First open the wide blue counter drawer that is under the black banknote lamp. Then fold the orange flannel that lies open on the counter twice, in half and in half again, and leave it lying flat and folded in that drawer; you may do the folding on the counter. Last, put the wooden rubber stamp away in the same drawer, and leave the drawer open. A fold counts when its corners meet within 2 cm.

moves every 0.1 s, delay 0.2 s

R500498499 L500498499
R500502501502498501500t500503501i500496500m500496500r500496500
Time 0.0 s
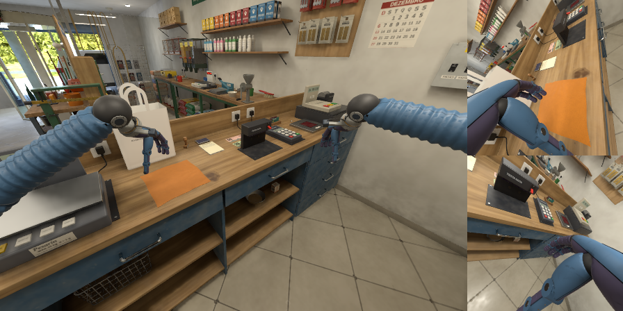C530 R596587410500600500515500599116t515473639i523611642m506611642r489611637e667543287 L423583388500600500486500401116t515527639i523389642m506389642r489389637e326585305

R499508505504496502500t500506502i500493500m500493500r500493500
R498515510506493502500t500509502i500490500m500490500r500490500
R497520515509490503500t500510501i500490500m500490500r500490500 L501498499
R496524518511488504500t500509503i500490500m500489500r500489500
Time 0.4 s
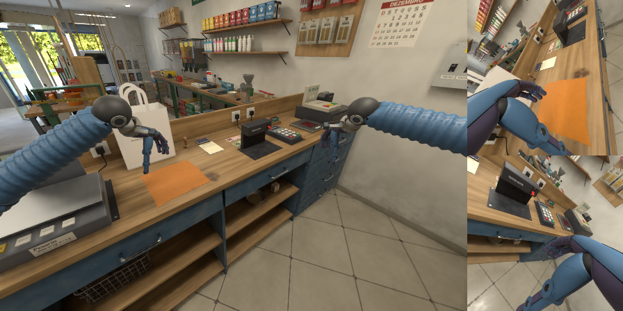C530 R595590412498600504511497599113t515478640i523605642m506606642r489606637e668544287 L423583388500600500486500401116t515527639i523389642m506389642r489389637e326585305

R496527519511487505500t500509501i500490500m500489500r500489500
R496529520512487506500t500511500i500489500m500489500r500489500e501522499 L501498498
R497530520513486506500t500512500i500489500m500490500r500490500e500522500
R497529520513486505500t500505500i500489500m500490500r500490500e499523501
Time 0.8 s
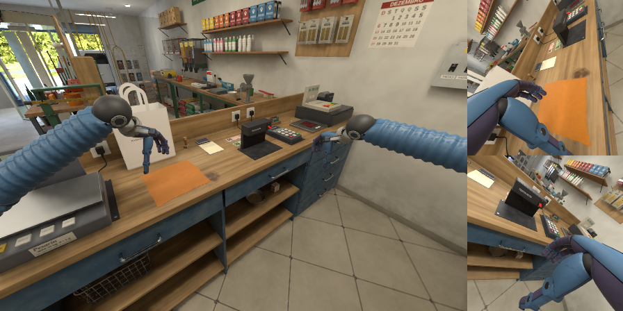C530 R593601421491598517493482598086t515490643i523592642m506591642r490592637e668552286 L423583388500600500486500401116t515527639i523389642m506389642r489389637e326585305

R496529521513486505500t500503500i500490500m500489500r500490500e495523507
R496529522512486506500t500504498i500489500m500489500r500489500e493521509
R496529521512487506500t500506499i500495500m500495500r500495500e491518512
R496526519511488505500t500506501i500495500m500495500r500495500e490519513 L500499499
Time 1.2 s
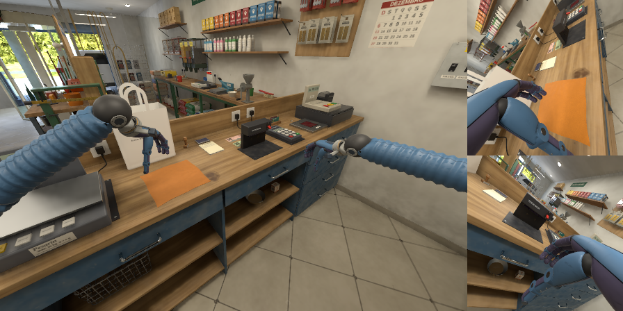C530 R590615432477592532473462589063t515498643i523576642m506576642r490577637e667563287 L423583388500600500486500401116t515527639i523389642m506389642r489389637e326585305

R497522516510490504500t500507501e490534509
R498518514509492504500t500510501
R497518513508492503500t500502500i500498499
R498518514508491503500t500512502i499492498m500496499
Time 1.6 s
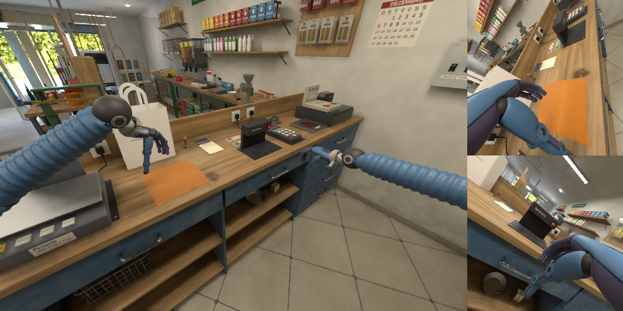C530 R588624439467586540464450579051t515505644i523571642m506571642r490572637e665570290 L423583388500600500486500401116t515527639i523389642m506389642r489389637e326585304

R498519514508491504500t500501500i500501500m500501500
R498521515509491504500t500503500i500500501m500499500
R497524518511489504500t500498499i501504501m500502500
R496528520512487504500m500501500e449557520
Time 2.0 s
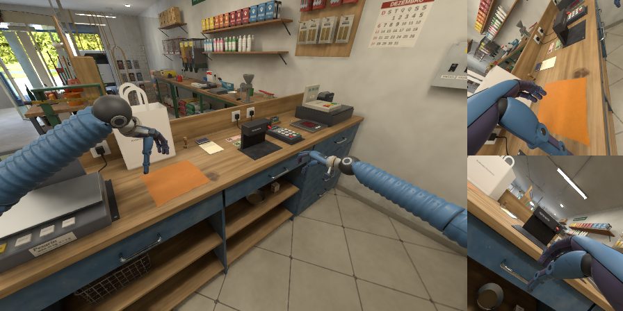C530 R586633447457578544456439566043t515512644i523569642m506570642r490572637e653602292 L423583388500600500486500401116t515527639i523389642m506389642r489389637e326585305

R496528520511488504500i500502500e448542525
R496523518510490504500e452527527
R496518513508492503500e461515525
R498512509506494502500e471506520
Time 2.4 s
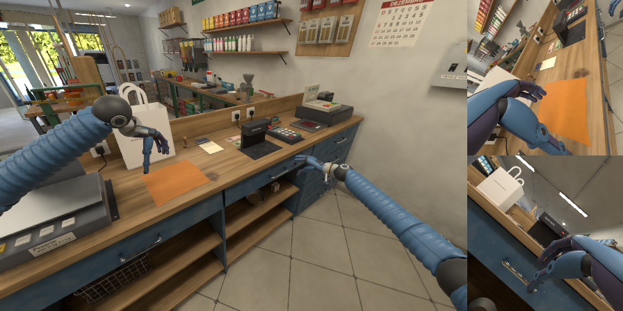C530 R584644455445569547451428549044t515512644i523571642m506571642r490572637e638618298 L423583388500600500486500401116t515527639i523389642m506389642r489389637e326585304

R500505504503497501500 L501498498
hold
hold
hold
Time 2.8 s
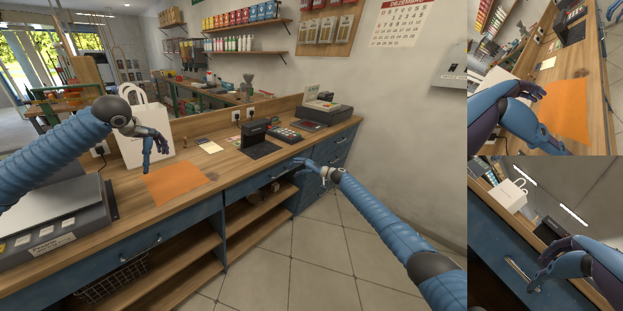C530 R584648458440564548450423540044t515512644i523571642m506571642r490572637e627622305 L423583387500600500486500401116t515527639i523389642m506389642r489389637e327585304

R500498499
hold
R500497498
R501496498
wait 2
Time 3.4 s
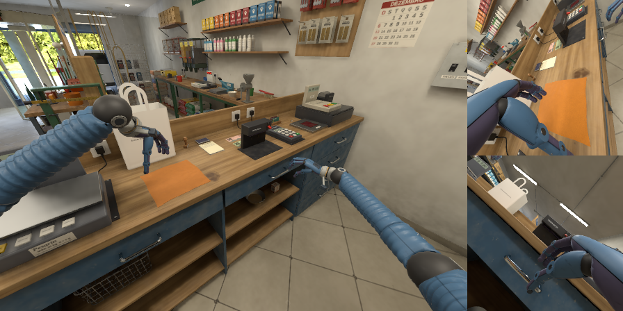C530 R583648458440564547450423540044t515512644i523571642m506571642r490572637e628622305 L423583388500600500486500401116t515527639i523389642m506389642r489389637e327585305

hold
R495503503
R490507508 L500498498
R487510511
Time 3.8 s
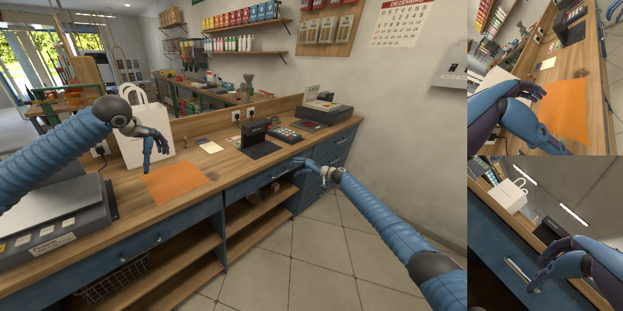C530 R583648459440564548450424540044t515512644i523571642m506571642r490572637e628622305 L423583388500600500486500401116t515527639i523389642m506389642r489389637e327585305

R488510511
R487511511
R487511511
R487511511
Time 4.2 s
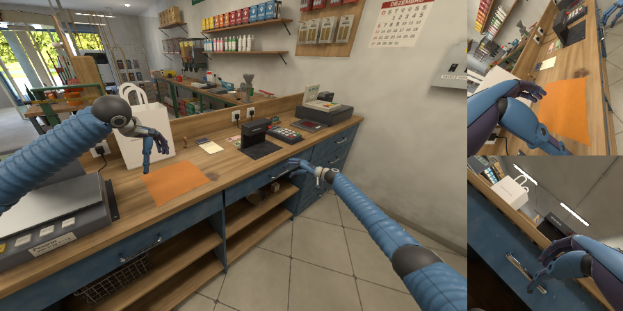C530 R577654464440564547450423540044t515512644i523571642m506571642r490572637e619622312 L423583387500600500486500401116t515527639i523389642m506389642r489389637e327585304

R487510511
R488509510
R489508508 L501498499
R494505504
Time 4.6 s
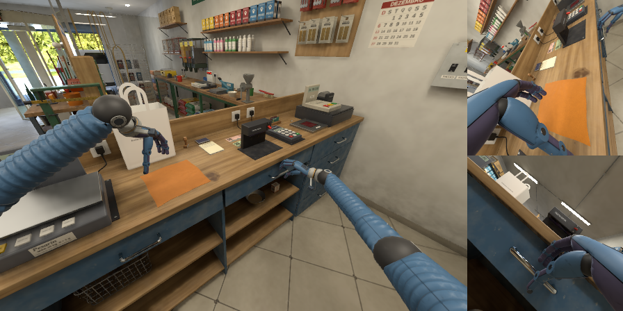C530 R571659469440564547450423540044t515512644i523571642m506571642r490572637e609621318 L423583387500600500486500401116t515527639i523389642m506389642r489389637e327585304

hold
hold
R497499501m499504502 L501499500
Rt500502500i500498500m499501502r500499500
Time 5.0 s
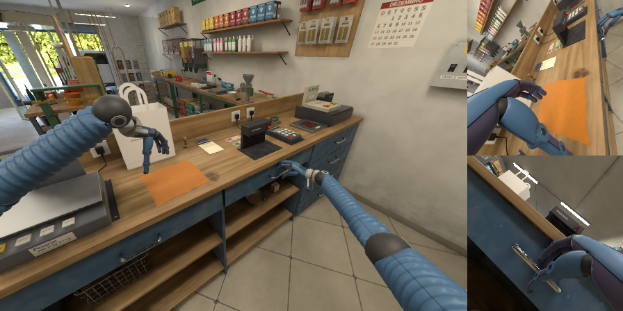C530 R571660471440563548450423539043t515512644i523571642m506568641r490571637e607621320 L423583388500600500486500401116t515527639i523389642m506389642r489389637e326585305

Rt500505500i500495500m500497501r500496500 L501498499
R497500501r500496500
Rt500505500i500495500m500496501r500496500
Rt500505500i500495500m500497501r500496500
R498499500t500505500i500495500m499497501r500496501 L501498499
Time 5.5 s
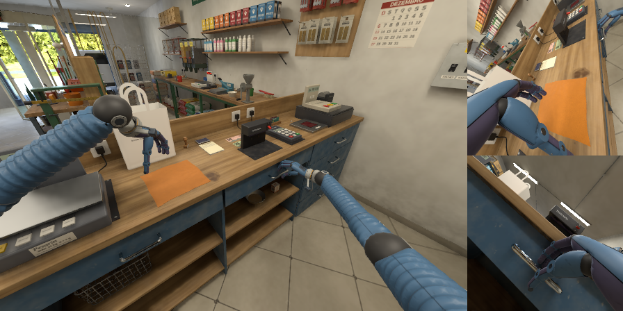C530 R570660471440563548450423539033t515517644i523566642m507563641r490566637e607621320 L423583388500600500486500401116t515527639i523389642m506389642r489389637e327585305

Rt500505500i500495500m500496500r500496501
Rt499500500i500495500m500496500r500496500
Ri500495500m500496500r500495500
R499497499i500495500m500496500r500495500
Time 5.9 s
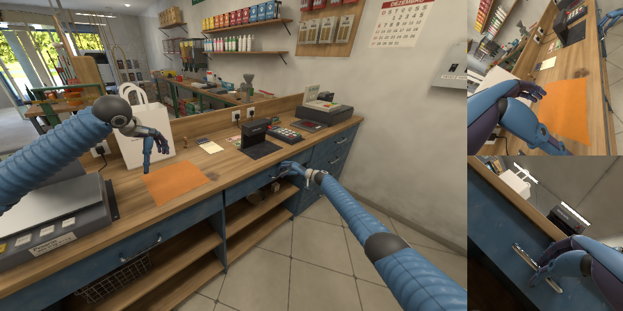C530 R570661471440564548450423540024t515521644i523561642m506559642r490561638e606621320 L423583388500600500486500401116t515527639i523389642m506389642r489389637e327585305

Ri500495500m500496500r499495500
Ri500495500m500496500r499495500
Ri500495500m500496500r500495500
Ri500495500m500495500r500495500
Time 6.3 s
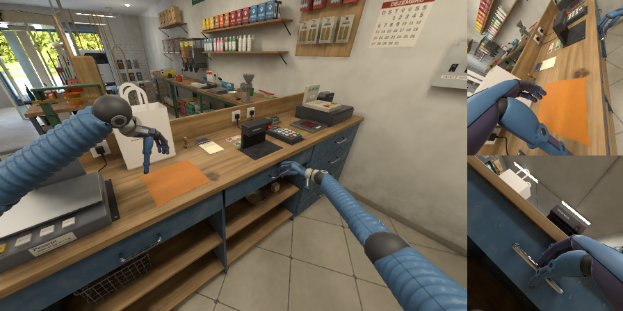C530 R570661471440564548450423540019t515520644i523554642m506554642r490555638e607621320 L423583388500600500486500401116t515527639i523389642m506389642r489389637e327585305

Ri500495500m500495500r500494500
Ri500495500m500495500r500495500
Rt500508500i499497498m500500499r500495500
Rt500509500
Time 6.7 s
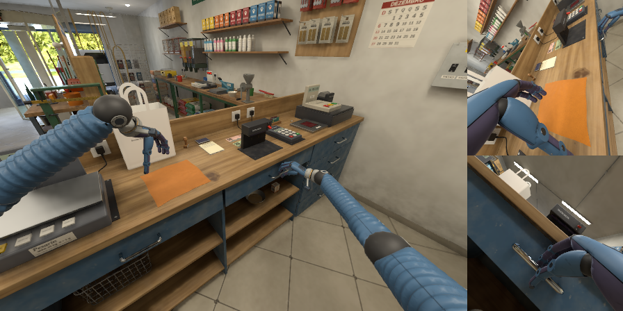C530 R570661471440564548450424540014t515520644i523548643m506548642r489549638e606621320 L423583388500600500486500401116t515527639i523389642m506389642r489389637e327585305

Rt501512500i499496497m500500499r500497500
Ri499494498m500498500
Rt500510500i499493497
Rt500511500i498492497
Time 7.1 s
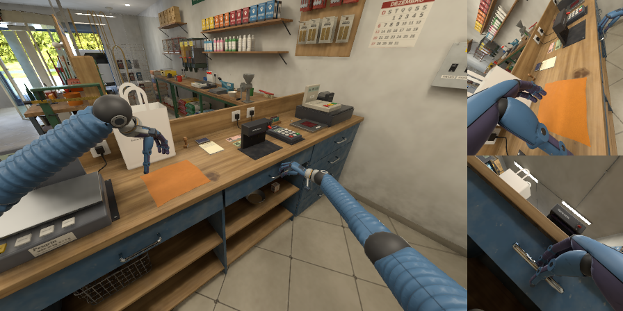C530 R570661471440564548450424540010t515523645i523548642m506547641r489544638e607621320 L423583388500600500486500401116t515527639i523389642m506389642r489389637e327585305

Rt500512500m500499499
R500496498t500513500i498491496
R505496492t500514500i498491496m500499499
R511496484t501515499i498490495m499498499e516505489 L501498498
R518496475e526509480
R523496469t501516499i497488494e529512474
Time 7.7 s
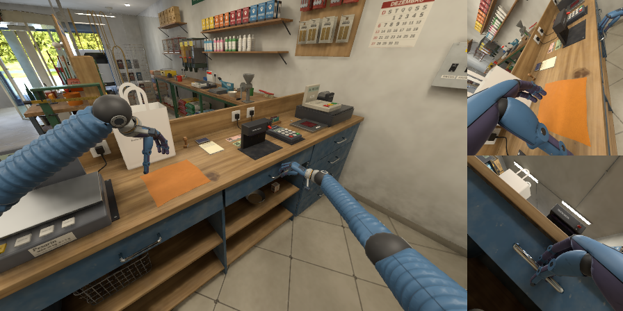C530 R571661469440564548450424540007t515525645i523548643m506545640r489543638e610622316 L423583387500600500486500401116t515527639i523389642m506389642r489389637e327585304

R526495464t501517500i496486494m500497499e532513469
R529495461e533512466
R530495460t501519499i496485493m500497498e533510465 L500498499
R530495459e532507465
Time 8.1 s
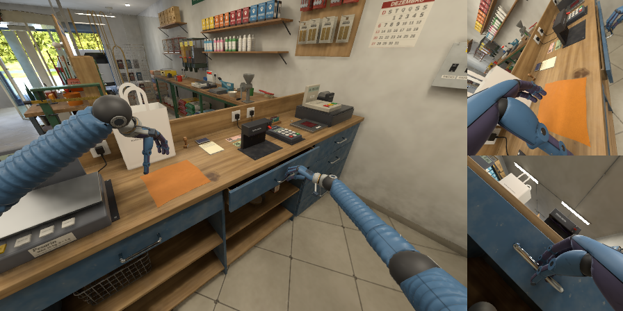C530 R580661457441565548450424541005t515526645i523549643m505545641r489543638e625628302 L423583387500600500486500401116t515527639i523389642m506389642r489389637e326585304

R531495459t501521498i497484492m500496498r500499499e530506465
R531495459t502523497i497482491m500495497r500498499e528504465
R531495459e527502465
R531495459t502525497i496481490m500495497e525500465
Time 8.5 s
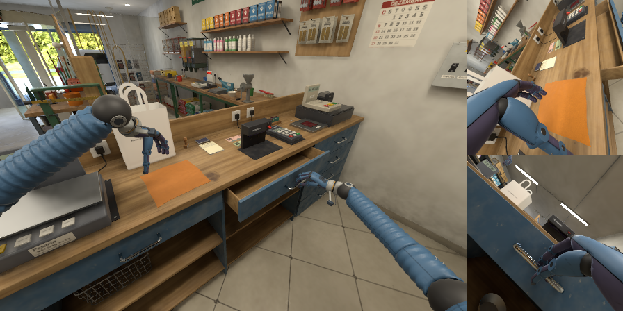C530 R590661443441565548450424541005t514527645i522548643m505544641r489543638e635631290 L423583387500600500486500401116t515527639i523389642m506389642r489389637e326585304

R531495459t502527497r500499500e524499465
R530494459
R528494460t500529497i491482491m500496498e515505467
R526494462e510506469
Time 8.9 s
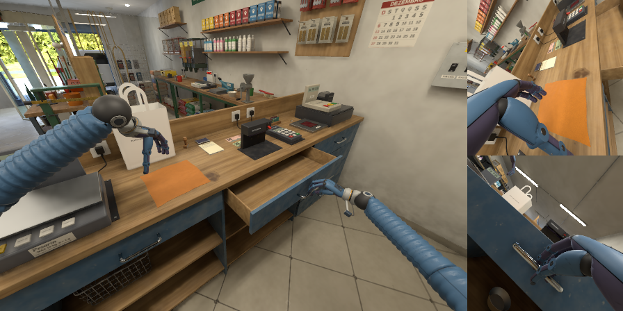C530 R602661427441564548450424541005t516526645i528548643m506543640r489542638e646632274 L423583387500600500486500401116t515527639i523389642m506389642r489389637e326585304

R523494467e510502474
R520494472i492479488e511497479
R515494478e509496485
R511494483
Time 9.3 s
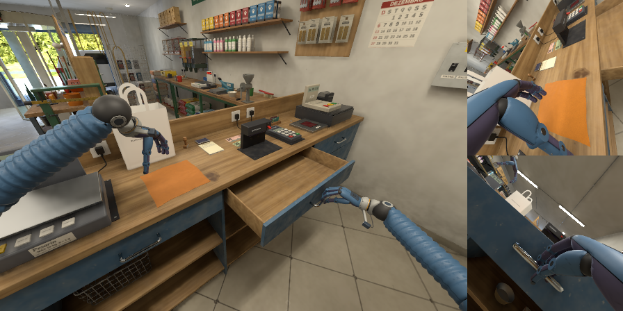C530 R613661413440564548450424541004t515527645i525549643m506543641r489542638e652633259 L423583388500600500486500401116t515527639i523389642m506389642r489389637e326585304

R506494490i491481490
hold
hold
Ri493479488
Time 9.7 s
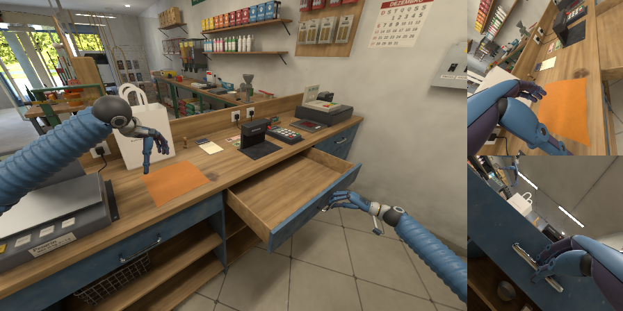C530 R618661406440564548450423541004t516526645i527548643m506542640r489542638e655632253 L423583388500600500486500401116t515527639i523389642m506389642r489389637e326585305

R499498499500500500500
hold
R500497499
hold
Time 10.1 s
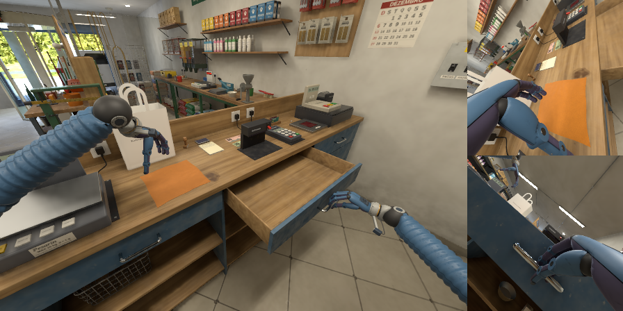C530 R618661406440564548450423541003t515527645i522547643m506543640r489542638e655633253 L423583388500600500486500401116t515527639i523389642m506389642r489389637e326585305

Rt502523498i497482491m499497498
Rt501510500i499492497m500499500
Rt500499500i501500500m501500500
Ri501500500m501501500r500501500
Rt499500500i500501500r500502500
Rt499501500i499501499m500501499
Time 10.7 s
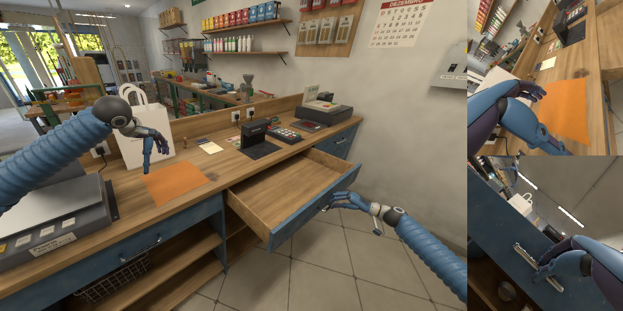C530 R618661406440564548450423541006t515525645i522549643m507543641r489542638e655633254 L423583388500600500486500401116t515527639i523389642m506389642r489389637e326585305

Rt499500500i499502499m500502499r500503500
Rt500495500i499507499m500508500r500507500
Rt500490499i500515499m500517500r500509499
Rt500485499i501515500r500514499
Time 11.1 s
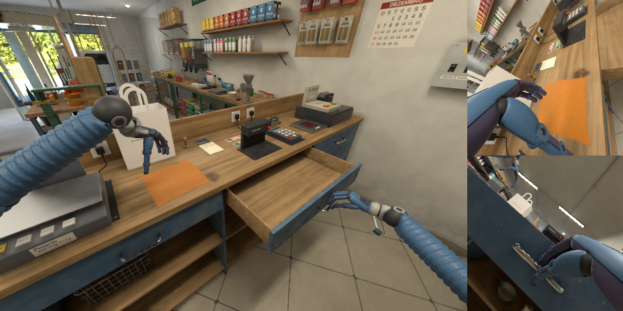C530 R618661406440564548450423541009t515524645i521551643m507545641r489544638e655633254 L423583388500600500486500401116t515527639i523389642m506389642r489389637e326585305

Rt500490499i502510500m499514501r500517500
Rt500497499r500512500
Rt500502500r500508500
Rt500503500m499505502
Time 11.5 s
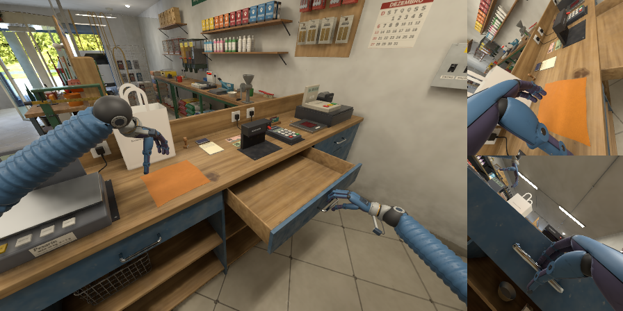C530 R618661406440564548450423541039t514510644i522566642m507562641r489560637e655633254 L423584388500600500486500401116t515527639i523389642m506389642r489389637e326585305

Rt500503500m500505502
Rt500503500m500505502r501501501
Rt500503500m500505501
Rm500505501
Rm500505501
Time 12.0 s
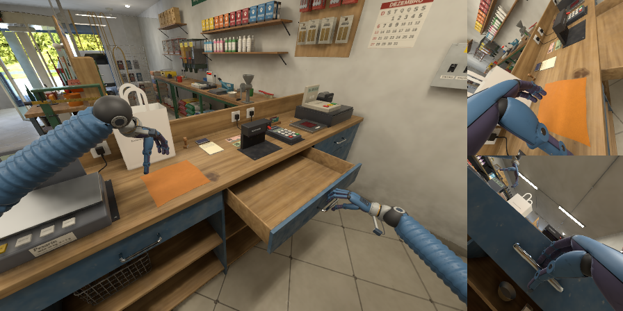C530 R618661406440564548450423541037t515515644i523567642m506565642r490568638e655633254 L423583388500600500486500401116t515527639i523389642m506389642r489389637e326585305

Rm500505501
hold
R499497499 Lt500499500i500501500m500501500r500501500
R500488495500499499500 Lt500496501i500505500m500505500r500504500
R501477490 Lt500493502i500508500m500508500r500508500
R499470487497500496500m500499500 Lt500491502i500510500m500510500r500510500
R494468486494500492500m500497499e526466492 Lt500490501i500510500m500510500r500511500
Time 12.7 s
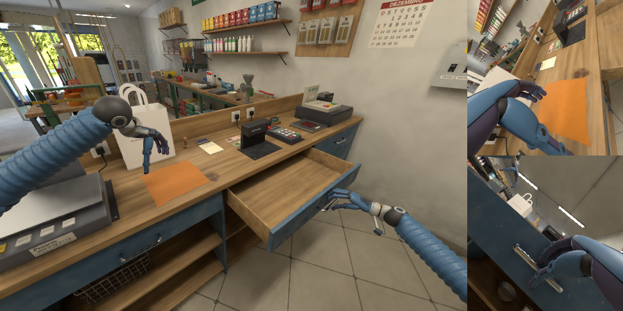C530 R618658405440565548450424540038t515516644i523567642m506571643r490568638e657631252 L423584388500600500486500401116t515524640i523393642m506392642r489391637e326585305

R491468489491499488500m500497499 Lt500492503i500510500m500510500r500510500
R488473491489499486500 Lt500490500i500510500m500511500r500510500
R487476493488500485500m500499500 Lt500489500i500511500m500511500r500510500
R487477493488500485500 Lt500489500i500511500m500511500r500511500
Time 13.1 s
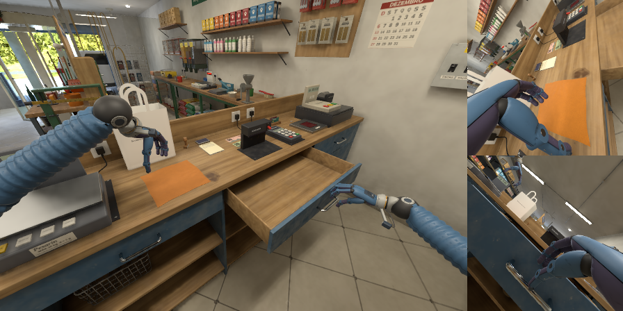C530 R616647400449576540440436547036t515516644i523567642m506568642r490568638e668614250 L423583388500600500486500401092t515513643i523406642m506406642r490405637e326585305

R487477493488500485500 Li500511500m500510500r500511500
R486477494488500485500 Li500510500m500511500r500511500
R479475503490500487500 Lt500495498i500510500m500511500r500511500
R470473515493500490500 Lt500496500i500511500m500511500r500511500
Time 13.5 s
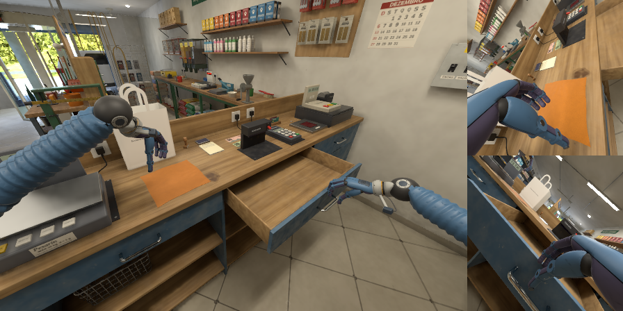C530 R611639397468592525428460557036t515516644i523567642m506567642r490568638e674597255 L423584388500600500486500401067t515502644i523420642m506420642r490419637e326585305

R463474526496500495500e485495544 Lt500493501i500505500m500505500r500505500
R461476532498500498500e481499545 Lt500491501i500505500m500504500r500504500
R460478532e478501545 Lt500489501r500502500
R459478529e478499542 Lt500499500i500502500m500501500
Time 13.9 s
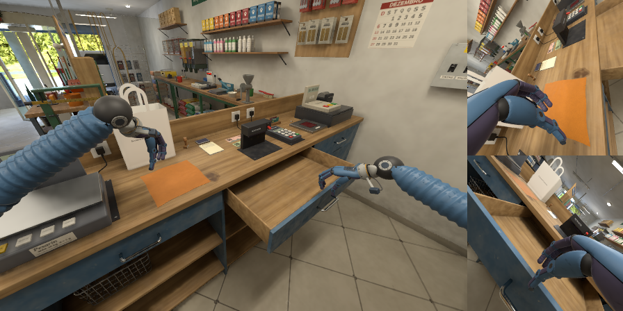C530 R599629404479597516424474560036t515516644i523567642m506567642r490568638e669593272 L423583388500600500486500401050t515496644i523431642m506431642r490430637e326585305

R455478518500501499500e480498536 L500498498t500488502i499508498m500505499
R450479506499502498500e484497528 Lt500498500i500501500m500501500
R447481496499502498500e486495524 Lt500496500i500498500
R447482491498503498500
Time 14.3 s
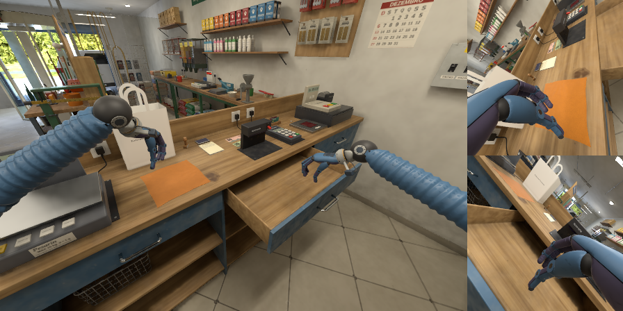C530 R584622414480597515424475561036t515516644i523567642m506567642r490568638e663593284 L423584388500600500486500401039t515488645i523435642m506433642r490432637e326585304

R448483488498503498500 Lm500499500
R447484488498502498500
R447484489498502497500
R448482489498503497500e479492529
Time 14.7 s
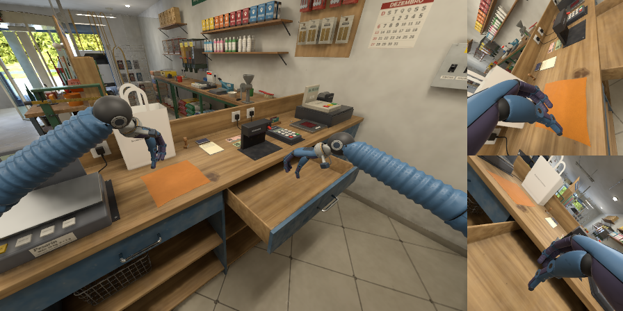C530 R561615412484598513426480564036t515516644i523567642m506567642r490568638e658590294 L423584388500600500486500401036t515485645i523433642m506434642r490432637e326585305

R448483489498503498500e476492530
R448483489497502498500e473493531 L501498498
R447483488497502498500e470493532
R448483488498503498500e468493531 L501498498
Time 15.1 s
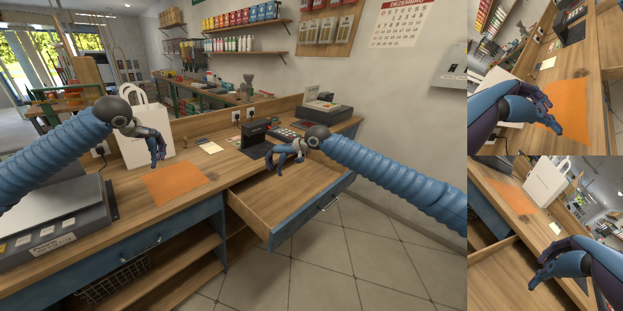C530 R539609407489599510428485568036t515516644i523567642m506567642r490568638e649587305 L423584388500600500486500401036t515485645i523433642m506433642r490432637e327585305

R448483489498503498500e466492531 L503502494500497500500
R448483489498502497500 L505507487500494500500
R447488493498502497500 L508513480500491500500
R447492499498502498500 L510516475500488500500
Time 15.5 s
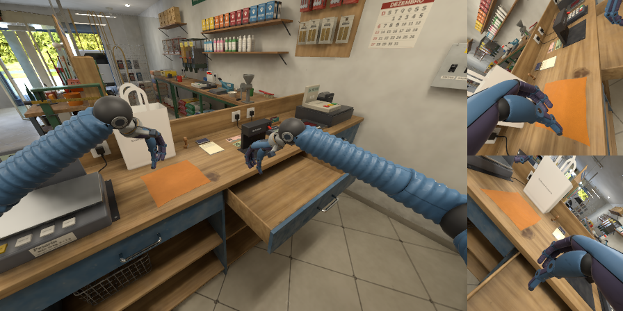C530 R516602403492600506430490571036t515516644i523567642m506567642r490568638e637583318 L424584387500600500487500401036t515485645i523433642m506433642r490432637e327585304

R448501508498502498500 L511521472499485500500
R451510516498503498500e450498527 L511525472499484500500
R452514520498503498500e448499525 L503529483499484500500
R453514522499502498500e447500522 L493531498499484500500
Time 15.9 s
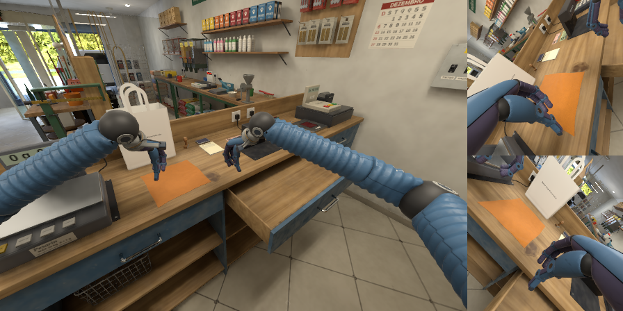C530 R491601404497600502433496574036t515516644i523567642m506567642r490568638e613580334 L428594376501600499508499400036t515485645i523433642m506433642r490432637e327589303

R455514520499502498500e448501519 L485529510499487501500
R460512518499502498500e453501515 L483523517499491501500
R468510514e461502511 L485517517500494500500
R476507511500501500500 L488513514500496500500
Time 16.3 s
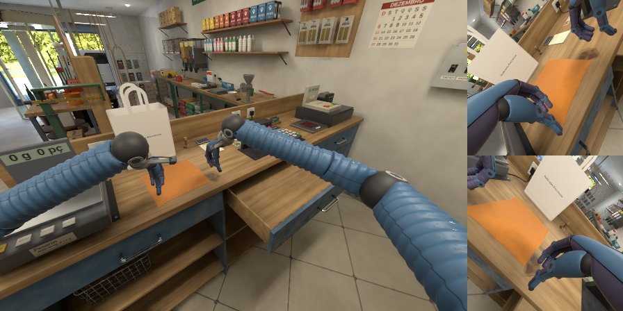C530 R472608413501600499435501576036t515516644i523567642m506567642r490568638e593580342 L424607376500600498528498404036t515485645i523433642m506433642r490432637e327593300

R487503506500501500500 L494506507
L499501502501499500500
hold
hold
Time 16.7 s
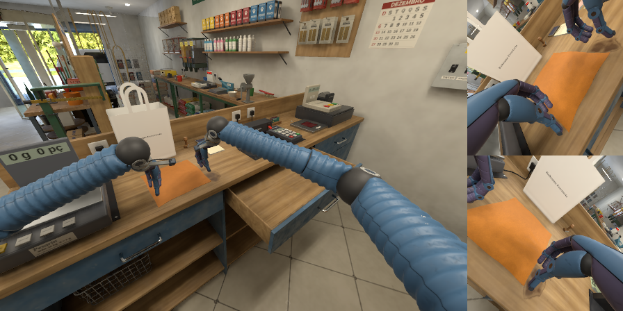C530 R463611417502600497436503577036t515516644i523567642m506567642r490568638e586580344 L420612381501600497533497406036t515485645i523433642m506433642r490432637e326593298

hold
L500498499
L500497499
L501496498
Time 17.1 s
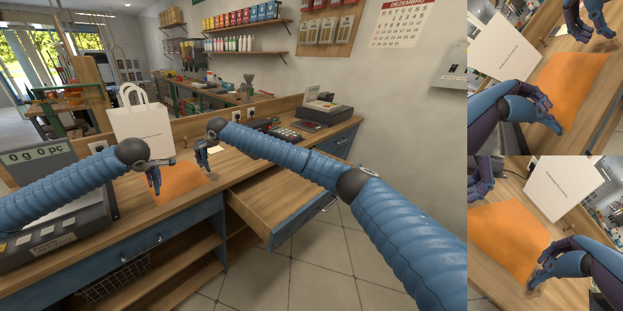C530 R463611417501600498436503577036t515516644i523567642m506567642r490568638e585580344 L420612382501600498533498406036t515485645i523433642m506433642r490432637e326593298

hold
hold
hold
R501508498 L501507498
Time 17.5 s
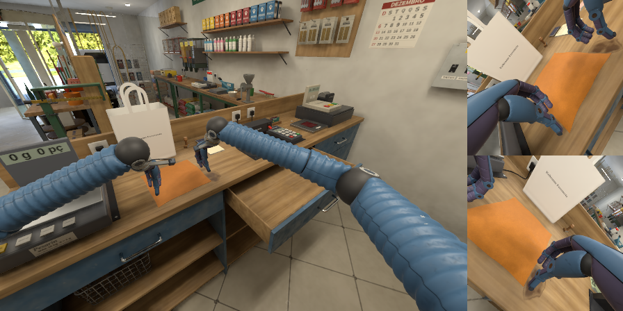C530 R463611417501600498436503577036t515516644i523567642m506567642r490568638e585580344 L420611382501600498533498406036t515485645i523433642m506433642r490432637e326593298

R501519498 L501517497
R502525498 L502524497
R502524498 L502524497
R501521498 L501520498
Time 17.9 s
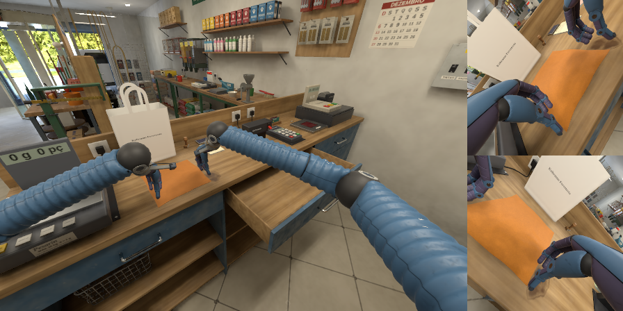C530 R463618417502600498436503577036t515516644i523567642m506567642r490568638e586584343 L420618381501600498533498406036t515485645i523433642m506433642r490432637e325594296

R501517498e498508498 L501515498
R501512499 L501512498
R501510499 L501510499
R500506498 L501506499
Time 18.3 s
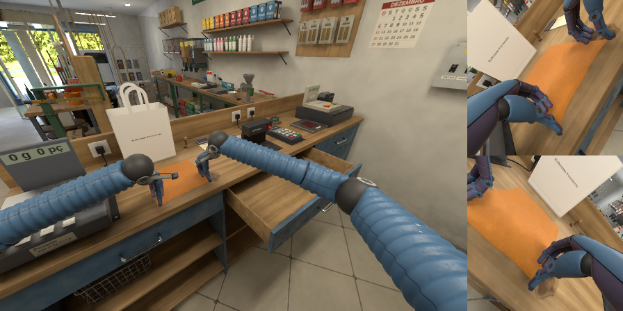C530 R463626417502600498436503577036t515516644i523567642m506567642r490568638e586587342 L420625381501600498533498406036t515485645i523433642m506433642r490432637e325596294

hold
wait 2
L501498499
hold
hold
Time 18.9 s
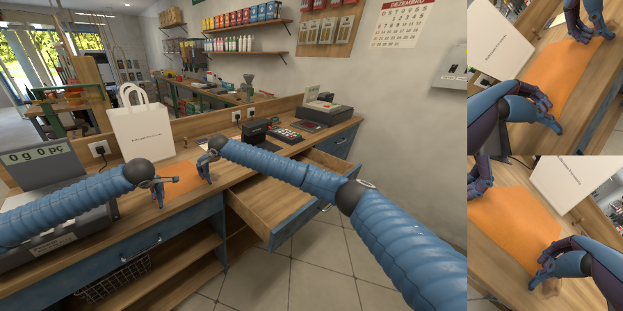C530 R463628417502600498436503577036t515516644i523567642m506567642r490568638e586589342 L420628381501600498533498406036t515485645i523433642m506433642r490432637e325597293

L502498499
hold
L501498499
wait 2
R501500499 L501500499
R501501499 L501501499
R501502499 L501501499
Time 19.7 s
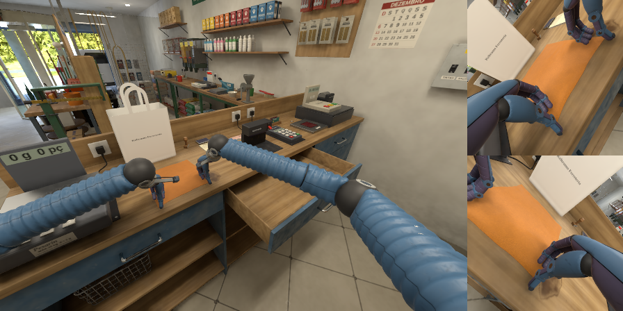C530 R463628417502600498436503577036t515516644i523567642m506567642r490568638e586589342 L420628381501600498533498406036t515485645i523433642m506433642r490432637e325597293

R501502499 L501501499
R501503499 L501502499
L501502499
Rt500499500 Lt499499500
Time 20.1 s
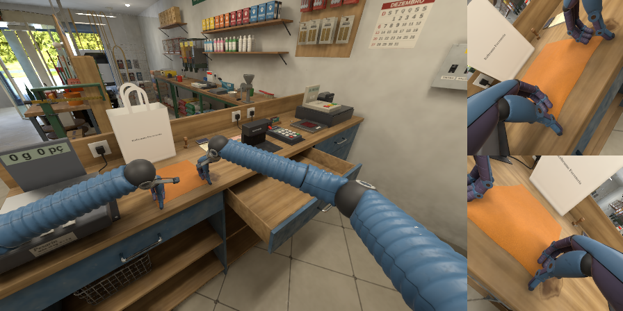C530 R463629417501600498436502577036t515516644i523567642m506567642r490568638e586590342 L420629381501600498533498406036t515485645i523433642m506433642r490432637e325598293

Ri500500501 Li500500501
Lm500499501
Li501500501
Rt500502500i500499501m500499501r499497500 Lt500498500i501501501m500501501r500502500
Rt500505500i500496500m500496500r499494500 Lt500495500i500504500m500504500r500505500
Ri500495500m500496500 Li500504500m500505500r500505500
R502502498t500505500i500495500m500495500r500494500 L501501498t500495500i500505500m500505500r500505500
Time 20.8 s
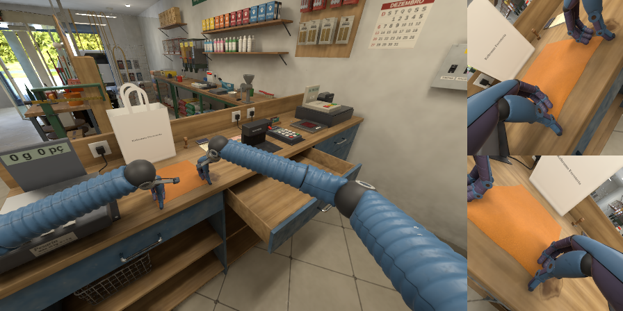C530 R463629417501600499436502577035t515516644i523566642m506566642r489566638e586590342 L420629381501600499533498406035t515484644i523434642m506434642r490433637e325598294

Rt500505500i500496500m500496500r500494500 Lt500495500m500504500r500505500
Rt500505500i500496501m500496501r500494500 Lt500495500i500504500m500504500r500505500
Rt500505500i500496501m500496501r500494499 Lt500495500i500504500m500505500r500505500
R501502499t500505500i500496501m500496501r500494499 L500501499t500495500r500505500
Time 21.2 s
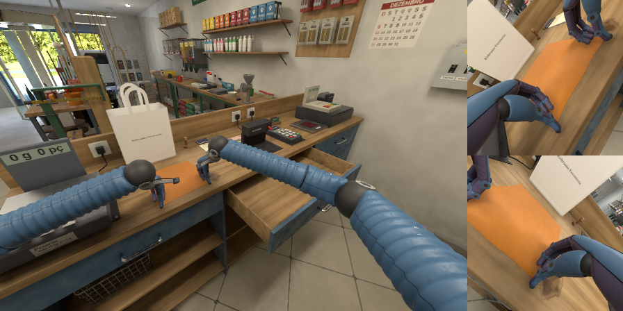C530 R463629417501600498436502577023t514521644i523560642m506560642r489558638e586590342 L420629381501600498533498406024t515479644i523439642m506440642r490440637e325598293

Rt500505500i500495500m500495500r500494500 Lt500495500i500504501m500504501r500505500
Rt500505500i500495500m500495500r500495500 Lt500495500i500504501m500504501r500505500
Rt501505500i500495500m500495500r500495500 L501502499t500495499i500504500m500505500r500505500
Ri500496500m500495500r500495500 Lt500495500i500505500m500506500r500505500
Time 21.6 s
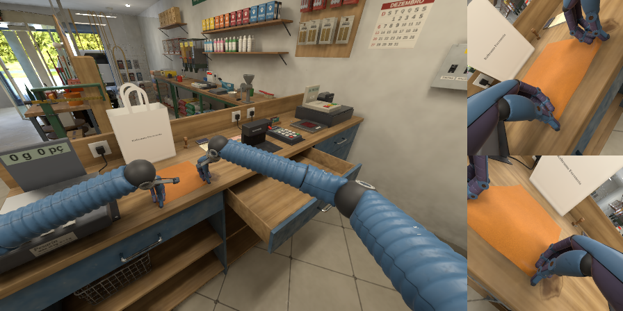C530 R463629417501600498436502577014t514525644i523555642m506555642r489551637e586590342 L420629381501600498533498406017t514476644i523443642m506444642r490446637e325598293

Rt501505499i500496500m500495500r500495500 Lt501495500i500505500m500505500r500505500
Ri500496500m500496500r500495500 L500501498t501495499m500505500r500505500
Rt500505499i500496500m500496500 Li500504500m500505500r500505500
Rt500505499i500496500m500496500 Lt500495499i500505500m500505500r500504500
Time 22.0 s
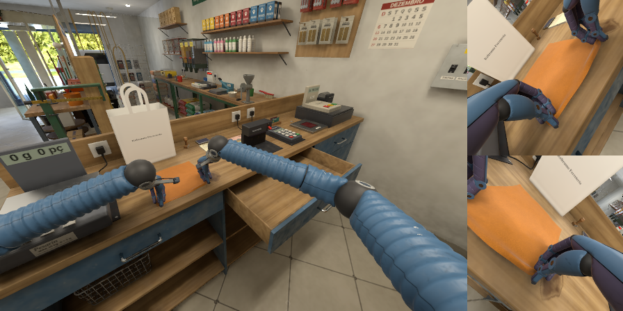C530 R463629417501600498436502577002t515530644i523548642m506547642r489544637e586590342 L420629381501600498533498406005t514471644i523450642m506451642r490453638e325598293

Rt500501500i500501500m500495500 Lt499495499m500501500r500503500
Rt500504500i499498499m500499499 Lt499500500i500505500
Rt500511499i498495498m500498498 Lt499497500i499502499m500502499
Rt501518499i498492497m500497498 Lt500491499i498504498m500504498
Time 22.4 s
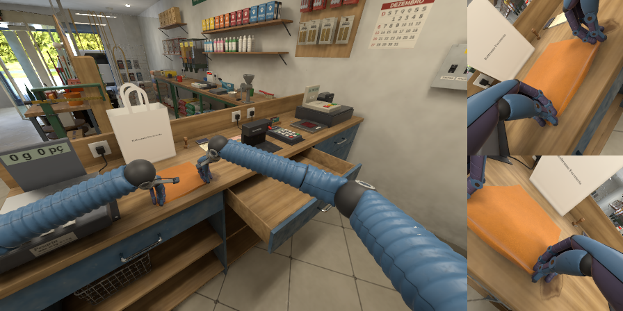C530 R463629417501600498436502577000t515530644i523546642m506544642r489542637e586590342 L420629381501600498533498406000t516467644i524454642m506454642r490458638e325598293

Rt501519498i498491496 Lt501484498i497507496m500505497
Lt501481498i497508496m499506497
Lt501482498
hold
L500502499
hold
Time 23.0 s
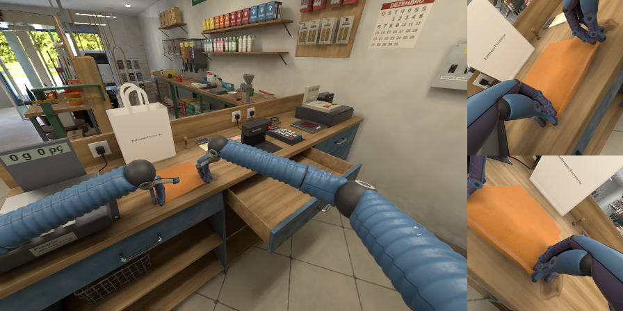C530 R463629417501600498436502577000t515532644i523546642m506546642r489542637e586590342 L420629381501600498533498406000t515466644i522454642m505454642r490458638e325598293

hold
R503494498 L501493497
R505485496 L503483495
R506474494m499495497 L505473493
R507467491 L507468491
R510462489 L510462489
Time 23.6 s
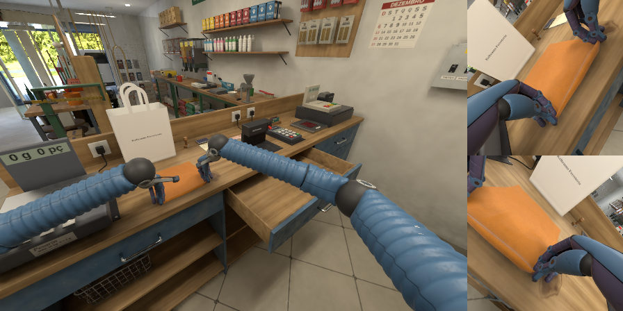C530 R464627416502600498436503577000t515532644i523546642m506546642r489542637e587589341 L421627380501600498533498406000t515466644i522454642m505454642r490458638e325597294

R514458488e511480502 L513458488
R517455487e514478501 L517455487
R520455486500500500500e514480500 L520455487
R522456485500501501500e517482498 L521455486501500501500
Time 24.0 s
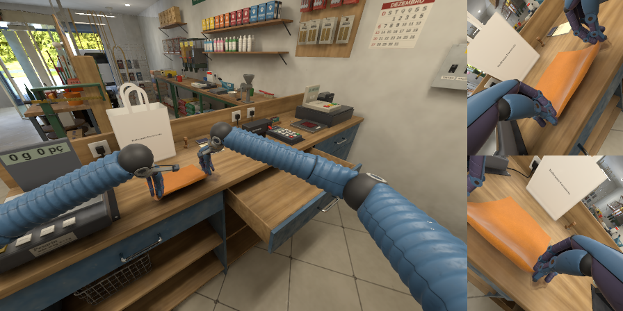C530 R468610412501600498437502577000t515533644i523546642m506546642r489542637e594579342 L425609376501600498533498406000t515466644i522454642m505454642r490458638e329595302

R522457485501501501500e518482497 L521458486e516488530
R520464487m500495498 L520464488501499501500e507471525
R518469489 L518470490e500458519
R517473491500500501500 L516473490501499500500e498454514
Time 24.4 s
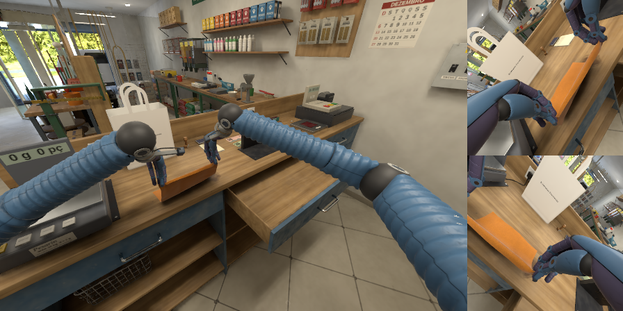C530 R477592406500600500437500578000t515533644i523546642m506546642r489542637e602571340 L433592370500600500533500406000t515466644i522454642m505454642r490458638e336589315

R519478491501500501500 L519477492501498500500e503456516
R525481494501501501500 L524480494501498501500e508457520
R530483495501501501500 L528483496501499501500e514459522
R536488497502501502500 L534488498501498501500e518460525
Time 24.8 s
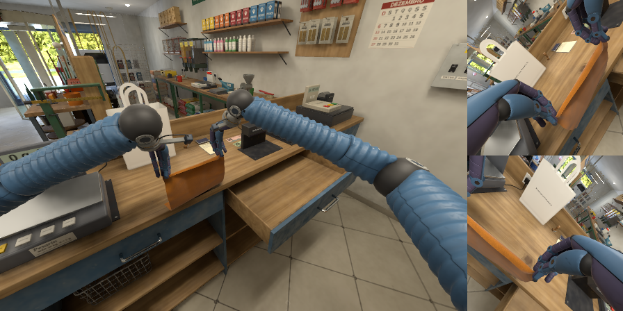C530 R483583403499600501437499578000t515533644i523546642m506546642r489542637e607568339 L440583368500600501535501406000t515466644i522454642m505454642r490458638e337575321

R543493499502500502500 L542493500502497501500e529459531
R550497501502500502500 L549496501503497501500e536458534
R552500501502501502500 L551499503503497501500e542460534
R551501502503501502500e520507486 L550500503503497501500e546462532
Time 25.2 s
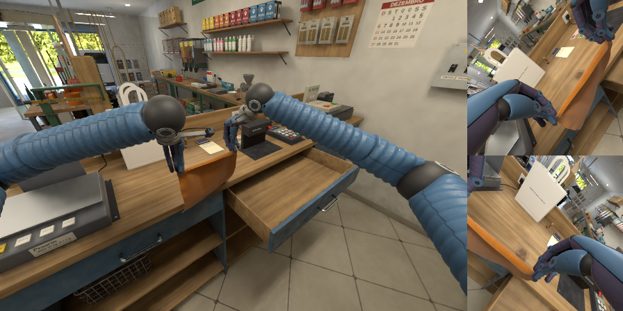C530 R500578402497600504438495579000t515533644i523546642m506546642r489542637e624569330 L457578367497600504539505408000t515466644i522454642m505454642r490458638e350552336

R550502502503501502500e534511474 L550501503503497502500e550465529
R551501502503501503500e536508471 L550500503504496502500e553465529
R552498501503501503500 L551499503504496501500e556461524
R551503501503500502500 L550503502503496501500e557456518
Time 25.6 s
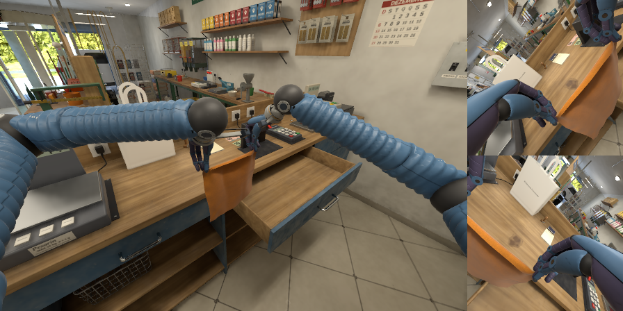C530 R521579403494600508440490579000t515533644i523546642m506546642r489542637e639572319 L477579369494599508543510410000t515466644i522454642m505454642r490458638e371534349

R551502503503500502500 L550502504503496502500e560447512
R550504506503501502500 L549503506504497502500e563447507
R548507509503501502500 L548506509504497501500e563453503
R546510512503500502500 L545509512503496501500e561473505
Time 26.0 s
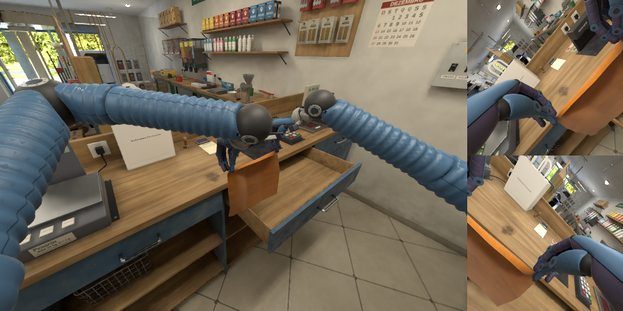C530 R540580405491599512440485579000t515533644i523546642m506546642r489542637e649575309 L495580371491599512548515413000t515466644i522454642m505454642r490458638e389519354

R543513515503500502500 L543512515503496501500e556496510
R541515517 L542515517503496501500e553510512
R541514518502500501500 L541515518503496500500e551515511
R542516518503500501500 L541516517503497500500e550517509
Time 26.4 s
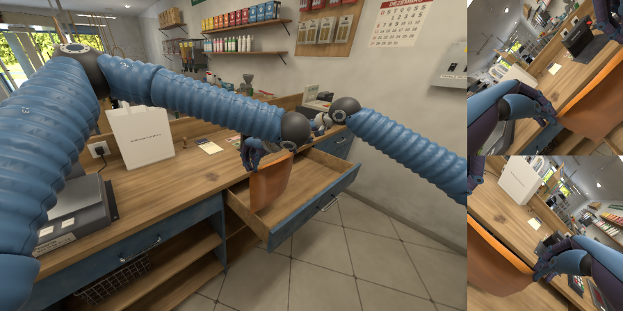C530 R562586412487598516442479579000t515533644i523546642m506546642r489542637e658579296 L517586378487598517553521418000t515466644i522454642m505454642r490458638e420507358

R543515517503500501500 L542515517503498501500e551515506
R542515516502500501500 L542515517502498501500e551516504
R542514517502500501500 L542515517502498500500e548519503
R540513518 L540515517e545518501
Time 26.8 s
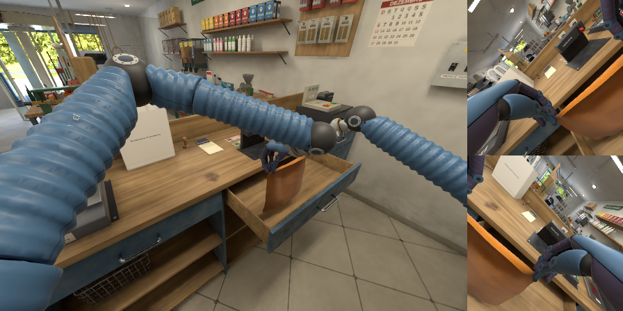C530 R580593419486597519442476578000t515533644i523546642m506546642r489542637e661582290 L536593386485597519556524421000t514466644i522454642m505454642r490458638e441513360

R537514517 L538514516502499500500
R533512515 L534512515
R529509512 L529510512
R522507509 L522507510e522527502
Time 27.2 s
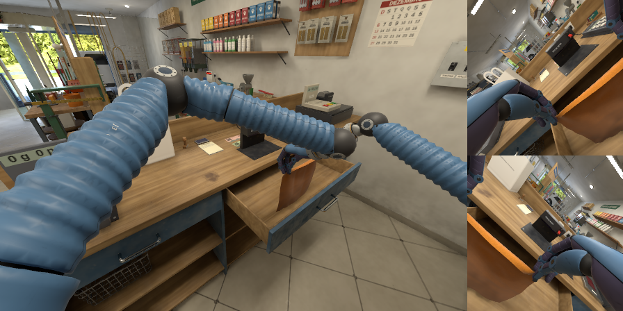C530 R597600427485597520442474577000t515533644i523546642m506546642r489542637e661584289 L553600393483597520558526423000t514466644i522454642m505454642r490458638e458519360

R516505506 L516505507e513535505
R510503504 L510503504e510530504
Le508515501
R500497500
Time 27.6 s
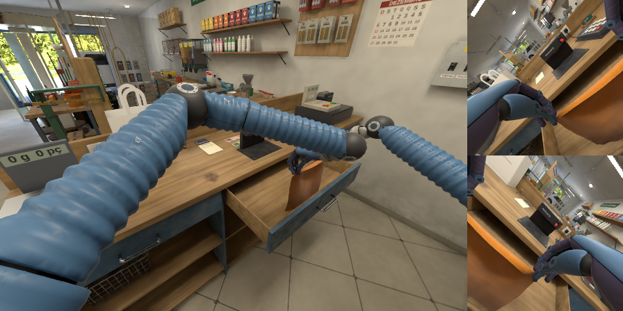C530 R606603431485597521442474577000t515533644i523546642m506546642r489542637e660585289 L561603398484597520558526423000t514466644i522454642m505454642r490458638e463528361

hold
hold
hold
hold
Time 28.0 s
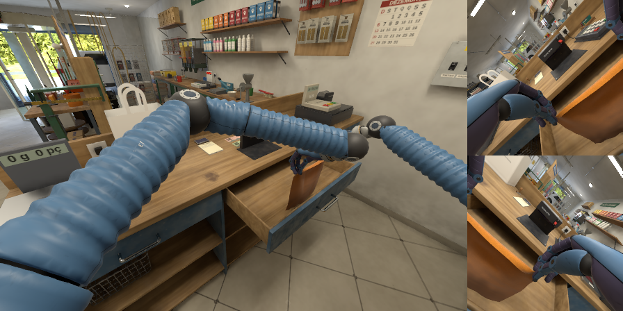C530 R607603431485597521442474577000t515533644i523546642m506546642r489542637e660585289 L563603398484596521558526423000t514466644i522454642m505454642r490458638e464530361

R497499499 L497499500
hold
hold
R498497499
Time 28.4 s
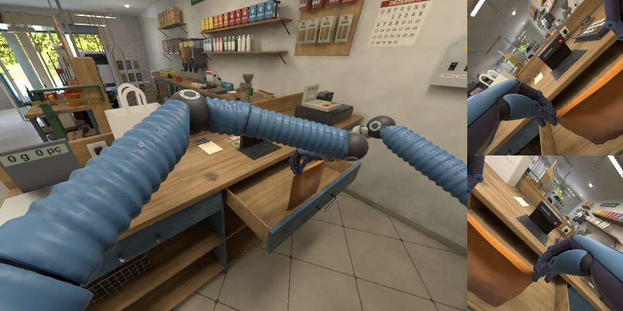C530 R607604431485597521442474577000t515533644i523546642m506546642r489542637e660585289 L562604398484596521558526423000t514466644i522454642m505454642r490458638e463530361

hold
hold
hold
hold
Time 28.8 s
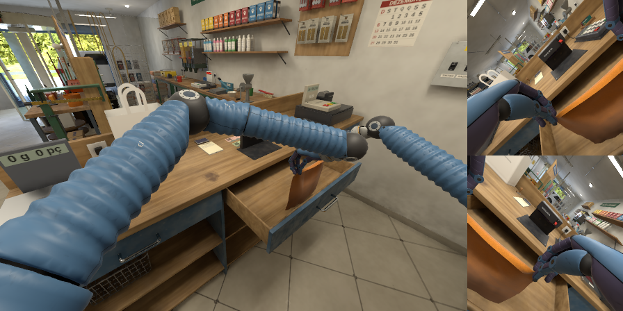C530 R607604431485597521442474577000t515533644i523546642m506546642r489542637e660585289 L562604398484596521558526423000t514466644i522454642m505454642r490458638e464530361

hold
hold
hold
hold
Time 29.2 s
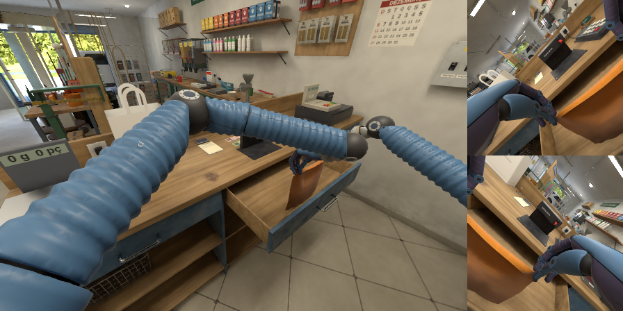C530 R607604431485597521442474577000t515533644i523546642m506546642r489542637e660585289 L562604398484596521558526423000t514466644i522454642m505454642r490458638e464530361

hold
R500505498 L499506498e503516502
R500514498 L499514498e503533505
R498522499e498506501 L498522499e501540505
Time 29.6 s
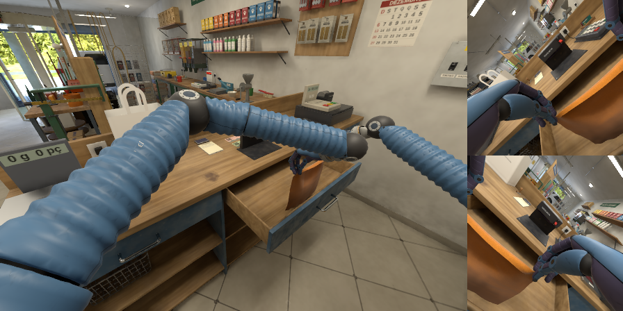C530 R607604431485597521442474577000t515533644i523546642m506546642r489542637e660586289 L562604398484596521558526423000t514466644i522454642m505454642r490458638e463532362

R496522503e495512502 L497523503e501529503
R491518510e489514510 L491519510e500509501
R484510517 L485510517e496493501
R481504521 L481505521e492493501
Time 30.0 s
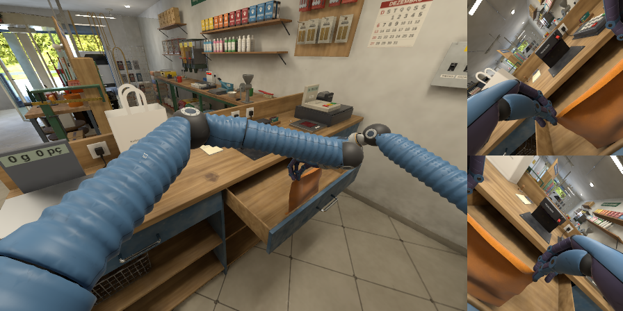C530 R607612432485597521442475577000t515533644i523546642m506546642r489542637e660588288 L562613398484597521558526423000t514466644i522454642m505454642r490458638e463543363

R481505521 L481506521e491501502
R481509520 L482508521e491506503
R483509521 L483509521e493508502
R483511521 L483511522e492509502
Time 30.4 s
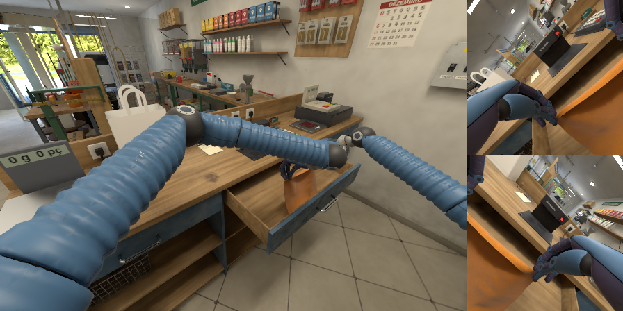C530 R599618441485597520442475577000t515533644i523546642m506546642r489542637e652592299 L555618408484596521558526423000t514466644i522454642m505454642r490458638e457541364

R482516521 L483518521e492513502
R482520520 L483521520
R483524519 L483524519
R484529518 L484529518
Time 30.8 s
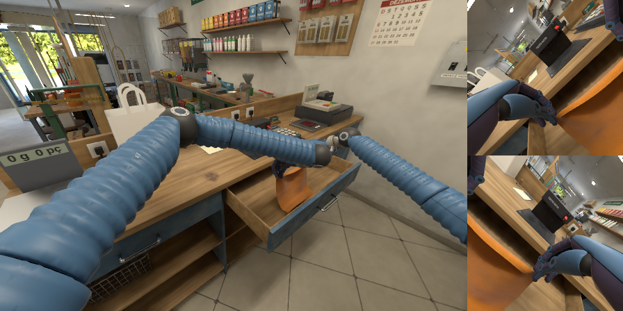C530 R592625451485597520442475577000t515533644i523546642m506546642r489542637e643594306 L548625418484596521558526423000t514466644i522454642m505454642r490458638e453544365

R485529517 L485529518
R486528516 L486529517
R487527515 L487528515
R492524508 L492525508
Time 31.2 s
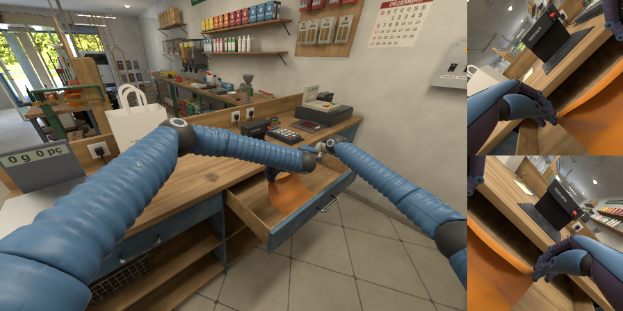C530 R587636458485597520442475577000t515533644i523546642m506546642r489542637e636598311 L543636425484597521558526423000t514466644i522454642m505454642r490458638e451551366

R499521498 L499520498
R510512485e509509489 L510513485
R517506475e520507481 L517506475
R520506472e521508478 L520507472
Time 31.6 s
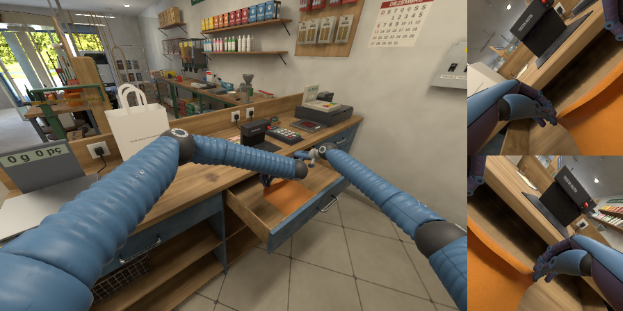C530 R584648461485597520442475577000t515533644i523546642m506546642r489542637e630603314 L540648428484597521558526423000t514466644i522454642m505454642r490458638e451559366

R516510476500500501500e514510481 L517510476
R512511482 L511512482
R507508487 L507509487
R504503492 L503503493
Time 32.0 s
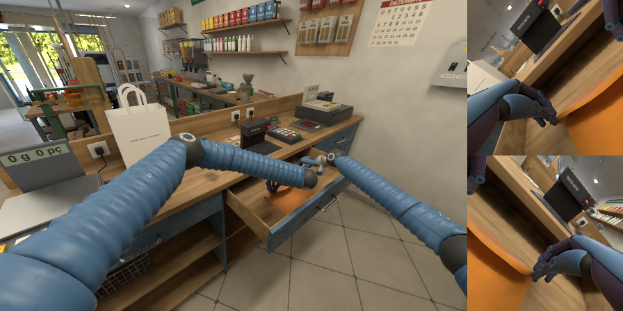C530 R591651452485597521442474577000t515533644i523546642m506546642r489542637e639605304 L547651419484596521558527423000t514466644i522454642m505454642r490458638e456562365

hold
hold
L499498499
hold
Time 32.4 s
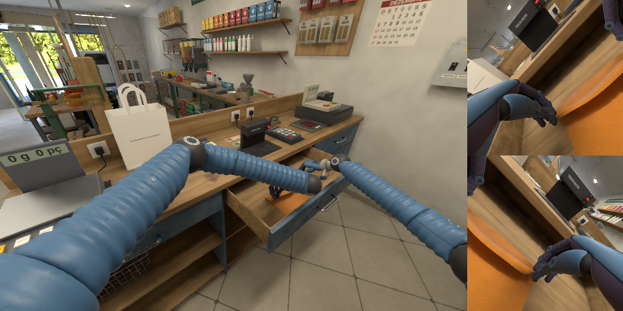C530 R594654448484597521442474577000t515533644i523546642m506546642r489542637e642607301 L550654415484596521558526423000t514466644i522454642m505454642r490458638e458564364

hold
L499498499
hold
R499497499
hold
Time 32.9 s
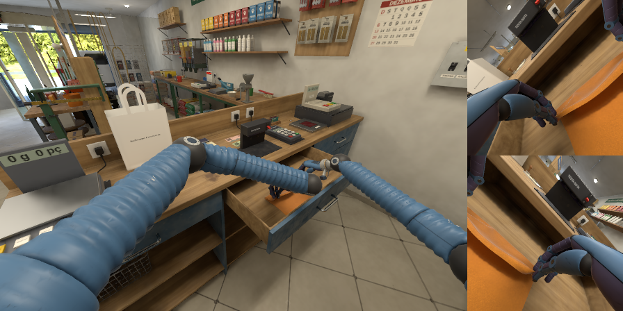C530 R594654448484597521442474577000t515533644i523546642m506546642r489542637e642607301 L550654415484596521558526423000t514466644i522454642m505454642r490458638e458564364

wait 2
R500500498496500496500 L501500498495500496500
R502502496491500493500 L502503497490500492500
R503503496487500491500 L502504496488500490500
R504505495486500489500 L503505495487500490500e488512500
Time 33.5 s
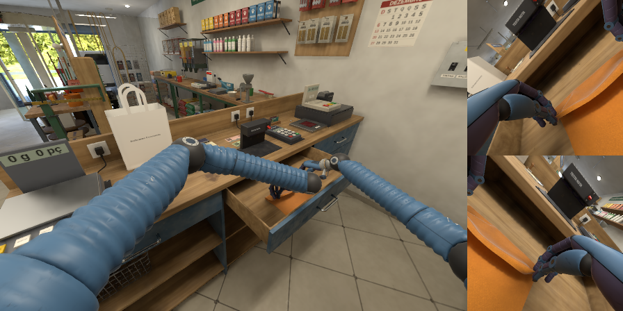C530 R594655448488598517441479578000t515533644i523546642m506546642r489542637e641606302 L550655415487598516559521422000t514466644i522454642m505454642r490458638e457565365

R505504495486500488500 L504505495486500489500e490512500
R506504494486500489500 L504505495485500489500
R504505494486500489500 L504506494485500489500
R505506494485500489500 L503506495486500489500
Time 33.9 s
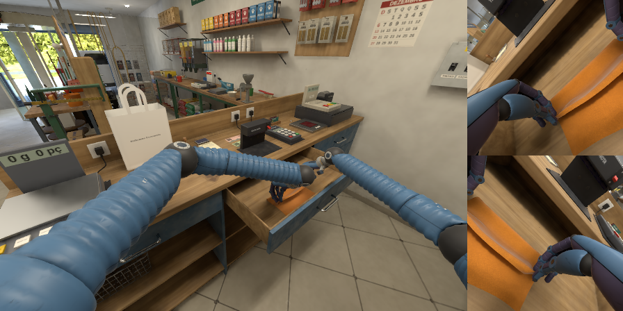C530 R598658444504600494440507580000t515533644i523546642m506546642r489542637e637598311 L554658411504600493560492420000t514466644i522454642m505454642r490458638e450570365

R504505495486500489500 L503506495486500489500
R504505495487500489500 L504506496487500489500
R503504496489500491500 L503505496489500491500
R502502496491500493500 L502502496492500493500
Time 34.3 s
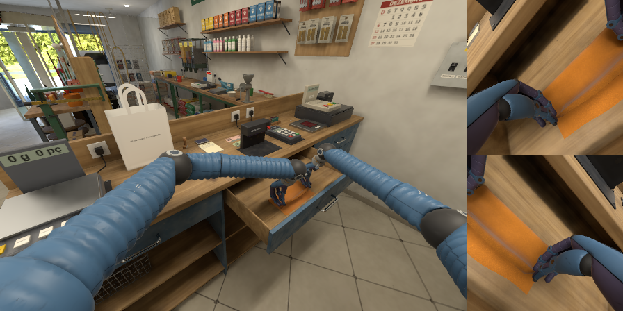C530 R601662441519595474443533576000t515533644i523546642m506546642r489542637e629593319 L557662408519594473557467425000t515466644i522454642m505454642r490458638e444578364

R501500497 L501500497496500496500
hold
hold
hold
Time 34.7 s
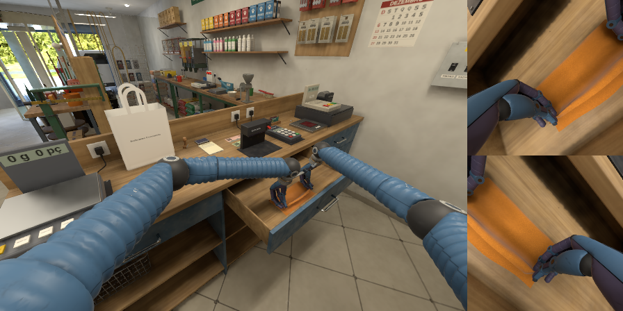C530 R603663440525591466446542573000t515533644i523546642m506546642r489542637e626591322 L558663407525591466554458427000t515466644i522454642m505454642r490458638e443581364

hold
Rt501515499i498493497m500496498r500502500 L498498500t501486499i499507497m500504498r500498500
Rt500505500i499502499m500504499r500509501 Lt501496500i500498499m501496499r500491500
R499497499t500493501i500511500m500512500r500517501 Lt500508501i500489500m501488500r500487500
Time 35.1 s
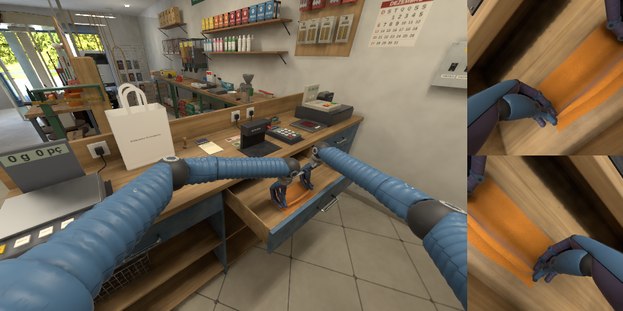C530 R602663440525591466446542573000t515533644i523546642m506546642r489542637e625591322 L558663407525591466554458427000t515466644i522454642m505454642r490458638e442581364

Rt500489501i500514500m500514500r501512499 Lt500513501i500486500m501487500r500484500
Rt500487500i500512500m500511500r501510499 Lt500514501i500488501m500489501
R499498499t500493500i500505500m500505500r500506500 Lt500507500i500494500m500496500r500493500
Rt500498500m500501500 Li500499500
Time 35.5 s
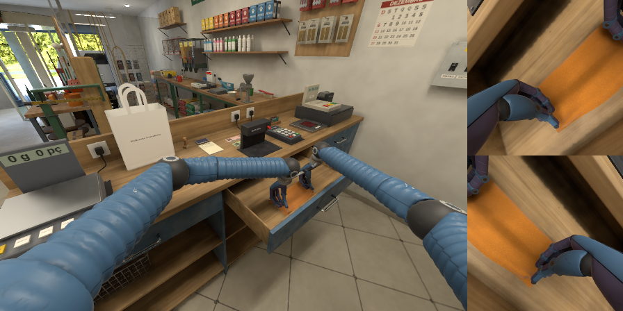C530 R603663440525591466446542573021t515524645i523560642m506560642r490558637e625591322 L558663407525591466554458427021t515476645i523440642m506440642r490441637e442581364

hold
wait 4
R500498498
hold
hold
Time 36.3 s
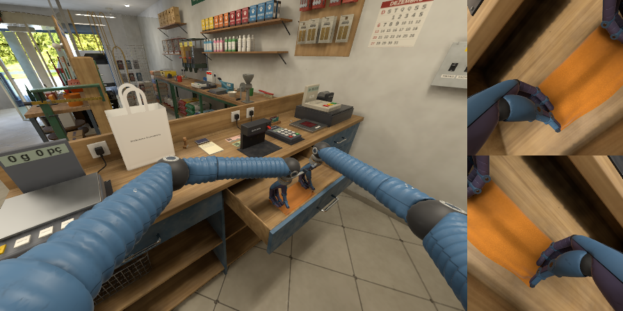C530 R603663440525591466446542573024t515522645i523561642m506561642r489562638e626591322 L558663407525591466554458427024t515479644i523439642m506439642r490438638e442581364

hold
Rt500496500i500504500m500504500r500504500 L499488500t500504500i500496500m500496500r500496500e504494501
R499497499t500492499i500508500m500508500r500507500 L498476500t500507500i500493500m500493500r500493500
Rt500489499i500510500m500510500r500510500 L497464502t500510500i500490500m500490500r500490500
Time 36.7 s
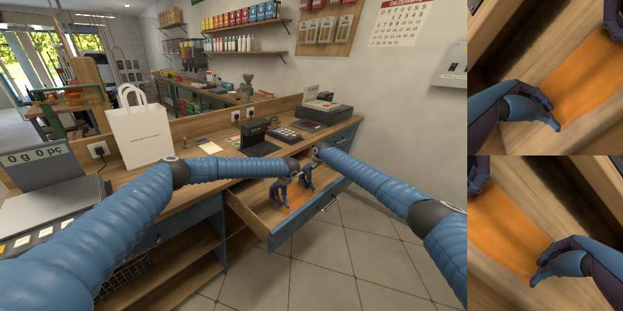C530 R603663440525591466446542573026t515521645i523562642m506562642r489563638e626591322 L558661407525591466555458427026t515479644i523438642m506438642r490437638e442580364

R499495499t500489499i500511500m500511500r500511500 L496457502
R497487500500499500500t500488499i500511500m500510500r500511500 L496449503e500476504
R495478501500498500500i500507500m500507500e494490507 L495447502e499473504
R492478500500493502500e495491506 L489447497504500503500e494470503
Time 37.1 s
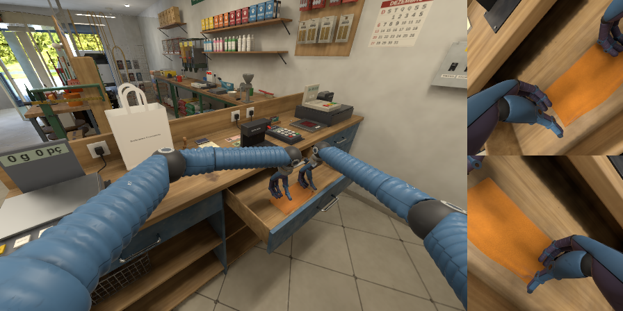C530 R602661440525591466445542572052t515508644i523576642m506575642r489577638e626591322 L557644409525591467555458427045t515489644i523429642m506429642r490428638e440571366

R490483497501487504500 L480450492508500507500e488468502
R488491494501483505500 L473456488511501509500e486467502
R488494493501482505500 L470459486514501511500
R489497493500482505500 L467462484515500512500
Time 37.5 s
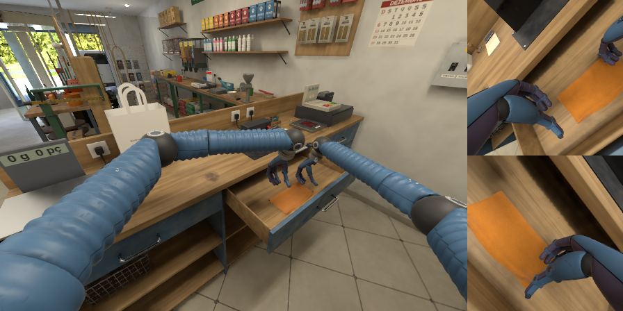C530 R600655440526592471434539565060t515504643i523579642m506579642r489580638e627588323 L551626407520595474557468424045t515489645i523428642m506428642r490427638e436560367

R489496494500482506500 L467462486514500511500
R488496493501482506500 L464467494512500510500e485467495
R489497493501482506500 L461474505510500509500e483458494
R489495493501482505500 L458484520507500506500e480468494
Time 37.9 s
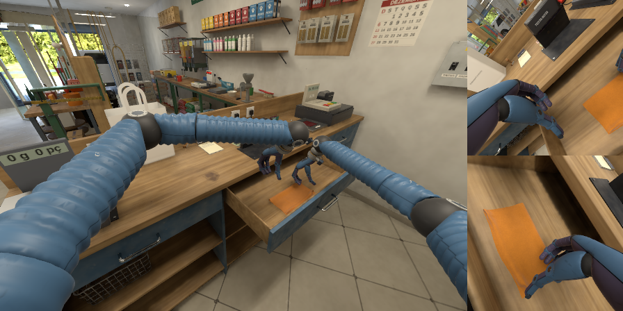C530 R595653438525594478417533544060t515504643i523579642m506579642r489580638e627589322 L536610403504600495560493420046t515489644i523428642m506428642r490427638e427545367

R488497493500482505500 L458493530503500503500e476485495
R488498494500482506500 L458498535502500502500
R489496494500482506500 L459496536
R490495493501482505500 L460496535502500501500
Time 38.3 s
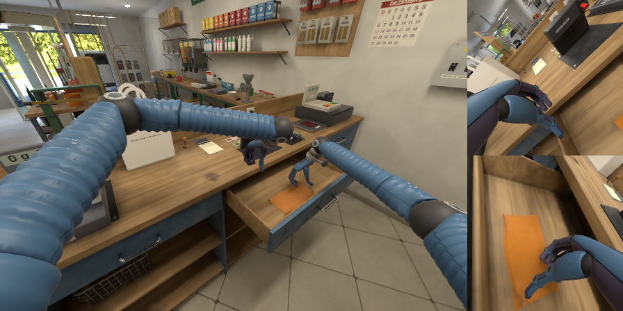C530 R590653436522596486405525520060t515504643i523579642m506579642r489580638e626591322 L519605413497600504560505420046t515489644i523428642m506428642r490427638e417532364

R490496493501482505500 L460496534502500502500e479501496
R490496493501481505500 L460497534502500502500e481501496
R489496493500481506500 L460496535503500501500e482501496
R489496493500482506500 L459497535503500501500e482508497
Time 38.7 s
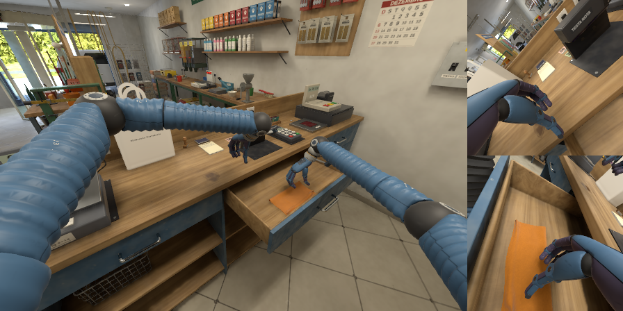C530 R586653434517598493402517494060t515504643i523579642m506579642r489580638e625593322 L503604429495600506559508420046t515489644i523428642m506428642r490427638e406532362

R489496494501482505500 L459497535e481514497
R489496494501482505500 L459498534502500501500e485513498
R489497494500482505500 L459497534503500502500e487507497
R491496494500483505500 L460496534503500502500e491504498
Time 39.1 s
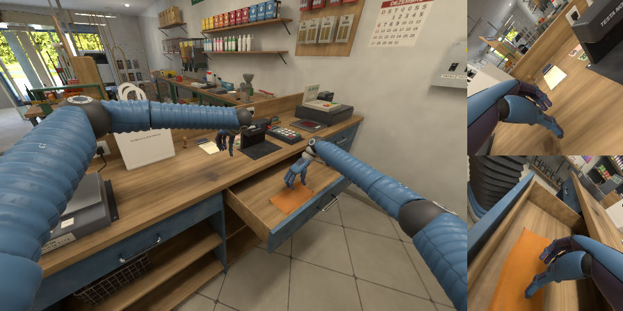C530 R582652431510599499406509467060t515504643i523579642m506579642r489580638e622593324 L485604444493599509559511420046t515489644i523428642m506428642r490427638e397533360

R492496494500485504500 L460496535503500501500e493505499
R494497495500488503500 L461497534502500501500e494506499
R495498496500492503500 L461497534503500501500e497508501
R497498498500496502500 L460497535503500501500e497507500
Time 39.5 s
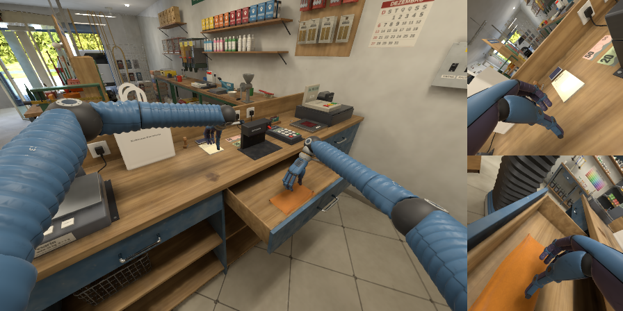C530 R577651429503600501417503444060t515504643i523579642m506579642r489580638e619593326 L467603462491599512559515420046t515489644i523428642m506428642r490427638e390535358

L460497534503500502500
L461496534
L461496534503500501500
L461496535503500501500e507509504
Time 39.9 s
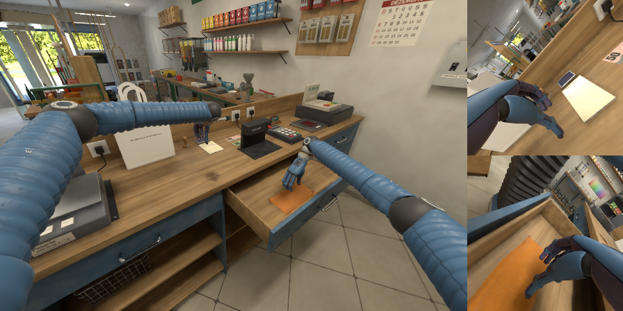C530 R576651429501600501419501441060t515504643i523579642m506579642r489580638e618593327 L452602475489598514558518421046t515489644i523428642m506428642r490427638e388536357

L461496535503500502500e511508505
L462496534503500502500e513511506
L462498533503500502500e515514507
L465497531e519514508
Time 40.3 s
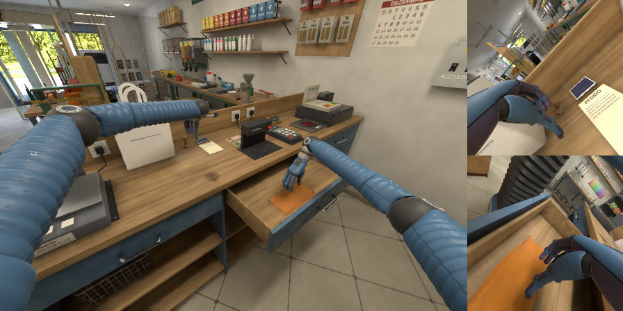C530 R577651429501600501419501441060t515504643i523579642m506579642r489580638e618593327 L435602491487598517558522422046t515489644i523428642m506428642r490427638e388539358

L469496528503500501500e521513509
L476497521e521512509
L483497515502500501500
L491496507
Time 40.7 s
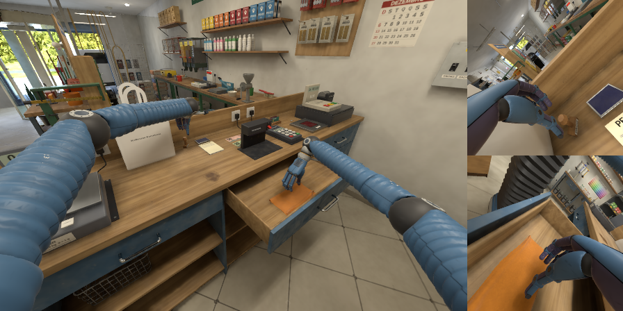C530 R577651429501600501419501441060t515504643i523579642m506579642r489580638e618593326 L420601505485597519558524422046t515489644i523428642m506428642r490427638e393542360

hold
hold
hold
hold
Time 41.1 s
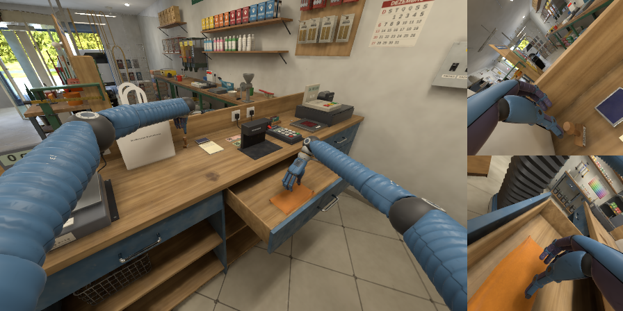C530 R577651429501600501419501441060t515504643i523579642m506579642r489580638e618593326 L416601508485597520558525422046t515489644i523428642m506428642r490427638e395544361

hold
R501498499 L502497499
R502498498 L503497498
hold
R501499499 L501497498
hold
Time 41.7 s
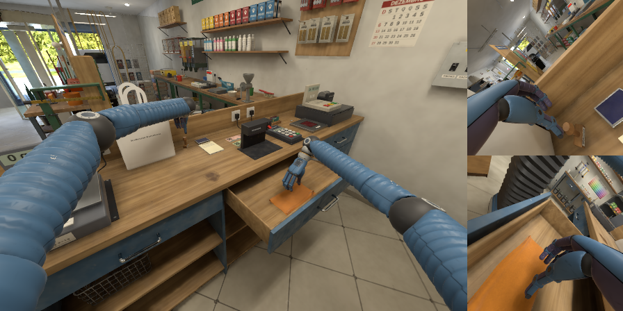C530 R577651429501600501419501441060t515504643i523579642m506579642r489580638e619593326 L417601508485597521558526422046t515489644i523428642m506428642r490427638e396544361

hold
R501507497
R501516496
R501522495500499500500
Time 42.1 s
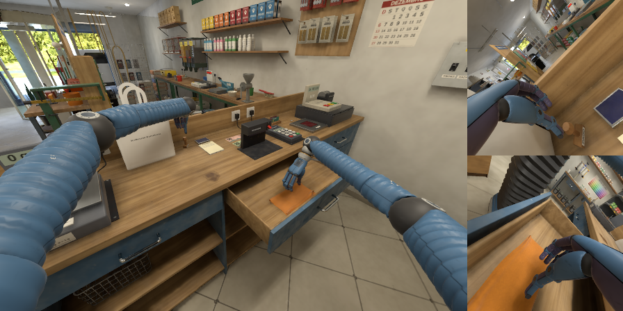C530 R577651429501600501419501441060t515504643i523579642m506579642r489580638e618593326 L417601508485597521558526422046t515489644i523428642m506428642r490427638e396544361

R501521496e491506502
R501519496
R501514498
R500512498
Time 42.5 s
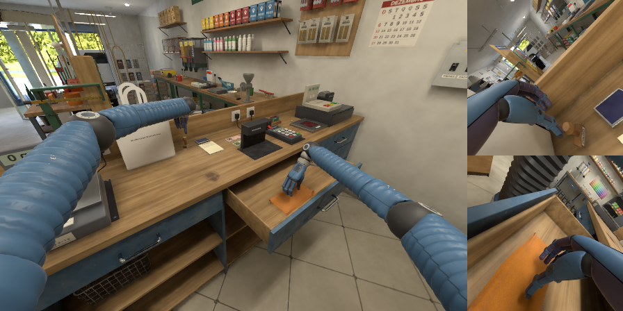C530 R577661428501600501420501441060t515504643i523579642m506579642r489580638e617597325 L417601508485597521558526422046t515489644i523428642m506428642r490427638e396544361

R500509499
R500505499
hold
hold
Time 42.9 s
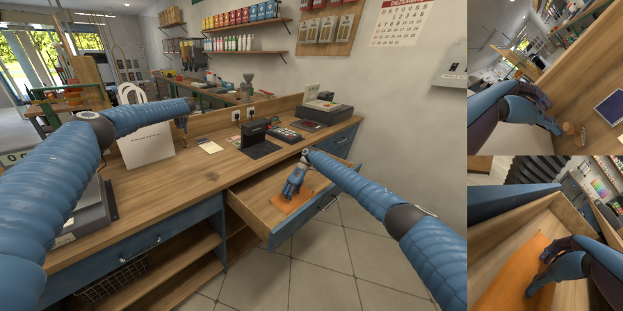C530 R577666427501600500420501441060t515504643i523579642m506579642r489580638e616599325 L417601508485597521558526422046t515489644i523428642m506428642r490427638e396544361

hold
R501499498
R501501498
R500502499
R500503499
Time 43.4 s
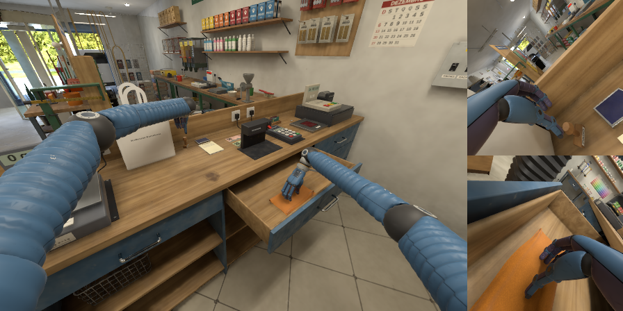C530 R577667427501600501420501441060t515504643i523579642m506579642r489580638e616599325 L417601508485597521558526422046t515489644i523428642m506428642r490427638e396544361

R500503499
hold
hold
Ri500501501
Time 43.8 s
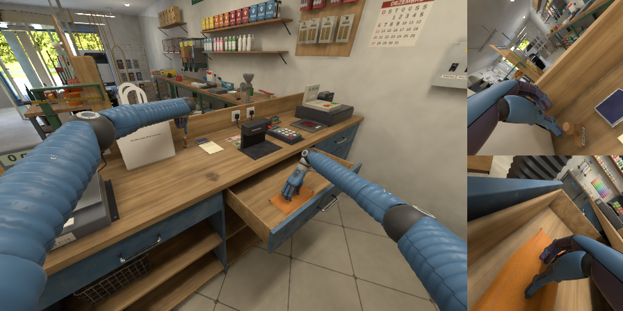C530 R578668428501600501420501441060t515503643i523578642m506579642r489580638e616600326 L417601508485597521558526422046t515489644i523428642m506428642r490427638e396544361

hold
Rm500501501
hold
hold
hold
hold
Rt499501500
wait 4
Rt499503500i500498500m500498500r500497500
Rt500505501i500495500m500495500r500495500
Rr500495500
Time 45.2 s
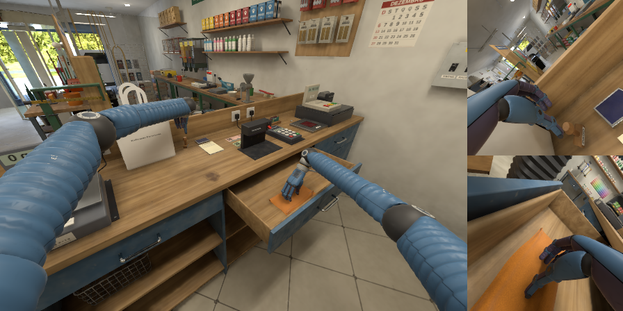C530 R578667428501600500420501441059t515504643i523579642m506579642r489579638e615599326 L417601508485597521558526422046t515489644i523428642m506428642r490427638e396544361

Rt500505501i500495500m500495500r500494500
R501502498i500495500m500495500r500494500
Ri500495500m500495500r500494500
Rt500505500i500495500m500495500r500494500
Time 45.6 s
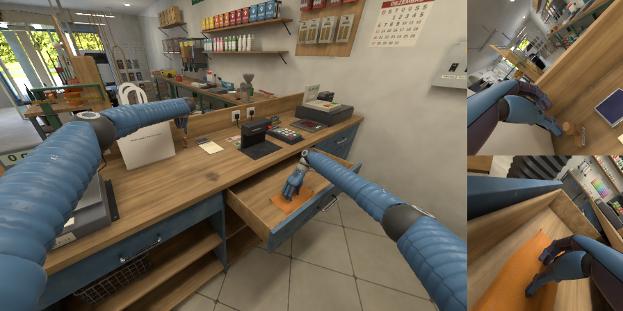C530 R577667428501600501420501441053t515505643i523574642m506573642r489573638e615599326 L417601508485597521558526422046t515489644i523428642m506428642r490427638e396544361

R500503498i500495500m500495500r500494500
R500503498500500500500t500505500i500495500m500495500r500494500
Rt500505500i500495500m500495500r500494500
Rt500505500i500496500m500495500r500494500
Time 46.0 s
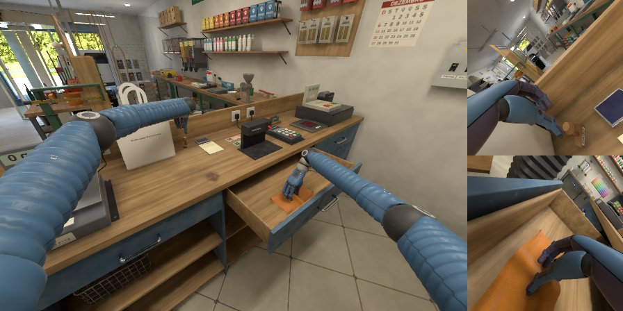C530 R578667428502600501419502441042t515509644i523567642m506566642r489564638e616599326 L417601508485597521558526422046t515489644i523428642m506428642r490427638e396544361

R500502497t500505500i500496500m500495500r500494500
Rt500501500i500496500m500495500r500494500
Rt500499500i500496500m500495500r500494500
R501503498i500496500m500495500r500494500
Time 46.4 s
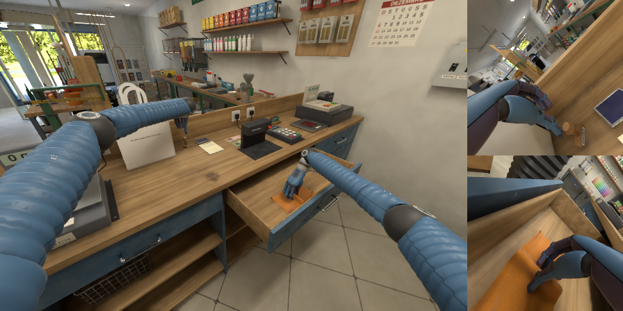C530 R578667428502600501420503441034t515512644i523562642m506561642r489557638e616599326 L417601508485597521558526422046t515489644i523428642m506428642r490427638e396544361

Ri500496500m500495500r500494500
Ri500496500m500495500r500494499
R501502498i500496500m500495500r500494499
Ri500496500m500495500r500494500
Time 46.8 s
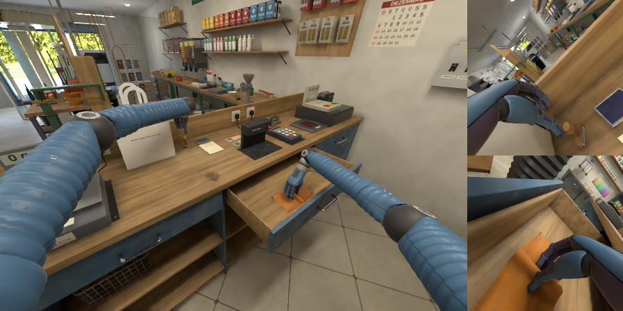C530 R578667428502600501420502441028t514511644i523556642m506554642r489548638e616600326 L417601508485597521558526422046t515489644i523428642m506428642r490427638e396544361

Ri500496500m500495500r500495500
R501503498i500496500m500495500
Ri500496500m500495500
R501502498i500496500m500494500
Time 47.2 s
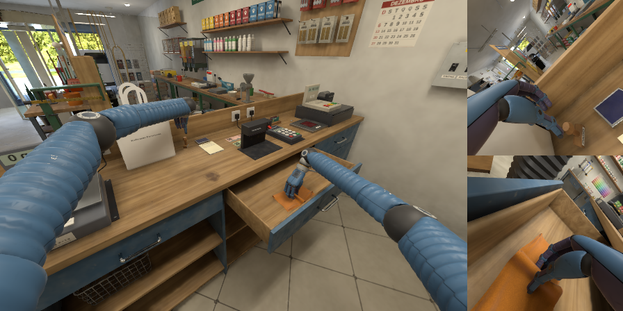C530 R577667428502600501420502441023t514511644i523551642m506548642r489542637e616600326 L417601508485597521558526422046t515489644i523428642m506428642r490427638e396544361

Ri500496500
Ri500496500
R501503499i500495500
Rt500501500i500497500
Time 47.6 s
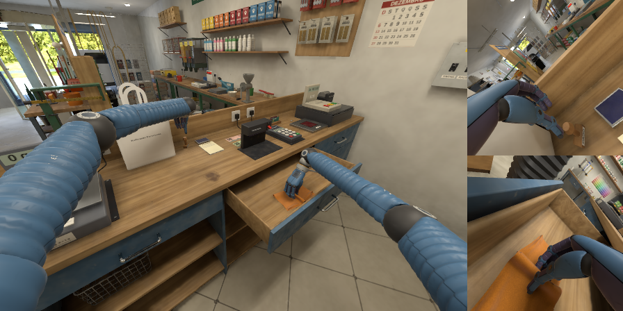C530 R577667428502600501420502441018t514511644i523546642m506542642r489542637e616600326 L417601508485597521558526422046t515489644i523428642m506428642r490427638e396544361

R501502498t500507501i499498499m500498499
Rt500514501i498496497m500496498
Rt501518501i498494496m499495497
R500503498t501517501
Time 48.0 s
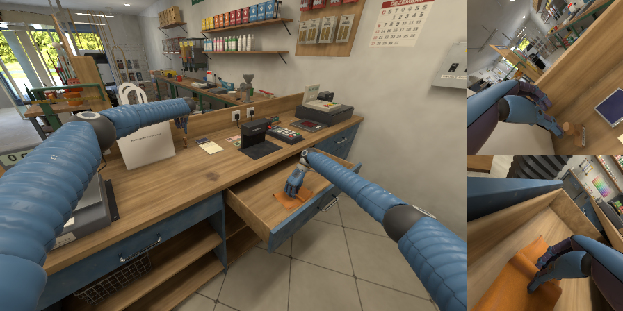C530 R578667428502600501419502441012t514514644i522541641m506540641r489542637e616600326 L417601508485597521558526422046t515489644i523428642m506428642r490427638e396544361

Rt501515501i499495499
Ri498494499
hold
R500503497t502514500
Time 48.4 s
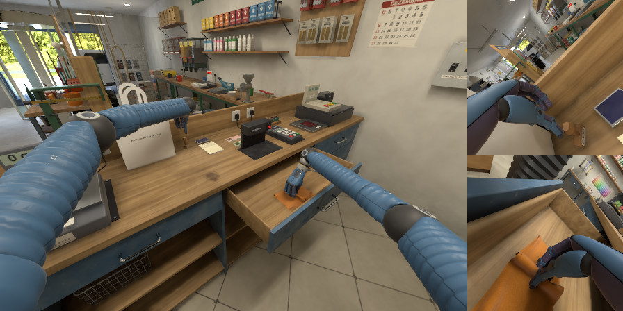C530 R578667428502600501419503441004t514520645i522539640m505538640r489542637e616599326 L417601508485597521558526422046t515489644i523428642m506428642r490427638e396544361

Ri499494497
hold
Rt502515501
R500502498
R500500498
R501494498
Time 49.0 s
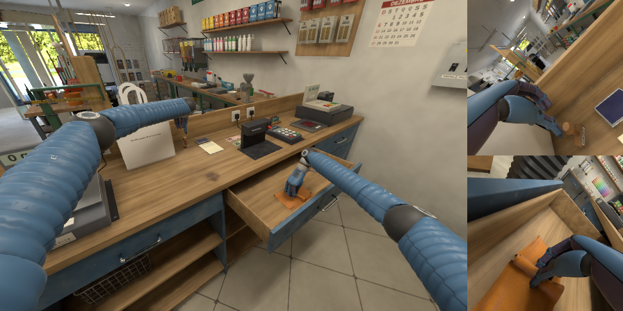C530 R578667428502600501419502441003t514520645i523538641m505539641r489542637e616600326 L417601508485597521558526422046t515489644i523428642m506428642r490427638e396544361

R502484499
R503472501
R505464502
R508459504
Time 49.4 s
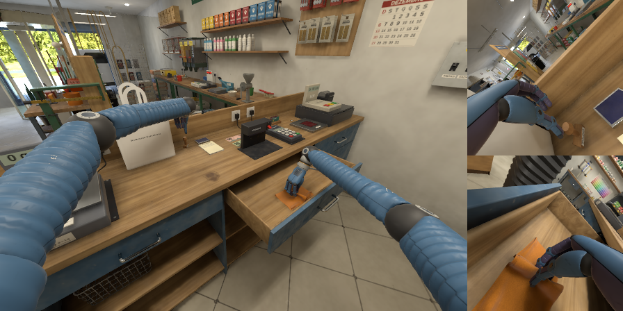C530 R578661428502600501419502441002t514523645i523539641m505539641r489542637e617597325 L417601508485597521558526422046t515489644i523428642m506428642r490427638e396544360

R511458507501500500500e496477510
R516460510501500499500e493474512
R520463513e488475514
R519468512e484478515
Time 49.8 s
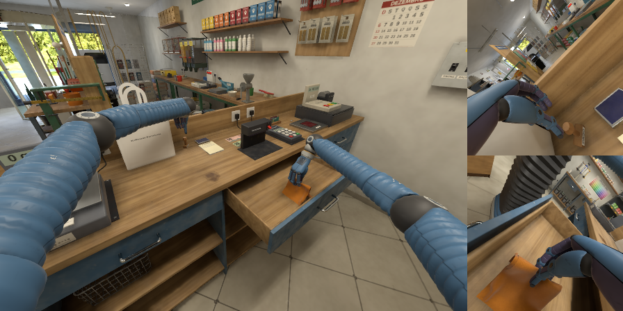C530 R582647431502600502420502441002t514523645i523539641m505539641r489542637e619592327 L417601508485597521558526422046t515489644i523428642m506428642r490427638e396544361

R516472511
R512477508
R508484504
R505492501500500499500
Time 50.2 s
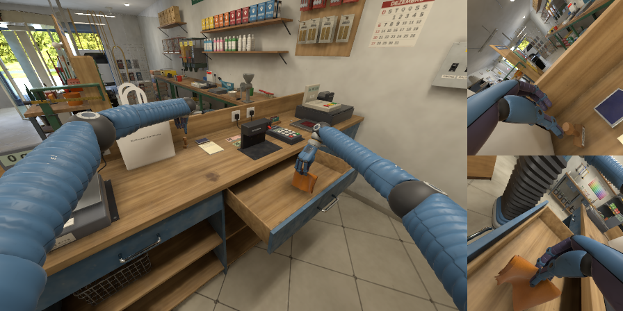C530 R589634436502600502419503441002t514523645i523539641m505539641r489542637e616582331 L417601508485597521558526422046t515489644i523428642m506428642r490427638e396544361

hold
hold
R500498498
hold
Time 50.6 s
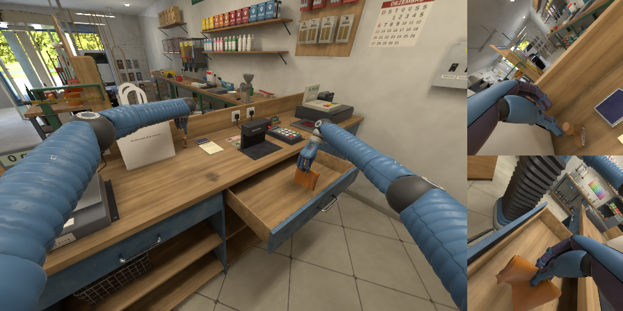C530 R591632437503600502420503441002t514523645i523539641m505539641r489542637e615579332 L417601508485597521558526422046t515489644i523428642m506428642r490427638e396544361

hold
hold
hold
hold
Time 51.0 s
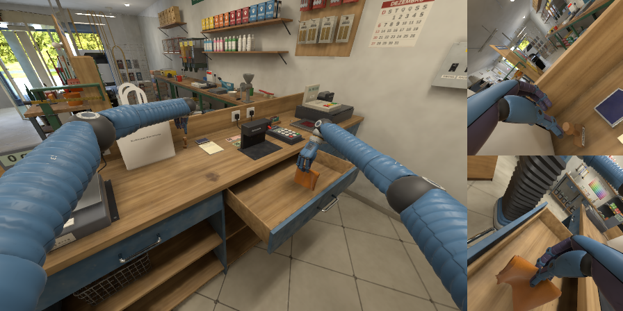C530 R591632437503600502420503441002t514523645i523539641m505539641r489542637e615579332 L417601508485597521558526422046t515489644i523428642m506428642r490427638e396544361

hold
hold
hold
hold
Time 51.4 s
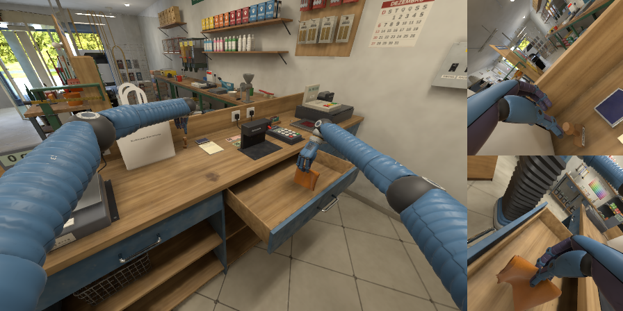C530 R591632437503600502420503441002t514523645i523539641m505539641r489542637e615579332 L417601508485597521558526422046t515489644i523428642m506428642r490427638e396544361

hold
hold
hold
hold
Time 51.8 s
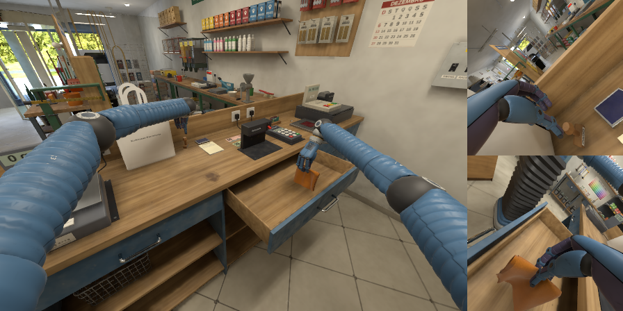C530 R591632437503600502420503441002t514523645i523539641m505539641r489542637e615579332 L417601508485597521558526422046t515489644i523428642m506428642r490427638e396544361

hold
hold
hold
hold
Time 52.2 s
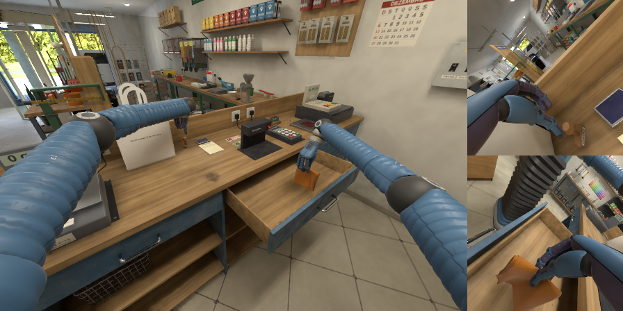C530 R591632437503600502420503441002t514523645i523539641m505539641r489542637e615579332 L417601508485597521558526422046t515489644i523428642m506428642r490427638e396544361

hold
hold
hold
R500500498501500500500
R501507499502500498500
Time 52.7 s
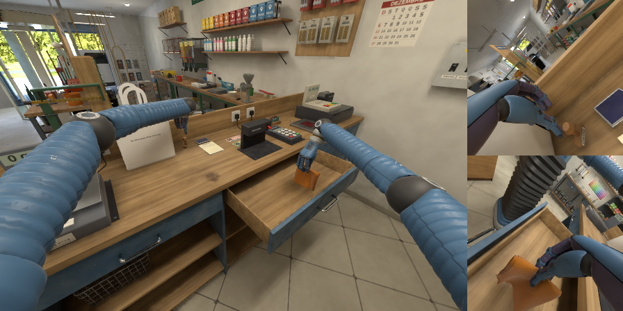C530 R591632437503600502420503441002t514523645i523539641m505539641r489542637e615579332 L417601508485597521558526422046t515489644i523428642m506428642r490427638e396544361

R502515499503500496500
R495517495505500493500
R487516489507500491500
R480512483508500490500
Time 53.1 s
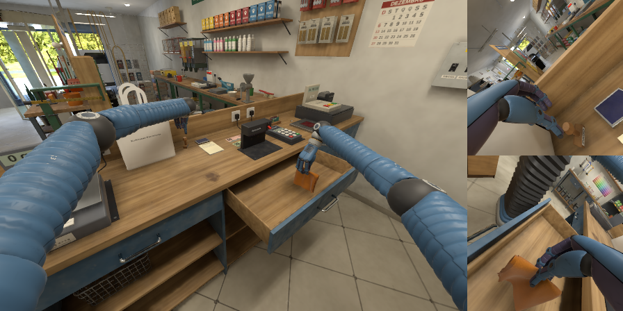C530 R591637438507600505420509441002t514523645i523539641m505539641r489542637e616581331 L417601508485597521558526422046t515489644i523428642m506428642r490427638e396544361

R477508481509500489500e517508488
R476507481509500489500
R476507481508500490500
R477510481508500490500
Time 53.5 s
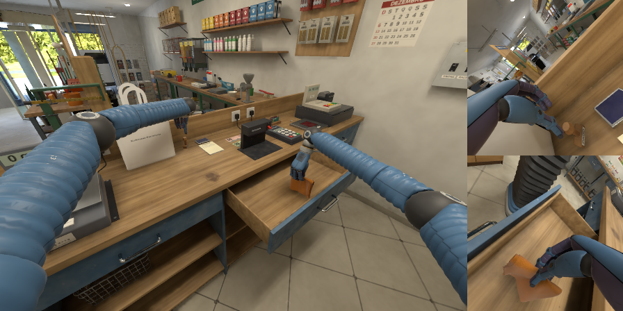C530 R582642431525595519424531444002t514523645i523539641m505539641r489542637e627586324 L417601508485597521558526422046t515489644i523428642m506428642r490427638e395544361

R476512482509500489500
R476516481509500487500
R475519480510500486500
R474521479511500486500
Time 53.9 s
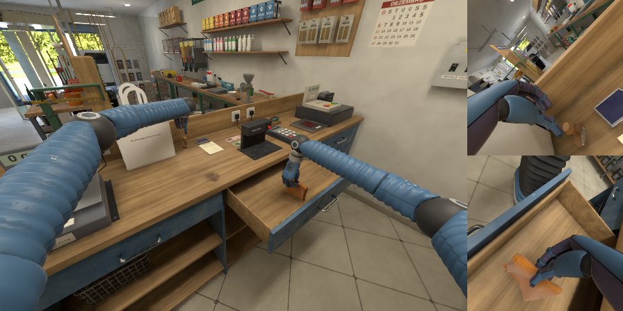C530 R574647425539588529429548448002t514523645i523539641m505539641r489542637e630588321 L417601508485597521558526422046t515489644i523428642m506428642r490427638e396544361

R475523479511500485500
R475524480511500486500e488508506
R476524481510500487500
R481519484508500490500
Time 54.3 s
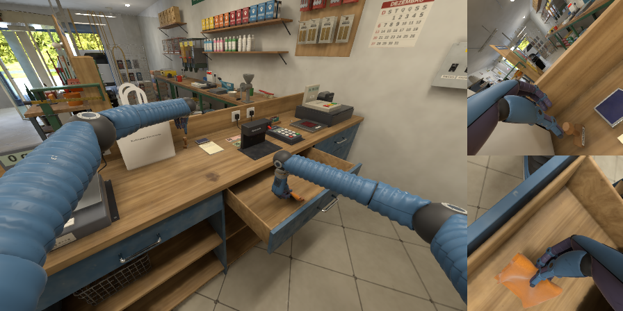C530 R564656418557571541443570458001t514523645i523539641m505539641r489542637e629592320 L417601508485597521558526422046t515489644i523428642m506428642r490427638e396544361

R486514488506500493500
R493507494503500496500
hold
R501498499
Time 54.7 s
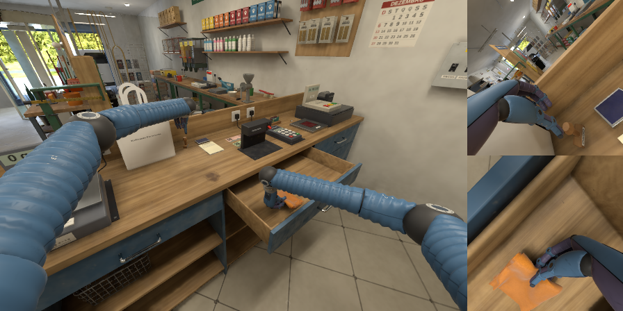C530 R557663413566558548453582466001t514523645i523539641m505539641r489542637e625595322 L417601508485597521558526422046t515489644i523428642m506428642r490427638e396544361

hold
R501498499
hold
Ri497494497m500498499r500501500
Rt501507500i499503499m501506500r500508501
Rt501496499i501518501m501515500r500517501
Rt501489499i501523501m501528502r500521500
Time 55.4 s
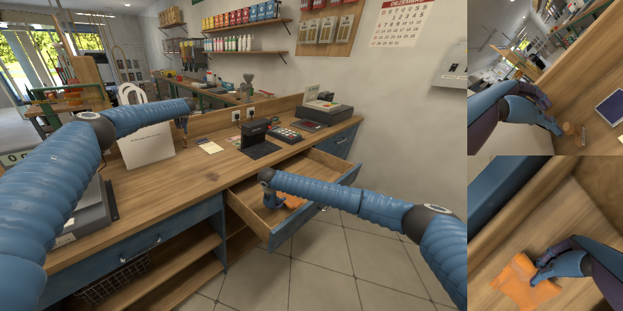C530 R557663413566558548454582466001t514523645i523539641m505540641r489542637e624595322 L417601508485597521558526422046t515489644i523428642m506428642r490427638e396544361

Rt500486499i501525501m500522501r500521499
Ri499516500m500516500r500514500
Rm500516502
Rt500499500m500517503r500506501
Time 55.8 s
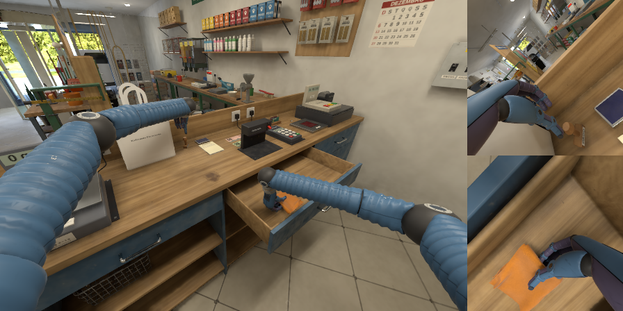C530 R557663413566558548453582466034t515513644i524566642m506559640r489566637e625595322 L417601508485597521558526422046t515489644i523428642m506428642r490427638e396544361

Ri500501500m500518503r500505500
Rm500519503r500505500
R500502497m500520504r500505500
Rm500521504
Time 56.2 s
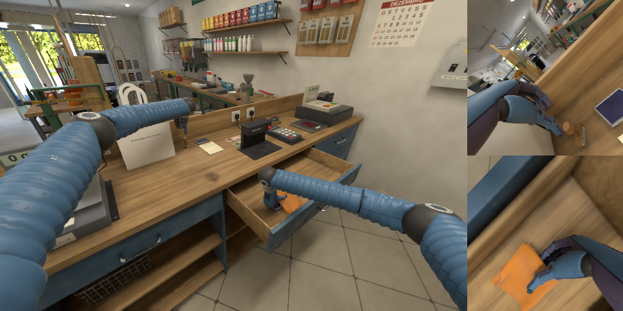C530 R557662413566558548453582466040t515511644i523571642m506562639r489570637e625595322 L417601508485597521558526422046t515489644i523428642m506428642r490427638e396544361

R499502498m500522504r500504501
R499502498m500522504
R499502497m500522504r500502501
R499502497m500522504r500499500
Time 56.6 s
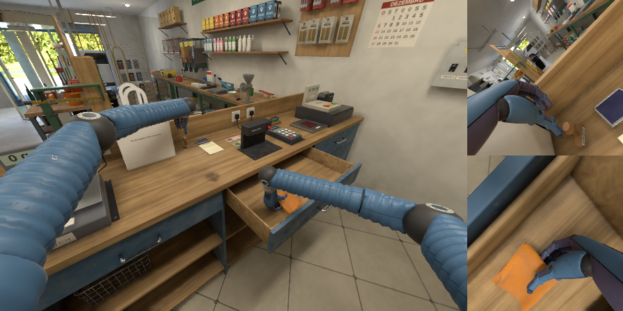C530 R557662413566558548453582466042t515511644i523571642m506566640r489573637e625595322 L417601508485597521558526422046t515489644i523428642m506428642r490427638e396544361

R499501497m500522504r500497500
hold
R500502497
hold
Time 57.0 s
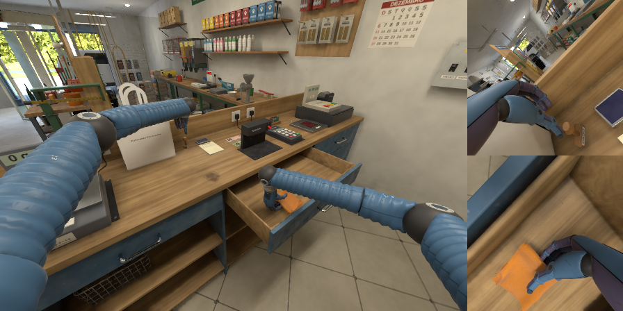C530 R557661413566558548453582466045t515511644i523571642m506571643r489573638e625594322 L417601508485597521558526422046t515489644i523428642m506428642r490427638e396544361

hold
hold
R492500492m500516502
R485495487m500516501
R484487486497499503500m501513501
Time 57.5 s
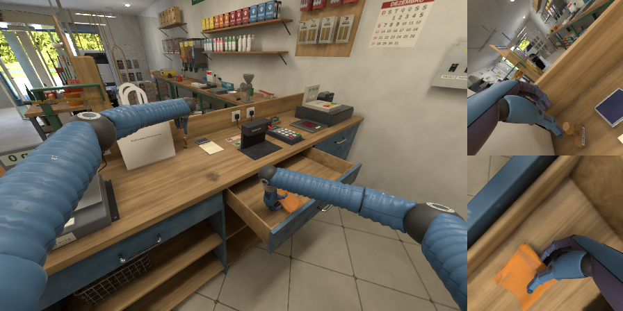C530 R557660413566558548453582466046t515511644i523571642m506573643r489572638e625594323 L417601508485597521558526422046t515489644i523428642m506428642r490427638e396544361

R487480488494500507500m501508500
R495475495492500510500m500494499
R502474500490500513500m500486498
R507474503490500514500m500486498
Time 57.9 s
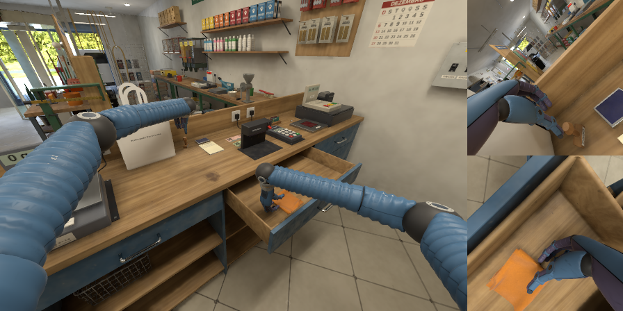C530 R551655408561565545448576462052t515511644i523571642m506587644r489572638e625593322 L417601508485597521558526422046t515489644i523428642m506428642r490427638e396544361

R508474504490500514500
R511476507490502514500
R517477512491504514500
R526482518493507512500
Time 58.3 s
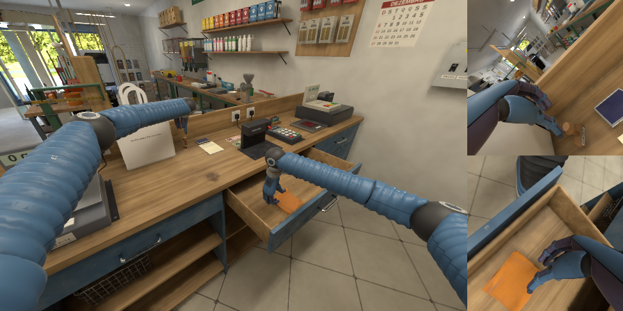C530 R552645409546582534434557452045t515511644i523571642m506572642r489572638e629591321 L417601508485597521558526422046t515489644i523428642m506428642r490427638e396544361

R532485523495510511500e503495500
R535487525495511510500
R536486525496511510500
R535487525496511509500
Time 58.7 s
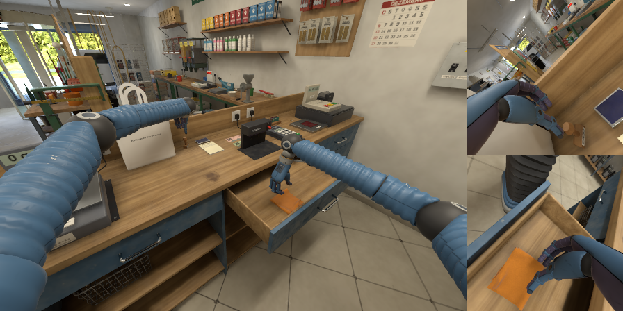C530 R561639415535591522421541454045t515511644i523571642m506572642r489572638e631590320 L417601508485597521558526422046t515489644i523428642m506428642r490427638e396544361

R535487525496510509500
R533487524496510509500
R531488522496510508500
R526490517497508507500
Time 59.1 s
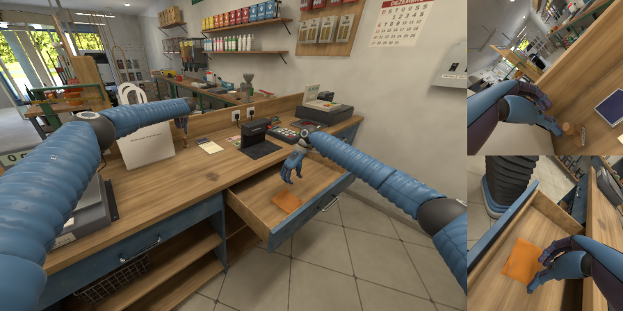C530 R575634426524597511410526465045t515511644i523571642m506572642r489572638e630588321 L417601508485597521558526422046t515489644i523428642m506428642r490427638e396544361

R520493512498506505500
R510495506
R503497501
hold
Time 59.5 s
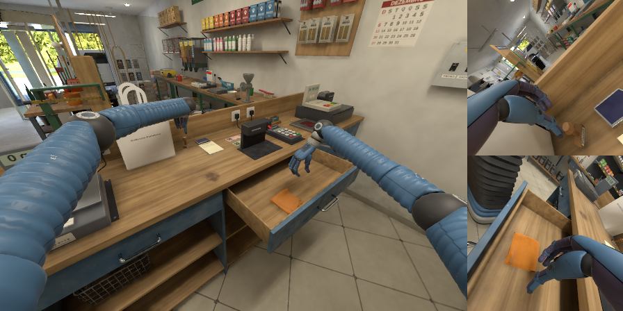C530 R586631434513599503404514476045t515511644i523571642m506572642r489572638e627585323 L417601508485597521558526422046t515489644i523428642m506428642r490427638e395544361

R500498499
R499499500
R496507501501499500500
R492516502501497499500e486503509
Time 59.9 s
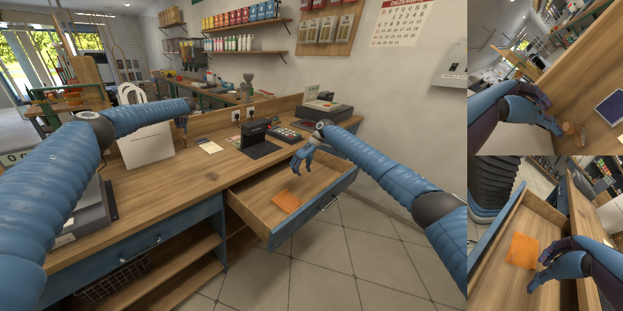C530 R587631434514599503404514476045t515511644i523571642m506572642r489572638e627585323 L417601508485597521558526422046t515489644i523428642m506428642r490427638e395544361

R488524504500495499500
R485528505500493499500
R483533505501493499500
R484532506501493498500 L500498498
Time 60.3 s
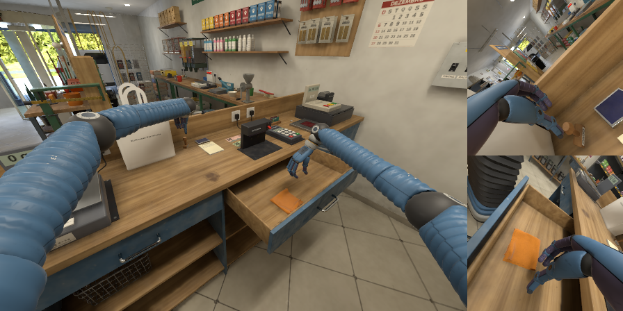C530 R584637436514599504405515472045t515511644i523571642m506572642r489572638e624587325 L417601508485597521558526422046t515489644i523428642m506428642r490427638e396544361

R488528505501495498500
R492523504501497499500 L500497498
R497521504
R499519504500499500500 L501497498
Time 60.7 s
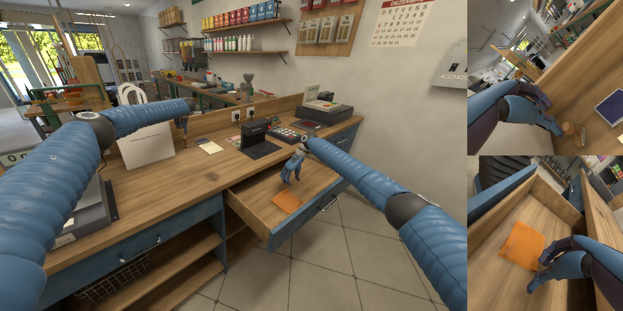C530 R577651439516599506409517463045t515511644i523571642m506572642r489572638e615592329 L417601508485597521558526422046t515489644i523428642m506428642r490427638e396544360

R500516504
R501512503
R500510503
R501509504
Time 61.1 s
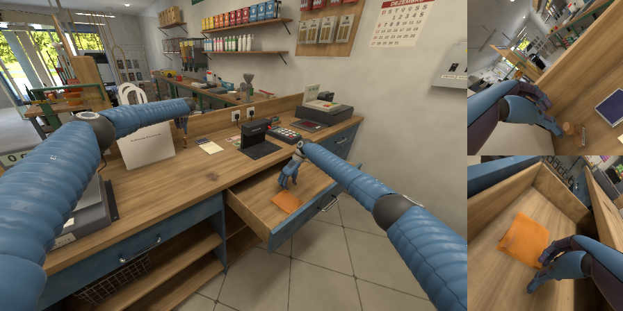C530 R576660441516599506409517462045t515511644i523571642m506572642r489572638e609594331 L417601508485597521558526422046t515489644i523428642m506428642r490427638e396544361

R501508503
R501506501
R500503499
hold
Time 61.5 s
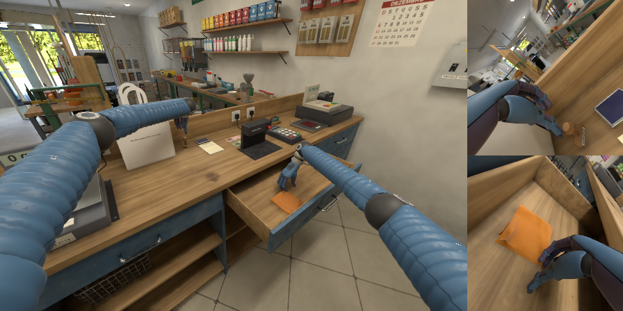C530 R577666443516599506409517462045t515511644i523571642m506571642r489572638e604595333 L417601508485597521558526422046t515489644i523428642m506428642r490427638e396544361

hold
R501499499
hold
hold
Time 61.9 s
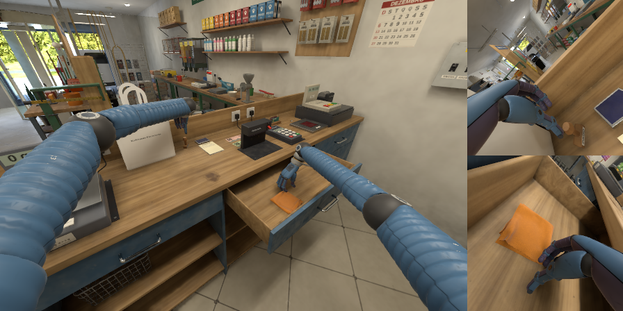C530 R577666444516598506409517462045t515511644i523571642m506571642r489572638e604596333 L417601508485597521558526422046t515489644i523428642m506428642r490427638e396544361

hold
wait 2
R501490498e496493504
R501480498
R503470497
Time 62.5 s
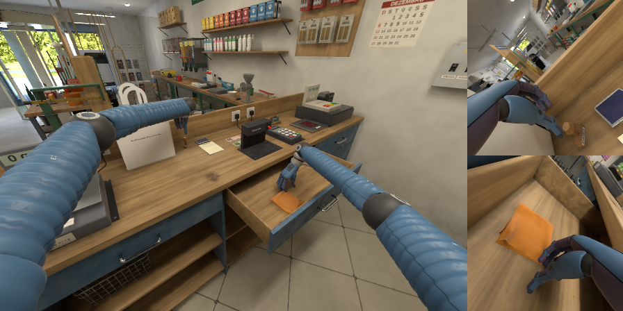C530 R576666444516599506409517462045t515511644i523571642m506571642r489572638e604595333 L417601508485597521558526422046t515489644i523428642m506428642r490427638e396544361

R504466496500501501500
R511463495500503501500
R516464494500505501500
R519465493500505501500
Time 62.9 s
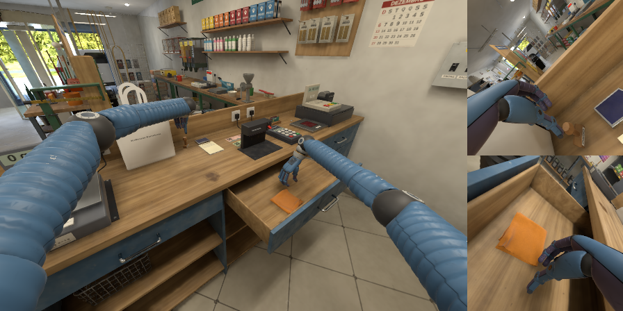C530 R578654443516599507409517463045t515511644i523571642m506571642r489572638e609591332 L417601508485597521558526422046t515489644i523428642m506428642r490427638e396544361

R520465493499505502500e513486496
R519467493499505502500
R518469494499505501500
R514475494499504501500
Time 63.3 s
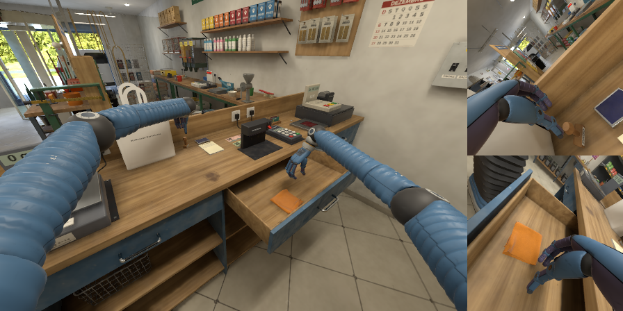C530 R586638440514599505406515470045t515511644i523571642m506571642r489572638e620585328 L417601508485597521558526422046t515489644i523428642m506428642r490427638e395544361

R510480495500503501500 L500498498
R506489497
hold
hold
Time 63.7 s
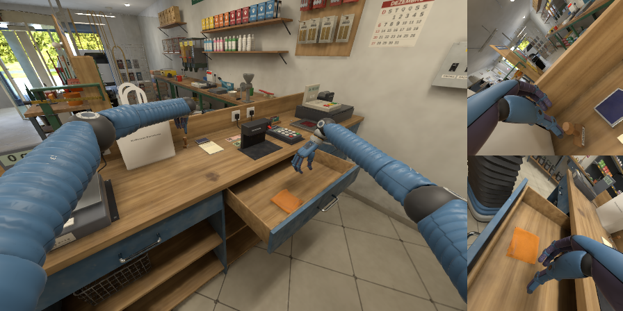C530 R591630439513599504404514475045t515511644i523571642m506571642r489572638e624583326 L417601508485597521558526422046t515489644i523428642m506428642r490427638e395544361

hold
L499507498
R500498498 L498517498
L498524499
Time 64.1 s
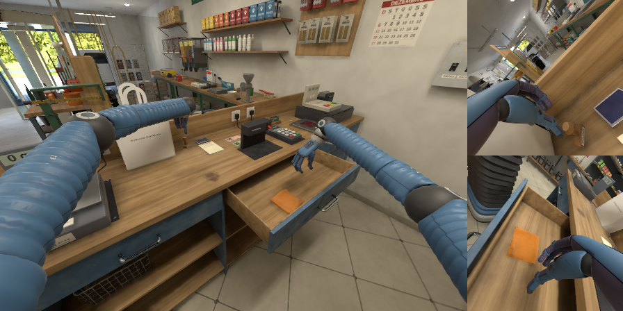C530 R591630439513599504404514475045t515511644i523571642m506571642r489572638e624583326 L417601508485597521558526422046t515489644i523428642m506428642r490427638e395544361

L498525499
L499522499e512515503
L499520498e512512503
L501516498e513513504
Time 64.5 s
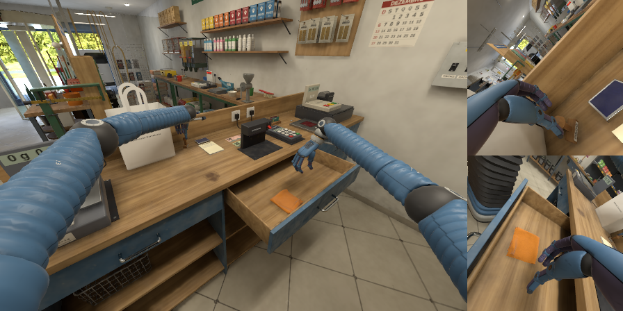C530 R591630439514599504404514475045t515511644i523571642m506571642r489572638e624583326 L416612508485597520558526422046t515489644i523428642m506428642r490427638e396549361

L501514498
L501507498
hold
hold
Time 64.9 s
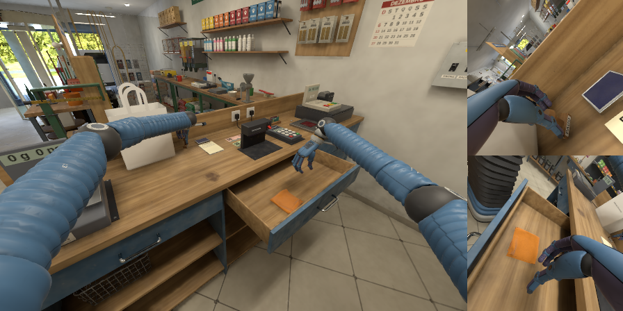C530 R591630439514599504404514475045t515511644i523571642m506571642r489572638e624583326 L416620508485597521558526422046t515489644i523428642m506428642r490427638e397553361

hold
hold
hold
L500498498
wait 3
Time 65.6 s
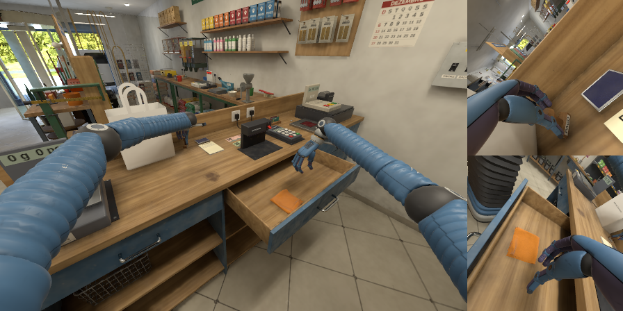C530 R591630439514599504404514475045t515511644i523571642m506571642r489572638e624583326 L416620508485597521558526422046t515489644i523428642m506428642r490427638e396553361

Lt500498500i500503500m500504500r500504500
Lt500496500i500505500m500505500r500505500
L500498499i500505500m500505500r500505500
Lt500496500i500505500m500505500r500505500
Lt500496500i500505500m500505500r500505500
Lt500496500i500505500m500505500r500505500
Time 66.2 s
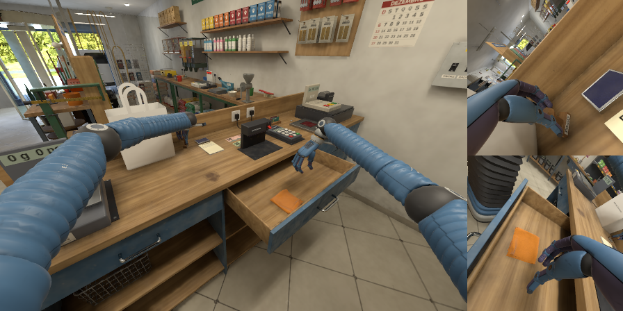C530 R591630439514599504404514475045t515511644i523571642m506571642r489572638e624583326 L416620508485597521558526422037t515486644i523433642m506434642r490433638e397553361

Lt500496500i500505500m500505500r500505500
Lt500495500i500505500m500505500r500505500
L500497498t500499500i500501500m500501500r500505500
Lt500496500i500502499r500504500
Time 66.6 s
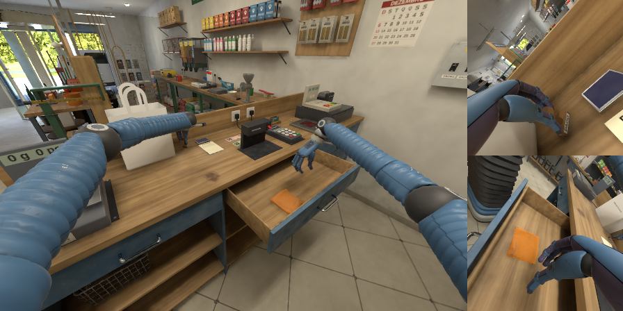C530 R591630439514599504404514475045t515511644i523571642m506571642r489572638e624583326 L416620508485597521558526422028t515482644i523438642m506439642r490439638e397553361

Lt500492501i499504498m500502499
Lt500489501i499506498m500503498
Li499506498m500504498
Lt501492500i499508498m500506498r500502500
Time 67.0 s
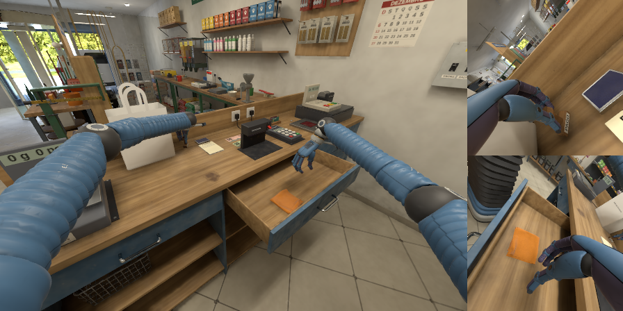C530 R591630439514599504404514475045t515511644i523571642m506571642r489572638e624583326 L415620508485597521558526422024t515479645i523439642m506439643r490444638e396553361

hold
hold
hold
L500487498
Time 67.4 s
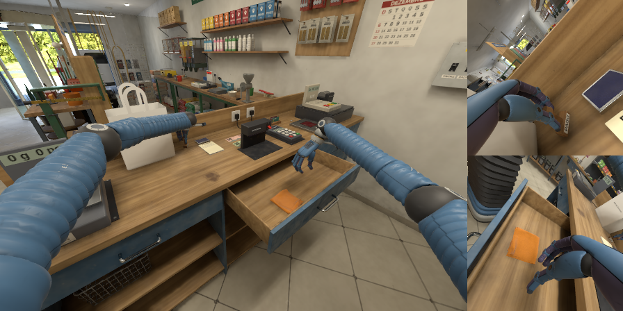C530 R591630439514599504404514475045t515511644i523571642m506571642r489572638e624583326 L415620508485597521558526422022t515477645i523440643m506440643r490446638e396553361

L502477496
L510474489
L519478480500501500500
L527486472500502500500e489488495
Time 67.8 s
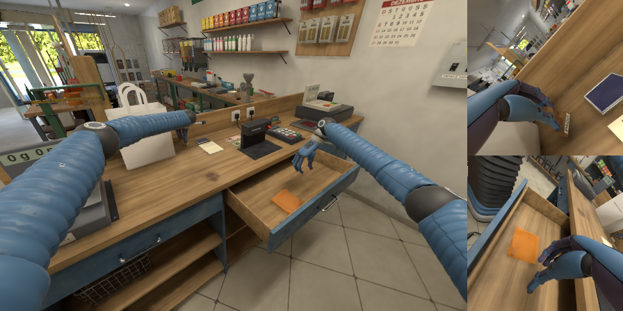C530 R591630439514599504404514475045t515511644i523571642m506571642r489572638e624583326 L416616507485597521558526422022t515478645i523440643m506441643r490446638e395551361

Re492499506 L533493467500503500500e489490496
L537497464500503500500e491493496
L538499463499503500500e493496497
L538498463499503500500e497495498
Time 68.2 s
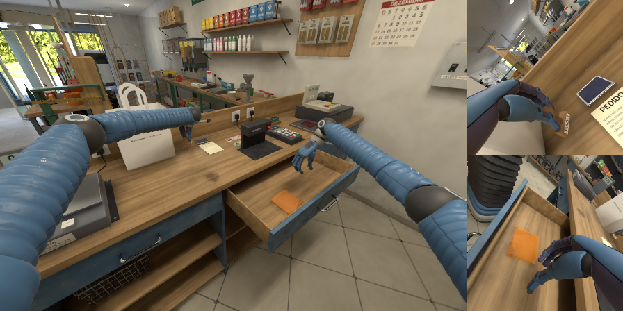C530 R591630439513599504404514475045t515511644i523571642m506571642r489572638e624583326 L426610497485596522555527421022t515478645i523440643m506441643r490446638e388544358

R501497499 L538498463499502500500
L538498463499502500500
L538498463499503500500e502499500
L538498463499503500500e506497502
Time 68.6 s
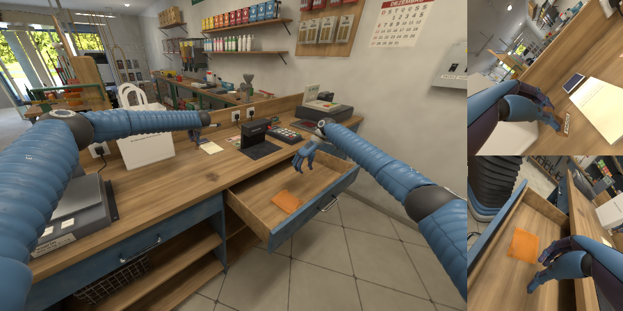C530 R591630439513599504404514475045t515511644i523571642m506571642r489572638e624583326 L444610480486596523552527419022t515478645i523440643m506441643r490446638e383541356

L538498463499503500500e508497503
L538498463499503500500e510498504
L538497463500503499500e510498504
L538499463e512501505
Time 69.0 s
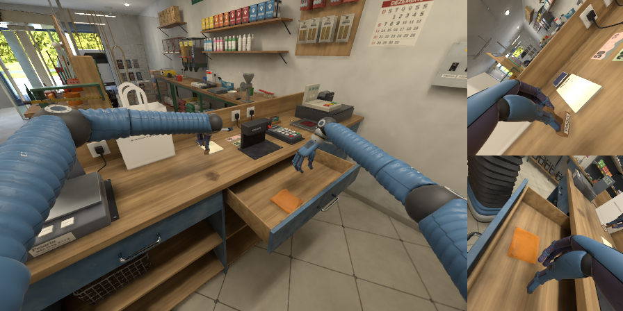C530 R591630439513599504404514475045t515511644i523571642m506571642r489572638e624582326 L460610465486596523548527416022t515478645i523440643m506441643r490446638e384537356

R499498499 L537498463499502500500e515500506
L537498463499503500500e516499506
L537498463499503500500e516501506
L537498463499503500500e519501507
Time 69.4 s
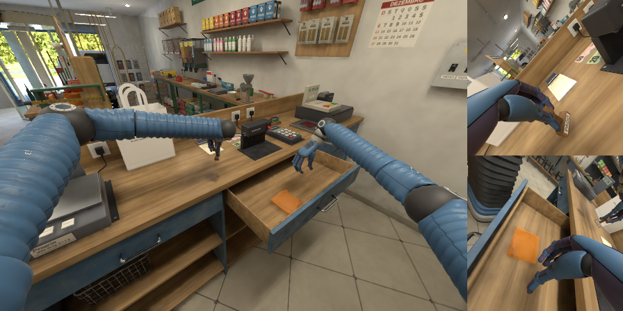C530 R591630439513599504404514475045t515511644i523571642m506571642r489572638e624583327 L476610449488596523545526415022t515478645i523440643m506441643r490446638e388536357

L537498464500503500500e521498507
L537498464500503500500e524500508
L537498463499503500500e524503508
L537498463499503500500e527502508
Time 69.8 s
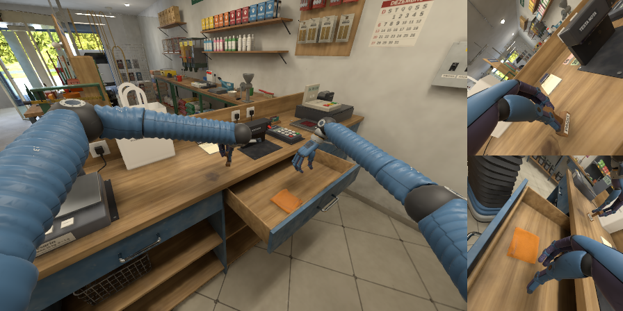C530 R591630439513599504404514475045t515511644i523571642m506571642r489572638e624582326 L490609436489596524542526413022t515478645i523440643m506441643r490446638e393535359

L536500463500503500500e529503508
L537501465500502500500e531504508
L536506467500502500500e532506508
L534519472e532513508
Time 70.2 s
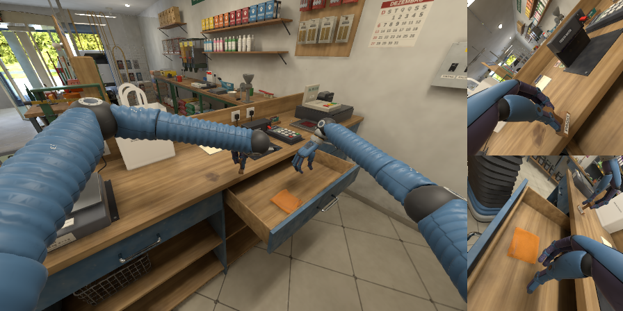C530 R591631439513599504404514475045t515511644i523571642m506571642r489572638e624582327 L508610419490596524537527411022t515478645i523440643m506441643r490446638e405535362

Re494498504 L530529480499501500500e533520508
Re493498505 L527539486e532528508
L524539489e531527506
L517547490e527533505
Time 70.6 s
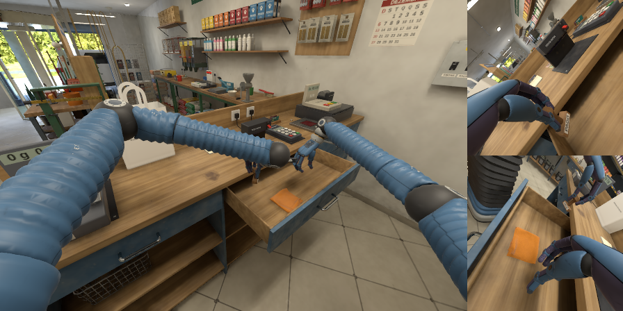C530 R591630439513599503404514474045t515511644i523571642m506571642r489572638e623582327 L521617409490597524536526410022t515478645i523440643m506441643r490446638e415538365

L511547494e520533503
L505546497e515531502
L500541499e510527500
L498537498e507527500
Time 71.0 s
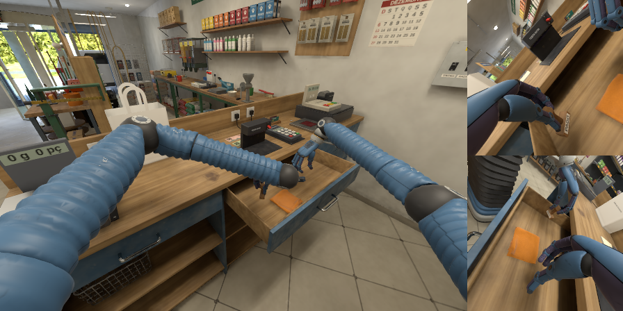C530 R591630439513599504404514475045t515511644i523571642m506571642r489572638e623582327 L529640405490597523536526410022t515478645i523440643m506441643r490446638e427553367

L499525500501500499500e507518500
L499520498
L499511500
L499507500
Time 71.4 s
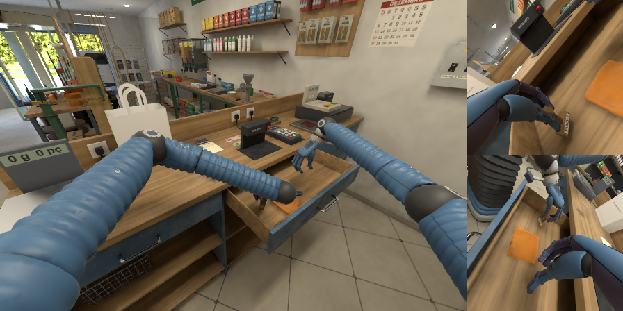C530 R591630439513599504404514475045t515511644i523571642m506571642r489572638e624582327 L530654405490597524536526410022t515478645i523440643m506441643r490446638e429561367

L499507499
L499504499
hold
hold
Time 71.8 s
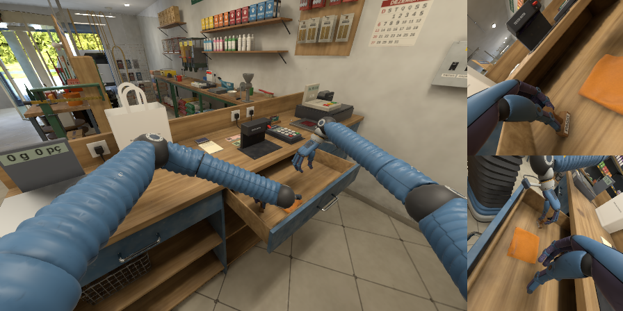C530 R591630439513599504404514475045t515511644i523571642m506571642r489572638e623582327 L529658405490597524536526410022t515478645i523440643m506441643r490446638e430563367

Lt500494500i499504499m500503499
Lt500498500i500501500m500501500
Lt500501500i500499500m500499500
Lr500499500
Lt500501500m500499499r500498500
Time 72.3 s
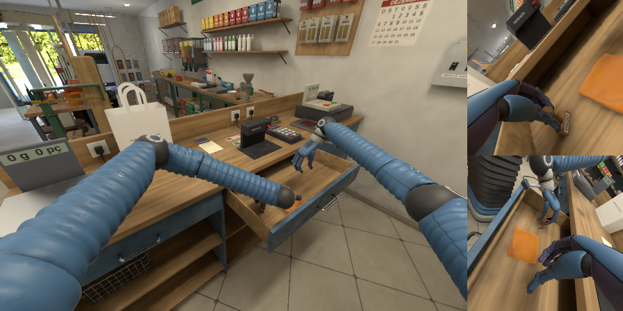C530 R591630439513599504404514475045t515511644i523571642m506571642r489572638e623582327 L530658405490597524536526410023t515478645i523439643m506440643r490446638e430563367

Lt500501500i500499499r500498500
Lt500503500i500497500m500497500r500496500
Lt500508500i500491500m500491500r500492500
Lt500512499i500489500m500488500r500488500
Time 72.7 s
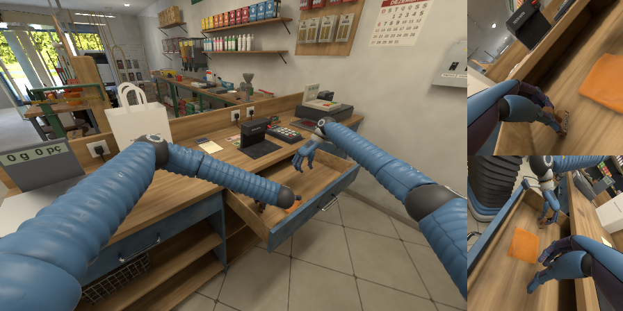C530 R591630439513599504404514475045t515511644i523571642m506571642r489572638e623582327 L529658405490597524536526410027t515480645i523438642m506438642r490444638e430563367

Lt500508499i500493499m500492499r500488500
Lt500503499m500498499r500491500
Lt500499500
hold
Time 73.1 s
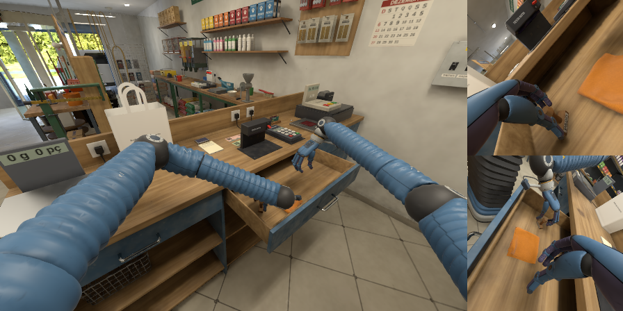C530 R591630439513599504404514475045t515511644i523571642m506571642r489572638e623582327 L529658405490597524536526410048t515491644i523428642m506427642r490431638e430563367

Lt500499500
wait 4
L498499500
hold
hold
hold
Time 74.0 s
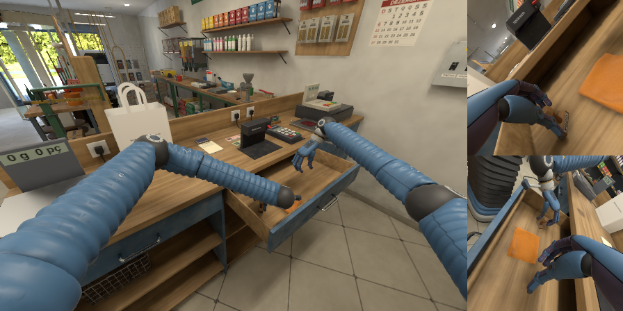C530 R591630439513599504404514475045t515511644i523571642m506571642r489572638e623582327 L529659406490597524536526410046t515490644i523428642m506428642r490428638e430563367

L499488499
L499477498e498489500
L500466498e497482500
L501459496e498478500
L503454493e500477500
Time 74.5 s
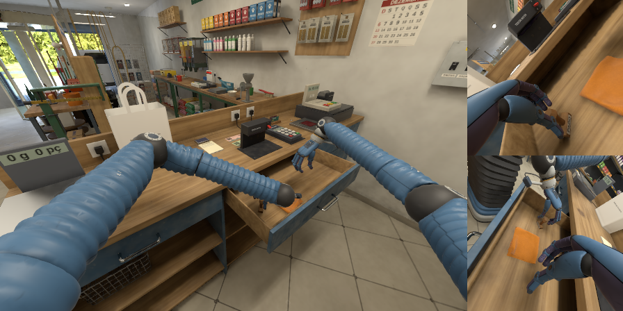C530 R591630439513599504404514475045t515511644i523571642m506571642r489572638e623582326 L529655405490597524536526410046t515489644i523428642m506428642r490428638e428561367

L506451492e501475500
L506453491e502478500
L505459491e502482499
Re493500505 L504466493e502486499
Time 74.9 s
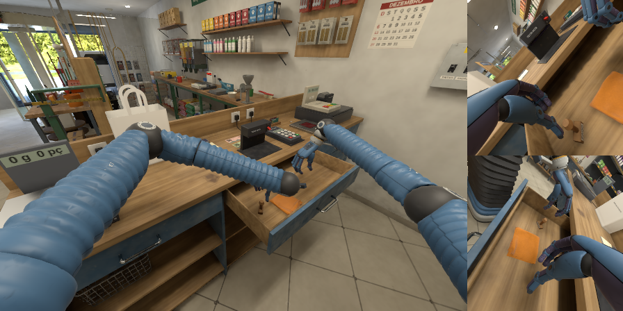C530 R591631439513599504404514475045t515511644i523571642m506571642r489572638e623582327 L531637404491597524536526410046t515489644i523428642m506428642r490428638e427551367

L503471495e502485499
L500491495e504499500
Le503500500
hold
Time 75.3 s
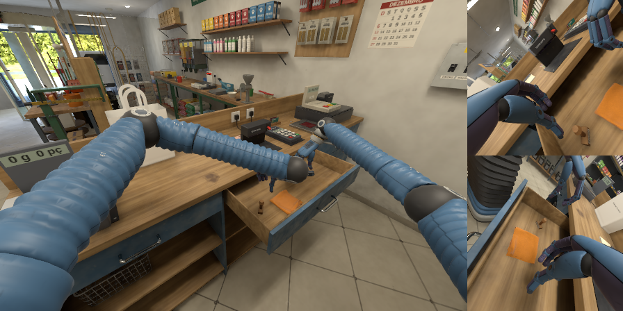C530 R591631439513599504404514475045t515511644i523571642m506571642r489572638e623583327 L533623401490597524536526410046t515489644i523428642m506428642r490428638e428543367

L499500498
hold
hold
hold
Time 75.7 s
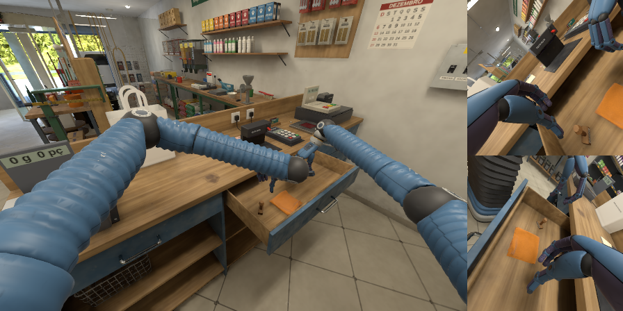C530 R591632439513599504404514475045t515511644i523571642m506571642r489572638e623583327 L533623401490597524536526410046t515489644i523428642m506428642r490428638e428543367

hold
hold
hold
hold
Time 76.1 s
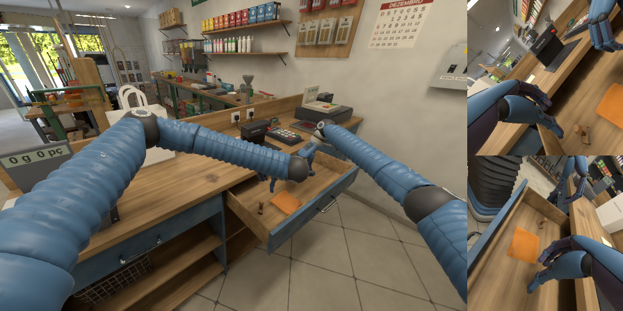C530 R591632439513599504404514475045t515511644i523571642m506571642r489572638e623583327 L533623401490597524536526410046t515489644i523428642m506428642r490428638e428543367

hold
hold
hold
hold
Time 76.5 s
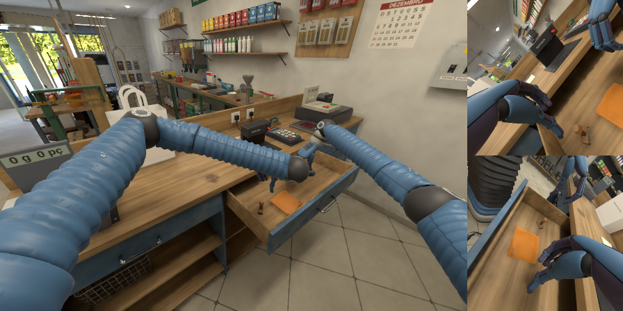C530 R591632439513599504404514475045t515511644i523571642m506571642r489572638e623583327 L533623401490597524536526410046t515489644i523428642m506428642r490428638e428543367

done
